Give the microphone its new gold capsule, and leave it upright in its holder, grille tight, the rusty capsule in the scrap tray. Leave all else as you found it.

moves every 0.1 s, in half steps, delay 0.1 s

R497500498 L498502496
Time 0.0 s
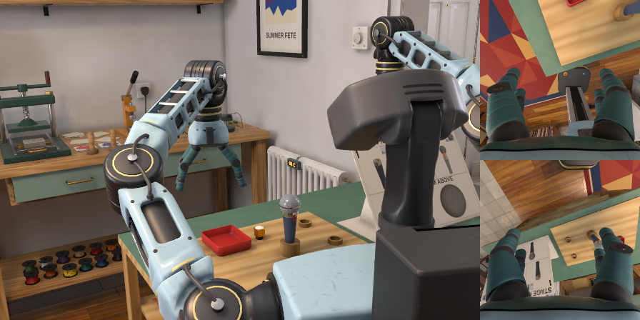C515 R577558511500600500401500485112t519434631i519566631m481566631r481434631e601540449 L481577498500600500599500515112t519566631i519434631m481434631r481566631e452557433

R497496498 L498498496
R497490498e513492502 L498492496e518486509
R498478499e515478504 L498480496e518472509
R500464497e518462503 L498466496e516458509
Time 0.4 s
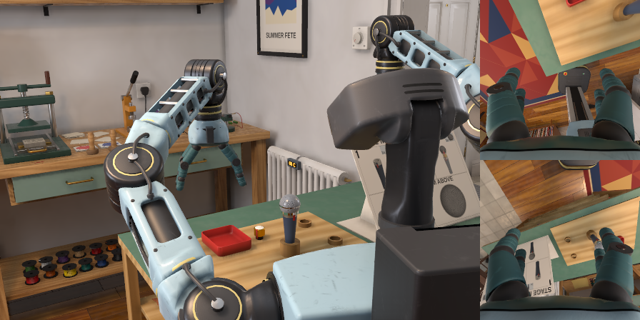C515 R577557511500600500401500485112t519434631i519566631m481566631r481434631e601539449 L481575498500600500599500515112t519566631i519434631m481434631r481566631e453556433

R500450497e512454504 L498452496e518446509
R498438496e504452505 L498440496e523440509
R497434498e493448502 L497436498e526436512
R497436498e499448504 L497438498e524438511
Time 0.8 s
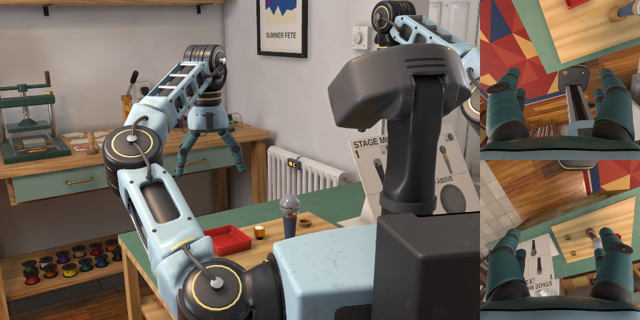C515 R577548511500600500401500485112t519434631i519566631m481566631r481434631e600531449 L481566498500600500599500515112t519566631i519434631m481434631r481566631e453547433

R497438498e502444501 L497440498e522438511
R497440498e509444502 L498442496e520438510
R497440498e510444503 L498442496e520438510
R497440498e512444504 L498444496e518436509
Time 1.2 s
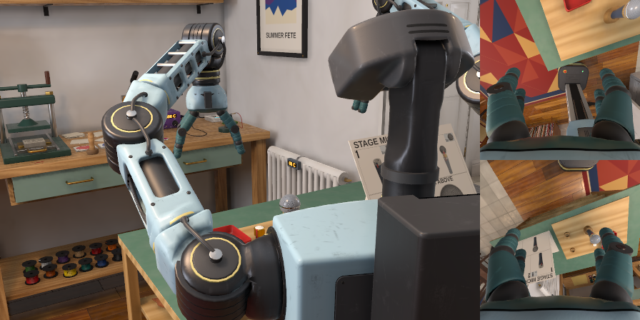C515 R577538511500600500401500485112t519434631i519566631m481566631r481434631e598522449 L481556498500600500599500515112t519566631i519434631m481434631r481566631e453538434

R497442498e515444504 L498444496e518436509
R497442498e515444504 L498444496e520436510
R497442498e515444504 L498444496e520438510
R498442499e516444505 L498444496e520438510
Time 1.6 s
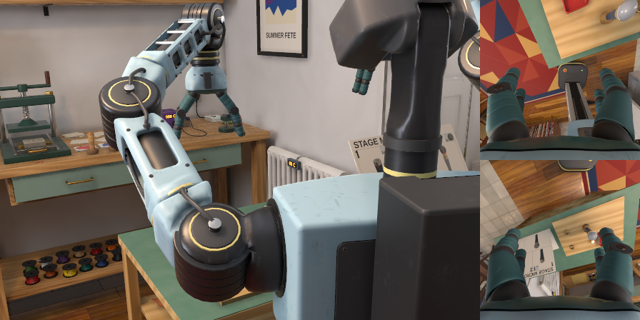C515 R577528511500600500401500485112t519434631i519566631m481566631r481434631e598512449 L481547498500600500599500515112t519566631i519434631m481434631r481566631e453528433

R498440499e515444504 L498442496e520436510
R497440498e515442504 L498442496e520436510
R497440498e516442505 L498442496e520436510
R498440496e515442504 L498442496e520436510
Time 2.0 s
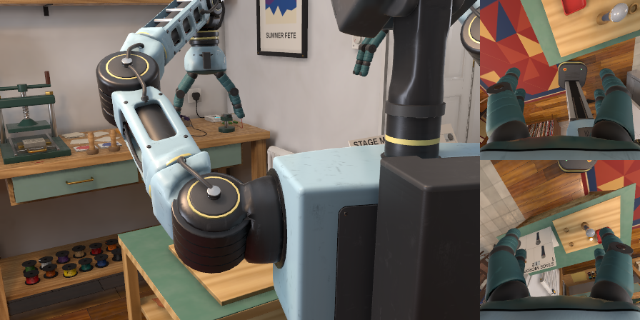C515 R577519511500600500401500485112t519434631i519566631m481566631r481434631e598502449 L481537498500600500599500515112t519566631i519434631m481434631r481566631e453518433

R498442496e519444504 L495444496e520438510
R498444496e521446505 L497448498e518438509
R497452498e531446505 L498454496e516442509
R497462498e532452504 L498464496e513450510
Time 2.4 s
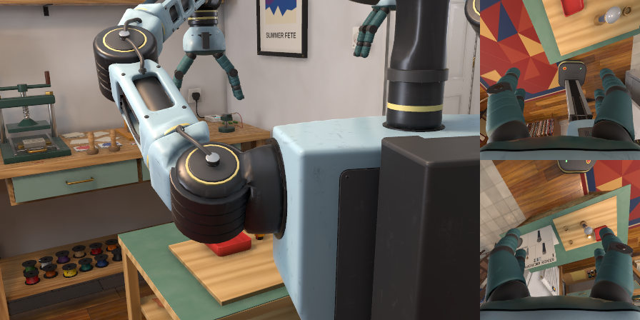C515 R577510511500600500401500485112t519434631i519566631m481566631r481434631e599493449 L481528498500600500599500515112t519566631i519434631m481434631r481566631e453509433

R497476498e528468503 L496478495e514466511
hold
hold
hold
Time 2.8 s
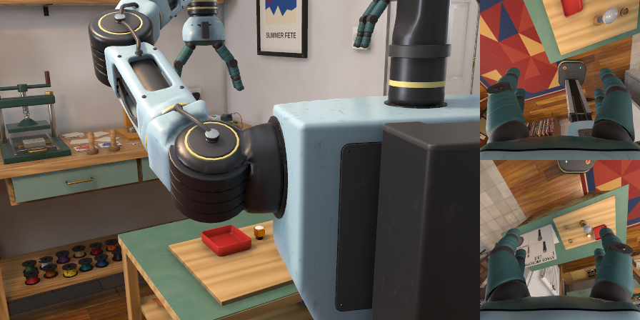C515 R577507511500600500401500485112t519434631i519566631m481566631r481434631e601488449 L480526498500600500599500515112t519566631i519434631m481434631r481566631e452506433

L498500496
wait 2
B502498500
B509493500
B519485500
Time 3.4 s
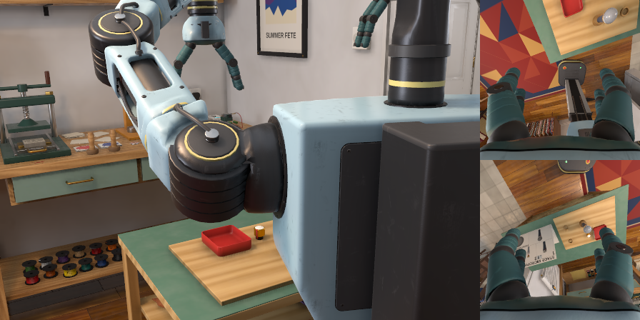C515 R577507511500600500401500485112t519434631i519566631m481566631r481434631e602489450 L481525498500600500599500515112t519566631i519434631m481434631r481566631e453506435

B529478500
B537471499
B543466499
B547463499
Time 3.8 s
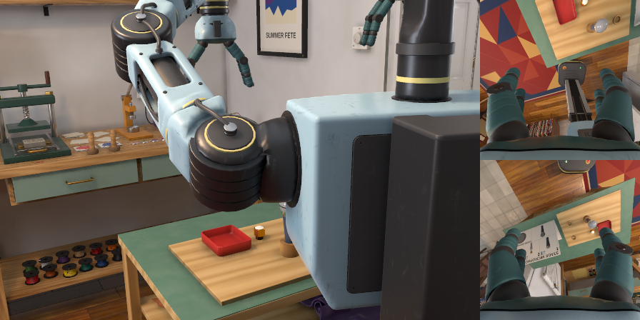C515 R586507526500600500401500485112t519434631i519566631m481566631r481434631e611489467 L489526513500600500599500515112t519566631i519434631m481434631r481566631e463506452

B549462500
B548463500
B545465500
B540468499
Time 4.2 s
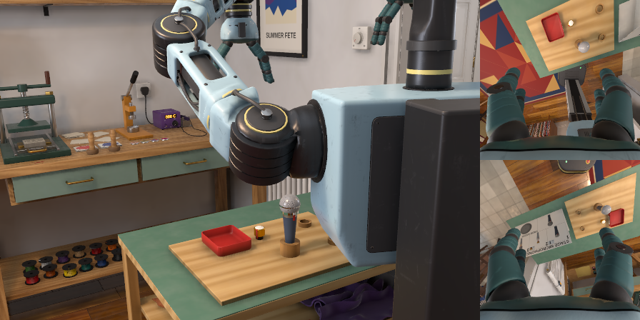C515 R597507550500600499401500485112t519434631i519566631m481566631r481434631e626487487 L501526538500600500599500515112t519566631i519434631m481434631r481566631e475505473

B533473499
B525480499
R493504492 B515489500
hold
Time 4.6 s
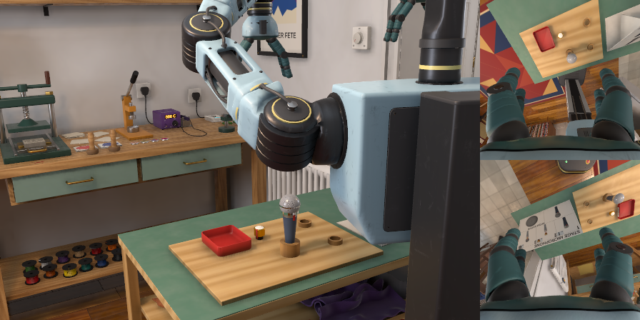C515 R607506562500600500401500485112t519434631i519566631m481566631r481434631e634488500 L511525550500600500599500515112t519566631i519434631m481434631r481566631e483505486

hold
R502500494
hold
R503500500
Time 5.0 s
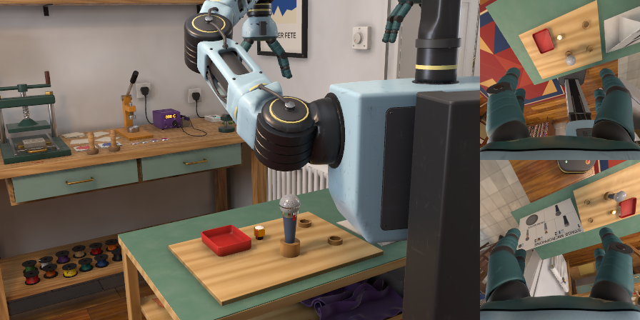C515 R607507563500600500401500485112t519434631i519566631m481566631r481434631e634488501 L510526550500600500599500515112t519566631i519434631m481434631r481566631e484505487

hold
hold
hold
hold
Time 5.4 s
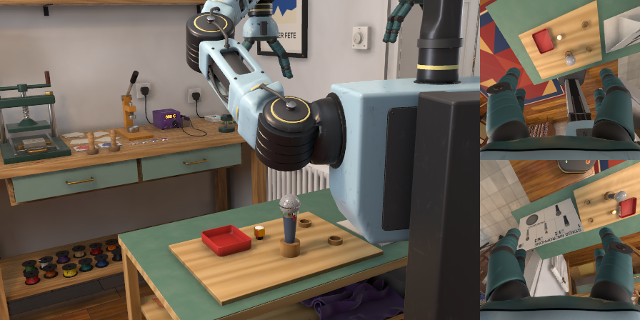C515 R607507564500600499401500485112t519434631i519566631m481566631r481434631e633489501 L510526551500600500599500515112t519566631i519434631m481434631r481566631e484505487

hold
hold
hold
hold
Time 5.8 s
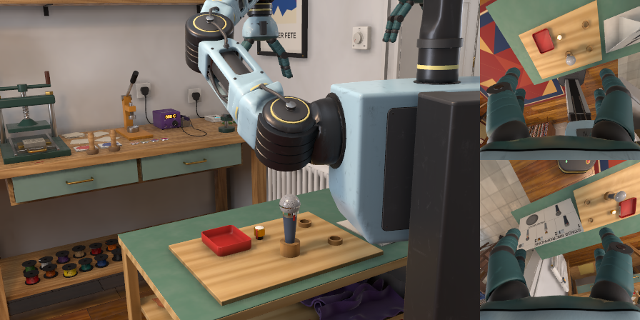C515 R607507563500600500401500485112t519434631i519566631m481566631r481434631e633489501 L510526551500600500599500515112t519566631i519434631m481434631r481566631e484505487

R492520491495508506500 L504512495500512500500
R478540483489516514500e540508507 L507524490500526500500e490500493
R460574473481528526500e568512506 L512540487500540500500e484496485
R446602465475538537500 L515550486500552500500e479500485
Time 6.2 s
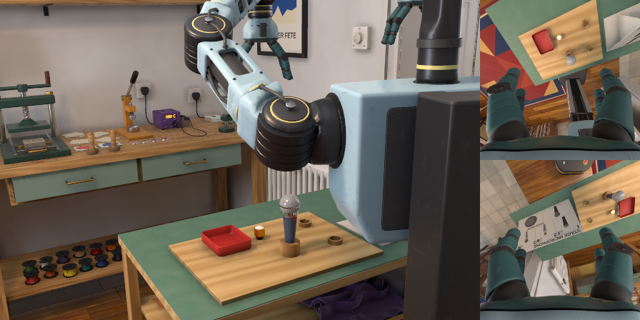C515 R605511563496600497401495490112t519434631i519566631m481566631r481434631e638489501 L511528550500600500600500507112t519566631i519434631m481434631r481566631e482505486

R435624457469548545500 L518562486500562500500
R427634451463552550500e603546512 L519568484500570500500
R424638448462554551500e604560515 L520574483498574499500
R422640447461556553500e596566514 L520576483498576499500
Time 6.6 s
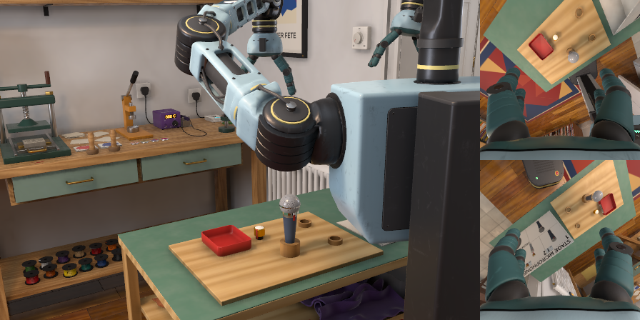C515 R594530557471595485405474517112t519434631i519566631m481566631r481434631e654494502 L514538548499600500596501473112t519566631i519434631m481434631r481566631e478508485

R422640447461556553500 L522576481500576497500
R423642446461556553500 L522576481501578498500
R423642446463556553500 L522576481501578498500
R422644447463556553500 L519574482500578500500
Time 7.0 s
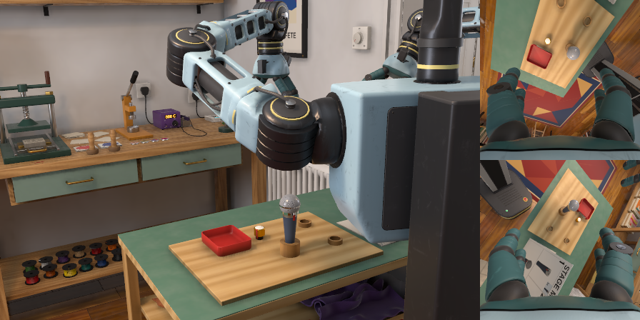C515 R580553549441578480425457551112t519434631i519566631m481566631r481434631e667505504 L517551546500600500576500435112t519566631i519434631m481434631r481566631e474513485

R422644447463556553500e543592519 L520574483498576499500
R422644447462556551500e530608527 L520576483498576499500
R422644447462556551500 L520576483498576499500
R424644448463556550500 L520576483500576500500
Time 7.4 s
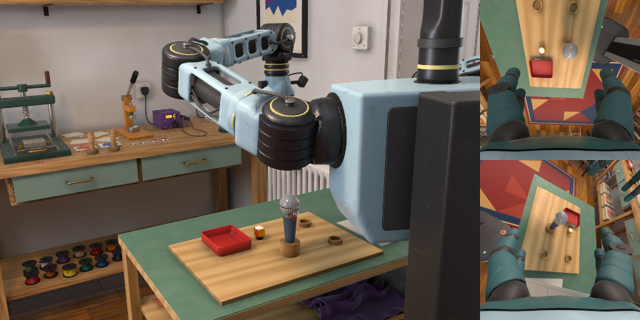C515 R567575541417555488458453578112t519434631i519566631m481566631r481434631e672521508 L520563544500600500542500409112t519566631i519434631m481434631r481566631e472519485

R430636450465554547500 L518570483500572500500e493524502
R437624454469550542500 L518564483500566500500
R445614459471546539500 L516556485498558499500
R449606467471544539500 L515552486501552498500e498534509
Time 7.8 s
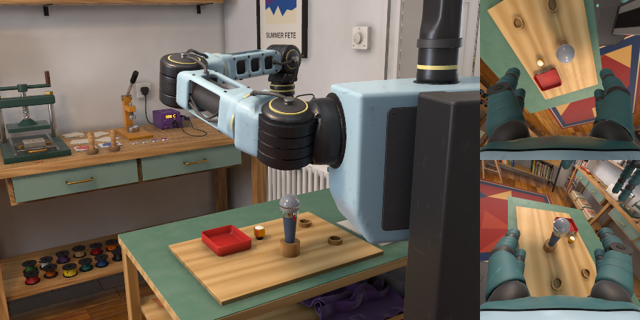C515 R554595534405531504492464593112t519434631i519566631m481566631r481434631e674554508 L523574541499600500504500400112t519566631i519434631m481434631r481566631e471523486

R452600474471546539500 L512548487501550498500
R454598485470548540500 L511546488501550498500
R456596495468554543500e417698324 L510546490500550500500
R466586502470550540500e406656328 L506542492500548500500
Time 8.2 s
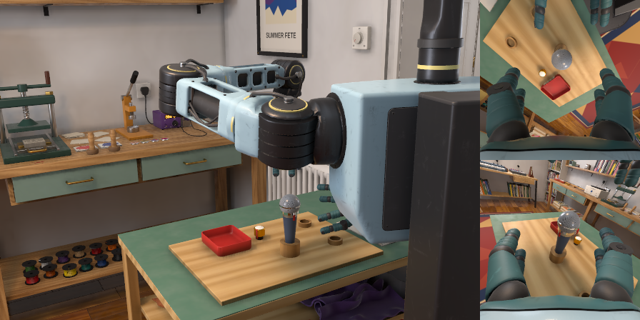C515 R545610530403513522520480596112t519434631i519566631m481566631r481434631e666588489 L525582540500600500475500403112t519566631i519434631m481434631r481566631e470528486

R476570505473544533500e411610354 L504536495500546500500
R486548505482532521500e433566398 L502526497500534500500
R493528502 L501514498500520500500
hold
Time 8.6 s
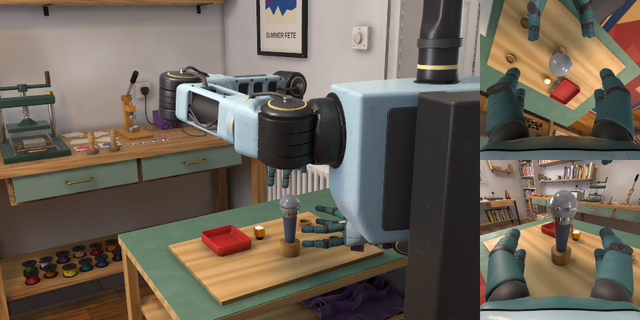C515 R541620531409501541541498591112t519434631i519566631m481566631r481434631e655602471 L526588539500600500453500412112t519566631i519434631m481434631r481566631e470530487

hold
R501500498499502502500
L502500497
hold
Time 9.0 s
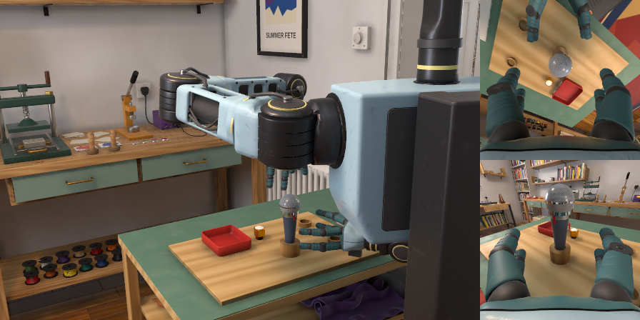C515 R541621532410500544544500590112t519434631i519566631m481566631r481434631e654603470 L526588539500600500451500413112t519566631i519434631m481434631r481566631e470530487

R501500498
R502500497 L502498497
hold
R501498496 L501498496
hold
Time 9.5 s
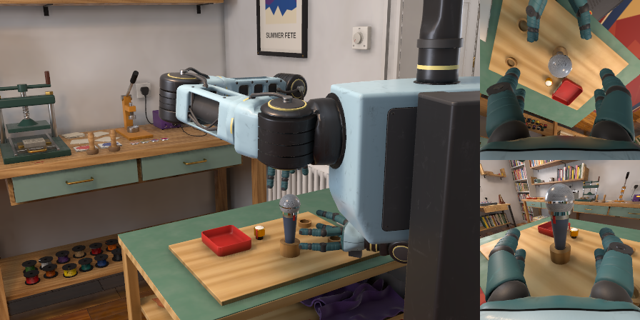C515 R541621532410500544544500590112t519434631i519566631m481566631r481434631e654603469 L526588539500600500452500412112t519566631i519434631m481434631r481566631e470530487

hold
R501498498
hold
R497500500t500507500i500493500m500493500r500507500 Lt500493500i500507500m500507500r500493500
R481506508t500512500i500488500m500488500r500512500 Lt500488500i500512500m500512500r500488500
R462512517t500512500i500488500r500512500 Lt500488500i500512500m500512500r500488500
R447512525t500511500i500489500m500489500r500511500 Lt500489500i500511500m500511500r500489500
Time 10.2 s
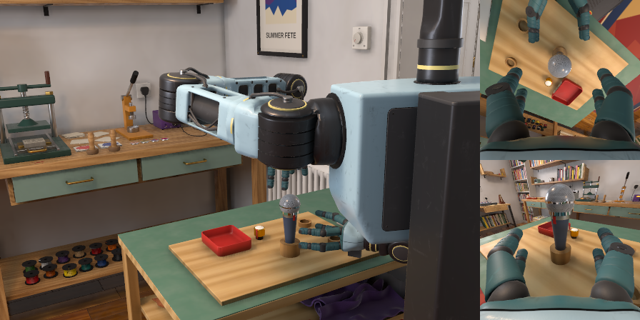C515 R539622532410500544544500590099t519443631i519558632m481558632r481442632e651603471 L526588539500600500452500412100t519557631i519442631m481442631r481558631e470530487

R441508526t500511500i500489500m500489500r500511500 L501500498t500489500i500511500m500511500r500489500
R447504525t500511500i500489500m500489500r500511500 Lt500489500i500511500m500511500r500489500
R458500519t500511500i500489500m500489500r500511500 Lt500494500i500506500m500506500r500494500
R474498511t500511500i500489500m500489500r500511500 Lt500493500i500511500m500511500r500489500
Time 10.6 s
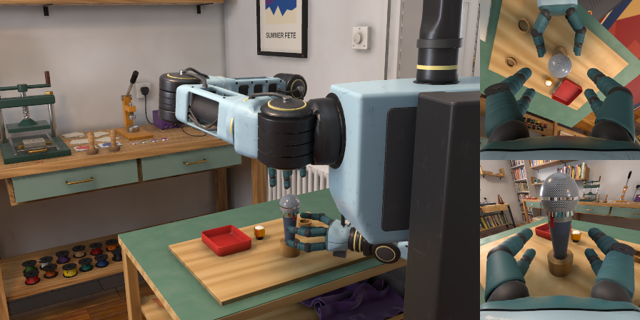C515 R530623537410500544544500590074t519456631i519546632m481546631r481454631e643604475 L526589539500600500452500412074t519544631i519454631m481454631r481546631e470530487

Rt500511500i500489500m500489500r500511500 Lt500497500i500504500m500504500r500496500
Rt500511500i500489500m500489500r500511500 Li500504500m500504500r500496500
Rt500505500i500490500m500490500r500510500 Lt500488499i500517498m500517498r500483498
Rt500504500i500495500m500495500r500505500 Lt500500499i500500499m500500499r500500499
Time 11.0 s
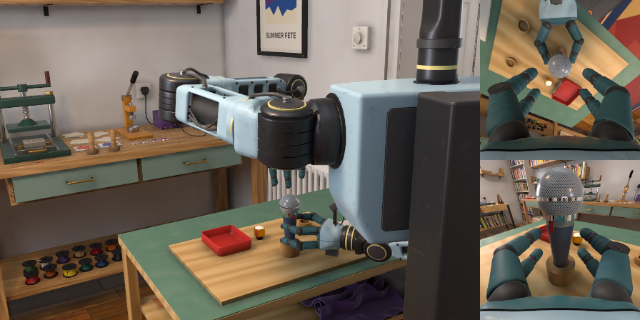C515 R528623538410500544544500590049t519469631i519534632m481534632r481466632e641604476 L526589539500600500452500412065t519540631i519460631m481460631r481540631e470530487

Ri500498499m500498499r500502499 Lt500499500i500501500m500501500r500499500
Rt500510498i500488497m500488497r500512497 L502506497500502500500t500501500i500497500m500497500r500503500
R501500498t500506500i500494500m500494500r500506500 L502520497500504500500
Rt500505500 L504536495500506500500
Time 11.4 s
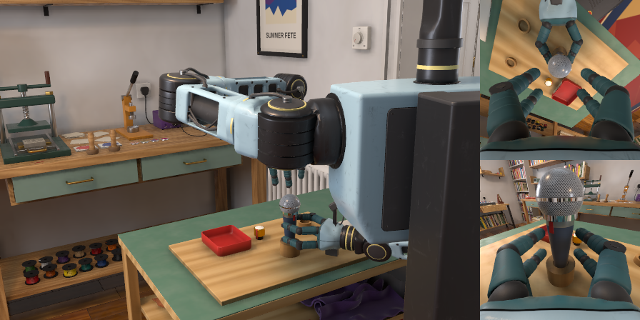C515 R528623538410500544544500590035t519475631i519526630m481526630r481474630e641604476 L526589539500600500451500413057t519537631i519463631m481463631r481537631e470531487

Rt500499501i500502501m500497501r500503501 L504548495500508500500i500501500m500501500r500499500
Rt500499500m500496500r500504500 L504552495500508500500
Rm500495500r500505500 L504552498500508500500
Rm500495500r500505500 L502548497500506500500
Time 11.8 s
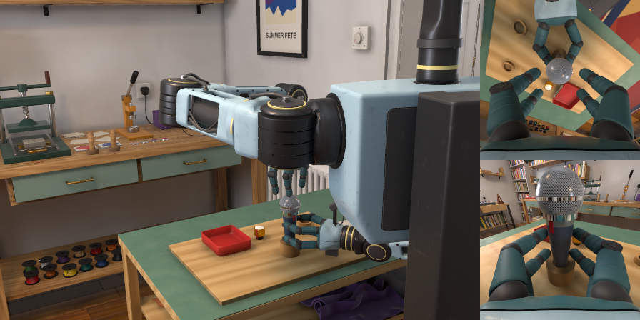C515 R528623538410500544544500590034t519475631i519526631m481522631r481478631e641604476 L526597539500600500448500415055t519536631i519464631m481464631r481536631e470534488

Rm500499500r500505500 L501546498500506500500
Rt500506498i500490497m500491497r500508497 L501538498
Rt500516495i500476492m500478491r500522491 L501532498500504500500
Rt500523491i500465484m500466482r500533482 L501522498
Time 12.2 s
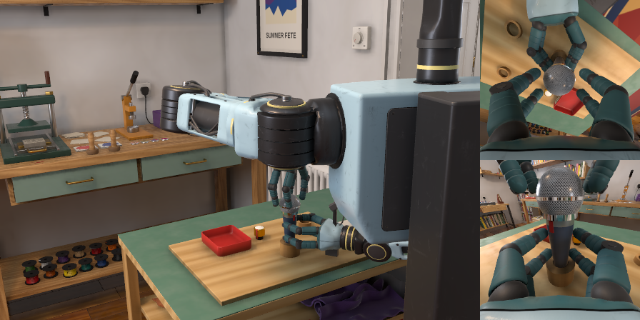C515 R528623538410500544544500590030t519477630i519524631m481520631r481481631e641604476 L526604539500600499445500416055t519536631i519464631m481464631r481536631e471537488

Rt500523491i500466484m500465481r500534481
hold
hold
hold
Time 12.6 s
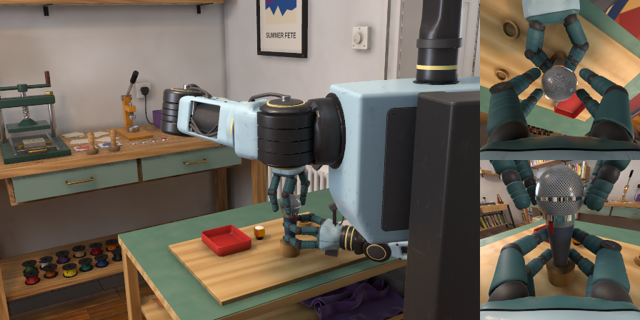C515 R528623538410500544544500590027t519479630i519522630m481519631r481482631e641604476 L526606539500600500444500417055t519536631i519464631m481464631r481536631e471538488

hold
Lt500499500i500501500m500501500r500499500
L502498497t500495500i500505500m500505500r500495500
hold
Lt500495500i500505500m500505500r500495500
Lt500495500i500505500m500505500r500495500
Lt500495500i500505500m500505500r500495500
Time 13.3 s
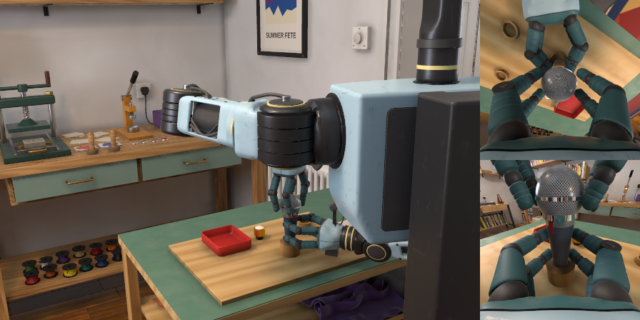C515 R528623538410500544544500590027t519479630i519522630m481519631r481482631e641604476 L527606538500600500444500417046t519530631i519469631m481469631r481531631e471538488

Lt500495500i500500501m500505500r500495500
Lt500501500i500499500m500505500r500495500
Lt500501500m500501500r500495500
L502498497500496500500r500495500
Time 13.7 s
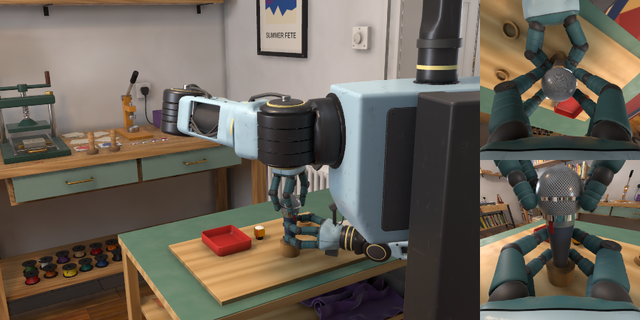C515 R528623538410500544544500590027t519479630i519522630m481519631r481482631e641604476 L527606538500600500444500417043t519528631i519469632m481473631r481526631e471538488

L502498497500490500500m500499500r500495500
L502498497500482500500t500497499i500505499m500505499r500496499
L501500498500474500500t500494499i500510498m500510498r500492498
L503500500502464501500t500493499i500512498m500512497r500491497
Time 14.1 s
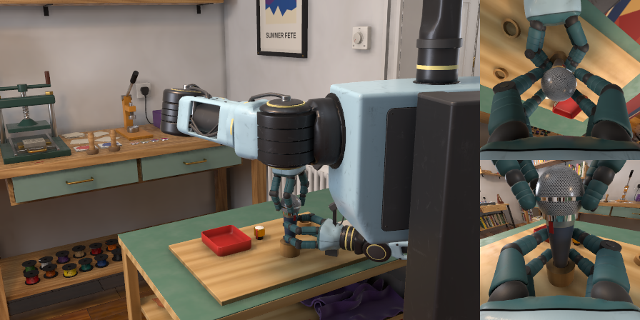C515 R528623538410500544544500590027t519479630i519522630m481519631r481482631e641604476 L527606538500600499449499414042t519528631i519469631m481473631r481523631e471538488

L503498500502454501500t500492498i500513497m500512497r500489496
L504498498502438501500t500492498i500513497m500512497r500488496e502494501
L502496497500422500500t500490498i500515497m500513497r500487496
L502496497500398500500t500489497i500517496m500514496r500487496
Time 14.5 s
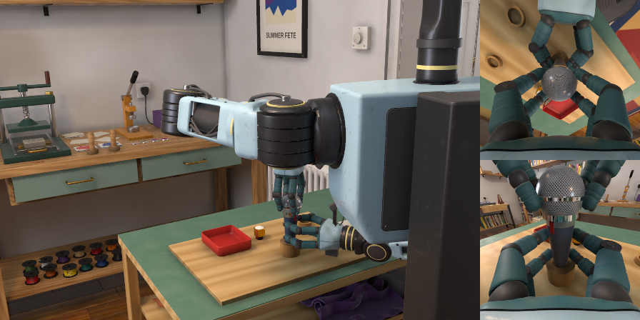C515 R528623538410500544544500590027t519480630i519523630m481519631r481483630e641604476 L527606539500600500474500403039t519527631i519471631m481477631r481520630e471538488

Rt500520492i500466483 L501496498500376500500i500518495m500515495r500486495
L501496498500360500500
L501496498502352501500t499490497i500516496m500512496r500488496e503498502
L503496500502350501500t499489497i500517495m500514496r500486495
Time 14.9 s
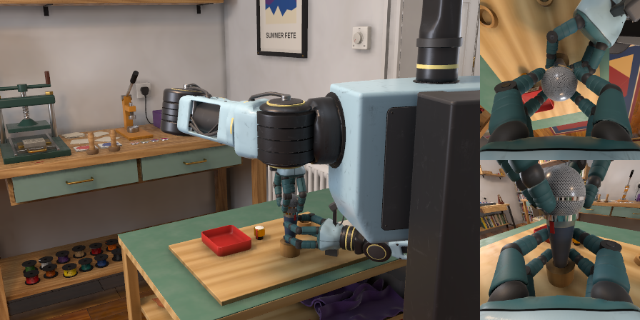C515 R528623538410500544544501590027t519480630i519523631m481519631r481483630e641604476 L527606538500600499540499408038t519526630i519472631m481478630r481520630e471538488

L503496500502348501500
L503496500502348501500
L501496498502348501500e502496501
L500496500502348501500
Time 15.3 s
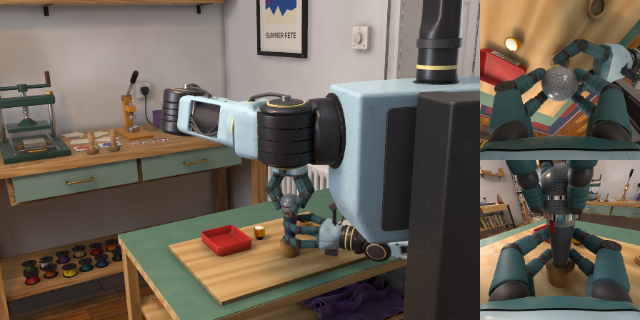C515 R528623538410500544544501590027t519480630i519523631m481519631r481483630e641604476 L527606538500600499595500468038t519526630i519472631m481478630r481520630e471538488

L500496500502348501500
L500496500500348500500
L498496499500348500500
L498496499499348502500e503496502
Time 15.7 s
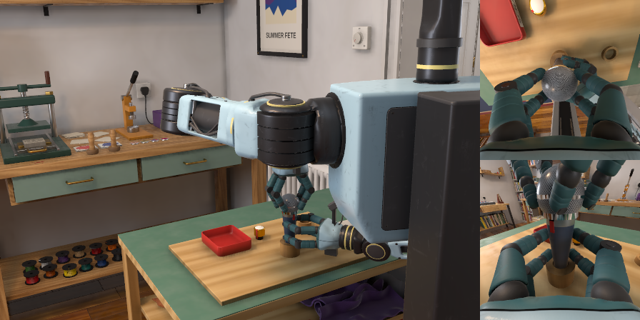C515 R527623538410500544544501590027t519479630i519523631m481519631r481483630e641604476 L527606538501600500587500549038t519526630i519472631m481478631r481520630e470538488

L498496499500348503500
L498496499500348503500
L498496499500348503500
L498496499499348502500
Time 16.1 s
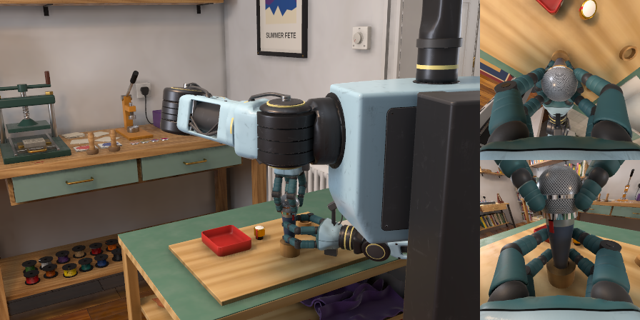C515 R527623538410501544544500590027t518479630i519522630m481519631r481483630e641604476 L527606539500600500521500598038t519526630i519472631m481478631r481520630e471537488

L500496497499348502500e503496502
L500496497499348502500
L500496497499348502500
L498496496499348502500
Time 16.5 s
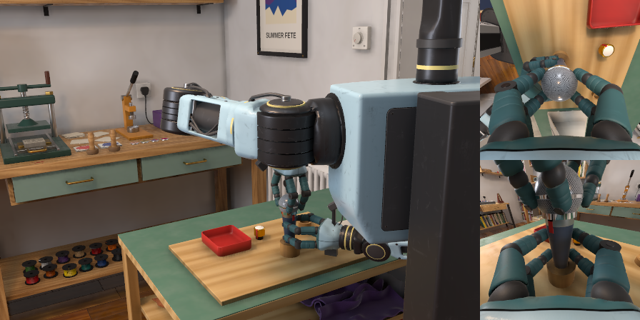C515 R527623538410500544544500590027t518479630i519522630m481519631r481483630e641604476 L527606539500600500441500581038t519526630i519472631m481478631r481520630e471537488

L498496496500348500500
L499496494500348500500e502494501
L501496496500350500500
L501496496499378502500
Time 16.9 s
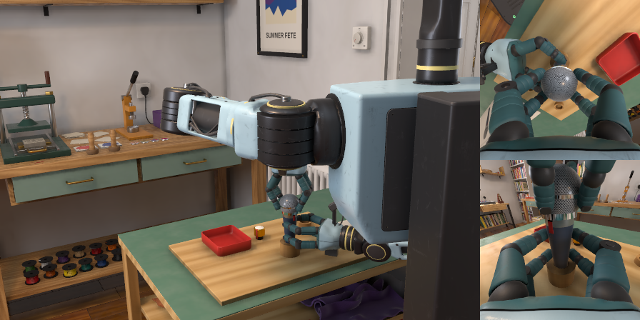C515 R527623538410500544544499590027t518479630i519522630m481519631r481483630e641604476 L527606539500600500400500510038t519526630i519472631m481478631r481520630e471537488

L501496496499424502500
hold
L502498497500488500500
hold
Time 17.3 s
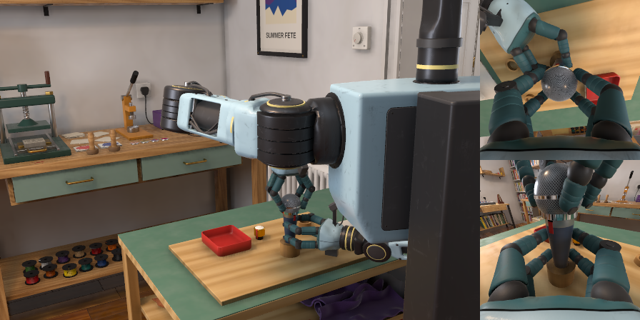C515 R528623538410500544544500590027t518479630i519522630m481519631r481483630e641604476 L527606539500600500406500467038t519526630i519472631m481478631r481520630e471536488

hold
Lr500487496
Lt500492498i500512497m500510497r500491497
L502496494498504499500t500498499i500504499m500503499r500497499
L504496495498508499500t500501500i500499500m500499500r500501500
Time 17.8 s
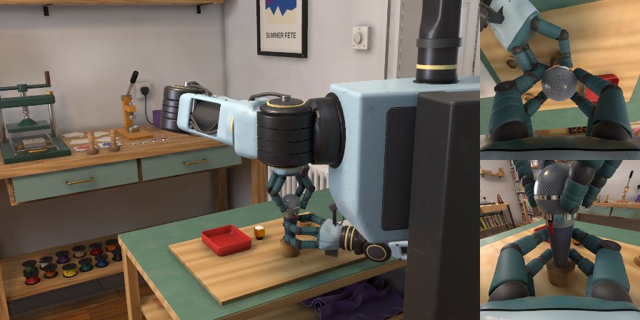C515 R528623538410500544544500590027t518479630i519522630m481519631r481483630e641604476 L527606539500600500406500466039t519527630i519471631m481477631r481521630e471537488

L504496495500520500500t500503500i500497500m500497500r500503500
L504496495500540500500t500505500i500495500m500494500r500507500
L504498495500578500500t500509500i500492500m500488500r500514500
L502498497499610502500i500494500m500488500r500515500
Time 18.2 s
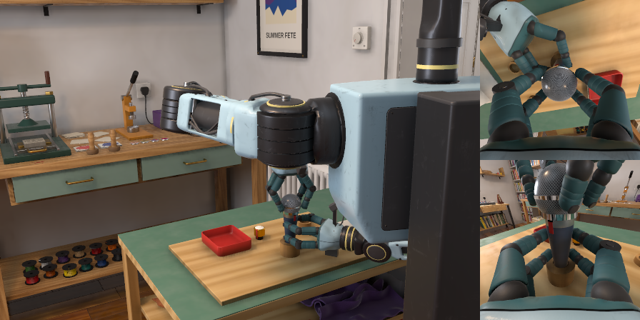C515 R528623538410500544544500590027t518479630i519522630m481519631r481482630e641604476 L527606538500600500401500485049t519532630i519467631m481471631r481527630e471537488

L501498498500634500500t499503500i500499500m500490500r500510500
L501498498500644500500i500501500m500497500r500503500
L501498498500648500500m500501500e503496502
L502500497500648500500
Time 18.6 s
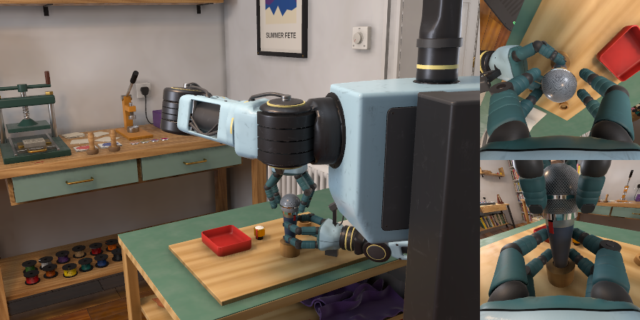C515 R528623538410500544544500590027t518479630i519522630m481519631r481482630e641604476 L527606538500600500418501557054t518535630i519465631m481463631r481536630e471537488

Rm500465480r500532482 L504498498500648500500t500499501r500499501
L502498497500648500500
L501498498500648500500
L501498498501648498500
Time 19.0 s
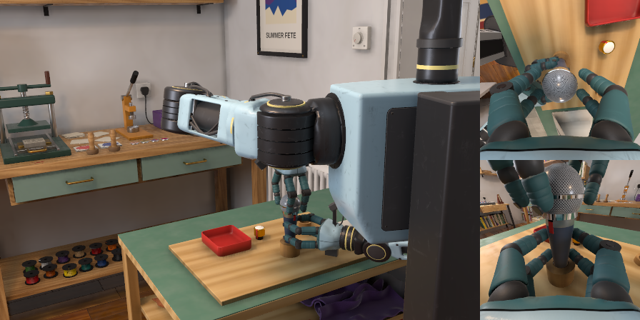C515 R528623538410500544544500590027t518479630i519522630m481519631r481482630e641604476 L527606538500600499486501599053t518534631i519465631m481465631r481535631e471537488

L501498498501648498500e502498501
L502498497501650498500
L502498497503650500500
L502498497502650501500
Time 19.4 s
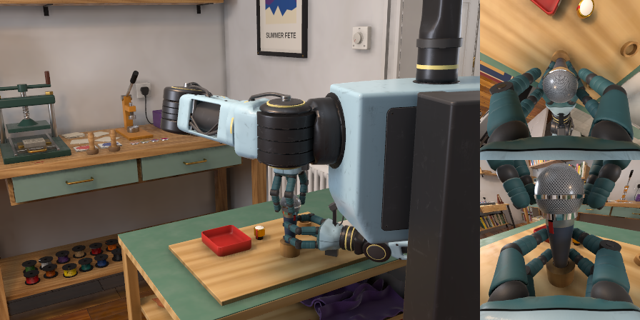C515 R528623538410500544544500590027t518479630i519522630m481519631r481482630e641604476 L527606538500600500564500577053t518534631i519465631m481465631r481535631e471537488

L501498498500648500500
L501500498500648500500
L501500498500648500500e503498502
L501500498500648500500
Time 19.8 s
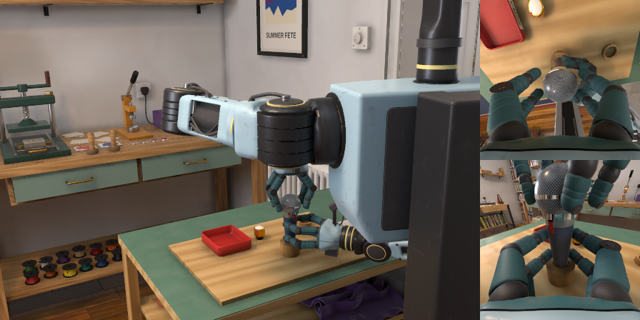C515 R528623538410500544544500590027t518479630i519522630m481519631r481482630e641604476 L527606538500600500600500506053t518534631i519465631m481465631r481535631e471537488

L502498497500648500500
L501496498500648500500
L501498498501648498500
L501498498498648499500
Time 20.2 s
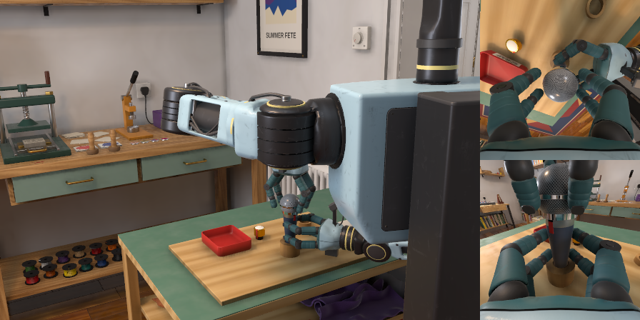C515 R528623538410500544544500590027t518479630i519522630m481519631r481482630e641604476 L527606538500600500572500431053t518534631i519465631m481465631r481535631e471537488

L502498497498650499500e502498501
L502498497500650500500
L502500497500648500500
L501500498500642500500
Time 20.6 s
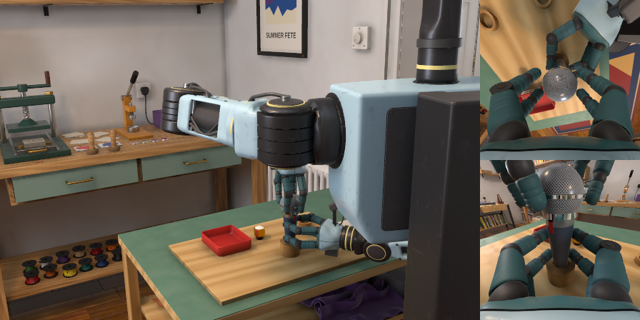C515 R528623538410500544544500590027t518479630i519522630m481519631r481482630e641604476 L527606538500600500498500400053t518534631i519465631m481465631r481535631e471537488

L503498500500622500500
L503498500500596500500
L501498498500560500500
hold
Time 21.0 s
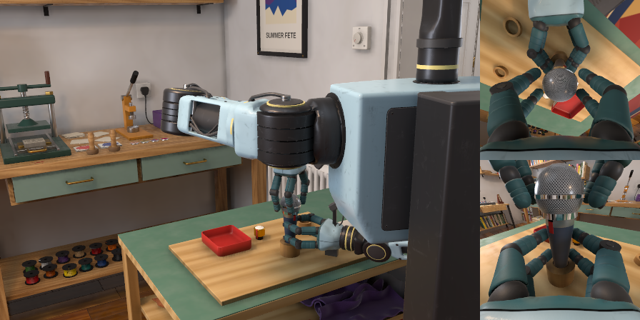C515 R528623538410500544544500590027t518479630i519522630m481519631r481482630e641604476 L527606539500600500443500418053t518534631i519465631m481465631r481535631e471538488

hold
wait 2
Lt500499500i500501500m500501500r500499500
L502498497500498500500t500495500i500505500m500505500r500495500
L504498498500494500500
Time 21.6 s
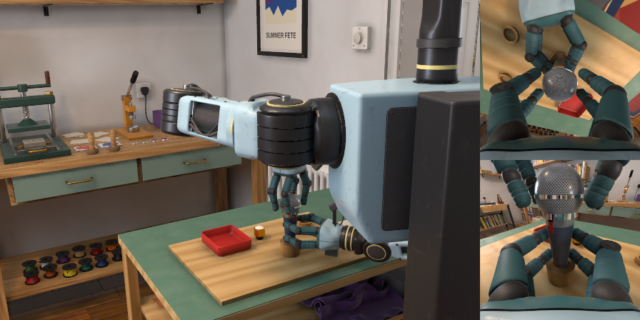C515 R528623538410500544544500590027t518479630i519522630m481519631r481482630e641604476 L527606538500600500439500421053t518534631i519465631m481465631r481535631e471538488

L504498498500486500500t500495500i500505500m500505500r500495500
Ri500466482r500532483 L504500498500474500500t500495500i500505500m500505500r500495500
L501500498500436500500t500494500i500505500m500505500r500495500e503496502
L501498498500396500500t500494500i500505500m500505500r500494500
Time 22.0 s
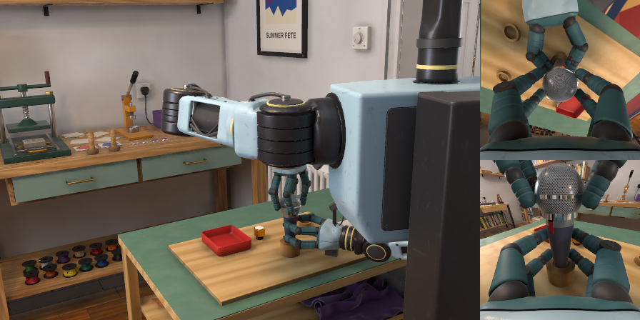C515 R528623538410500544544500590027t518479630i519522630m481519631r481482630e641604476 L527606538500600500446500416041t518528631i519471631m481471631r481529631e471538488

L501498498502364501500t500500499i500505500m500505500r500494500
L501498498502352501500i500499500m500499500r500494499
L501498498502346501500t500495499i500503499m500503499r500496499
L502498497500346500500t500491498i500508498m500508498r500492497e502498501
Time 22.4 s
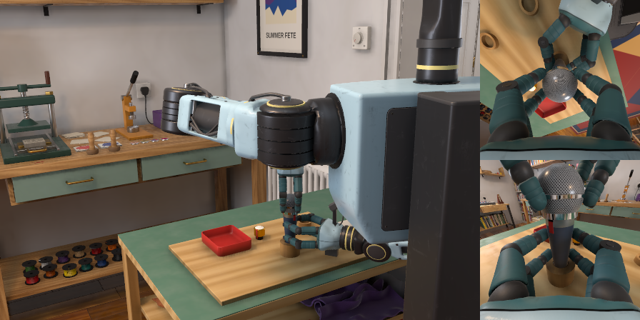C515 R528623538410500544544500590027t519479630i519522630m481519631r481482630e641604476 L527606538500600500515500401039t518528631i519473631m481472631r481526632e471538488

L502496497500344500500t500488497i500514496m500514496r500487496
L501496498500344500500i500514496m500515496
L501496498500344500500t500490498
L501496498502344501500m500514497
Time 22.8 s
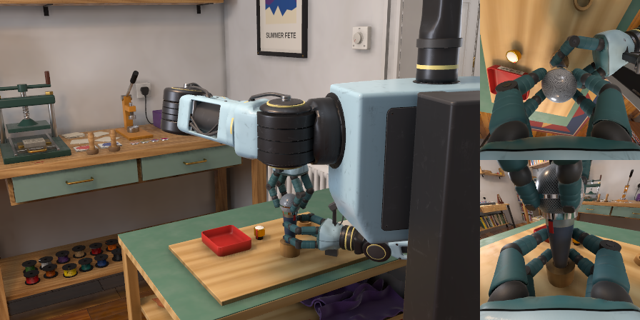C515 R528623538410500544544500590027t519479630i519522630m481519631r481482630e641604476 L527606538500600500585500447035t518525631i519474631m481473631r481524631e471537488

L501496498502344501500i500513497e503494502
L501496498499344502500
L501496498500344500500
L501496498500344500500
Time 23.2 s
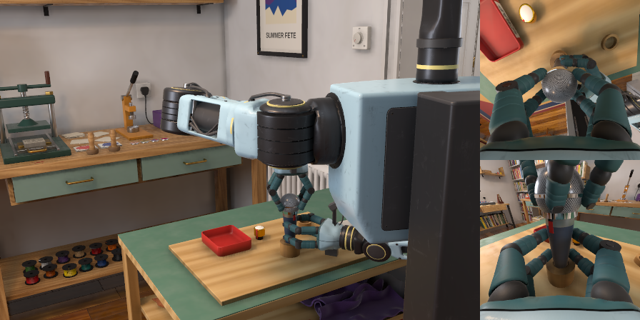C515 R528623538410500544544500590027t519479630i519522630m481519631r481482630e641604476 L527606538500600500595500530035t519525631i519474631m481474631r481524631e471537488

L501496498500344503500
L502496497499344502500
L502496497499346502500e503494502
L502498497500346500500
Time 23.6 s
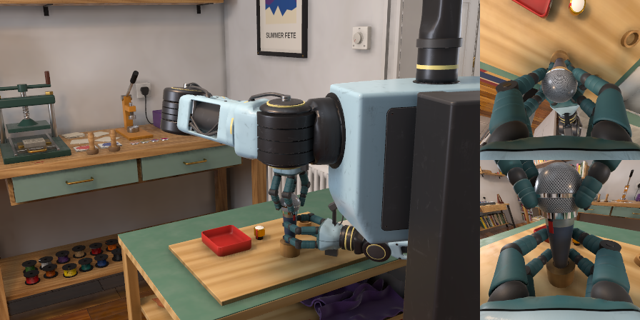C515 R528623538410500544544500590027t519479630i519522630m481519631r481482630e641604476 L527606539500600500539500592035t519525631i519474631m481474631r481524631e471537488

L502496497500346500500
L502496497500344500500
L501496498499344502500
L501496498499344502500
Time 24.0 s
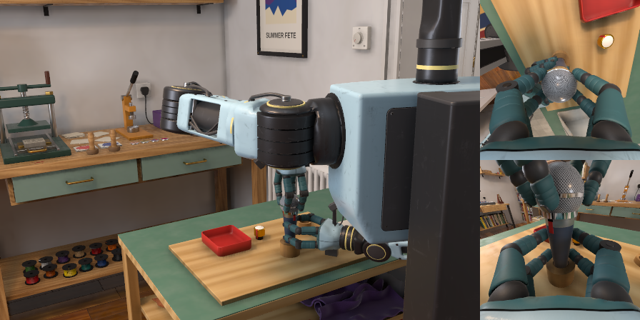C515 R528623538410500544544500590027t519479630i519522630m481519631r481482630e641604476 L527606539500600500456500590035t519525631i519474631m481474631r481524631e471537488

L502496497500344500500e503494502
L502496497500344500500
L502496497500344500500
L502496497500352500500
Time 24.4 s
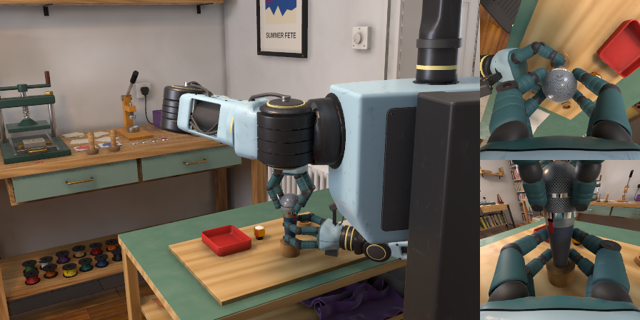C515 R528623538410500544544500590027t519479630i519522630m481519631r481482630e641604476 L527606539500600500403500525035t519525631i519474631m481474631r481524631e471536488

L501496498500392500500
hold
hold
L502496497500492500500t500492498i500512497m500512497r500490498
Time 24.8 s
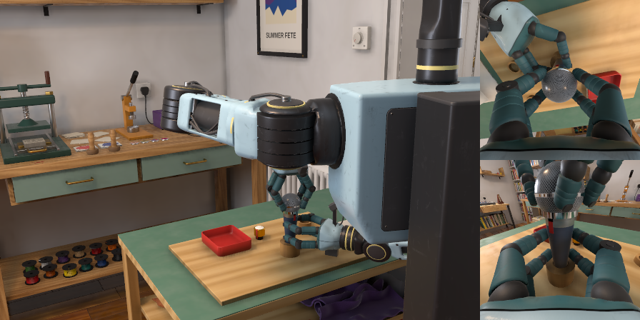C515 R528623538410500544544500590027t519479630i519522630m481519631r481482630e641604476 L527605539500600500405500469035t519525631i519474631m481474631r481524631e471536488

Lt500493499i500509498m500509498r500493499
hold
Lr500492498
L502498497500502500500t500496499i500505499m500505499r500496499
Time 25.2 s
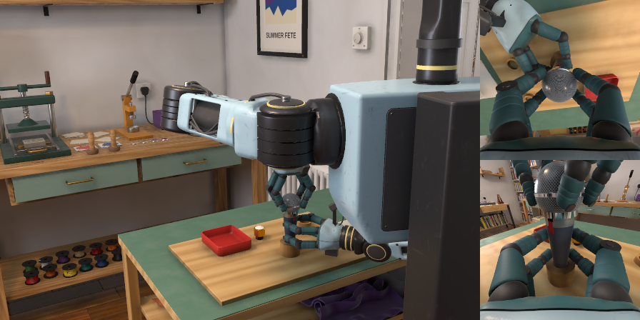C515 R528623538410500544544500590027t519479630i519522630m481519631r481482630e641604476 L527605538500600500406500467036t519525631i519474631m481473631r481525631e471536488

L502498497500504500500t500500499i500501500m500501500r500499500
L502498497500512500500t500502500i500498500m500498500r500502500
L502498497500524500500t500504500i500496500m500496500r500504500
L502498497500554500500t500509500i500491500m500491500r500510500
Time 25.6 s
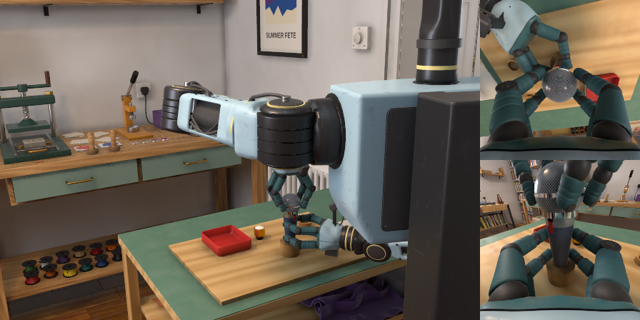C515 R528623538410500544544500590027t519479630i519522630m481519631r481482630e641604476 L527605538500600500404500472040t519528631i519471631m481471631r481527631e471536488

L501498498500590500500m500491500r500510500
L501498498500620500500t500505500i500496500m500495500r500507500e502496501
L501498498500638500500m500499500r500502500
L502498497500646500500
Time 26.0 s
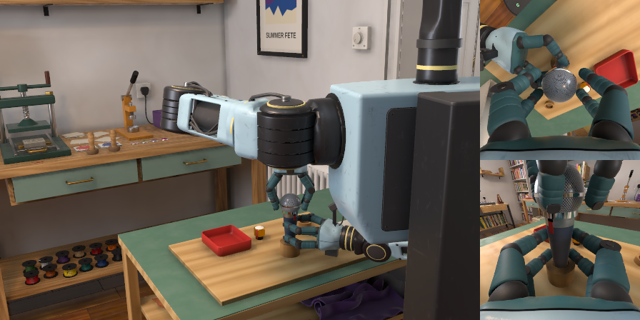C515 R528623538410500544544500590027t519479630i519522630m481519631r481482630e641604476 L527605538500600500404500528054t519535631i519465631m481464631r481535631e471536488

L502498497500648500500
L502498497500648500500
L501498498500648500500
L501498498500648500500
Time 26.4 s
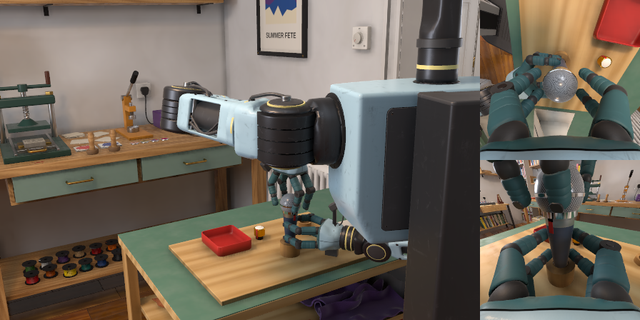C515 R528623538410500544544500590027t519479630i519522630m481519631r481482630e641604476 L527605538500600500456500590053t519535631i519465631m481465631r481535631e471537488

L501498498500648500500e502498501
L501498498500648500500
L504498498500648500500
L504498498500650500500
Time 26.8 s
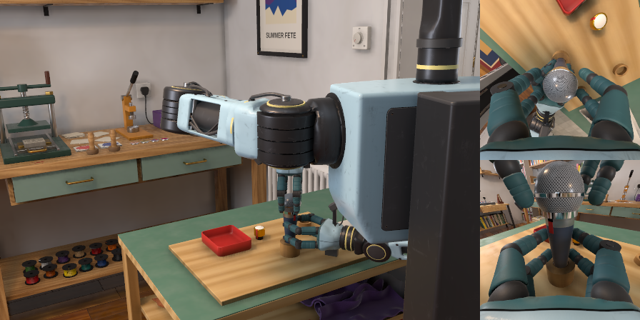C515 R528623538410500544544500590027t519479630i519522630m481519631r481482630e641604476 L527605538500600499535501594053t519535631i519465631m481465631r481535631e471537488

L502500497501650498500
L501500498501648498500e502500501
L501500498501648498500
L501498498500648500500
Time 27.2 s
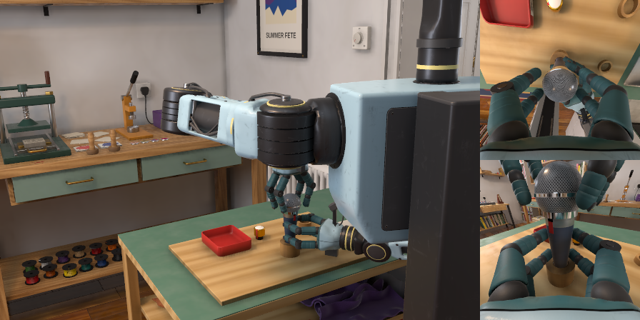C515 R528623538410500544544500590027t519479630i519522630m481519631r481482630e641604476 L527605538500600500593500537053t519535631i519465631m481465631r481535631e471537488

L501498498500648500500
L501498498500648500500
L502498497500648500500
L502498497500648500500e503496502
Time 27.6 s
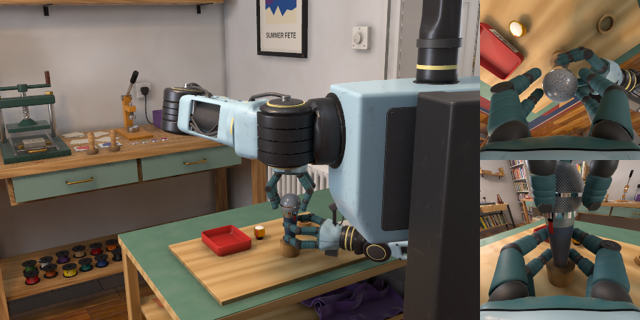C515 R528623538410500544544500590027t519479630i519522630m481519631r481482630e641604476 L527605538500600500590500457053t519535631i519465631m481465631r481535631e471537488

L502498497500648500500
L501498498501650498500
L501498498501650498500
L501498498500648500500
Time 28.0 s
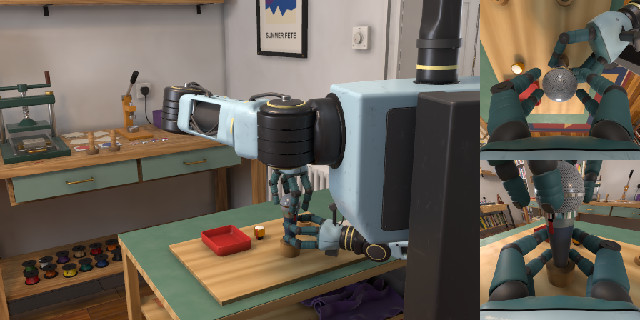C515 R528623538410500544544500590027t519479630i519522630m481519631r481482630e641604476 L527605538500600500530500405053t519535631i519465631m481465631r481535631e471537488

L502500497500648500500
L502500497500636500500
L502500497500614500500e503496502
L501498498500580500500
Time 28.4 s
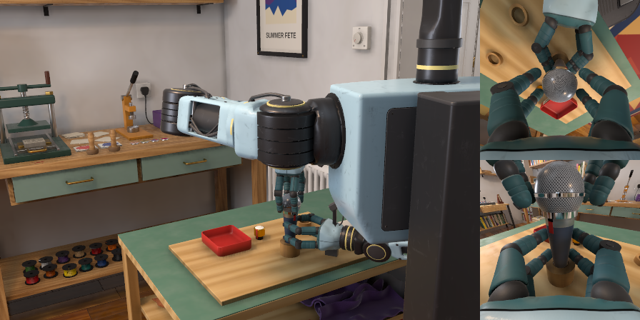C515 R528623538410500544544500590027t519479630i519522630m481519631r481482630e641604476 L527605538500600500456500410053t519535631i519465631m481465631r481535631e470538488

L501498498500546500500
hold
hold
hold
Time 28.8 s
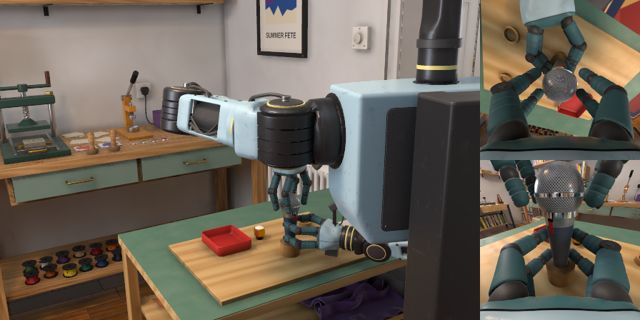C515 R528623538410500544544500590027t519479630i519522630m481519631r481482630e641604476 L527605538500600500438500421053t519535631i519465631m481465631r481535631e471537488

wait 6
Ri500466481r500531484 L503496500500498500500t500495500i500505500m500505500r500495500
L503496500500494500500
L504498498500486500500t500495500i500505500m500505500r500495500
L502498497500474500500t500495500i500505500m500505500r500494500
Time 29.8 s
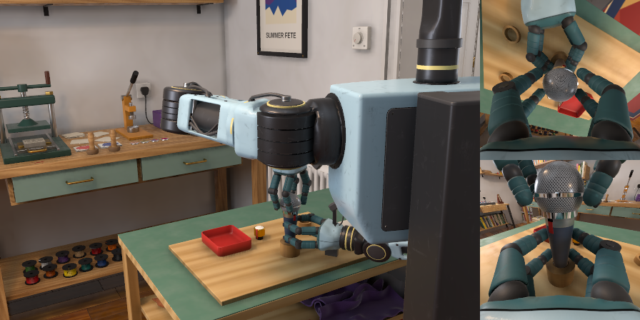C515 R528623538410500544544500590027t519479630i519522630m481519631r481482630e641604476 L527605539500600500441500419045t519530631i519469631m481469631r481531631e471537488

L502498497499436502500t500495500i500505500m500505500r500494500
L501498498499396502500t500495500i500505500m500505500r500494500
L501498498500366500500t499500500i500501500m500505500r500499500
L501498498502352501500t500498499i500503499m500502499r500497499
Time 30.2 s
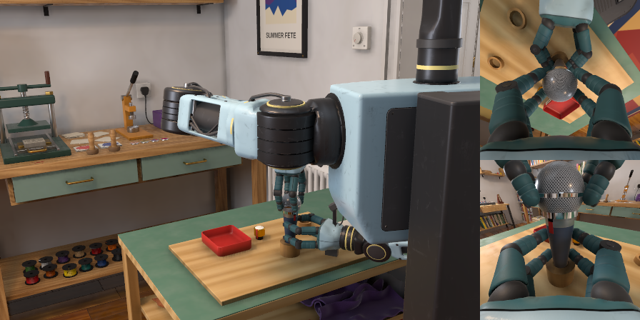C515 R528623538410500544544500590027t519479630i519522630m481519631r481482631e641604476 L527605539500600499483499401039t519527632i519472631m481473631r481527632e471537488

L501498498502346501500t500495498i500508498m500507498r500491497e502496501
L502498497502344501500t500490498i500513497m500511497r500486496
L502498497500344500500t500490498i500514497m500513497r500485496
L502496497500344500500
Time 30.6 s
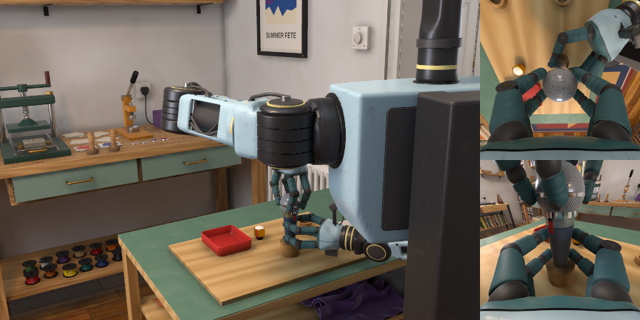C515 R528623538410500544544500590027t519479630i519522630m481519631r481482631e641604476 L527605538500600500563500423036t519525631i519473631m481474631r481526631e471537488

L501496498500344500500i500514496
L501496498500344500500
L501498498500344500500e503494502
L502498497499344502500
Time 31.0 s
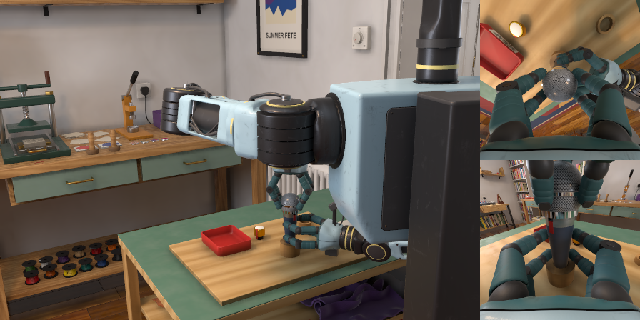C515 R528623538410500544544500590027t519479630i519522630m481519630r481482631e641604476 L527605539500600500600500498036t519525631i519473631m481475631r481526631e471537488

L502496497499346502500
L502496497499346502500
L501496498502344501500
L501496498502344501500
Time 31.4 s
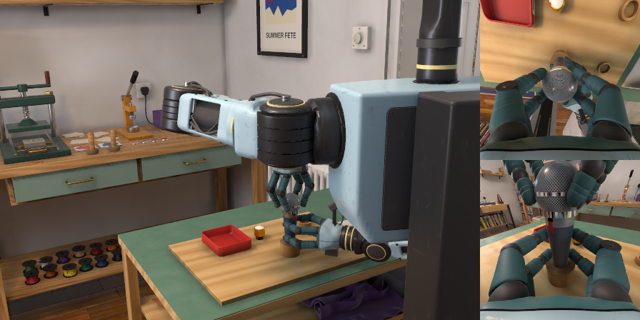C515 R528623538410500544544500590027t519479630i519522630m481519631r481482631e641604476 L527605538500600500567500574035t519525631i519473631m481475631r481526631e471537488

L502496497500344500500
L502496497500344500500e503496502
L502496497500344500500
L501496498499344502500
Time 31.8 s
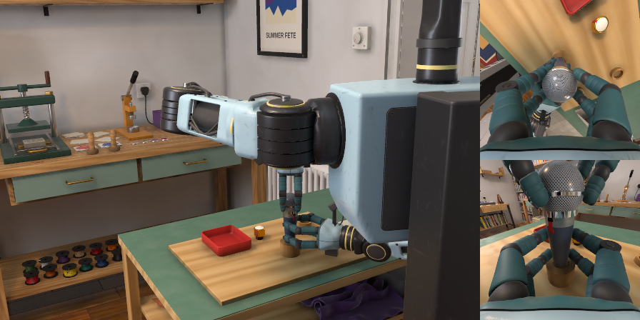C515 R528623538410500544544500590027t519479630i519522630m481519630r481482631e641604476 L527605538500600500487500599035t519525631i519473631m481475631r481526631e471536488

L501498498499344502500
L501498498500346500500
L502496497500346500500e502498501
L502496497500344500500
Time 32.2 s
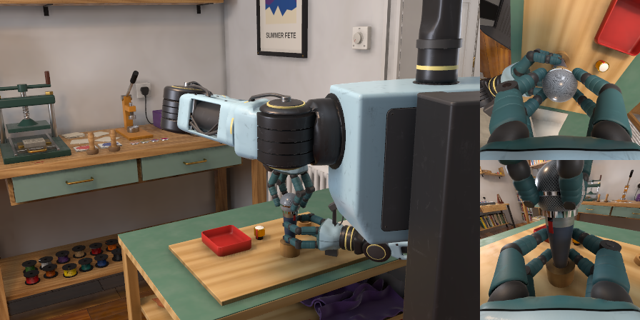C515 R528623538410500544544500590027t519479630i519522630m481519630r481482631e641604476 L527605539500600500416500555035t519525631i519473631m481475631r481526631e471537488

L502496497500344500500
L502498497500352500500e503494502
L502496497500392500500
hold
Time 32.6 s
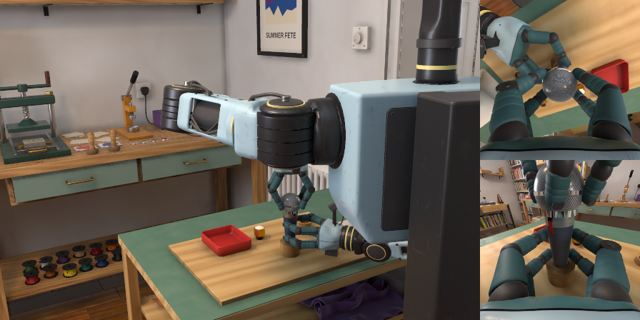C515 R528623538410500544544500590027t519479630i519522630m481519630r481482631e641604476 L527605538500600500402500478035t519525631i519473631m481475631r481526631e471536488

hold
hold
L503498500500498500500
hold
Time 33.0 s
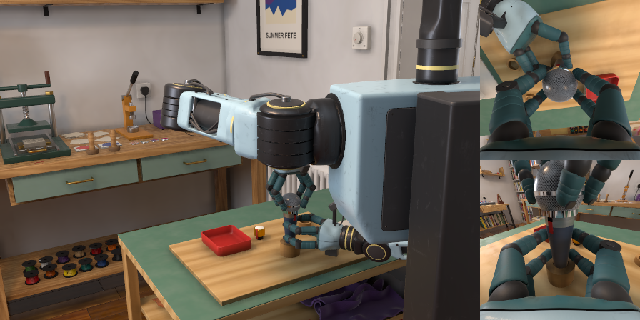C515 R528623538410500544544500590027t519479630i519522630m481519630r481482631e641604476 L527605538500600500405500468035t519525631i519473631m481475631r481526631e471535488

hold
L502496497
Lt500496499i500507498m500506498r500493498
L502496497500502500500t499500500i500499500m500499500r500499500
L502496497500512500500t500502500i500498500m500498500r500502500
L501498498500526500500t500504500i500496500m500496500r500504500
L501498498500554500500t500509500i500493500m500492500r500508500
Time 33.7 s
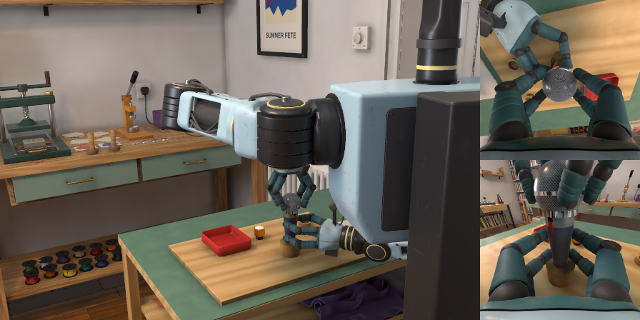C515 R528623538410500544544500590027t519479630i519522630m481519630r481482631e641604476 L527605538500600500404500471040t519527631i519471631m481473631r481527631e471535489

L501498498500590500500t500509500i500492500m500491500r500509500
L502498497500622500500t500506500i500496500m500494500r500506500
L502498497500640500500t500502500m500498500r500502500
L502500497500648500500
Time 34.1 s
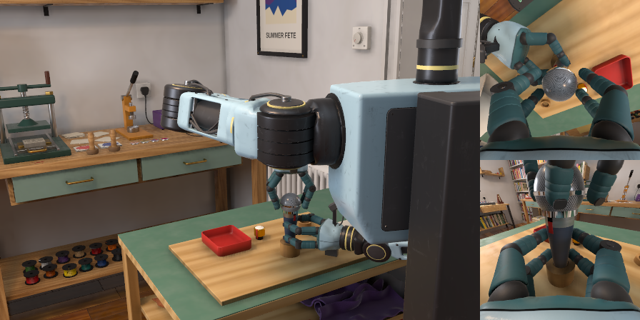C515 R528623538410500544544500590027t519479630i519522630m481519630r481482631e641604476 L527605538500600500402500520054t519535631i519465631m481465631r481535631e471536488

L501500498500650500500t500499500e502498501
L501500498500650500500
L501498498500650500500
L502498497500652500500
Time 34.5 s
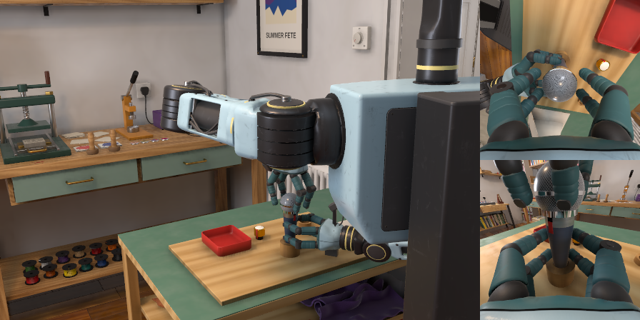C515 R528623538410500544544500590027t519479630i519522630m481519630r481482631e641604476 L527605538500600500448500586054t519535631i519465631m481465631r481535631e471536488

L502498497500652500500
L502498497500652500500
L501498498500650500500e502498501
L501498498500650500500
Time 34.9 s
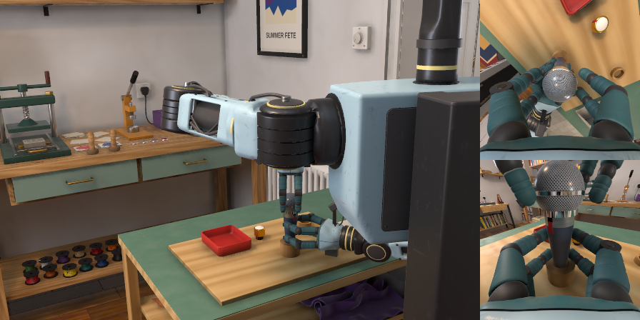C515 R528623538410500544544500590027t519479630i519522630m481519630r481482631e641604476 L527605538500600500529500596054t519535631i519465631m481465631r481535631e471537488

L501498498500650500500
L502498497500650500500
L502498497500650500500
L502498497501638498500
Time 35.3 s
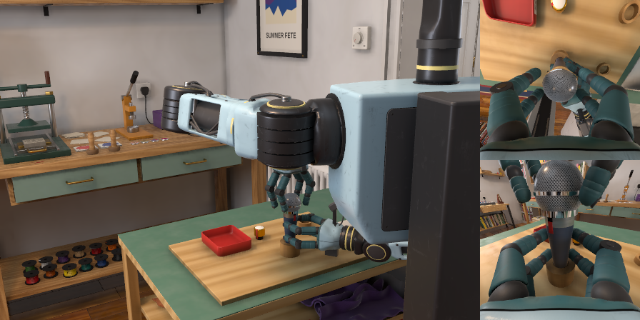C515 R528623538410500544544500590027t519479630i519522630m481519630r481482631e641604476 L527605538500600500590501543054t519535631i519465631m481465631r481535631e471537489

L501498498501614498500e500500500
L501500498500582500500
L501500498500546500500
hold
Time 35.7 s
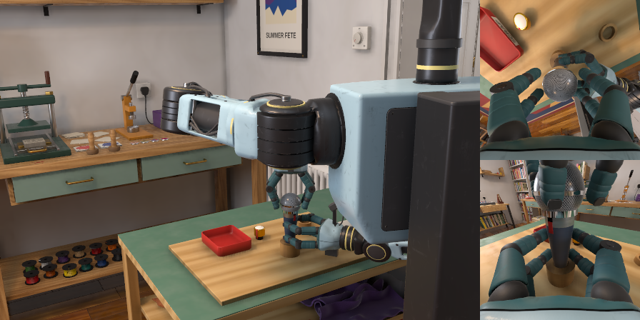C515 R528623538410500544544500590027t519479630i519522630m481519630r481482631e641604476 L527605538500600500599500483054t519535631i519465631m481465631r481535631e471537488

hold
hold
hold
L502498497500498500500t500495500i500505500m500505500r500495500
L502498497500494500500
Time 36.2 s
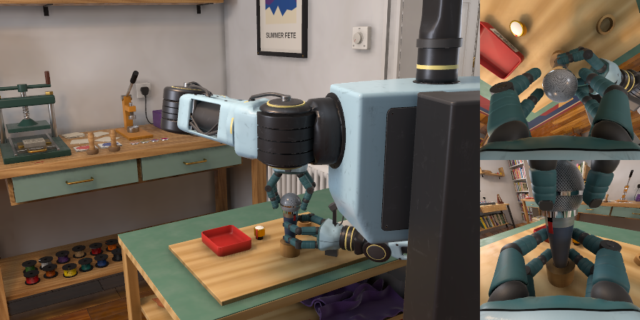C515 R528623538410500544544500590027t519479630i519522630m481519630r481482631e641604476 L527605538500600500598500478053t519535631i519465631m481465631r481535631e471537488

L502498497500488500500t500495500i500505500m500505500r500495500
L502498497500474500500t500495500i500505500m500505500r500495500
L502498497502440501500t500495500i500505500m500505500r500495500
L502496497502404501500t500495500i500505500m500505500r500495500
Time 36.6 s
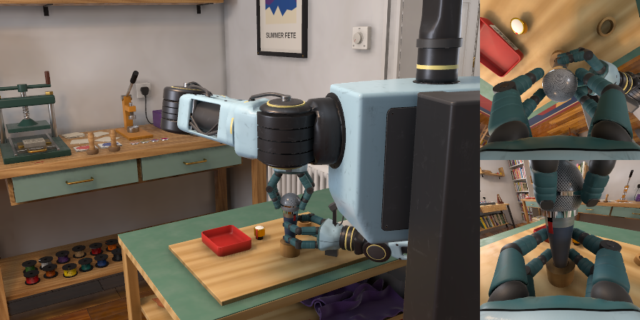C515 R528623538410500544544500590027t519479630i519522630m481519630r481482631e641604476 L527605538500600500599500487041t519528631i519470631m481471631r481529631e471537488

L501496498502376501500t500498500i500505500m500505500r500495500e503494502
L501496498500364500500t500499500i500501500m500502500r500499500
L501496498500360500500t500496499i500506499m500507499r500494499
L504496498500358500500t500492498i500511497m500511497r500489497
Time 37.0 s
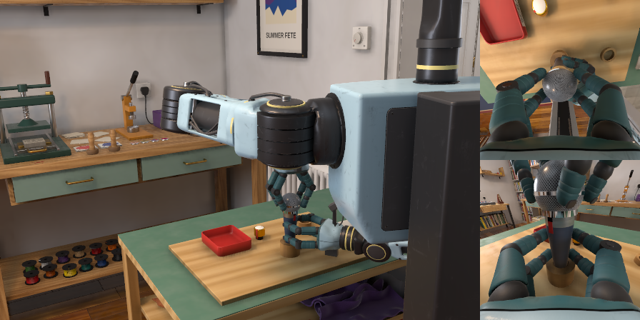C515 R528623538410500544544500590027t519479630i519522630m481519630r481482631e641604476 L527605538500600500587500550038t519527631i519473631m481473632r481527632e471536488

L504496498500358500500t500490497i500514496m500514496r500485496
L502496497500358500500m500514496r500486496
L501496498500358500500e503494502
L501496498500358500500
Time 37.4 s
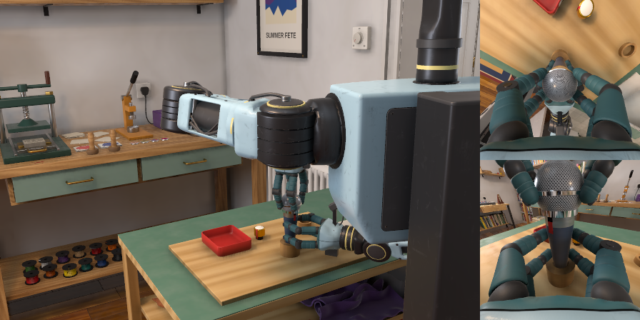C515 R528623538410500544544500590027t519479630i519522630m481519630r481482631e641604476 L527605538500600500526500597035t519525631i519474631m481474631r481525631e471537488

L501496498499358502500
L502496497499358502500
L502496497499358502500
L502496497500358500500
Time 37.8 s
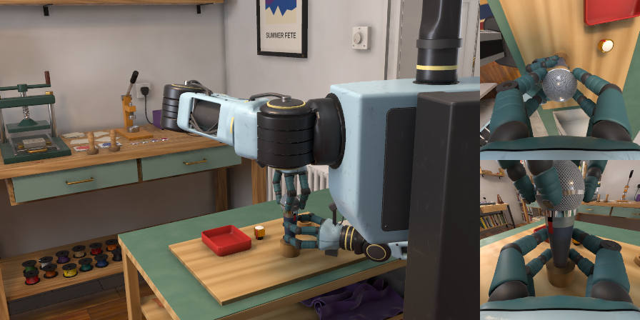C515 R528623538410500544544500590027t519479630i519522630m481519630r481482631e641604476 L527605538500600500450500586035t519525630i519474631m481474631r481525631e471536488

L502494497500358500500
L502492497500358500500e502496501
L502492497500358500500e503492502
L501490498500364500500
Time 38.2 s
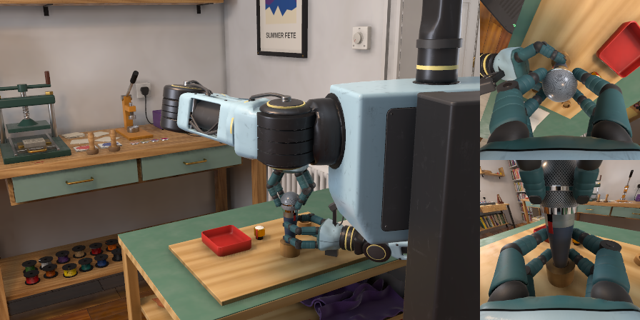C515 R528623538410500544544500590027t519479630i519522630m481519630r481482631e641604476 L527604538500600500403500525035t519525630i519474631m481474631r481525631e471536488

L501492498500402500500
L501494498500444500500
hold
hold
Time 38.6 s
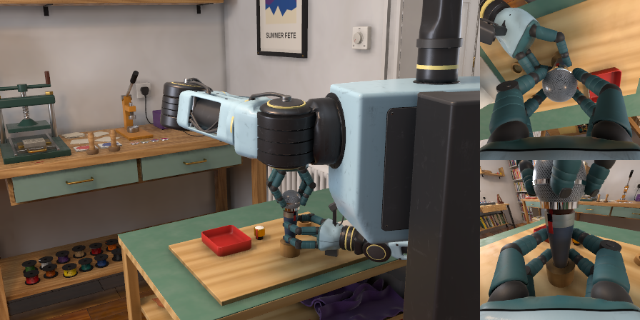C515 R528623538410500544544500590027t519479630i519522630m481519630r481482631e641604476 L527603538500600500404500474035t519525630i519474631m481474631r481525631e471535488

hold
hold
L502488497
L502478497
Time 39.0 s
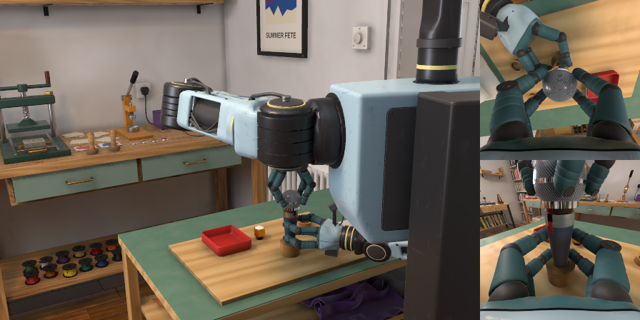C515 R528623538410500544544500590027t519479630i519522630m481519630r481482631e641604476 L527603538500600500404500472035t519525630i519474631m481474631r481525631e471535488

L502466497
L500460497
L493458492500502500500
L482462484500506500500
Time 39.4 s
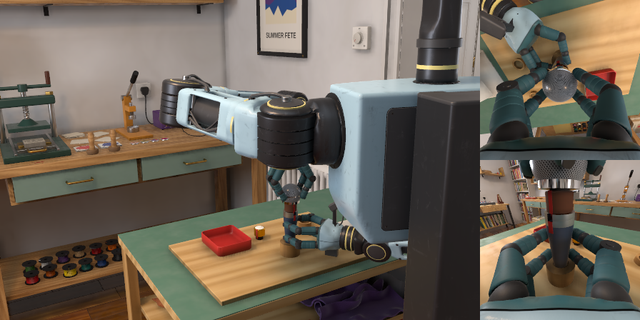C515 R528623538410500544544500590027t519479630i519522630m481519630r481482631e641604476 L527597538500600500404500472035t519525630i519474631m481474631r481525631e470533487

L461476471500508500500
L441496461500510500500
L425528450499512502500
L416560442499514502500
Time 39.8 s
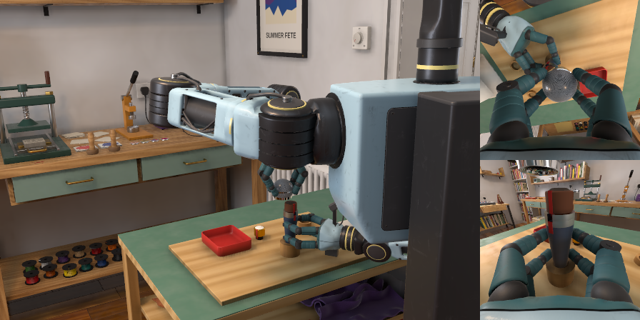C515 R528623538410500544544500590027t519479630i519522630m481519630r481482631e641604476 L519596533500600501403500477035t519525630i519474631m481474631r481525631e463533480

L419590445499516502500
L429610452499516502500
L441620459500514500500e475536459
L452622464500514500500
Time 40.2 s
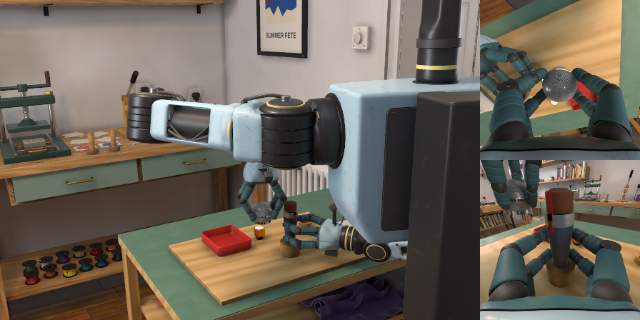C515 R528623538410500544544500590027t519479630i519522630m481519630r481482631e641604476 L506612526500600500401500486035t519525630i519474631m481474631r481525631e456539471

L466610472502512501500
L479594482502510501500
L490572490
L496554495
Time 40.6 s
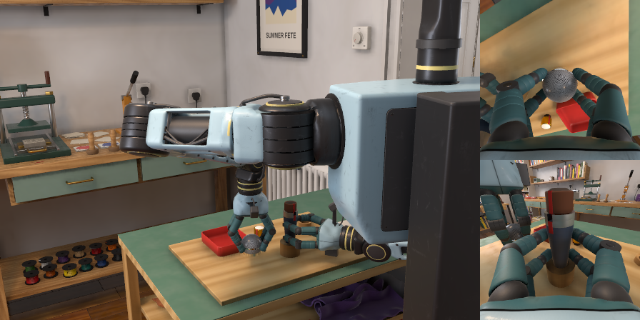C515 R528623538410500544544500590027t519479630i519522630m481519630r481482631e641604476 L501628522500600500400500492034t519525630i519474631m481474631r481525631e456544469

L501536496t499493499
Rr499532483 L502524497500500500500
L502514497
L503508500
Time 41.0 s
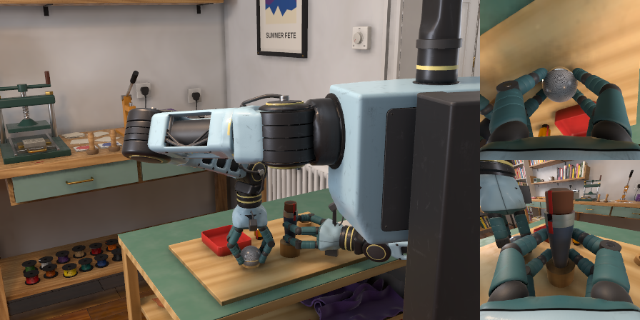C515 R528623538410500544544500590027t519479630i519522630m481519630r481482631e641604476 L501634522500600500400500492035t519525631i519474631m481474631r481525631e456546470

L503504500
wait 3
Lt500496499i500506498m500507498r500494498
Lt500499500i500499500m500499500r500499500
Lt500502500i500498500m500498500r500502500
Lt500504500i500496500m500496500r500504500
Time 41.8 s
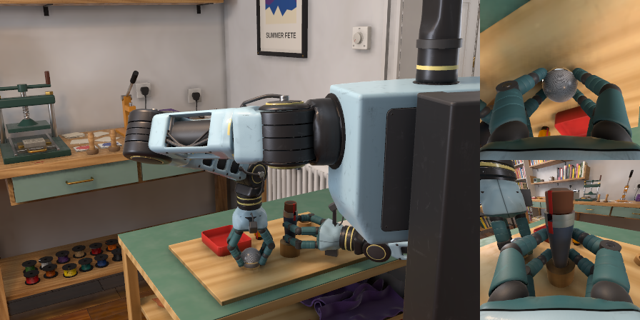C515 R528623538410500544544500590027t519479630i519522630m481519630r481482631e641604476 L501635522500600500400500492037t519526631i519473631m481473631r481526631e456546470

Lt500509500i500492500m500492500r500509500
L502496497t500509500i500491500r500509500
Lt500505500i500495500m500495500r500506500
hold
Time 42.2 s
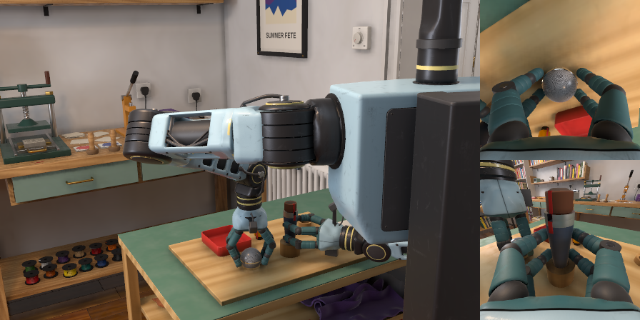C515 R528623538410500544544500590027t519479630i519522630m481519630r481482631e641604476 L501634522500600500400500492053t519534631i519466631m481466631r481534631e456546470

L501494498
L501486498
L503466500
L504444498
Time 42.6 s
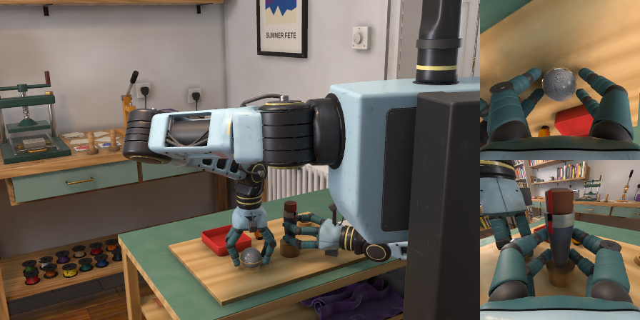C515 R528623538410500544544500590027t519479630i519522630m481519630r481482631e641604476 L501633522500600500400500492054t519535631i519465631m481465631r481535631e456545469

L506422499500512500500
L512406504500536500500
L528390513500564500500e502460511
L550378527499588502500e518452533
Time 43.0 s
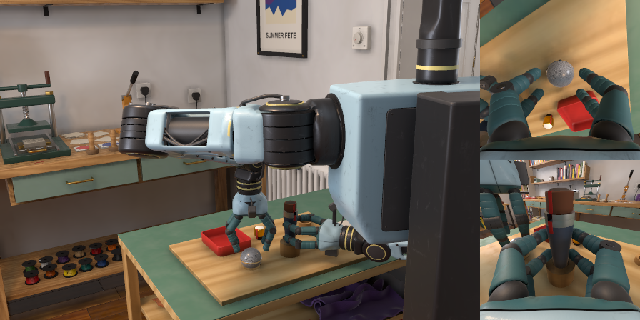C515 R528623538410500544544500590027t519479630i519522630m481519630r481482631e641604476 L502621523500600501400500502054t519535631i519465631m481465631r481535631e455541467

L572376541499602502500
L587386550499608502500
L595408556499602502500
L597442557500592500500
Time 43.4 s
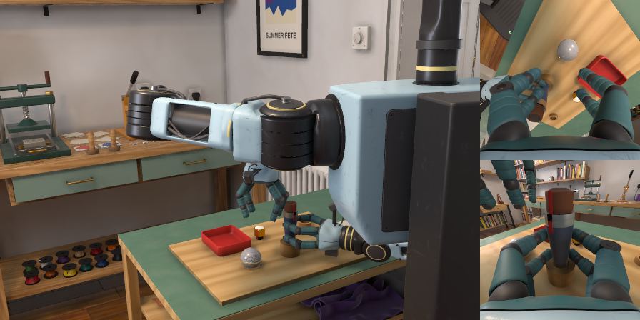C515 R528623538410500544544500590027t519479630i519521630m481519630r481482631e641604476 L513602529500600500416500554054t519535631i519465631m481465631r481535631e461534477

L586474549500574500500
L567504537500556500500
L545526523501536498500
L524542511501520498500
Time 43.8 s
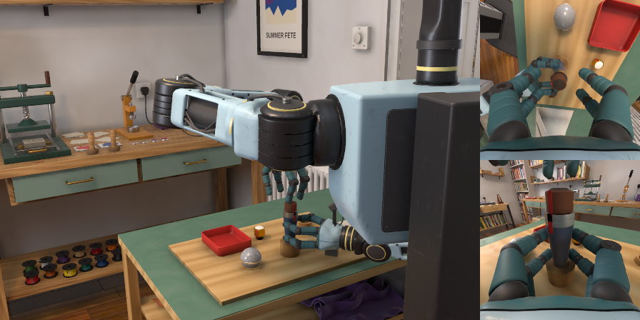C515 R528623538410500544544500590027t519479630i519521630m481518630r481482631e641604476 L525598537499600499444500583054t519535631i519465631m481465631r481535631e470533487

L510546503
L504540498
L501530498
hold
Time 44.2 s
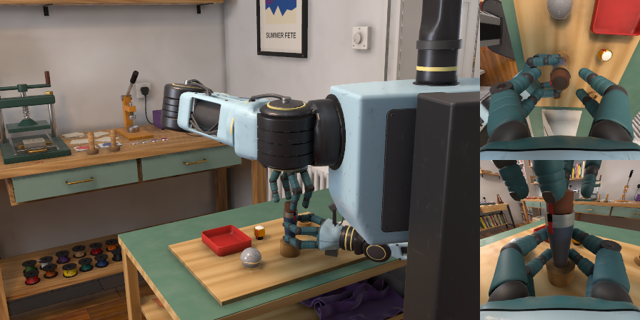C515 R528623538410500544544500590027t519479630i519521630m481519630r481482631e641604476 L527605538500600499449500586054t519535631i519465631m481465631r481535631e471536489

hold
hold
hold
Lt500495500i500505500m500505500r500495500
hold
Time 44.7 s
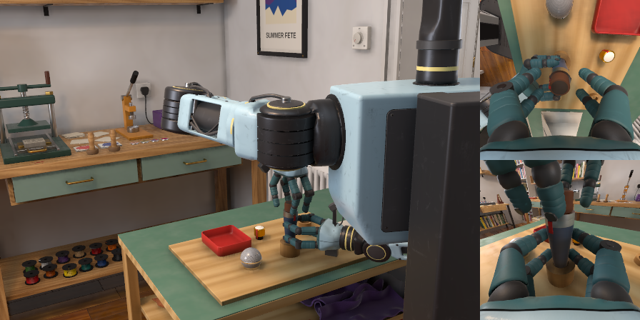C515 R528623538410500544544500590027t519479630i519521630m481519630r481482631e641604476 L527607538500600500449500586054t519535631i519465631m481465631r481535631e471537489

L501500496t500495500i500505500m500505500r500495500
Lt500495500i500505500m500505500r500495500
Lt500495500i500505500m500505500r500495500
L501498498t500495500i500505500m500505500r500495500
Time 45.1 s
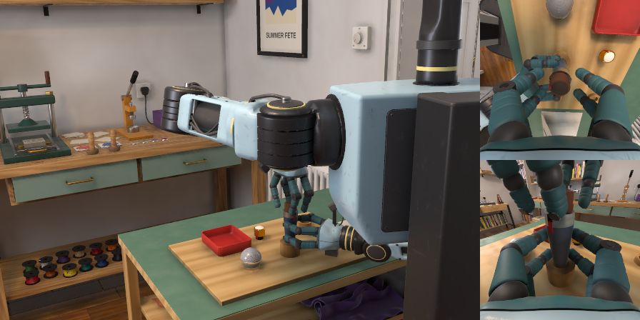C515 R528623538410500544544500590027t519479630i519521630m481519630r481482631e641604476 L527607538500600500449500586041t519528631i519471631m481471631r481529631e471537488

Lt500495500i500505500m500505500r500495500
Lt500495500i500505500m500505500r500495500
Lt500495500i500505500m500505500r500495500
Lt500495500i500505500m500505500r500495500
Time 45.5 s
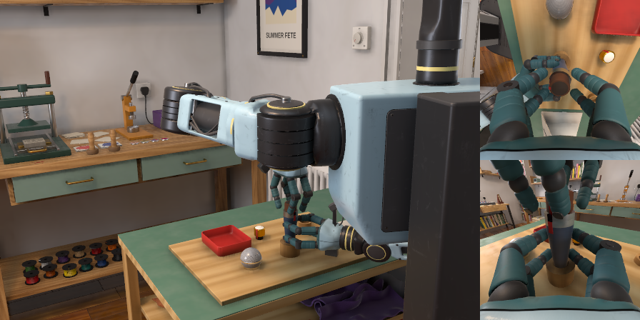C515 R528623538410500544544500590027t519479630i519521630m481519630r481482631e641604476 L527607538500600500449500586030t519522631i519476631m481476631r481524631e471537488

Lt500495500i500505500m500505500r500495500
Lt500495500i500505500m500505500r500495500
Lt500495500i500505500m500505500r500495500
Lt500495500i500505500m500505500r500495500
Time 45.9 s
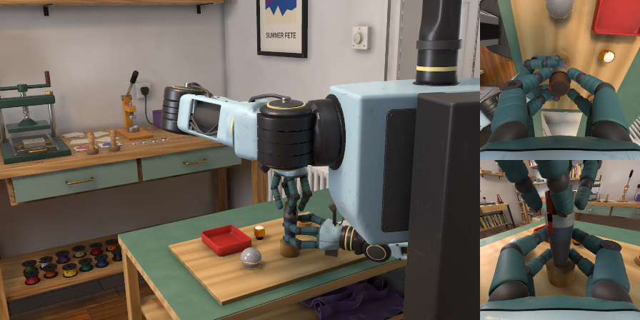C515 R528623538410500544544500590027t519479630i519521630m481519630r481482631e641604476 L527607538500600500449500586018t519516631i519482631m481482631r481518631e471537488

Lt500495500i500505500m500505500r500495500
Lt500495500i500505500m500505500r500495500
Lt500495500i500505500m500505500r500495500
Lt500495500i500505500m500501500r500495500
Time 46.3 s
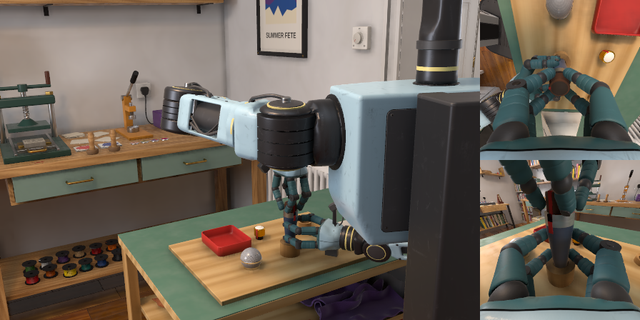C515 R528623538410500544544500590027t519479630i519521630m481519630r481482631e641604476 L527607538500600500449500586008t519511631i519487631m481487631r481513631e471537488

Lt500498500i500501500m500502500r500499500
L502498497t500496498i500505498m500507497r500495498
L501496496502500501500t499494496i500510495m500512495r500490495
L501490496t499492496i500513494m500515494r500487494
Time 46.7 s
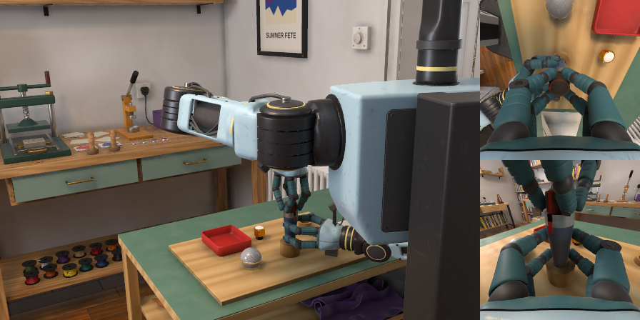C515 R528623538410500544544500590027t519479630i519521630m481519630r481482631e641604476 L527607538500600500449500586002t519508631i519489631m481489631r481511631e471537488

L502482497t499492496i500513494m500514494r500486494
L502474497i500512495
L500468497r500488495
L489464502
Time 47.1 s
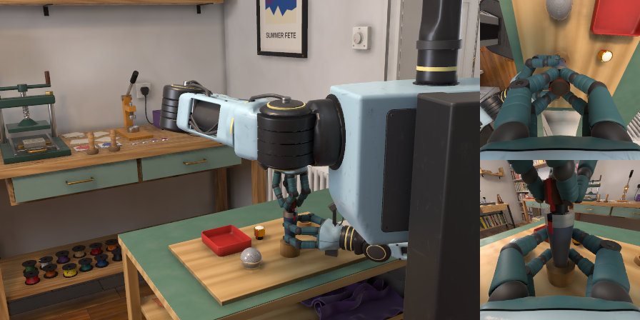C515 R528623538410500544544500590027t519479630i519521630m481519630r481482631e641604476 L527604538500600501449499586000t519507630i519491630m481490631r481509630e470536488

L475466507500502500500e493482492
L451478516
L426496522500504500500
L399520532500504500500
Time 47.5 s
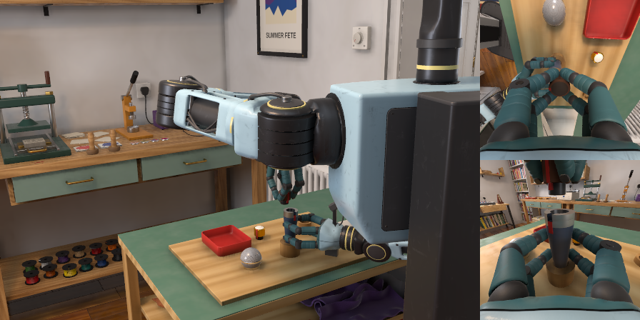C515 R528623538410500544544500590027t519479630i519521630m481519630r481482631e641604476 L520600540500600500450500586000t519507630i519491630m481491631r481509630e468534485

L381540536500506500500
L371556539
L370568538500506503500
L379572535500506503500
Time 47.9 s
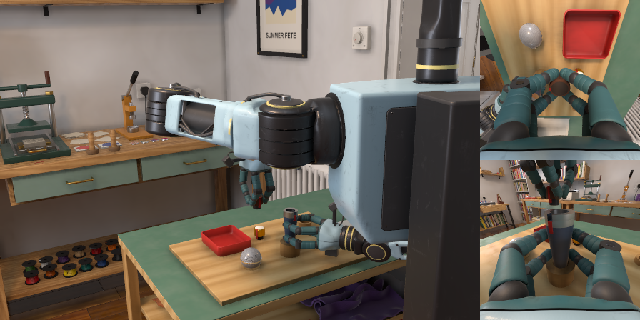C515 R528623538410500544544500590027t519479630i519521630m481519630r481482631e641604476 L501608547501600500452501588000t519507630i519491630m481491630r481509630e464538481

L393574530
L422576522502504501500
L449578515
L475576507
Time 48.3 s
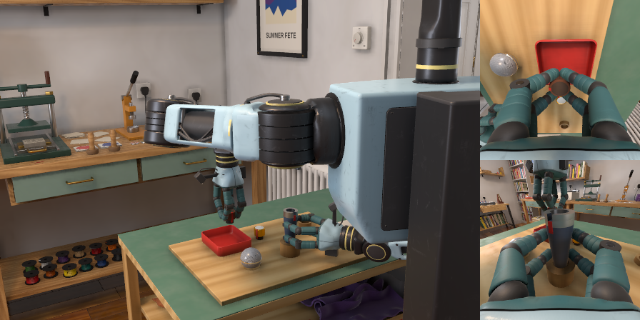C515 R528623538410500544544500590027t519479630i519521630m481519630r481482631e641604476 L486620551501600499455501589000t519507630i519491630m481491630r481509630e464543481

L492570501503502502500
L500558500
L502544497
L504530498
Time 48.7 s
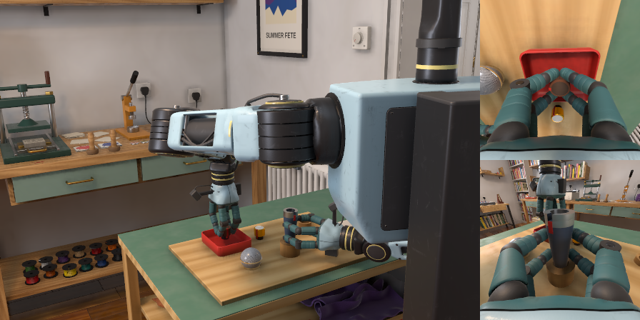C515 R528623538410500544544500590027t519479630i519521630m481519630r481482631e641604476 L484630552500600500455500589000t519507630i519491630m481491630r481509630e466548483

L504518498
hold
hold
hold
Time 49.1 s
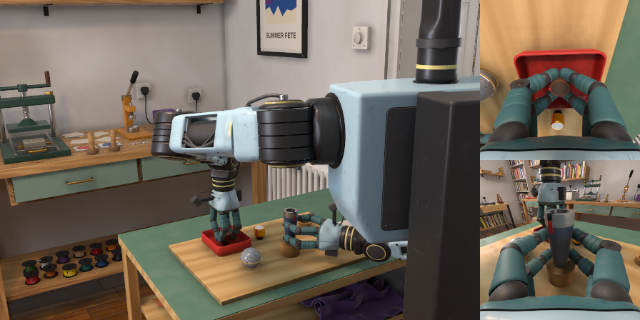C515 R528623538410500544544500590027t519479630i519521630m481519630r481482631e641604476 L485633552500600500455499590000t519507630i519491630m481491630r481509630e466549483

hold
L501498498i500510496
Lt499499499i500504498m500505497r500495497
Lt499510501i500492500m500493500r500507500
Lt499517501i500484501m500485501r500515501
Lt499518501i500483501m500483501r500517501
Lt500513501i500486501m500486501r500514501
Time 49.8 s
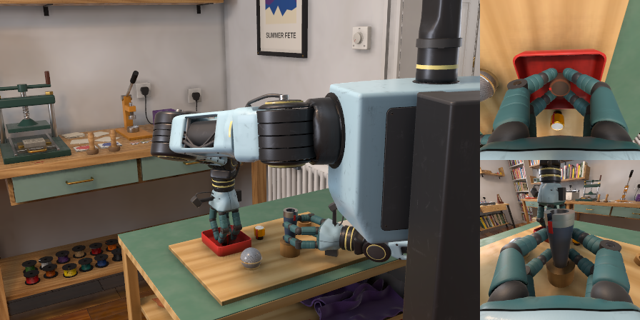C515 R528623538410500544544500590027t519479630i519521630m481519630r481482631e641604476 L485633552500600500455499589020t518518631i519483631m481483631r481517631e466549483

Lt500505500i500494500m500494500r500506500
hold
L502496497t500499500i500501500
L502490497i500501500r500499500
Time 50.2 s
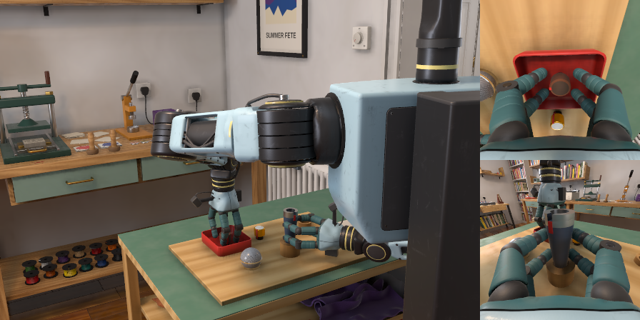C515 R528623538410500544544500590027t519479630i519521630m481519630r481482631e641604476 L485633552500600500455499590036t518526631i519474631m481474631r481526631e466549483

L502480497
L502466497e496480499
L504452498500502500500
L513446502500516500500
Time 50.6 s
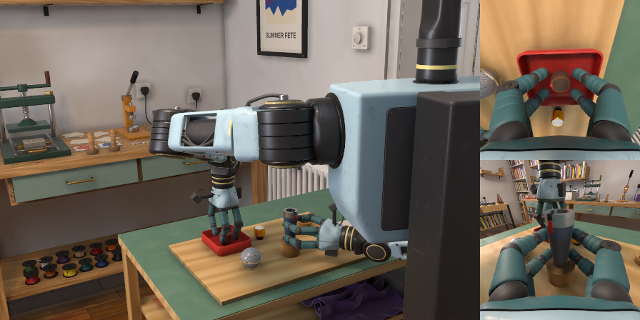C515 R528623538410500544544500590027t519479630i519521630m481519630r481482631e641604476 L485629552500600501456499590035t518526631i519475631m481474631r481525631e465546482

L524448508500530500500
L545464516500544500500
L565478526499552502500
L587492534499560502500
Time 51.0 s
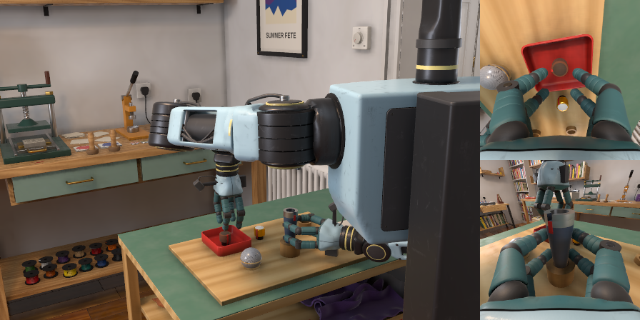C515 R528623538410500544544500590027t519479630i519521630m481519630r481482631e641604476 L490623554500600501474499597035t518526631i519475631m481474631r481525631e467544485

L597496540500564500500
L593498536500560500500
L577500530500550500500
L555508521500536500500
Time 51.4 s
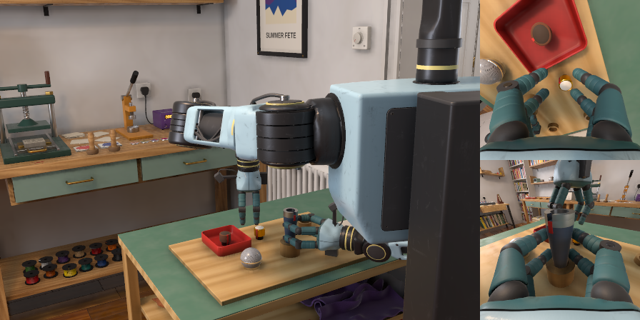C515 R528623538410500544544500590027t519479630i519521630m481518630r481482631e641604476 L504622561500600500507500600035t518526631i519475631m481474631r481525631e476545492

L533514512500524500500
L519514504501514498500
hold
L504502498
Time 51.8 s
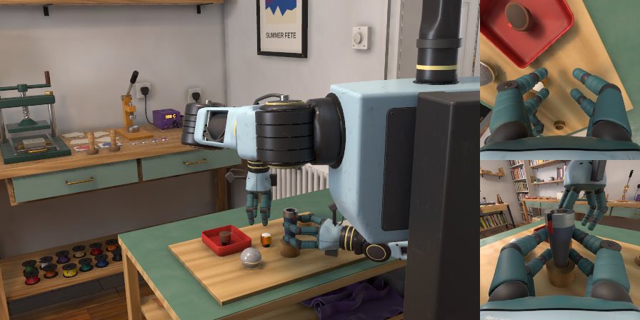C515 R528623538410500544544500590027t519479630i519521630m481518630r481482631e641604476 L508625562500600500518500598035t518526631i519475631m481474631r481525631e480547495

hold
hold
L510498473t500496500i500503500m500504500r500497500
L517500448t500496499i500505499m500506499r500495499
L521502431t500497500i500503500m500503500r500497500
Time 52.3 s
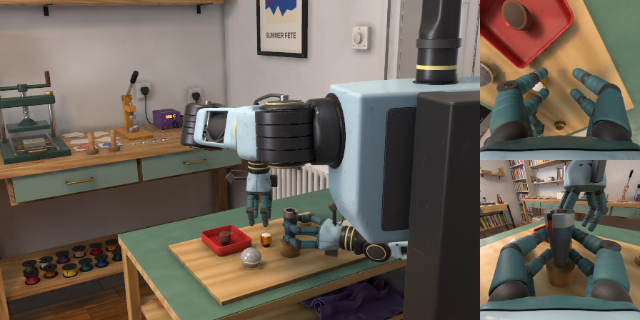C515 R528623538410500544544500590027t519479630i519521630m481518630r481482631e641604476 L509625561500600500518500598032t518524631i519476631m481476631r481524631e477546493

L520508433t500497499i500505499m500505499r500495499
L515524449499500502500t500501500i500499500m500500501r500501500
L510538470t500500501i500500501r500501500
L505546486t500501501
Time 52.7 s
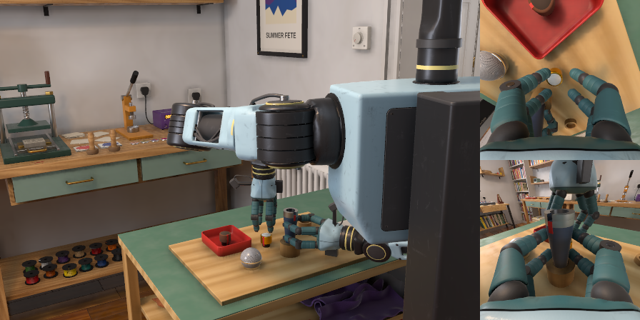C515 R528623538410500544544500590026t519479630i519521630m481519630r481482631e641604476 L512627551500600501518499598027t518522631i519479630m481479631r481521631e473547490

L502544494m500499500
L502530497
hold
Rm499466481r499533482
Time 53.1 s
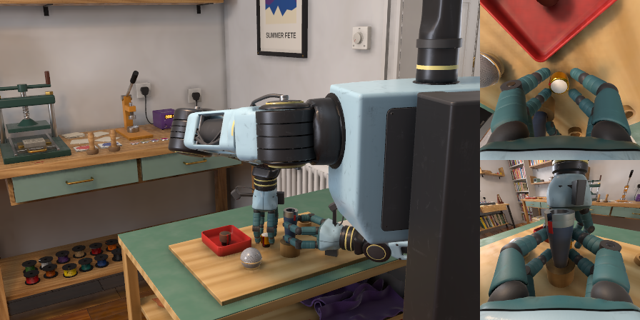C515 R528623538410500544544500590027t519479630i519521630m481518630r481482631e641604476 L512634551500600500518500598028t518522632i519478631m481478631r481522631e474549490

L501500498
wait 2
Lt500494500i500506500m500506500r500496501
hold
L500498497t500494500i500506500
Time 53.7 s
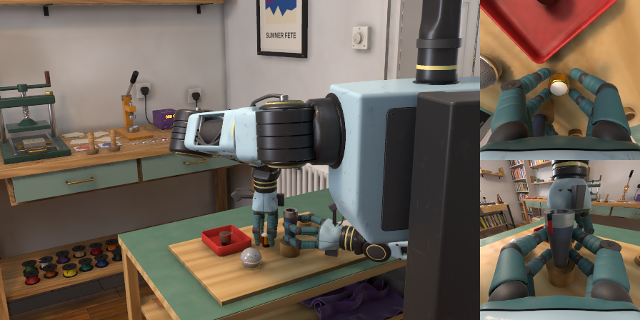C515 R528623538410500544544500590026t519479630i519521630m481519630r481482631e641604476 L512634551500600500518500598023t518520632i519480631m481480631r481521631e474550490

Lt500494500i500506500m500506500r500494500
Lt500494500i500506500m500506500r500494500
Lt500494500i500506500m500506500r500494500
Lt500494500i500506500m500506500r500494500
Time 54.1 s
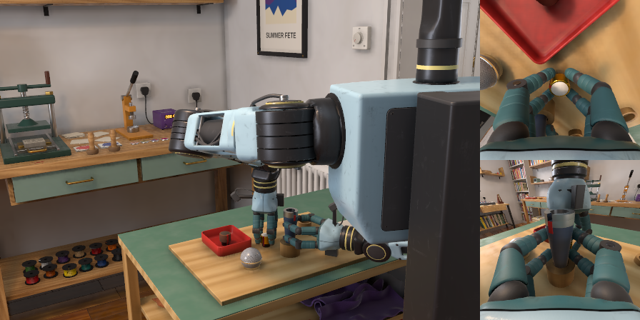C515 R528623538410500544544500590026t519479630i519521630m481519630r481482631e641604476 L512634551500600500518500598009t518513632i519487631m481486631r481515632e474550490

Lt500494499i500506499m500501499r500499499
Li500502499m500502499r500498499
L502496497t500496498i500506497m500507497r500493497
L502488497t500493496i500511495m500513495r500488495
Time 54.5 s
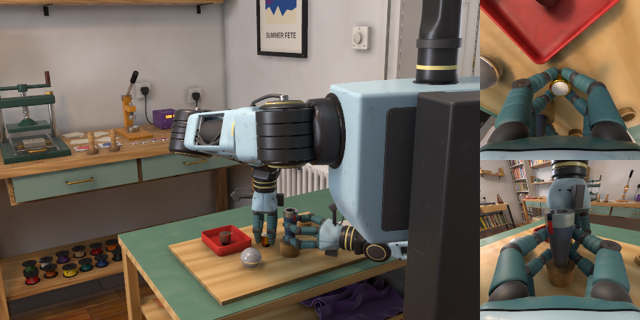C515 R528623538410500544544500590027t519479630i519521630m481519630r481482631e641604476 L512634551500600500518500598002t519508632i519490632m481487632r481513631e474550490

L502478497i500512494m500514494r500487495
L501462498
L501446498e491470496
L504428498500488500500t499494498i500510496r500488495
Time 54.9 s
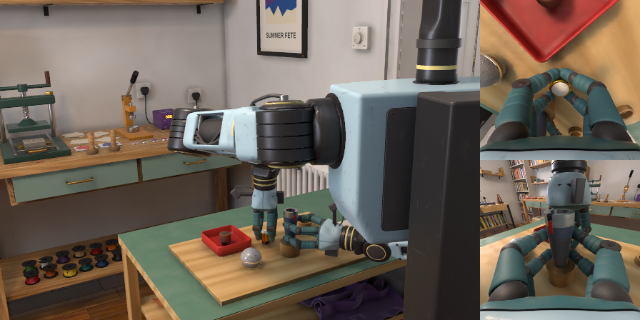C515 R528623538410500544544500590026t519479630i519521630m481519630r481482631e641604476 L512630550499600500518500598000t519507630i519493630m481490631r481512631e473547490

L506410495500466500500m500512495
L513394490500442500500t499494497i500511495m500513494r500487494
L520378483498420499500
L531376475498410499500
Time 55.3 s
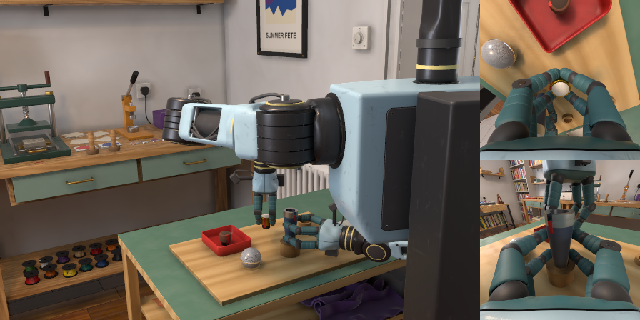C515 R528623538410500544544500590027t519479630i519521630m481519630r481482631e641604476 L512616550500600501499499600000t519506630i519493630m481490631r481511631e470540488

L541388465498408499500
L552414457500412500500
L563446449498420499500e504468501
L563476449497432500500e510482507
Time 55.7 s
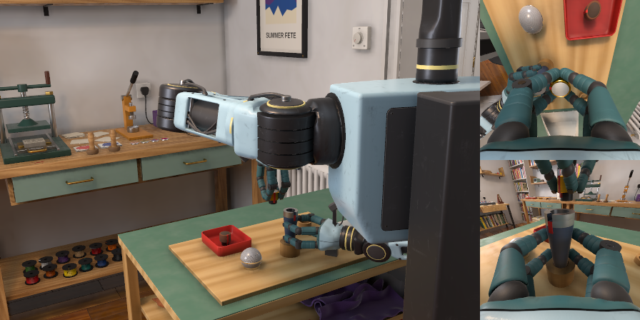C515 R528623538410500544544500590026t519479630i519521630m481519630r481482631e641604476 L519600545500600501451499587000t519506630i519493630m481490631r481511631e469534487

L554504458497446500500e513496512
L537518470497464500500e510504510
L522522484500480500500
L509516492
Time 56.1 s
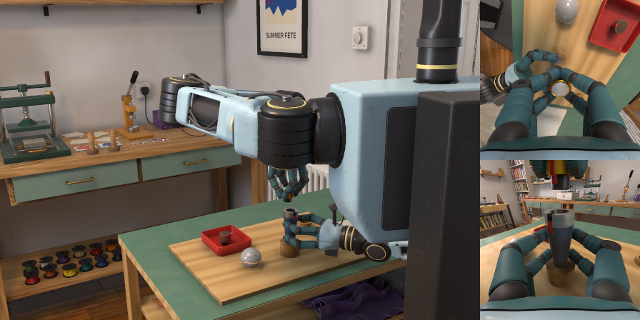C515 R528623538410500544544500590026t519479630i519521630m481519630r481482631e641604476 L526600539500600500429499570000t519506630i519493630m481490631r481511631e471533488

L504508495
hold
hold
hold
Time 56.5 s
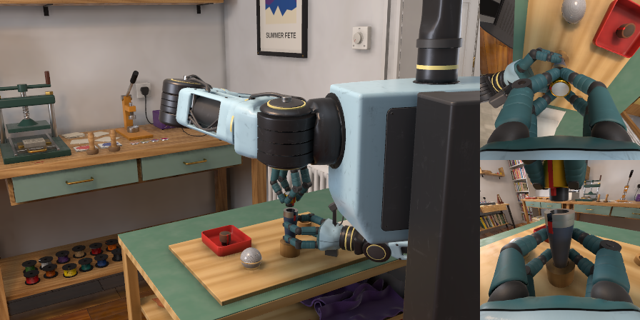C515 R528623538410500544544500590026t519479630i519521630m481519630r481482631e641604476 L527602538500600500427499568000t519506630i519493630m481490631r481511631e471533488

hold
L502504497500506500500
L502508497498512499500
L501510496498518499500
L501506496500522500500
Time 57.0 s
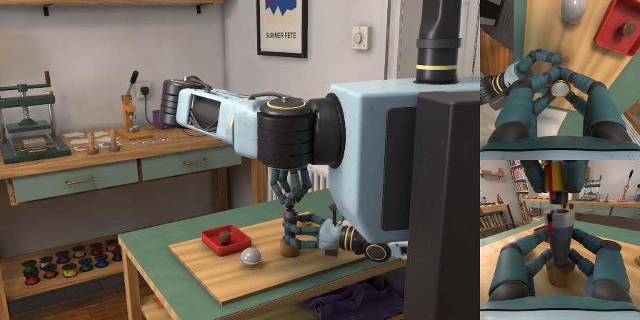C515 R528623538410500544544500590026t519479630i519521630m481518630r481482631e641604476 L527603538500600500431500572000t519506630i519493630m481490631r481511631e471534488

L502504497500522500500
L502506497
L502510497
L502512497
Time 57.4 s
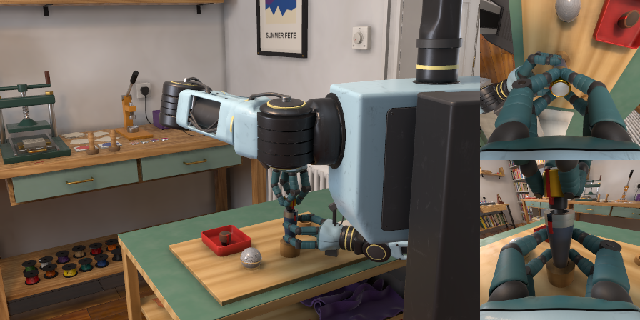C515 R528623538410500544544500590026t519479630i519521630m481518630r481482631e641604476 L527604538500600500438500578000t519506630i519493630m481490631r481511631e471535488

L502514497
L501514498
L501514498
L501514498
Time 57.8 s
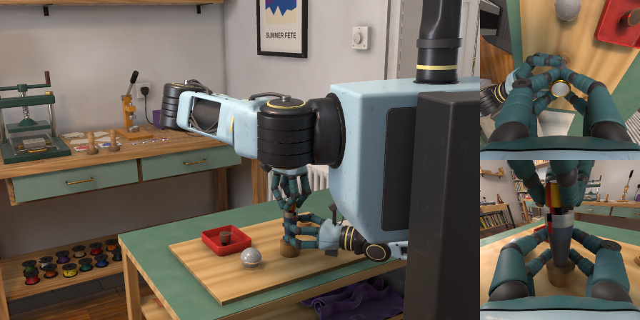C515 R528623538410500544544500590027t519479630i519521630m481518630r481482631e641604476 L527606538500600500438501578000t519506630i519493630m481490631r481511630e471536488

L501512498
hold
R501498498 L501498498
hold
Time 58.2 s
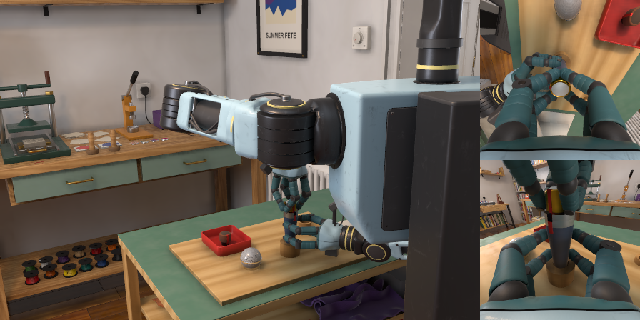C515 R528623538410500544544500590027t519479630i519521630m481518630r481482631e641604476 L527607538500600500438500578000t519506630i519493630m481490631r481511630e471536488

L501498498
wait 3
L501498496i500510495m500512495r500488495
L501496496502500501500t499503500i500500498m500503498r500497498
L501490496t499520502i500481501m500484501r500515501
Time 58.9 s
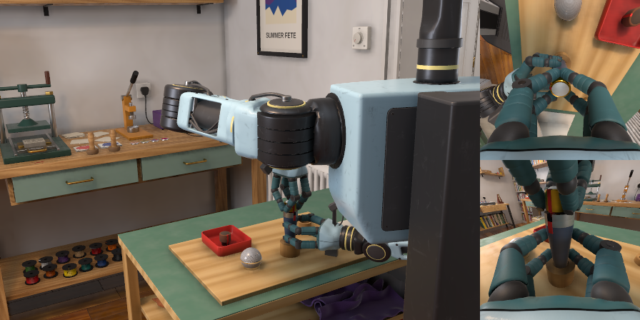C515 R528623538410500544544500590026t519479630i519521630m481518630r481482631e641604476 L527607538500600500438500578000t519507630i519493630m481490631r481512630e471536488

L501482498t499528502i500468502m500472501r500527501
L501470498t500526501i500467501m500470500r500529500
L500460497500498500500t500519500i500478500m500480500r500520500
L492458491500486500500i500490499r500509499
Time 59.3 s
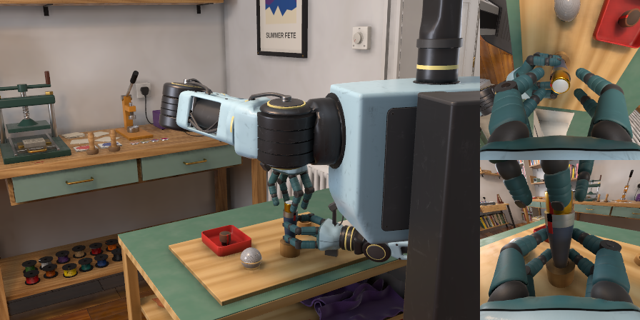C515 R528623538410500544544500590026t519479630i519521630m481518630r481482631e641604476 L527603538500600501438499578057t519536632i519463631m481463631r481538631e470534488

L480460483500470500500t500505500i500497500r500502500
L459474472500454500500m500499500
L437488458500442500500
L416508445500426500500
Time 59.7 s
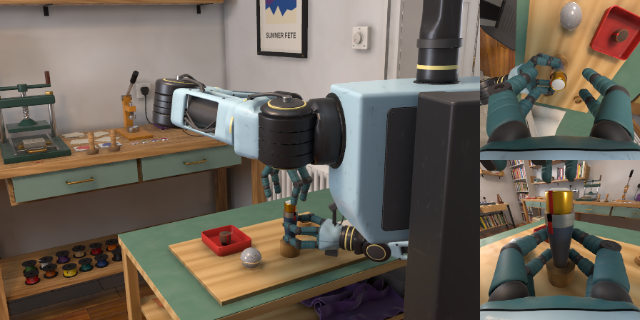C515 R528623538410500544544500590026t519479630i519521630m481518630r481482631e641604476 L521598534500600501423499563064t519540632i519460631m481460631r481540631e465533483

L404526438500414500500
L408556439498404499500
L419582448498404499500
L443598460497414500500e475532457
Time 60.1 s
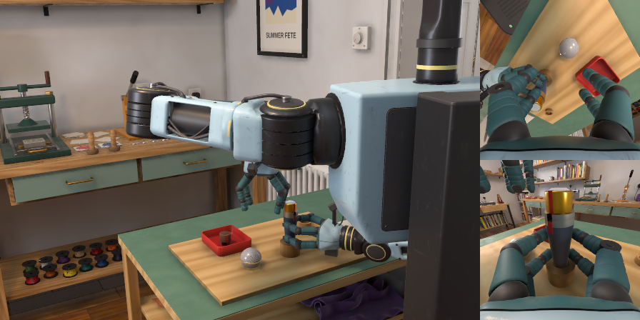C515 R527623538410500544544500590026t519479630i519521630m481518630r481482631e641604476 L506606526501600501402500519064t519540632i519460631m481460631r481540631e456536469

L463596473499430502500e490526480
L480578483499450502500
L492556491500468500500
L499532494500482500500
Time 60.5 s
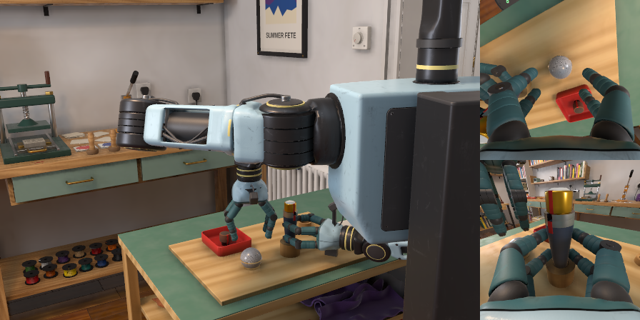C515 R527623538410500544544500590026t519479630i519521630m481518630r481482631e641604476 L501619522500600500401500486064t519540632i519460631m481460631r481540631e454540467

hold
hold
L501500498
hold
L501498498
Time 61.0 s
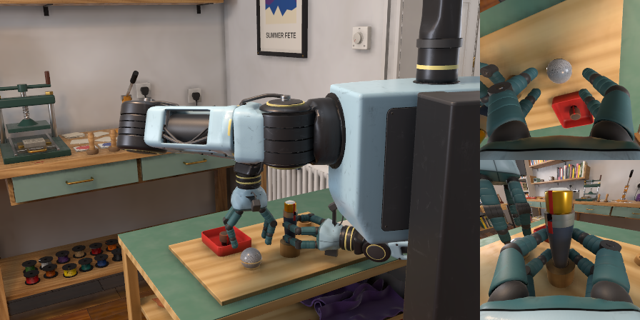C515 R527623538410500544544500590026t519479630i519521630m481518630r481482631e641604476 L501622522500600500402500482064t519540632i519460631m481460631r481540631e454541467

L501508498t500499500i500503500m500503500r500497500
L503526500t500495499i500508499m500508499r500491499
L502546501t500499500i500502500m500502500r500497500
L503556500t500494499i500508499m500508499r500492499
L501554498t500501500i500498500m500498500r500503500
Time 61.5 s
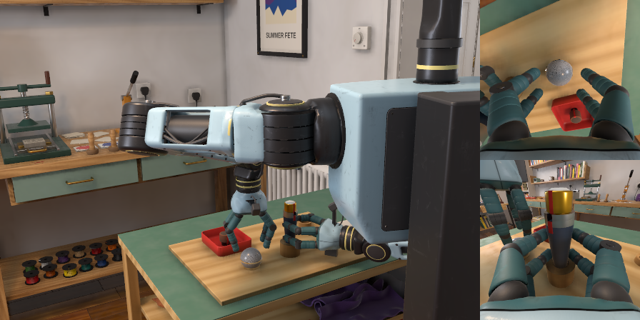C515 R527623538410500544544500590026t519479630i519521630m481518630r481482631e641604476 L501626522500600500402500482058t519538631i519464631m481464631r481535631e455543468

L502548497t500500499
L501534498t500502500
L501520498
hold
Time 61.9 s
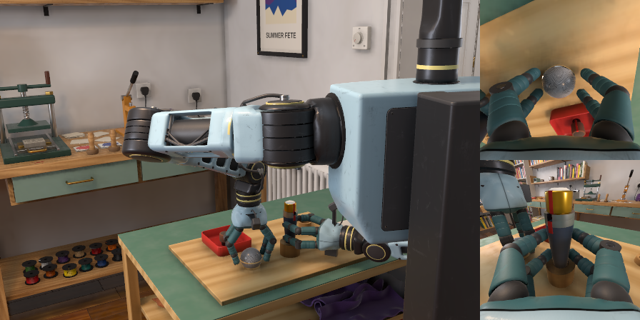C515 R527623538410500544544500590026t519479630i519521630m481518630r481482631e641604476 L501634522500600500402500482058t519538631i519463631m481463631r481537631e456546470

hold
hold
hold
Lt500495500i500505500m500505500r500495500
hold
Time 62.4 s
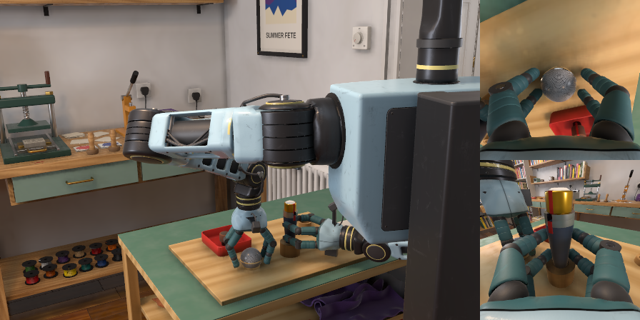C515 R527623538410500544544500590026t519479630i519521630m481518630r481482631e641604476 L501635522500600500402500482058t519537631i519463631m481463631r481537631e456546470

L502498497t500495500i500505500m500505500
Lt500495500i500505500m500505500r500495500
Lt500495500i500505500m500505500r500495500
Lt500495500i500505500m500505500
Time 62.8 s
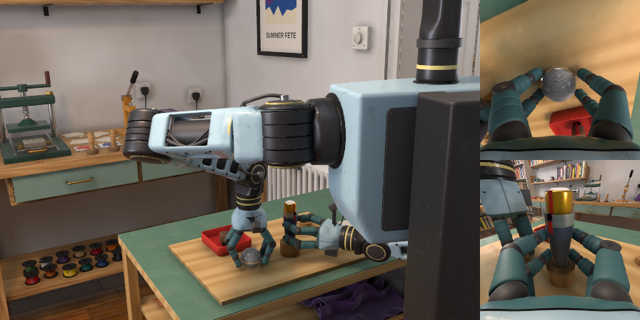C515 R527623538410500544544500590026t519479630i519521630m481518630r481482631e641604476 L501635522500600500402500482045t519531631i519469631m481469631r481531631e456546470

Lt500495500i500505500m500505500r500496500
Lt500495500i500505500m500505500r500495500
Lt500498500i500505500m500505500
Lt500501500i500500499m500499500r500496500
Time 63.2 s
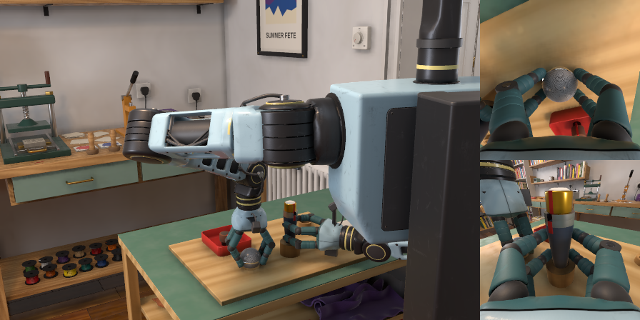C515 R527623538410500544544500590026t519479630i519521630m481518630r481482631e641604476 L501635522500600500402500482038t519527631i519473631m481473631r481527631e456546470

L502496497t500498499i500503499m500503499r500498499
L502494497t500494499i500508498m500508498r500493499
L504490495t500491498i500513497m500514496r500490497
L504484495t500493499i500510498m500511498r500492498
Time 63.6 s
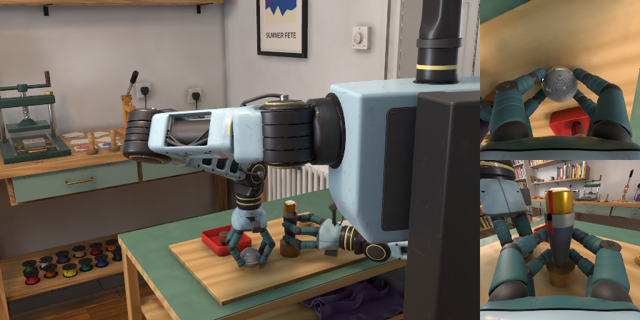C515 R527623538410500544544500590026t519479630i519521630m481518630r481482631e641604476 L501634522500600500402500482036t519526631i519474631m481474631r481525631e456546469

L502472497
L502456497m500509498
L503438500
L507420500499498502500e493468492
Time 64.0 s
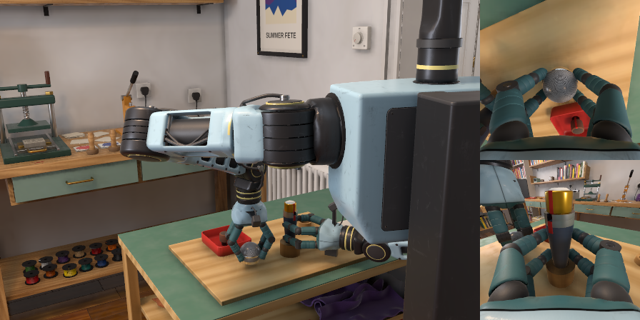C515 R527623538410500544544500590026t519479630i519521630m481518630r481482631e641604476 L501628522500600500402500482035t519526631i519474631m481474631r481525631e455544468

L514400505499496502500t500493498i500510498m500510497r500491498e497464498
L526378512499494502500t500492498i500511497m500512497r500489497e504458508
L537368520500494500500t500491498i500513497m500513497r500488497e510456517
L550366527500494500500
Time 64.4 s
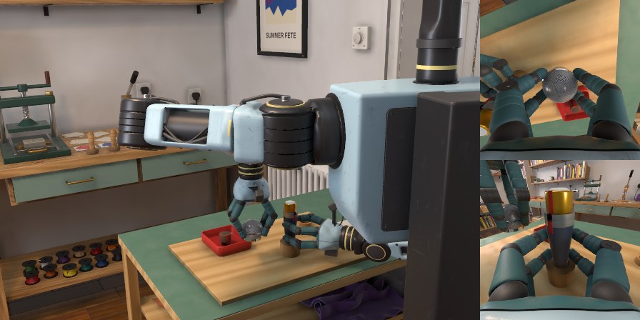C515 R527623538410500544544500590026t519479630i519521630m481518630r481482631e641604476 L504611524500600501402500480035t519526631i519474631m481475631r481525630e455538468

L564384538500492500500
L583410549
L595442556497494500500
L595468556500494500500
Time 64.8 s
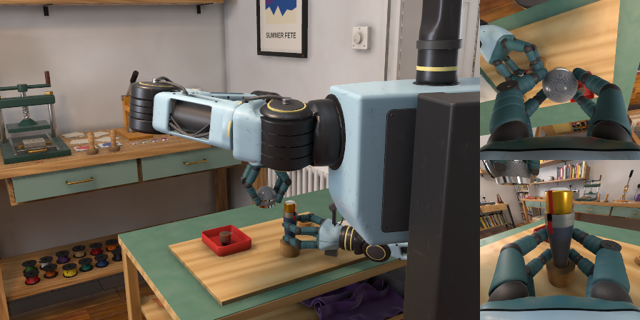C515 R527623538410500544544500590026t519479630i519521630m481518630r481482631e641604476 L515595531500600500403500476035t519525631i519475631m481475631r481525630e461532477

L580492547
L559510534501496498500
L537520520
L521522508
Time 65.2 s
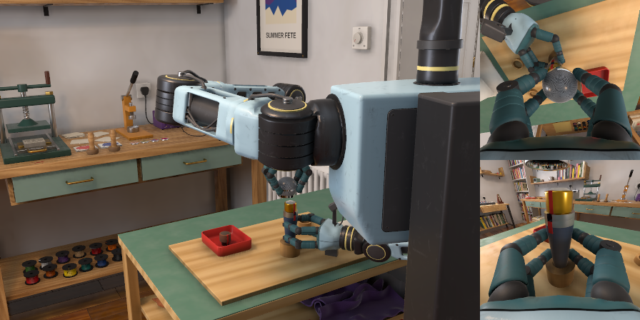C515 R528623538410500544544500590026t519479630i519521630m481518630r481482631e641604476 L526595538500600500404500474034t519525631i519475631m481475631r481525630e470532487

L510516503
hold
L501502498
Ri499467482m499467481r499533481
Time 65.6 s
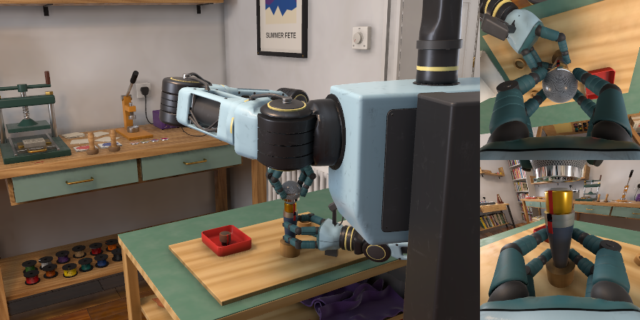C515 R528623538410500544544500590026t519479630i519521630m481518630r481482631e641604476 L527597538500600500404500473034t519525631i519475631m481475631r481525630e471533488

hold
hold
L501508498
L501518498
L501528498
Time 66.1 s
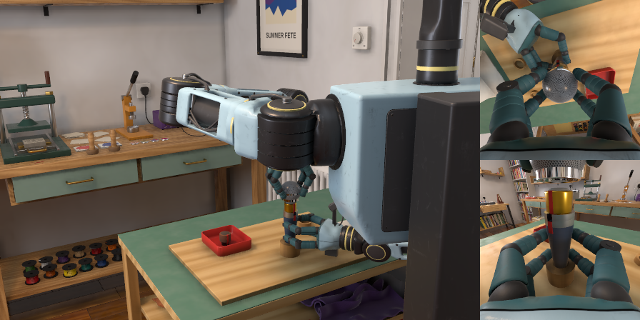C515 R528623538410500544544500590026t519479630i519521630m481518630r481482631e641604476 L527598538500600500404500473034t519525631i519475631m481475631r481525630e470533488

L502532497
L502532497
L501528498
L501522498
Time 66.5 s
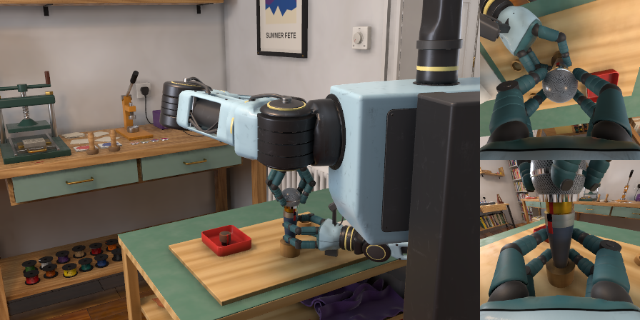C515 R528623538410500544544500590026t519479630i519521630m481518630r481482631e641604476 L527603538500600500404500473034t519525631i519475631m481475631r481525630e471535488

L501516498500502500500
L501508498502516501500
L501504496502538501500e502494501
L501504496500576500500
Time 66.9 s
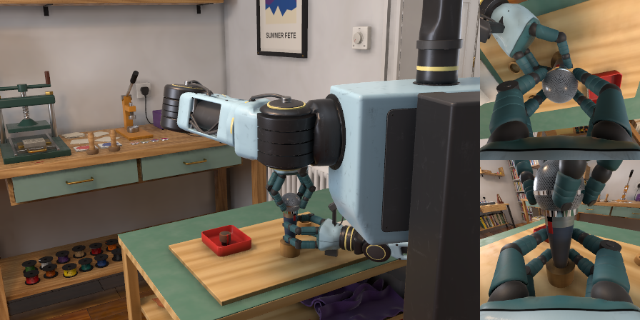C515 R527623538410500544544500590026t519479630i519521630m481518630r481482631e641604476 L527605538500600500403500477034t519525631i519475631m481475631r481525630e471536488

L501504498500610500500
L501504498499634502500
L501502498500646500500
L502502497500650500500
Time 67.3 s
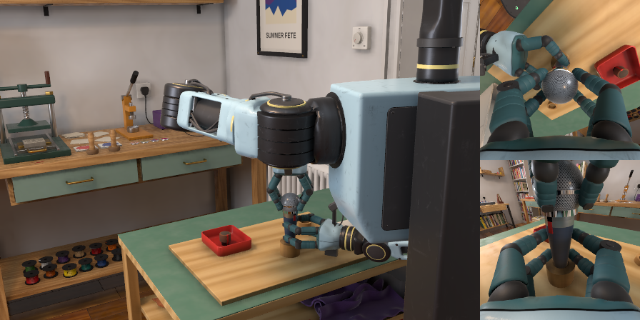C515 R527623538410500544544500590026t518479630i519521630m481518630r481482631e640604476 L527606538500600500406500535033t519525631i519475631m481475631r481524630e471536488

L502502497500652500500
L502502497502652501500e502500501
L501502496502654501500
L500502497500654500500
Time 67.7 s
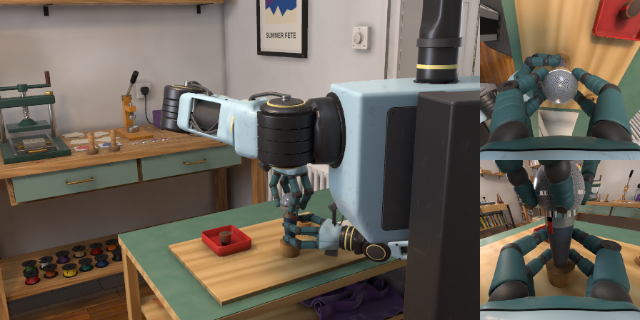C515 R527623538410500544544500590026t518479630i519521630m481518630r481482631e641604476 L527606538500600500462500593033t519525631i519475631m481476631r481524630e471536488

L500502497499652502500
L501502498499652502500
L502502497500652500500e502498501
L501502496500652500500
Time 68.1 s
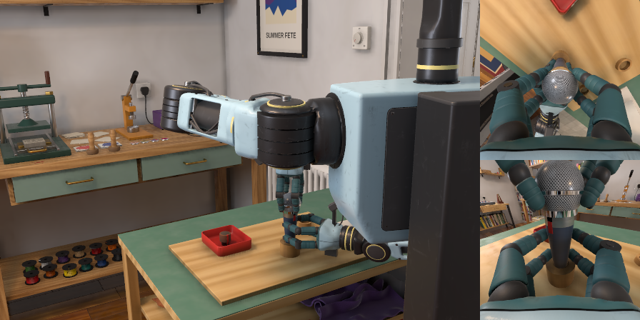C515 R527623538410500544544500590026t519479630i519521630m481518630r481482631e641604476 L527606538500600500544500590033t519525631i519475631m481476631r481524630e471536489

L501500496500652500500
L500500497500652500500
L501500498500652500500t499493498i501511497m501512497r501489497
L501502498500652500500i501511497m501512497r501489497
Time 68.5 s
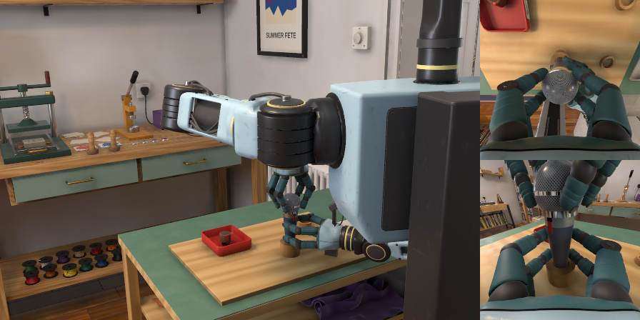C515 R527623538410500544544500590026t518479630i519521630m481518630r481482631e641604476 L527606538500600500596500528033t519525631i519475631m481476631r481524630e471536488

L500500497500652500500i501511497m501512497r501489497
L500500497500652500500i501511497m501512496r501489497e502498501
L500500497500652500500i501511497m501512496r501489497
L501500498500650500500i501511497m501512496r501489497
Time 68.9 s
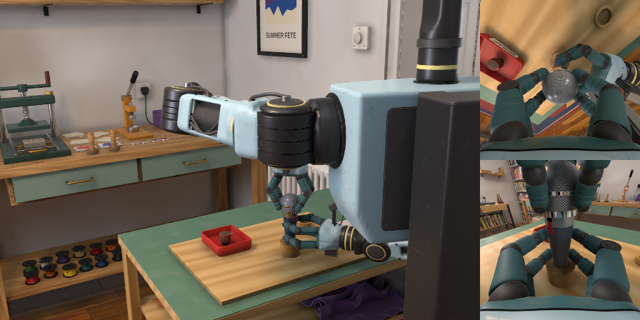C515 R527623538410500544544500590026t518479630i519521630m481518630r481482631e641604476 L527606538500600500584500447033t519525630i519476631m481476631r481524630e471536488

L501500498500650500500i501511497m501511497r501489497
L501500498500650500500i501511497m501511497r501489497
L501500498500650500500i501511497m501511497r501489497
L501500498500652500500i501511497m501511497r501489497e503498502
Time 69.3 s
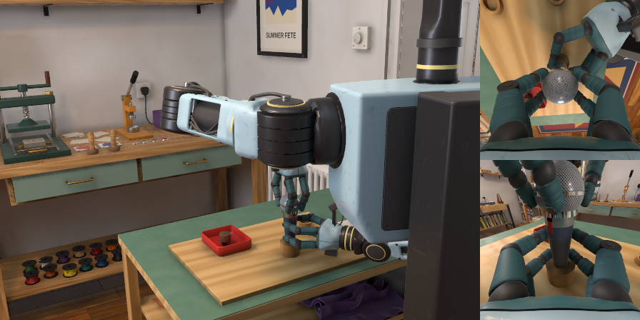C515 R527623538410500544544500590026t518479630i519521630m481518630r481482631e641604476 L527606538500600501517501401033t519525630i519476631m481476630r481524630e471537488

L501500498499644502500i501511497m501512497r501489497
L501500498499604502500i501511497m501512497r501489497
L502500497499560502500i501511497m501512497r501489497
L502500497500524500500i501511497m501512497r501489497
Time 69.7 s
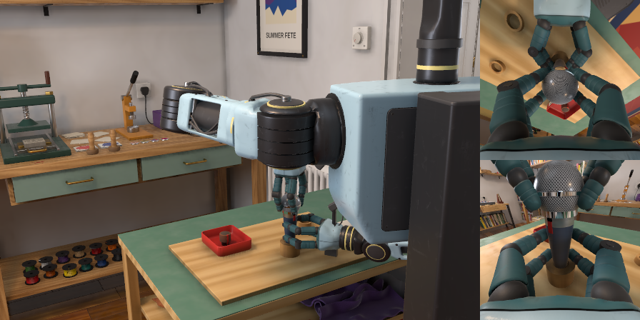C515 R527623538410500544544500590026t518479630i519521630m481518630r481482631e641604476 L527606538500600500448500414033t519525630i519476631m481476630r481524630e471537488

Li501511497m501512497r501489497
Li501511497m501512497r501489497
Li502511497m501512497r501489497
Lt500496499i501506499m501506499r501494499
Ri499467483m499467482r499533481 L501500498500496500500t501500500i500501500m500501500r500501500
L502500497500488500500t500502500i500498500m500498500r500502500
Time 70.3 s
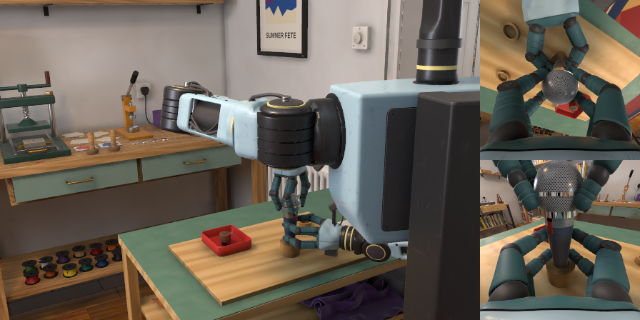C515 R527623538410500544544500590026t518479630i519521630m481518630r481482631e641604476 L527606538500600501443500418033t519525630i519475631m481475631r481524630e471537488

L501500498500474500500t500504500i500496500m500496500r500504500
L501500498500448500500t499509500i500491500m500491500r500509500
L501498498500410500500i500490500m500491500
L502498497500380500500i500494500m500494500
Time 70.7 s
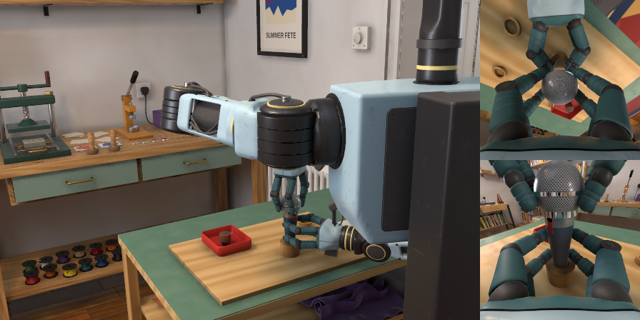C515 R527623538410500544544500590026t519479630i519521630m481518630r481482631e641604476 L527606538500600500459500409045t519531631i519470631m481470631r481530630e471537488

L502496497500364500500e502496501
L502496497500358500500
L501496498500354500500
L501498498500354500500
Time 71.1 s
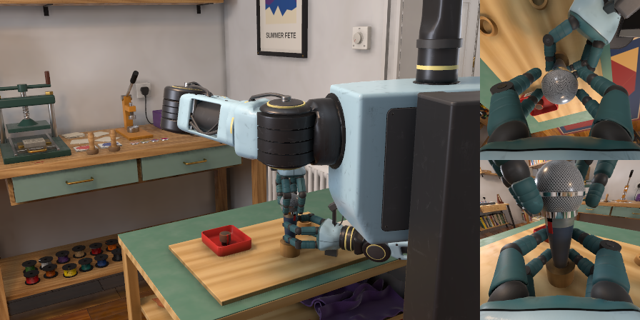C515 R527623538410500544544500590026t519479630i519521630m481518630r481482631e641604476 L527606538500600500531500405053t518535630i519466631m481466631r481534630e471536488

L501498498502352501500
L501498498502354501500e502496501
L502498497502354501500
L502498497500354500500
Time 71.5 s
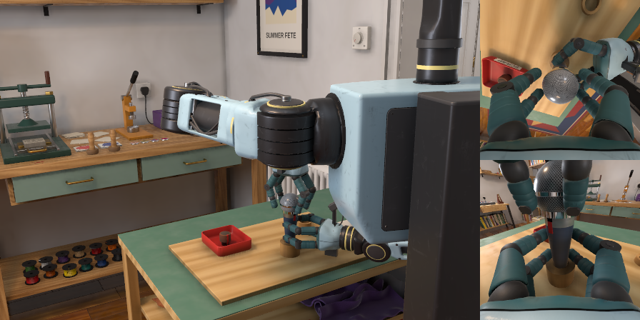C515 R527623538410500544544500590026t519479630i519521630m481518630r481482631e641604476 L527606538500600500590500457053t518535630i519466631m481466631r481534630e471536488

L502498497500354500500
L501496498502352501500
L501496498502352501500
L501498498502354501500e503494502
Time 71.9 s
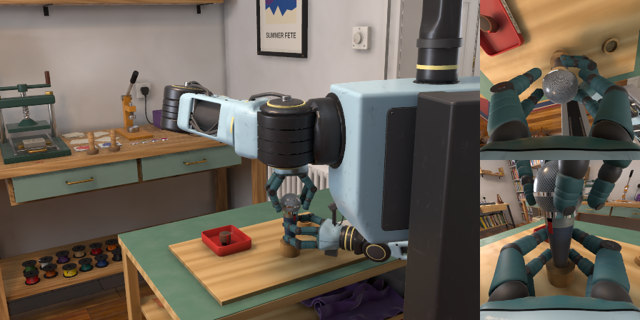C515 R527623538410500544544500590026t519479630i519521630m481518630r481482631e641604476 L527606538500600500593500536053t518535630i519466631m481466631r481534630e471537488

L502498497500354500500
L502498497500354500500
L501496498500354500500
L501496498502354501500
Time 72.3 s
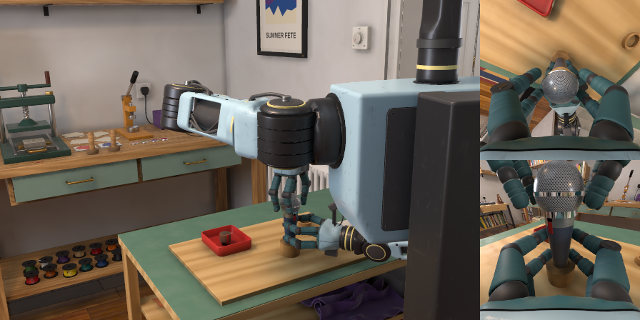C515 R527623538410500544544500590026t519479630i519521630m481518630r481482631e641604476 L527606538500600500538500593053t518535630i519466631m481466631r481534630e471536488

L501498498502354501500
L502498497500354500500e503494502
L502498497500352500500
L501496498500352500500
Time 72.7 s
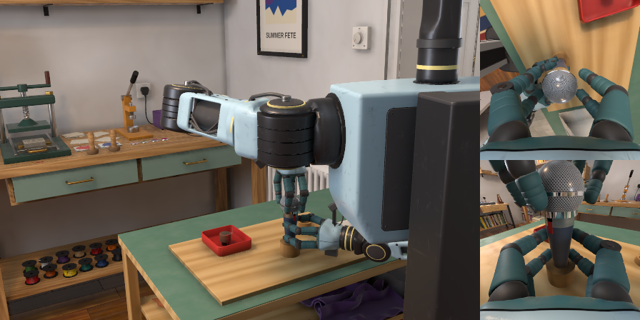C515 R527623538410500544544500590026t519479630i519521630m481518630r481482631e641604476 L527606538500600500459500591053t518535630i519466631m481466631r481534630e471535488

L501496498500354500500
L501498498500354500500
L502498497500354500500
L502498497500366500500
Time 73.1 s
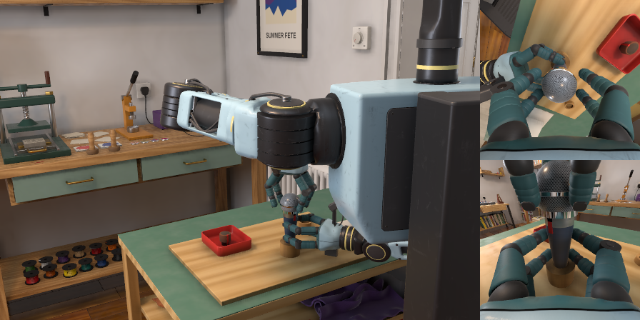C515 R527623538410500544544500590026t519479630i519521630m481518630r481482631e641604476 L527605538500600500405500532053t518535630i519466631m481466631r481534630e471535488

L502498497500388500500
L501498498500420500500
L501498498500454500500
hold
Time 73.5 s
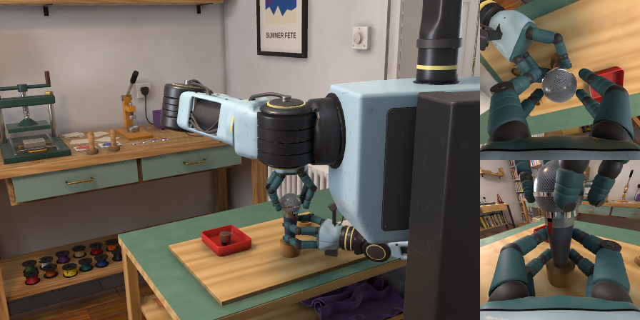C515 R527623538410500544544500590026t519479630i519521630m481518630r481482631e641604476 L527605538500600500404500474053t518535630i519466631m481466631r481534630e471536488

hold
hold
Ri499467483m499467482r499534481
Lt500495500i500505500m500505500r500495500
L501498498502502501500
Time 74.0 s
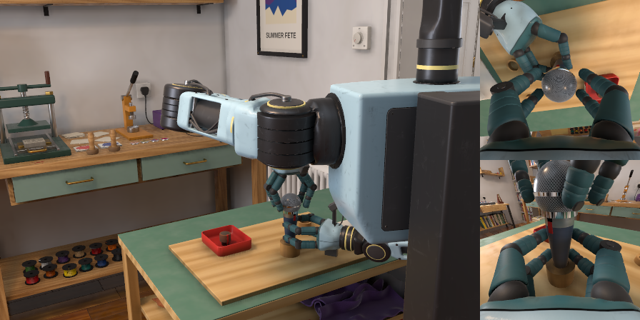C515 R527623538410500544544500590026t519479630i519521630m481518630r481482631e641604476 L527605538500600500405500468053t518535630i519466631m481466631r481534630e471536488

L503498500502506501500i500505500m500505500
L503498500500512500500t500496500i500505500m500505500r500496500
L503498500500526500500t500496500i500505500m500505500r500496500e503494502
L502500497500564500500t500496500i500505500m500505500r500496500
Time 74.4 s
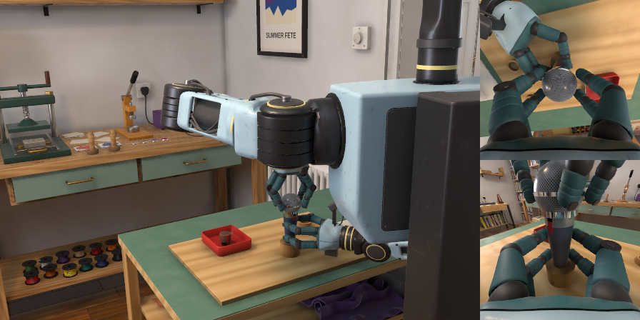C515 R527623538410500544544500590026t518479630i519521630m481518630r481482631e641604476 L527605538500600500404500472042t518529631i519471631m481471631r481529630e471535489

L502500497500604500500t500499501i500499500m500505500r500496501
L502500497500634500500t500499500i500503499m500502499r500498500
L501500498500648500500t500496499i500508498m500507498r500493499
L501500498500654500500t500492498i500514497m500511497r500489497
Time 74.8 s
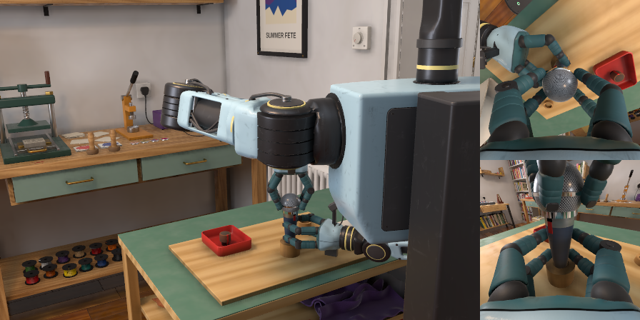C515 R527623538410500544544500590026t518479630i519521630m481518630r481482631e641604476 L527605538500600500404500527040t519528631i519472631m481474631r481528631e471536488

L501500498500656500500t500492498i500515497m500513497r500487497e502498501
L501500498500656500500m500512497r500488497
L501500498500656500500i500513497
L501498498502654501500
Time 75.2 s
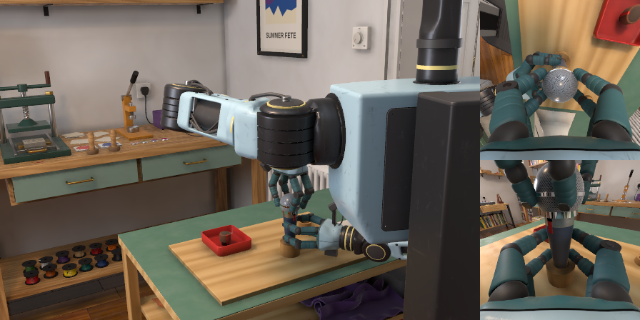C515 R527623538410500544544500590026t518479630i519521630m481518630r481482631e641604476 L527606538500600500458500591036t519526630i519474631m481476630r481526631e471536489

L501498498502654501500
L502498497502654501500
L501498498500656500500e502498501
L501498498500656500500
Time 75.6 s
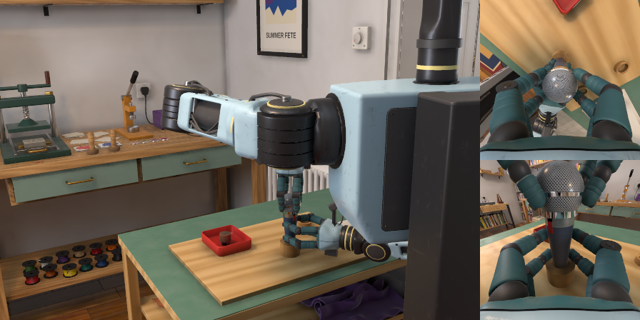C515 R527623538410500544544500590026t519479630i519521630m481518630r481482631e641604476 L527606538500600500541500591036t519526630i519474631m481476630r481526631e471536489

L501498498500656500500
L501498498500656500500
L502498497500656500500
L502498497500654500500
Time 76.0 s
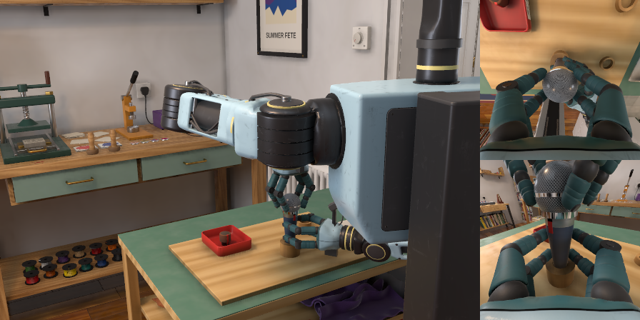C515 R527623538410500544544500590026t519479630i519521630m481518630r481482631e641604476 L527606538499600500596501528036t519526630i519474631m481476630r481526631e471536489

L502498497500654500500e500498500
L501498498498654499500
R502498497 L501498498498656499500
L502500497498656499500
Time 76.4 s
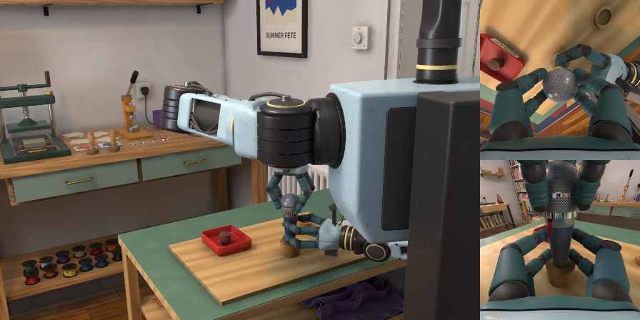C515 R527623538410500544544500590026t519479630i519521630m481518630r481482631e641604476 L527606538499600500584501446036t519526630i519474631m481476630r481526631e471536488

L502500497500656500500
L502498497500656500500e503498502
L502498497500654500500
L501498498498654499500
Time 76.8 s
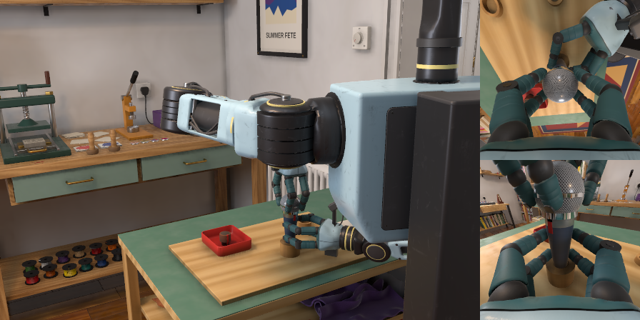C515 R527623538410500544544500590026t519479630i519521630m481518630r481482631e641604476 L527606538500600501514501401036t519526630i519474631m481476630r481526631e471536488

Ri499467483m499467483r499534481 L502498497497646500500
Ri499467483m499467483r499534481 L501498498499608502500
Ri499467483m499467483r499534481 L502498497500562500500m500510498
Ri499467483m499467482r499534481
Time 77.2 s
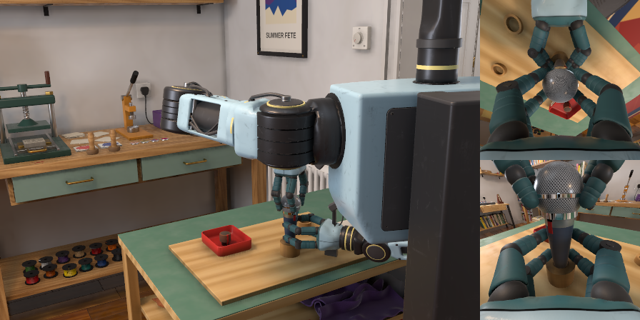C515 R527623538410500544544500590026t519479630i519521630m481518630r481482631e641604476 L527606538500600500444500417036t519526630i519474631m481476630r481526631e471537488

Ri499467483m499467482r499534481 L502498497500508500500t499494499i501510498m501508499r501491498
Ri499467483m499467482r499534481 Lt499496499i501508498m501506499r501493498
Ri499467483m499467482r499534481
Ri499467483m499467482r499534481 L501498498500498500500t500498499i500504499m500503499r500496499
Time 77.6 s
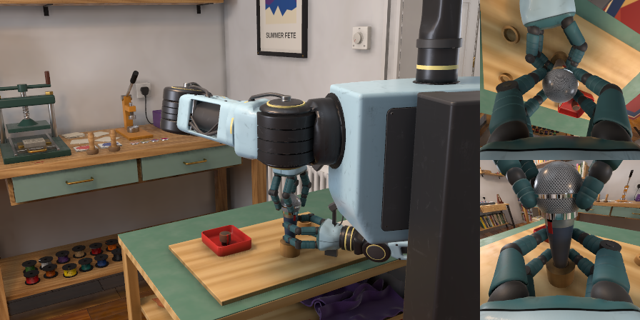C515 R527623538410500544544500590026t519479630i519521630m481518630r481482631e641604476 L527606538500600500439500421036t519526630i519473631m481475631r481526631e471537488

Ri499467483m499467482r499534480 L501498498500496500500t501500500i500501500m500501500r500499500
Ri499467483m499467482r499534480 L501498498500488500500t500502500i500498500m500498500r500502500
Ri499467483m499467482r499534481 L502498497500476500500t500504500i500496500m500496500r500504500
Ri499467483m499467482r499534481 L502498497500446500500t500508500i500493500m500491500r500508500
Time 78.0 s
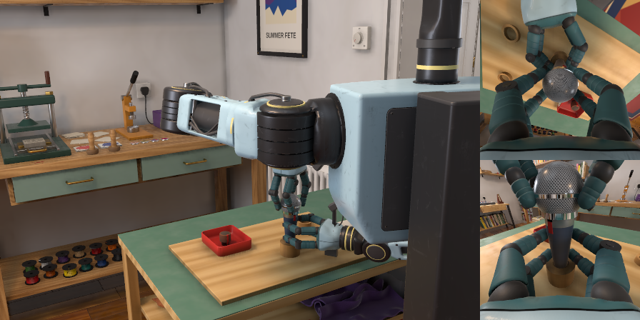C515 R527623538410500544544500590026t519479630i519521630m481518630r481482631e641604476 L527606538500600500443500418041t519528630i519471631m481473631r481528631e471537488

Ri499467483m499467482r499534481 L502498497500410500500t500508500i500493500m500491500r500509500e502496501
Ri499467483m499467482r499534480 L501498498500380500500t500504500i500495500m500494500r500506500
Ri499467483m499467482r499534480 L501498498500362500500i500498500r500502500
Ri499467483m499467482r499534480 L501498498500356500500t500500501
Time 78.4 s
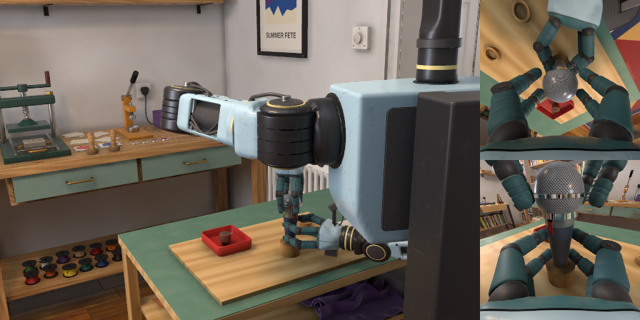C515 R527623538410500544544500590026t519479630i519521630m481518630r481482631e641604476 L527606538500600500496500400053t519535630i519465631m481466631r481535631e471537488

Ri499467483m499467482r499534480 L501498498500352500500
Ri499467483m499467482r499534480 L501498498500352500500e503496502
Ri499467483m499467482r499534480 L502498497500352500500
Ri499467483m499467482r499534480 L502498497502352501500
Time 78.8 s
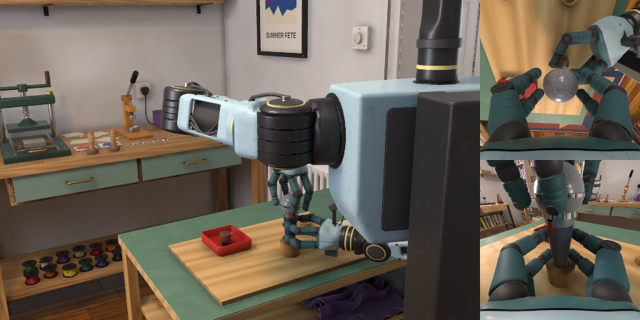C515 R527623538410500544544500590026t519479630i519521630m481518630r481482631e641604476 L527606538500600500571500429054t519535631i519465631m481466631r481535631e471536488

Ri499467483m499467482r499534480 L502500497502352501500
Ri499467483m499467482r499534480 L501498498502352501500
Ri499467483m499467482r499534480 L501498498500352500500
Ri499467483m499467482r499534480 L502498497500352500500e502496501
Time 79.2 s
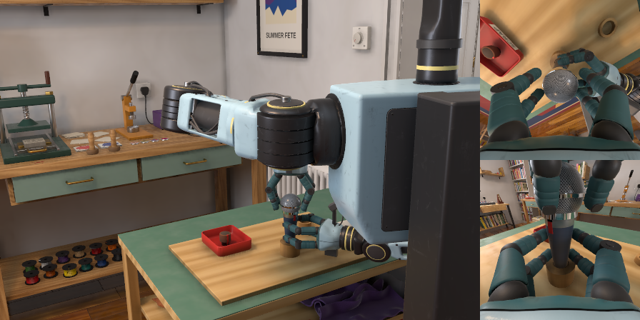C515 R527623538410500544544500590026t519479630i519521630m481518630r481482631e641604476 L527606538500600500600500503054t519535631i519465631m481466631r481535631e471537488

Ri499467483m499467482r499534480 L502498497500352500500
Ri499467483m499467482r499534480 L502498497500352500500
Ri499467483m499467482r499534480 L501498498500352500500
Ri499467483m499467482r499534480 L501498498500352500500
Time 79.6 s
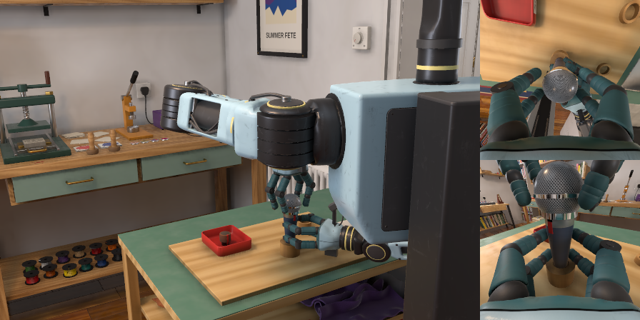C515 R527623538410500544544500590026t519479630i519521630m481518630r481482631e641604476 L527606538500600500566500576054t519535631i519465631m481466631r481535631e471536488

Ri499467483m499467482r499534480 L501498498502352501500e502496501
Ri499467483m499467482r499534480 L502498497500352500500
Ri499467483m499467482r499534480 L502498497500352500500
Ri499467483m499467482r499534480 L502498497500352500500
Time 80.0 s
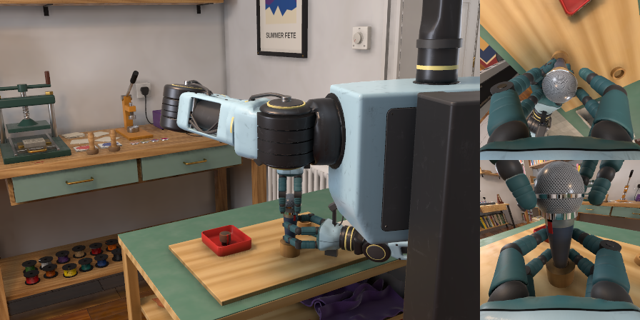C515 R527623538410500544544500590026t519479630i519521630m481518630r481482631e641604476 L527606538500600500489500599054t519535631i519465631m481466631r481535631e471536488

Ri499467483m499467482r499534480 L501498498500352500500
Ri499467483m499467482r499534480 L501498498500352500500e503494502
Ri499467483m499467482r499534480 L501498498500352500500
Ri499467483m499467482r499534480 L502498497500352500500
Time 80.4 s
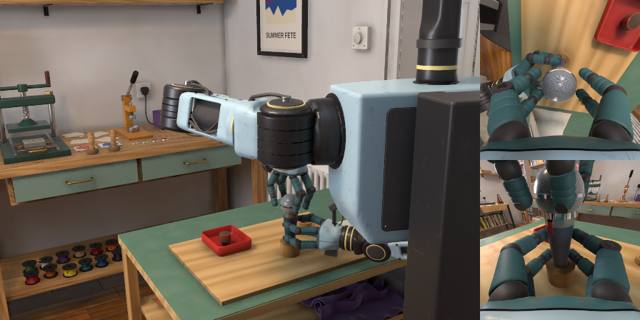C515 R527623538410500544544500590026t519479630i519521630m481518630r481482631e641604476 L527605538500600500420500560054t519535631i519465631m481466631r481535631e471535488

Ri499467483m499467482r499534480 L504498498500352500500
Ri499467483m499467482r499534480 L502500497500364500500
Ri499467483m499467482r499534480 L501500498500386500500
Ri499467483m499467482r499534480 L501498498500420500500
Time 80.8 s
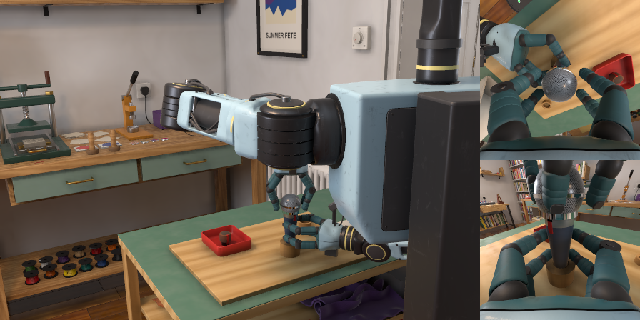C515 R527623538410500544544500590026t519479630i519521630m481518630r481482631e641604476 L527606538500600500401500488054t519535631i519465631m481466631r481535631e471535488

Ri499467483m499467482r499534480 L501498498500454500500
Ri499467483m499467482r499534480
Ri499467483m499467482r499534480
Ri499467483m499467482r499534480
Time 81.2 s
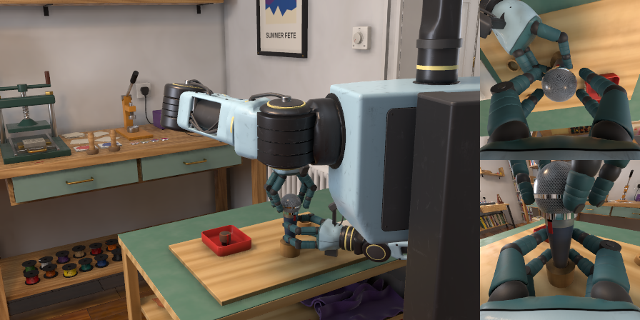C515 R527623538410500544544500590026t519479630i519521630m481518630r481482631e641604476 L527606538500600500405500468054t519535631i519465631m481466631r481535631e471536488

Ri499467483m499467482r499534480
Ri499467483m499467482r499534480 Lt500495500i500505500m500505500r500495500
Ri499467483m499467482r499534480 L502498497500502500500
Ri499467483m499467482r499534480 L502498497500506500500t500495500i500505500r500495500
Ri499467483m499467482r499534480 L504498498500512500500t500494500i500505500m500505500r500495500
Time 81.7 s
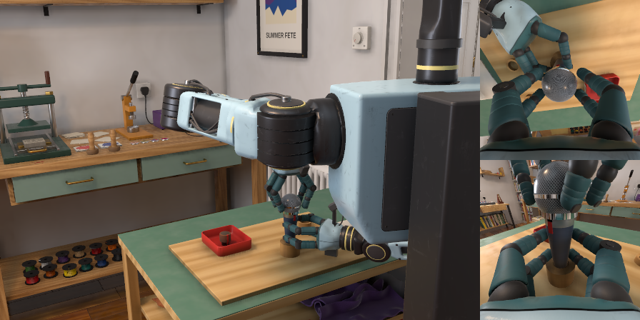C515 R527623538410500544544500590026t519479630i519521630m481518630r481482631e641604476 L527605538500600500405500469045t519531631i519469631m481470631r481531631e471536488

Ri499467483m499467482r499534480 L504498498500526500500t500494500i500505500m500505500r500495500
Ri499467483m499467482r499534480 L502500497500564500500t500494500i500505500m500505500r500495500
Ri499467483m499467482r499534480 L501500498500604500500t500499500i500505500m500499500r500495500e502496501
Ri499467483m499467482r499534480 L501500498500634500500t499498499i500502500m500502500r500498500
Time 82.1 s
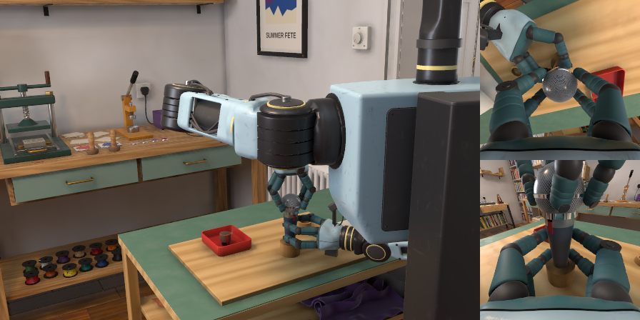C515 R527623538410500544544500590026t519479630i519521630m481518630r481482631e641604476 L527606538500600500400500497037t519526632i519473631m481472631r481527631e471536488

Ri499467483m499467482r499534480 L501500498500648500500t499495498i500507498m500508498r500494498
Ri499467483m499467482r499534480 L502500497500654500500t500491498i500512497m500514497r500489497
Ri499467483m499467482r499534480 L502500497500656500500t500491497i500514496m500515496r500487496
Ri499467483m499467482r499534480 L502498497502656501500t500491498r500488497
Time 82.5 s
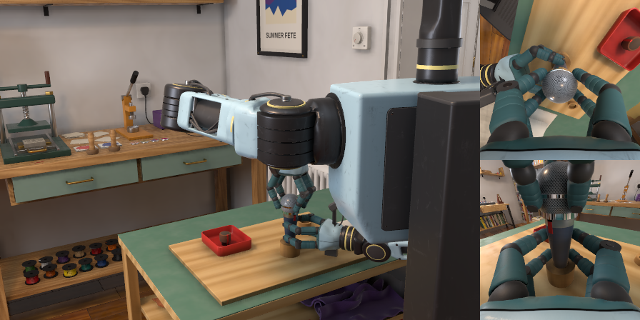C515 R527623538410500544544500590026t519479630i519521630m481518630r481482631e641604476 L527606538500600500431500572034t519525631i519475631m481474631r481525631e471536488

Ri499467483m499467482r499534480 L501498498502656501500e500500500
Ri499467483m499467482r499534480 L501498498500656500500
Ri499467483m499467482r499534480 L501498498500656500500
Ri499467483m499467482r499534480 L502498497500654500500
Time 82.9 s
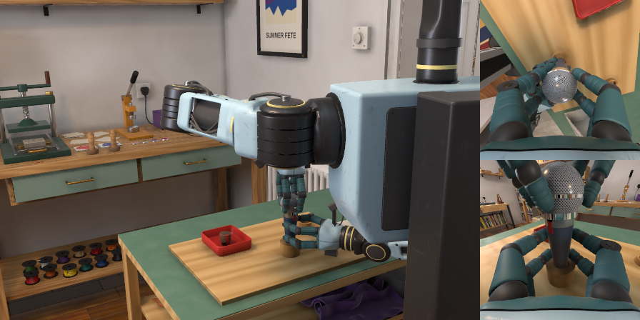C515 R527623538410500544544500590026t519479630i519521630m481518630r481482631e641604476 L527606538500600500510500600033t519524631i519475631m481474631r481525631e471536489

Ri499467483m499467482r499534480 L502498497500654500500e502498501
Ri499467483m499467482r499534480 L502498497500654500500
Ri499467483m499467482r499534480 L502498497500656500500
Ri499467483m499467482r499534480 L501498498500656500500
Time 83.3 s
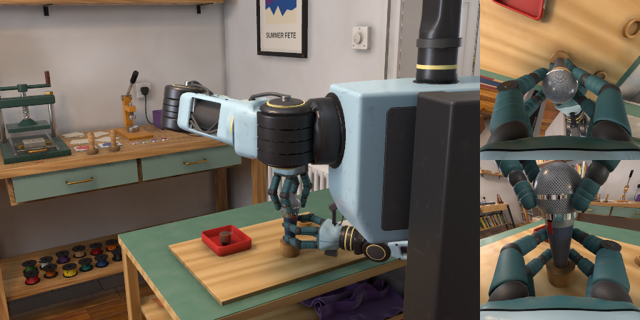C515 R527623538410500544544500590026t519479630i519521630m481518630r481482631e641604476 L527606538500600500582500558033t519524631i519475631m481474631r481525631e471536489

Ri499467483m499467482r499534480 L501498498500656500500
Ri499467483m499467482r499534480 L501498498500656500500e503496502
Ri499467483m499467482r499534480 L502498497500656500500
Ri499467483m499467482r499534480 L502498497500656500500
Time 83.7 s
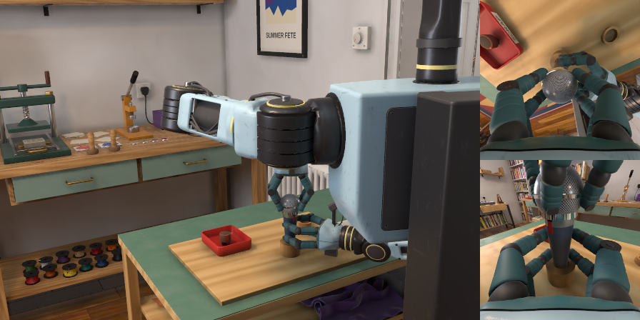C515 R527623538410500544544500590026t519479630i519521630m481518630r481482630e641604476 L527606538499600500597501475033t519525631i519475631m481474631r481525631e471536489

Ri499467483m499467482r499534480 L502498497500654500500
Ri499467483m499467482r499534480 L501498498498654499500
Ri499467483m499467482r499534480 L502498497498654499500
Ri499467483m499467482r499534480 L502498497498656499500
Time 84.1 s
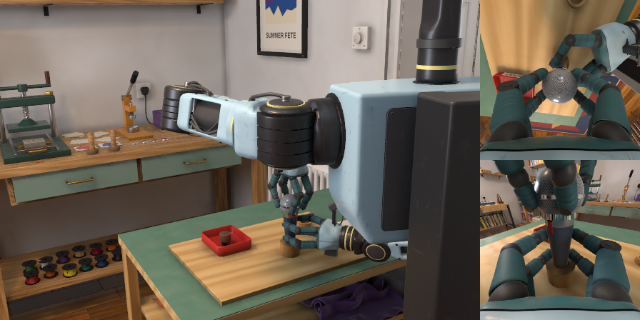C515 R527623538410500544544500590026t519479630i519521630m481518630r481482631e641604476 L527606538500600500545500411033t519525631i519475631m481474631r481525631e471537488

Ri499467483m499467482r499534480 L502498497500656500500e502498501
Ri499467483m499467482r499534480 L501498498500656500500
Ri499467483m499467482r499534480 L501498498500648500500
Ri499467483m499467482r499534480 L501498498499608502500
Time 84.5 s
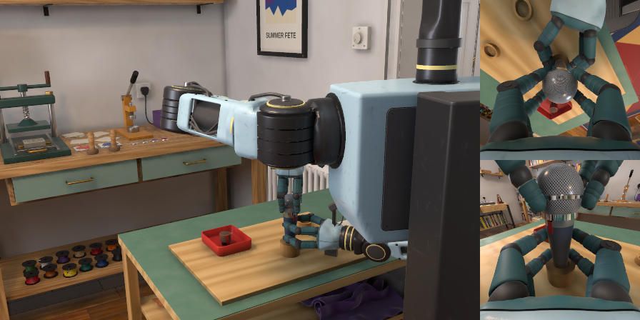C515 R527623538410500544544500590026t519479630i519521630m481518630r481482631e641604476 L527606538500600501462501408033t519525631i519475631m481475631r481525631e471537488

Ri499467483m499467482r499534480
Ri499467483m499467482r499534480
Ri499467483m499467482r499534480 L502498497500508500500
Ri499467483m499467482r499534480
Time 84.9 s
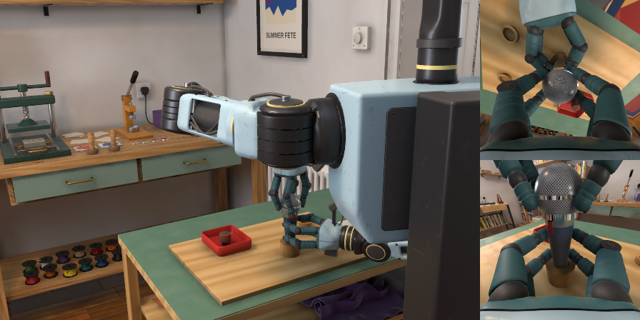C515 R527623538410500544544500590026t519479630i519521630m481518630r481482631e641604476 L527606538500600500439500421033t519525631i519475631m481474631r481525631e471537488

Ri499467483m499467482r499534480
Ri499467483m499467482r499534480
Ri499467483m499467482r499534480 L501498498500498500500t500496499i500506499m500506499r500494499
Ri499467483m499467482r499534480 L501498498500496500500t500501500i500501500m500501500r500501500
Ri499467483m499467482r499534480 L501498498500488500500t500502500i500498500m500498500r500502500
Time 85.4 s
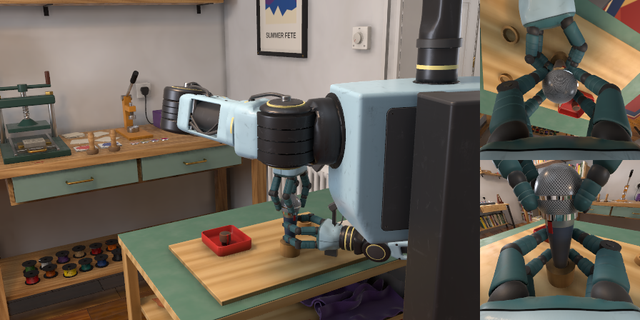C515 R527623538410500544544500590026t519479630i519521630m481518630r481482631e641604476 L527606538500600500439500421035t519525631i519475631m481474631r481526631e471537488

Ri499467483m499467482r499534480 L502498497500476500500t500504500i500496500m500496500r500504500
Ri499467483m499467482r499534480 L502498497500448500500t500508500i500491500m500491500r500508500
Ri499467483m499467482r499534480 L502498497500414500500t500509500i500490500m500491500r500508500
Ri499467483m499467482r499534480 L501498498500384500500t500506500i500494500m500495500r500506500e503494502
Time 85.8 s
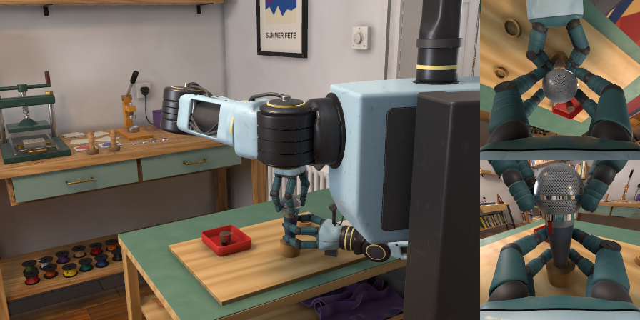C515 R527623538410500544544500590026t519479630i519521630m481518630r481482630e641604476 L527606538500600500460500409049t519533631i519468631m481467631r481532631e471537488

Ri499467483m499467482r499534480 L501498498500368500500
Ri499467483m499467482r499534480 L503496500500362500500t499500500r500501500
Ri499467483m499467482r499534480 L502498497500360500500
Ri499467483m499467482r499534480 L502498497500360500500
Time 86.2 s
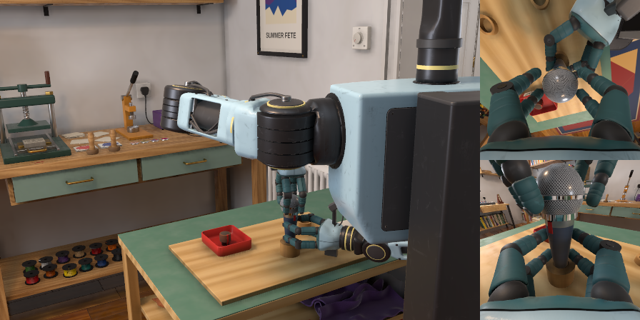C515 R527623538410500544544500590026t519479630i519521630m481518630r481482630e641604476 L527606538500600500532500405054t518535631i519465631m481465631r481535631e471536489

Ri499467483m499467482r499534480 L502498497500360500500
Ri499467483m499467482r499534480 L501498498502358501500
Ri499467483m499467482r499534480 L501498498502358501500e502496501
Ri499467483m499467482r499534480 L501498498502358501500
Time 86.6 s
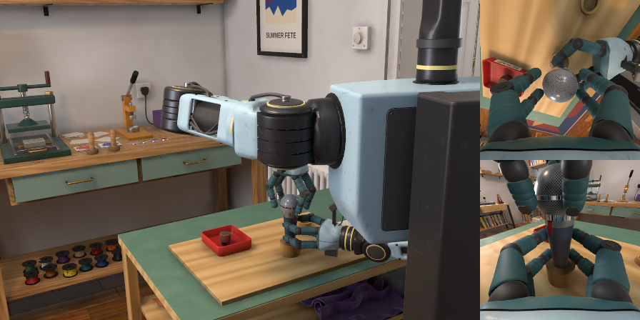C515 R527623538410500544544500590026t519479630i519521630m481518630r481482630e641604476 L527606538500600500590500456054t518535631i519465631m481465631r481535631e471537488

Ri499467483m499467482r499534480 L502498497500360500500
Ri499467483m499467482r499534480 L502498497500360500500
Ri499467483m499467482r499534480 L502498497500360500500
Ri499467483m499467482r499534480 L501498498500358500500
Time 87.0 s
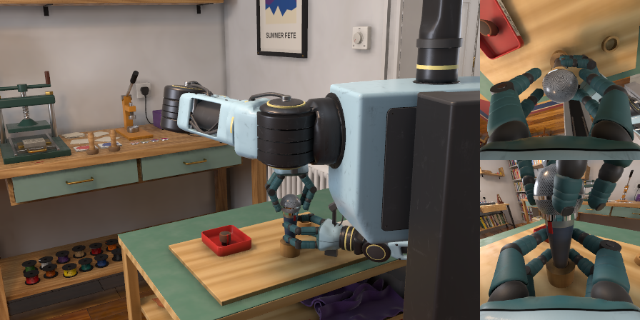C515 R527623538410500544544500590026t519479630i519521630m481518630r481482630e641604476 L527606538500600500595500531054t518535631i519465631m481465631r481535631e471536488

Ri499467483m499467482r499534480 L501498498500358500500e503496502
Ri499467483m499467482r499534480 L501498498500360500500
Ri499467483m499467482r499534480 L502498497502360501500
Ri499467483m499467482r499534480 L504498498502370501500
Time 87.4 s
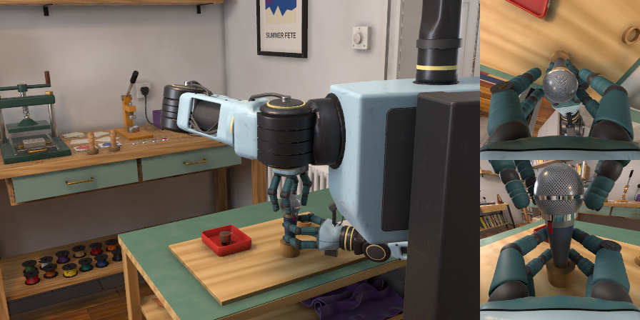C515 R527623538410500544544500590026t519479630i519521630m481518630r481482630e641604476 L527606538500600500545500589054t518535631i519465631m481465631r481535631e471536488

Ri499467483m499467482r499534480 L504498498500390500500
Ri499467483m499467482r499534480 L504498498500422500500
Ri499467483m499467482r499534480 L501498498500456500500
Ri499467483m499467482r499534480
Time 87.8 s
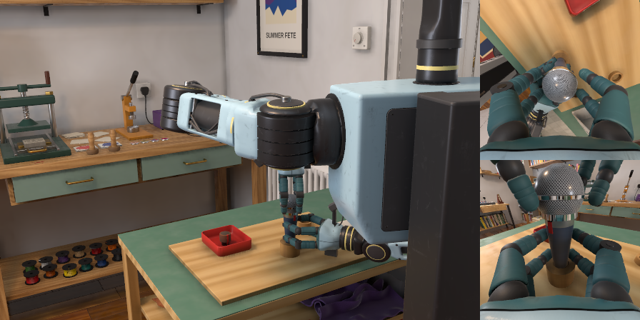C515 R527623538410500544544500590026t519479630i519521630m481518630r481482630e641604476 L527606538500600500496500600054t518535631i519465631m481465631r481535631e471536488

Ri499467483m499467482r499534480
Ri499467483m499467482r499534480
Ri499467483m499467482r499534480 L502498497
Ri499467483m499467482r499534480 Lt500495500i500505500m500505500r500495500
Ri499467483m499467482r499534480 L502498497500502500500
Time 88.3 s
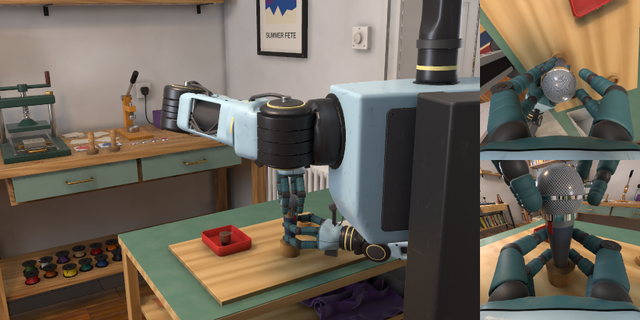C515 R527623538410500544544500590026t519479630i519521630m481518630r481482630e641604476 L527606538500600500494500600052t518534631i519466631m481466631r481534631e471536488

Ri499467483m499467482r499534480 L502498497500504500500t500495500i500505500m500505500r500495500
Ri499467483m499467482r499534480 L502498497500512500500t500495500i500505500m500505500r500495500
Ri499467483m499467482r499534480 L502500497500526500500t500495500i500505500m500505500r500495500
Ri499467483m499467482r499534480 L502500497500560500500t500495500i500505500m500505500r500495500
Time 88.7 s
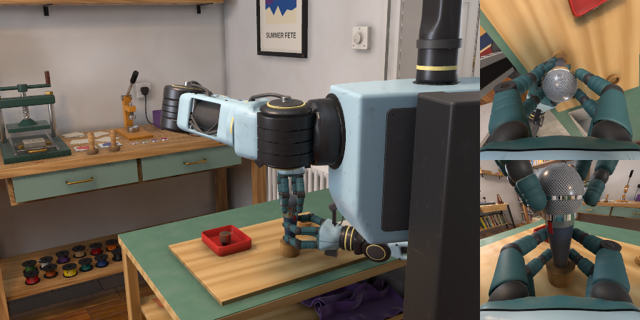C515 R527623538410500544544500590026t519479630i519521630m481518630r481482630e641604476 L527606538500600500499500600040t518528631i519472631m481471631r481528631e471536488

Ri499467483m499467482r499534480 L502500497500594500500t501500500i500505500m500499500r500495500e502496501
Ri499467483m499467482r499534480 L502500497500620500500t500499500i500501500m500501500r500499500
Ri499467483m499467482r499534480 L502500497500632500500t500496499i500505499m500506499r500495499
Ri498467483m499467482r499534480 L504500498502636501500t500492498i500510497m500511497r500490497
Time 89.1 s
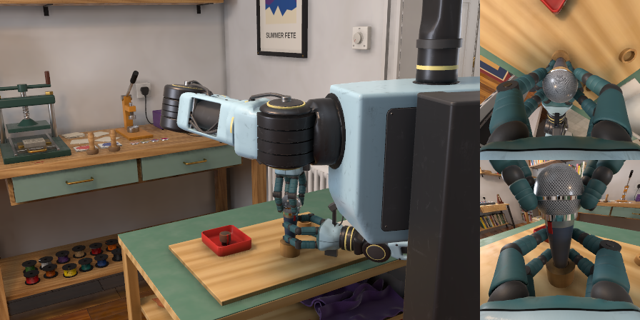C515 R527623538410500544544500590026t519479630i519521630m481518630r481482630e641604476 L527606538500600500554500584037t519527631i519473631m481473631r481527631e471536488

Ri498468483m498467482r499534480 L501498498502638501500t500491497i500514496m500514496r500486496
Ri498468483m498467482r499534480 L501498498502638501500t500492498m500512497
Ri498467483m498467482r499534480 L501498498500638500500
Ri498467483m498467482r499534480 L502498497500638500500e503494502
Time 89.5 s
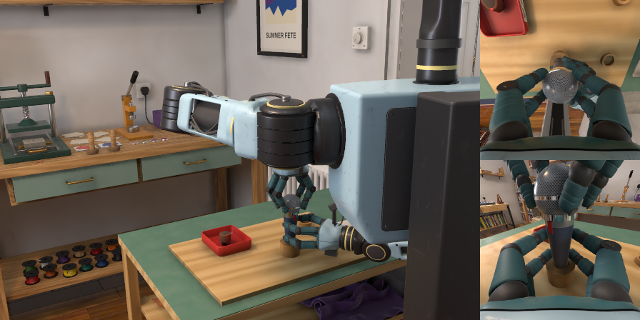C515 R527623538410500544544500590026t519479630i519521630m481518630r481482630e641604476 L527606538500600500597500524034t519525630i519475631m481475630r481526631e471537488

Ri498467483m498467482r499534480 L502498497500636500500
Ri498467483m498467482r499534480 L502498497500624500500
Ri498468483m498467482r499534480 L502498497500606500500
Ri498468483m498467482r499534480 L502498497500584500500
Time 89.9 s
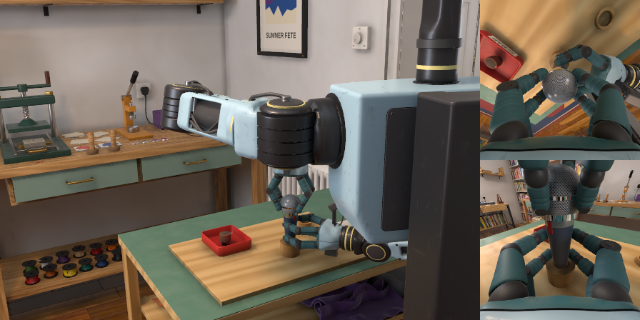C515 R527623538410500544544500590026t519479630i519521630m481518630r481482630e641604476 L527606538500600500589500455034t519525630i519475631m481475630r481525631e471536489

Ri498468483m498467482r499534480 L502498497500564500500
Ri498468483m498467482r499534480 L502496497500542500500
Ri498468483m498467482r499534480
Ri498468484m498467483r499534480
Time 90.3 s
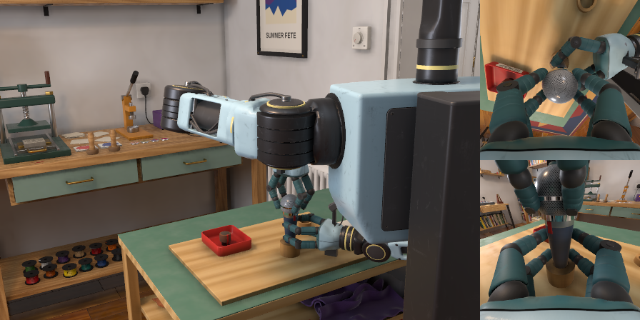C515 R527623538410500544544500590026t519479630i519521630m481518630r481482631e641604475 L527606538499600500573501432034t519525630i519475631m481475630r481526631e471536489

Ri498468484m498467483r499534480
Ri498468484m498467483r499534480
Ri498468484m498467483r499534480
Ri498468484m498467483r499534480
Ri498468484m498467483r499534480
Ri498468484m498467483r499534480
Ri498468484m498467483r498534480
Ri498468484m498467483r498534480
Ri498468484m498467483r498534480
Ri498468484m498467483r498534480
Ri498468484m498467483r498534480
Ri498468484m498467483r498534480
Ri498468484m498467483r498534480 L502496497500510500500
Ri498468484m498467483r498534480 L502496497498524499500
Ri498468484m498467483r498534480 L502496497498538499500
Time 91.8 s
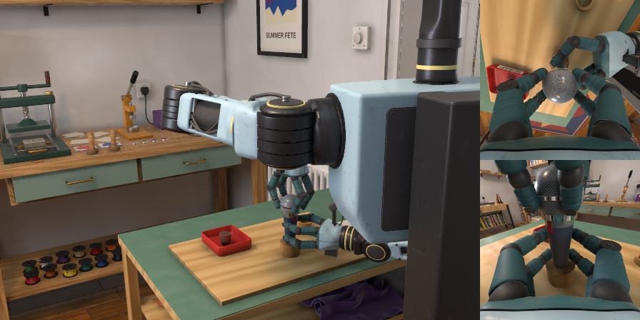C515 R527623538410500544544500590026t519479630i519521630m481518630r481482631e641604475 L527606538499600500571501430034t519525630i519475631m481475630r481526631e471536489

Ri498468484m498467483r498534480 L504496498498544499500
Ri498468484m498467483r498534480 L502496497500546500500
Ri498468484m498467483r498534480 L502496497500546500500
Ri498468484m498467483r498534480 L502496497500538500500i501513497m501511498r501487497
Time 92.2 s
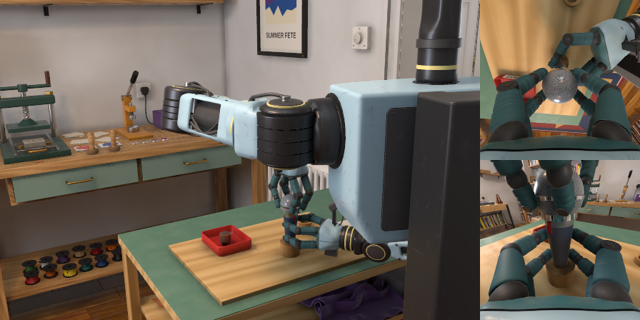C515 R528623538411500545545500589026t519478630i519521630m481518630r481482631e640604475 L527606538500600500553500415034t519524630i519475631m481475630r481526631e471537489

Ri498468484m498468483r498534480 Li501513497m501510498r501487497
Ri498469484m498468482r498534479 Li501514496m501510497r501486496
Ri498469485m498468483r498534480 Li501514496m501510497r501486496
Ri498469485m498468483r498534480 Li501514496m501510497r501486496
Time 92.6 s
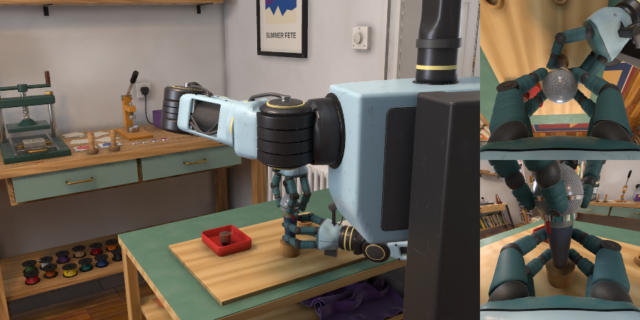C515 R527623538411500545545500589026t519478630i519521630m481518630r481482630e640604475 L527606538499600500543500409033t519524630i519475631m481476631r481526631e471537489

Ri498469484m498468482r498533480 Li501513496m501510497r501486496
Ri498469484m498468482r498533480 L504496498500504500500i501513496m501510497r501486496
Ri498469485m498468483r498533481 L501496498500516500500i502513497m502510498r502487497
Ri498469485m498468483r498533481 L501496498500530500500i502513497m502510498r502487497
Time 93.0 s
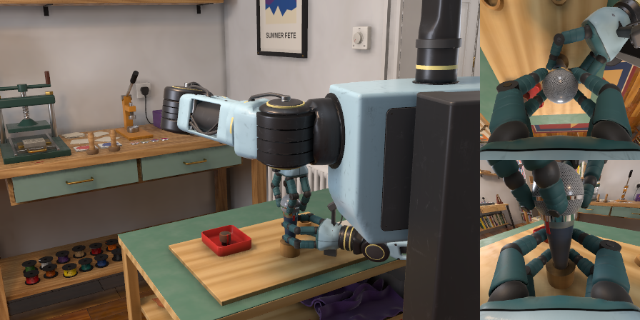C515 R527623538410500544544500590026t519479630i519521630m481518630r481483630e640604475 L527606538500600500541500409033t519524630i519475631m481476630r481526631e471537489

Ri498469485m498468483r498533481 L502496497500540500500i502513497m502510498r502487497
Ri498469485m498468483r498533481 L502496497500544500500i502513497m502509498r502486496
Ri498469485m498468483r498533481 L502496497500546500500i502513497m502509498r502485496
Ri498470484m498470483r498531481 L501496498500546500500i502511497m502509498r502486496
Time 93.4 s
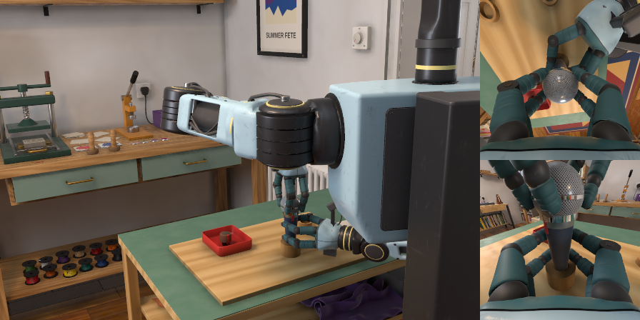C515 R526623538410500544544500590021t519481629i519518629m481514630r481487629e640604476 L528606538500600500522500402033t519525631i519476631m481476631r481526631e471537489

Ri500473485r500526484 L499498502502542501500i502511497m502508498r502486496
Ri500477487m500478486r500522486 L494496501502538501500m500508497
L493496502502528501500
hold
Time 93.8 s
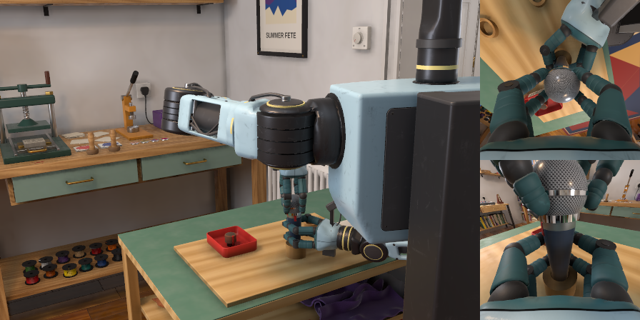C515 R526624538410500544544500590009t518486628i519512627m481507627r481492627e639604476 L528606537500600500499500400034t520527631i519476631m481479630r481526631e471537489

hold
hold
hold
L493496502502512501500e503492502
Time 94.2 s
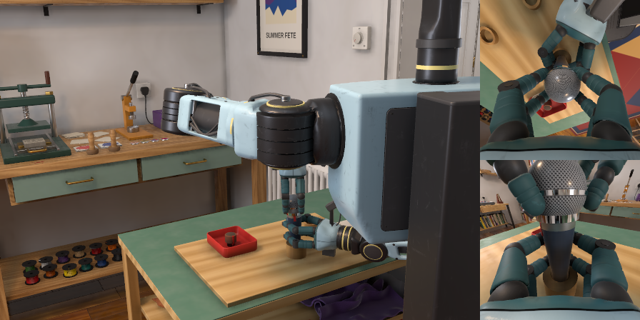C515 R526624539410500544544500590009t518486628i519511627m481506626r481493627e639604476 L528606537501600500495500400035t521527631i519476631m481480630r481526631e471537489

L493496502502524501500
L493496502502532501500
Rm500481488 L493496502500532503500
L493496502500524503500
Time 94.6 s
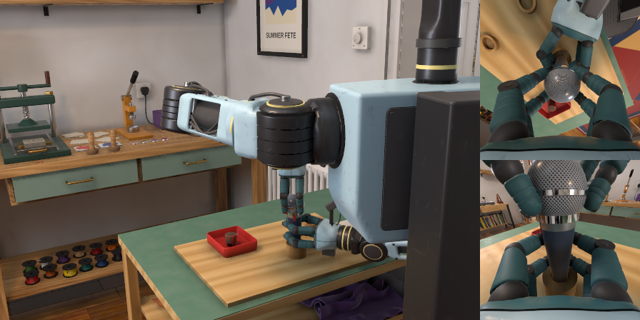C515 R526623539410500544544500590007t518487628i519510627m481505626r481493627e639604476 L529606538501600500482500402035t521527631i519476631m481480629r481525631e471536489

hold
hold
hold
hold
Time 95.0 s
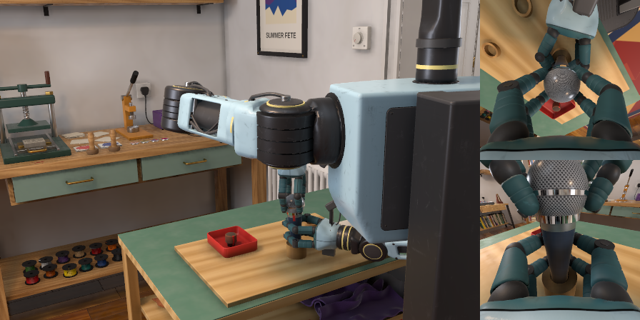C515 R526623539410500544544500590006t518487628i519510627m481505626r481493627e639604476 L529606538501600499476500403035t521527631i519476631m481480629r481524630e471536489

R502498497500500500500 L502498497500500500500
hold
hold
hold
Ri500483490r500519488 Lm500507498r500490498
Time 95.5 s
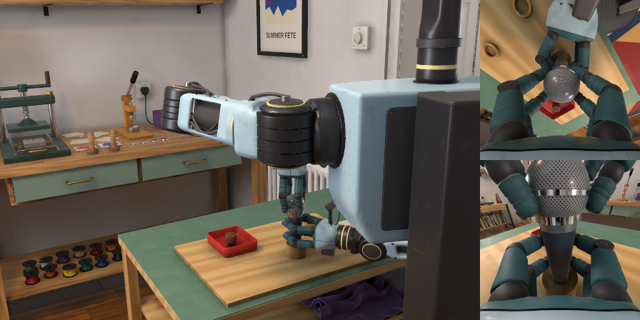C515 R525624539411501545545501589002t519490626i519508626m481505626r481494626e639604476 L529606537502600499477500403035t520527631i519475631m481479630r481524630e471537489

R502498497500500500500 L502498497500500500500
Rt500514495i500479488m500478486r500524486
hold
Ri500480489m500477485r500524485
Rt500512495i500480489m500475484r500525484
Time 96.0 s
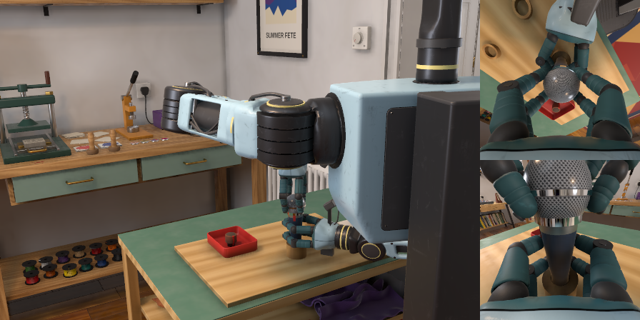C515 R525624539411501545545501589000t518492627i519506626m481505627r481495627e638604476 L529606537502600499477500403036t520527631i519475631m481479630r481523631e471537489

Rt500511496i500482491m500478487r500522487 Lt499492498i500510497m500506498r500491497
Rt500504498i500492496m500490495r500510495 Lt499497499i500504499m500503499r500496499
Rt500499500i500501500m500501500r500499500 Lt500501500i500499500m500499500r500501500
Rt500497500i500503500m500503500r500497500 Lt500503500i500497500m500497500r500503500
Rt500496500i500504500m500505500r500496500 Lt500505500i500496500m500495500r500505500
Rt500483502i500517502m500518502r500483502 Lt499513500i500486500m500483501r500516500
Rt500476503i500525503m500521503r500479503 L501498498t499514500i500485500r500516500
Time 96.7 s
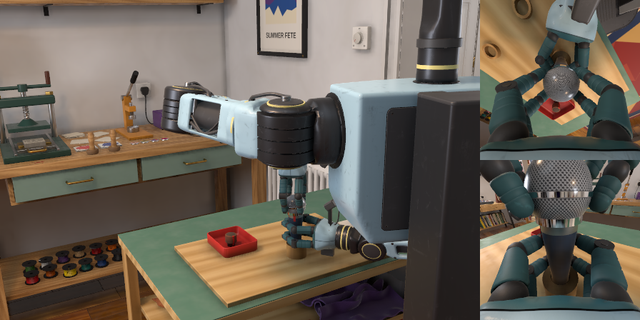C515 R525624539411501545545501589007t519488628i519511627m481509627r481491628e639604476 L529606537502600499477500403044t520531631i519471631m481476630r481527631e471537489

Rt500481502i500522503m500520503r500480502 Lt498509500i500490500r500511500
Rt500491501i500512502m500513502r500487501 Lt499501500i500496500r500504500
Rt500499501i500503501r500493501 Lt499497500
R503498500i500500501m500504501 Lt500497500i500501500
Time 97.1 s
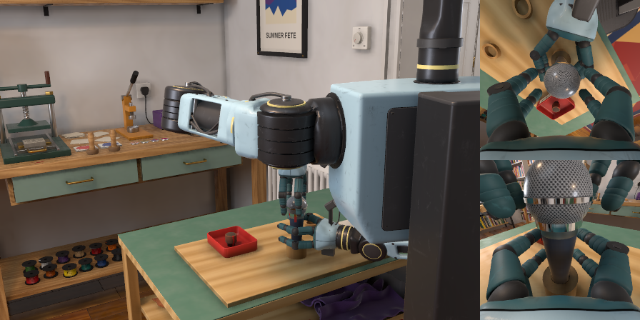C515 R526624539411501545545501589049t518467630i519533630m481529630r481470630e639604476 L529606537502600499477500403065t519542631i519460631m481462631r481540631e471537489

R515498494502500501500 L502498497502502501500
R531498485 L504498495502502504500
R540498480 L510496493502484504500
R538498479502498501500 L516498489500460503500
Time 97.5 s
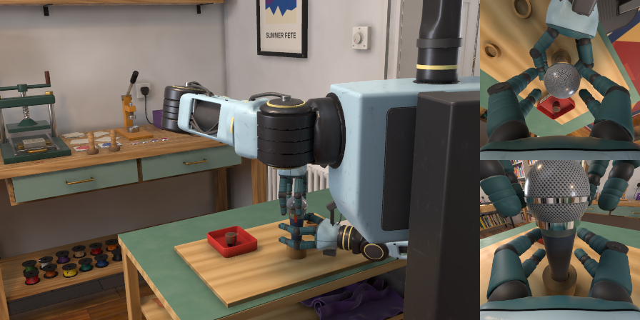C515 R528623538411501545545500589048t518468631i519532631m481532631r481468631e642604474 L529606537501600500476500403063t519540631i519461631m481461631r481540631e471536489

R526498485 L516498489499430502500
L510498493500404500500
L505498496500396500500
L501498498500400500500
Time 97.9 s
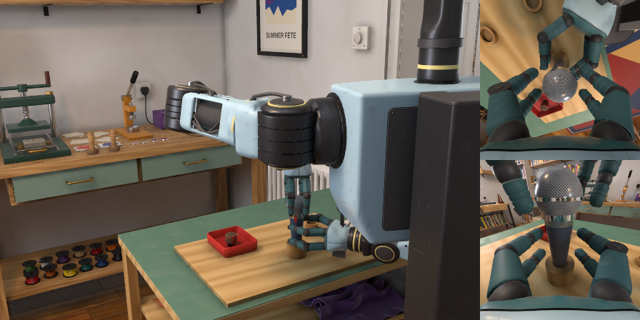C515 R532623536410500544544500590048t518468631i519532631m481532631r481468631e645604474 L531606536500600500515500401063t519539631i519461631m481461631r481540631e472537489

L501500498500426500500
hold
hold
L501498498
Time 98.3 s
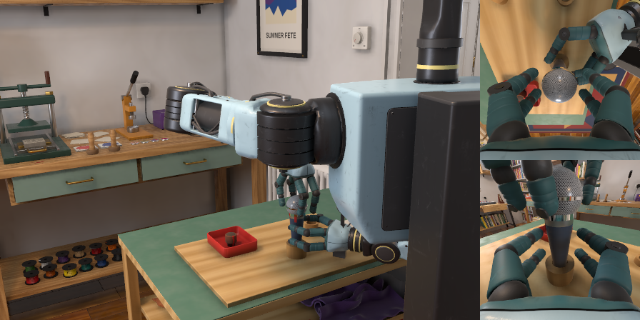C515 R532623536410500544544500590048t518468631i519532631m481532631r481468631e645604474 L531606536500600500551500414063t519539631i519461631m481461631r481540631e472537490

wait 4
L500500497
L498500499
hold
hold
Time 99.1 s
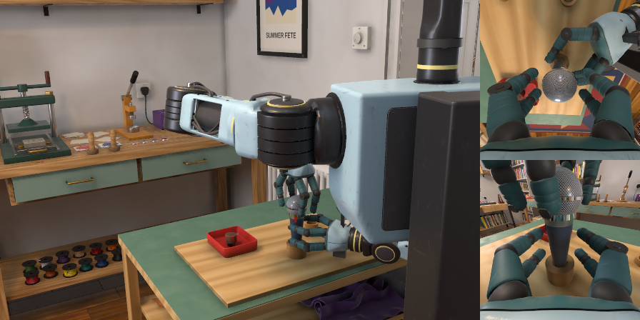C515 R532623536410500544544500590048t518468631i519532631m481532631r481468631e645604474 L531606536500600500552500415063t519539631i519461631m481461631r481540631e472537489

hold
Rt500504500i500497500m500496500r500504500
Rt500505500i500495500m500495500r500505500
Rt500505500m500495500r500505500
Rt500505500i500495500m500495500r500505500
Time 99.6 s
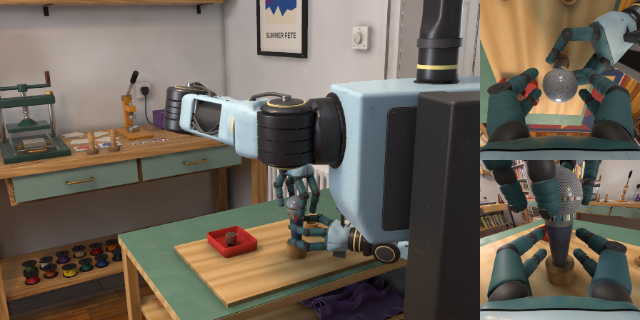C515 R532623536410500544544500590040t518472631i519529631m481528631r481472631e645604474 L531606536500600500552500415063t519539631i519461631m481461631r481540631e472537489

Rt500505500i500495500m500494500r500505500
Rt500505500i500495500r500505500
Rt500503500i500495500m500494500r500505500
Rt500499500i500495500m500494500r500505500
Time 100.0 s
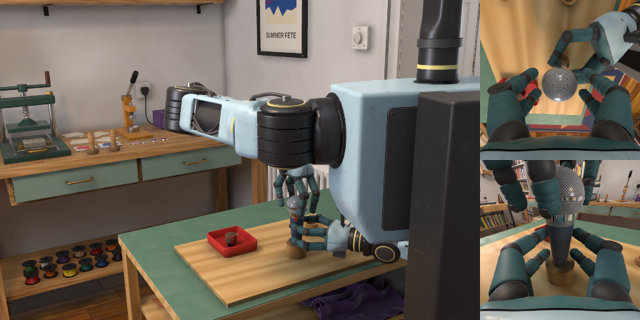C515 R532623536410500544544500590032t518477631i519524631m481523631r481477631e645604474 L531606536500600500552500415063t519539631i519461631m481461631r481540631e472537489

Ri500500499m500494500r500505500
Ri500501500m500494500r500505500
Rt500509498i500489497m500490497r500511497
Rt500519494i500474491m500476489r500524490
Rt500526489i500464482m500465479r500535480
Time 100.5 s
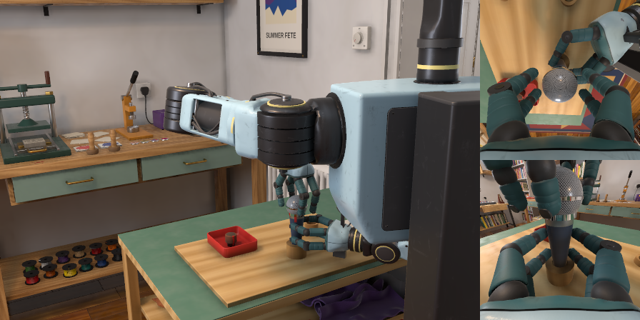C515 R532623536410500544544500590028t518477631i519522631m481519632r481480631e645604474 L531606536500600500552500415063t519539631i519461631m481461631r481540631e472537489

Ri500464482m500465479r500535480
hold
R502498497
Rr500534481
Lt500495500i500505500m500505500r500495500
L503500500
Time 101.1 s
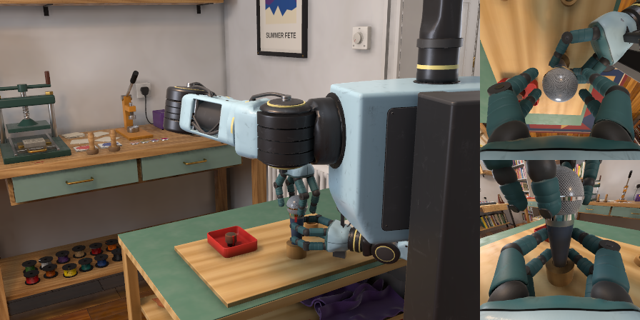C515 R532623536410500544544500590027t518478630i519522631m481518631r481481631e645604474 L531606536500600500552500415062t519539631i519461631m481461631r481540631e472537489

Lt500495500i500505500r500495500
Lt500495500i500505500m500505500r500495500
Lt500495500i500505500m500505500r500495500
L502498497t500495500i500505500m500505500r500495500
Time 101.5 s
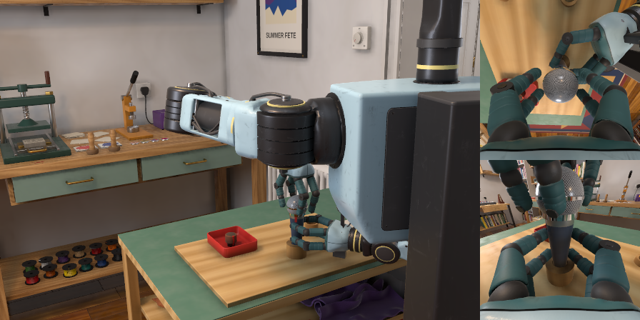C515 R532623536410500544544500590027t518478630i519522631m481518631r481481631e645604473 L531606536500600500552500415050t519533631i519466631m481467631r481534631e472537490

Lt500495500i500505500m500505500r500495500
Lt500495500i500505500m500504500r500495500
Lt500495500i500505500m500505500r500495500
Lt500495500i500505500m500504500r500495500
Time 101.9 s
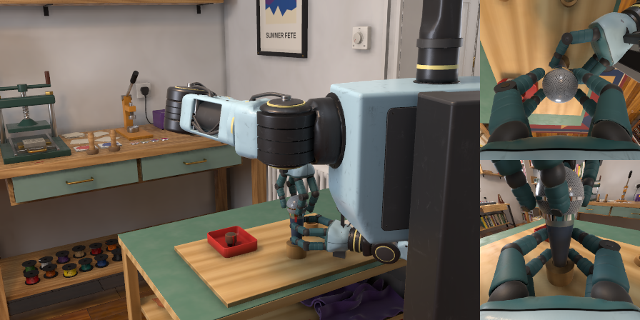C515 R532623536410500544544500590027t518478630i519522631m481518631r481481631e645604473 L531606536500600500552500415039t519527631i519472631m481472631r481529631e472537490

Lt500500499i500505500m500499500r500495500
Lt500498500i500502500m500501500r500499500
Lt500495499i500507499m500507499r500494499
Lt500491498i500511497m500513497r500489497
Lt500490497i500514496m500514496r500487496
hold
Ri500464481 L501498498500502500500m500513497
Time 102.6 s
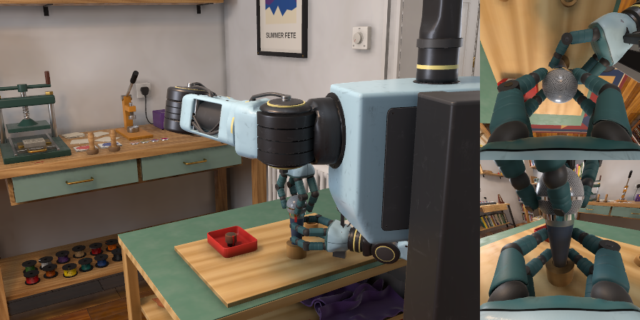C515 R532623536410500544544500590027t518478630i519522631m481518631r481481631e645604474 L531606536500600500552500415034t519525631i519475631m481474631r481525631e472537490

L501496498500510500500
L501496498500518500500
L501496498502524501500
L502498497502522501500
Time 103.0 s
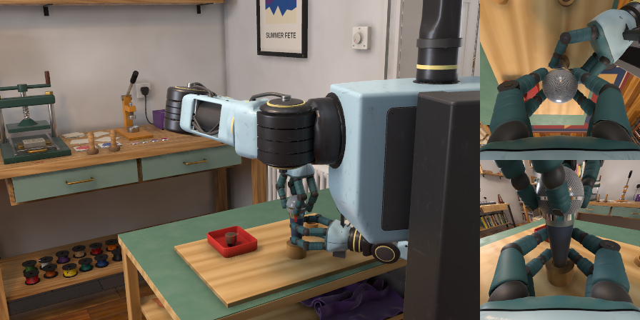C515 R532623536410500544544500590027t518478630i519521631m481518631r481481631e645604473 L531606536500600500545500411033t519525631i519475631m481475631r481525631e472537490

L502498497500516500500
R502500497500500500500
hold
hold
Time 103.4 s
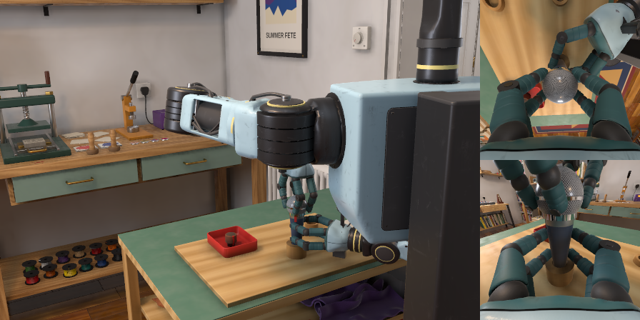C515 R532623536411500545545500589027t518478630i519521631m481518631r481481631e645604473 L531607536500600500540500408033t519524630i519475631m481475631r481525631e472537490

Rm500466481
L501496498
hold
hold
L501494498
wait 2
Rt500515495i500477491m500478491r500522491 Lt499495499i500508498m500507498r500492498
Rt500503499i500496499m500496499r500504499 Lt500499500i500501500m500501500r500499500
Rt500498500i500502500m500502500r500498500 Lt500502500i500498500m500498500r500502500
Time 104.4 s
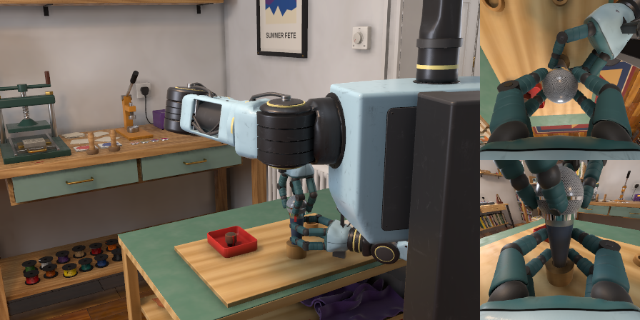C515 R532623536411500545545500589028t519477631i519522631m481518631r481480631e645604473 L531606536500600500540500408034t519525631i519475631m481475631r481526631e472537490

Rt500497500i500504500m500504500r500497500 Lt500504500i500496500m500496500r500504500
Rt500493500i500508500m500511500r500491500 Lt500508500i500492500m500492500r500508500
Rt500489500i500511500m500515499r500487499 Lt499512500i500488500m500488500r500512500
Rt500493500i500507500m500511499r500490499 Lt499509500i500491500m500491500r500509500
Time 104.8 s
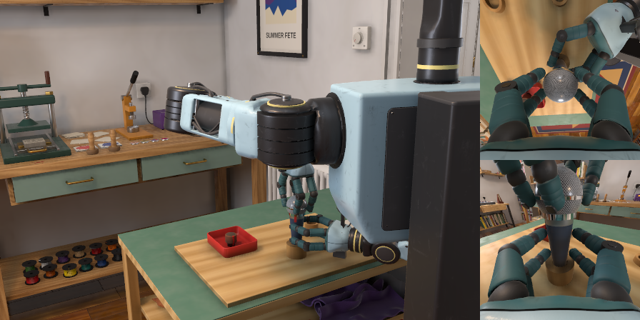C515 R532623535410500544544500590042t519471631i519529631m481527631r481473631e645604473 L531606536500600500539500408049t519533631i519468631m481468631r481533631e472537490

Rt500497500m500505500r500495500 Lt499505500i500495500m500495500r500504500
Lt500501500
hold
R502498497 L502494497
R509498494 L502486497e502490501
R521498488 L501472498e500484500
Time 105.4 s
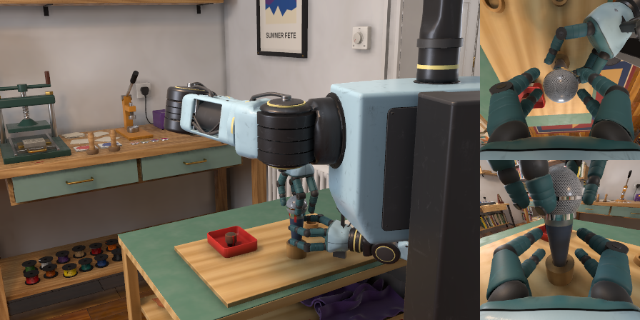C515 R532623535410500544544500590049t518467631i519532631m481532631r481468631e646604473 L531606536500600500539500408058t519537631i519463631m481463631r481537631e472537490

R540496480e538498483 L501452498e498474496
R557492470 L501430498
R576484462 L501412496
R583472459 L502402497
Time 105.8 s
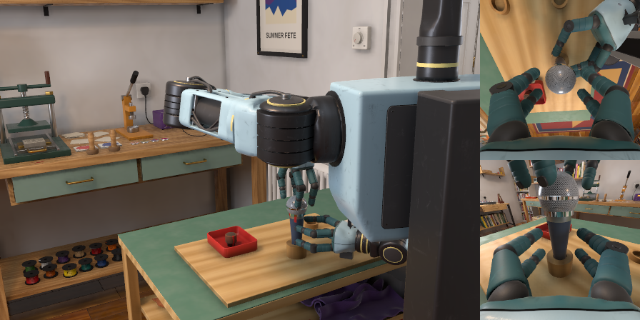C515 R539623532410500544544500590049t518467631i519532631m481532631r481468631e653603469 L531598536500600500539500408058t519537631i519463631m481463631r481537631e472532489

R579468461 L502406497
R567466467 L501422498
R547472477 L501444498
R529480484 L500466497
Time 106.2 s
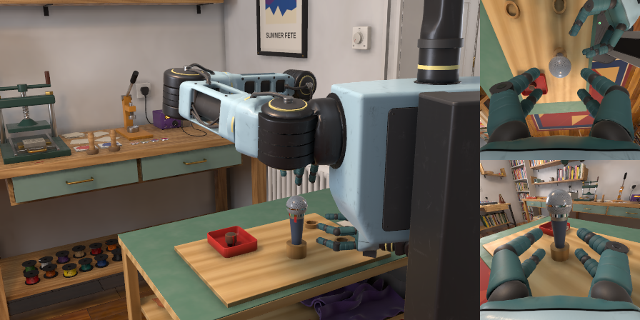C515 R551618526410501544544500590049t518467631i519532631m481532631r481468631e665599464 L531584536500600500539500408058t519537631i519463631m481463631r481537631e472527488

L500480497
hold
hold
R501498498
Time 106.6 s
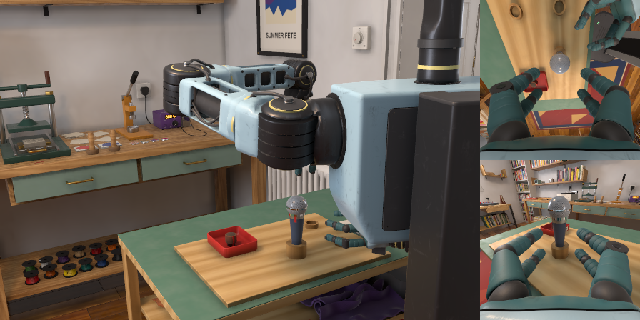C515 R553616525410500544544500590049t518467631i519532631m481532631r481468631e667598463 L531580536500600500539500408058t519537631i519463631m481463631r481537631e472526488

L501500498
hold
hold
hold
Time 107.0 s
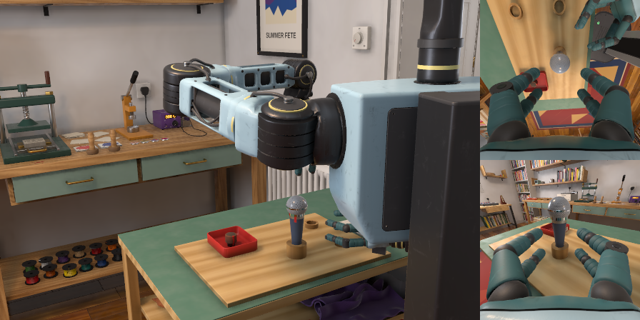C515 R553616525410500544544500590049t518467631i519532631m481532631r481468631e667598463 L531580536500600500539500408058t519537631i519463631m481463631r481537631e472526488

hold
hold
hold
hold
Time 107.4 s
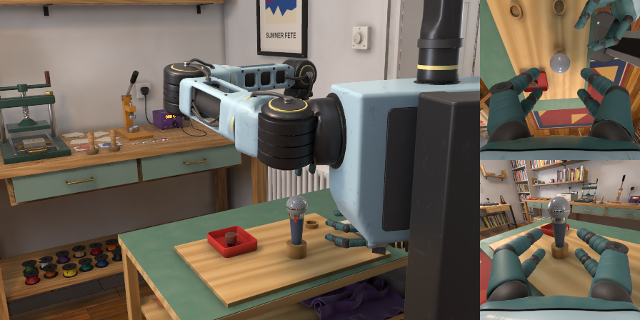C515 R553616525410500544544500590049t518467631i519532631m481532631r481468631e667598463 L531580536500600500539500408058t519537631i519463631m481463631r481537631e472526488

done
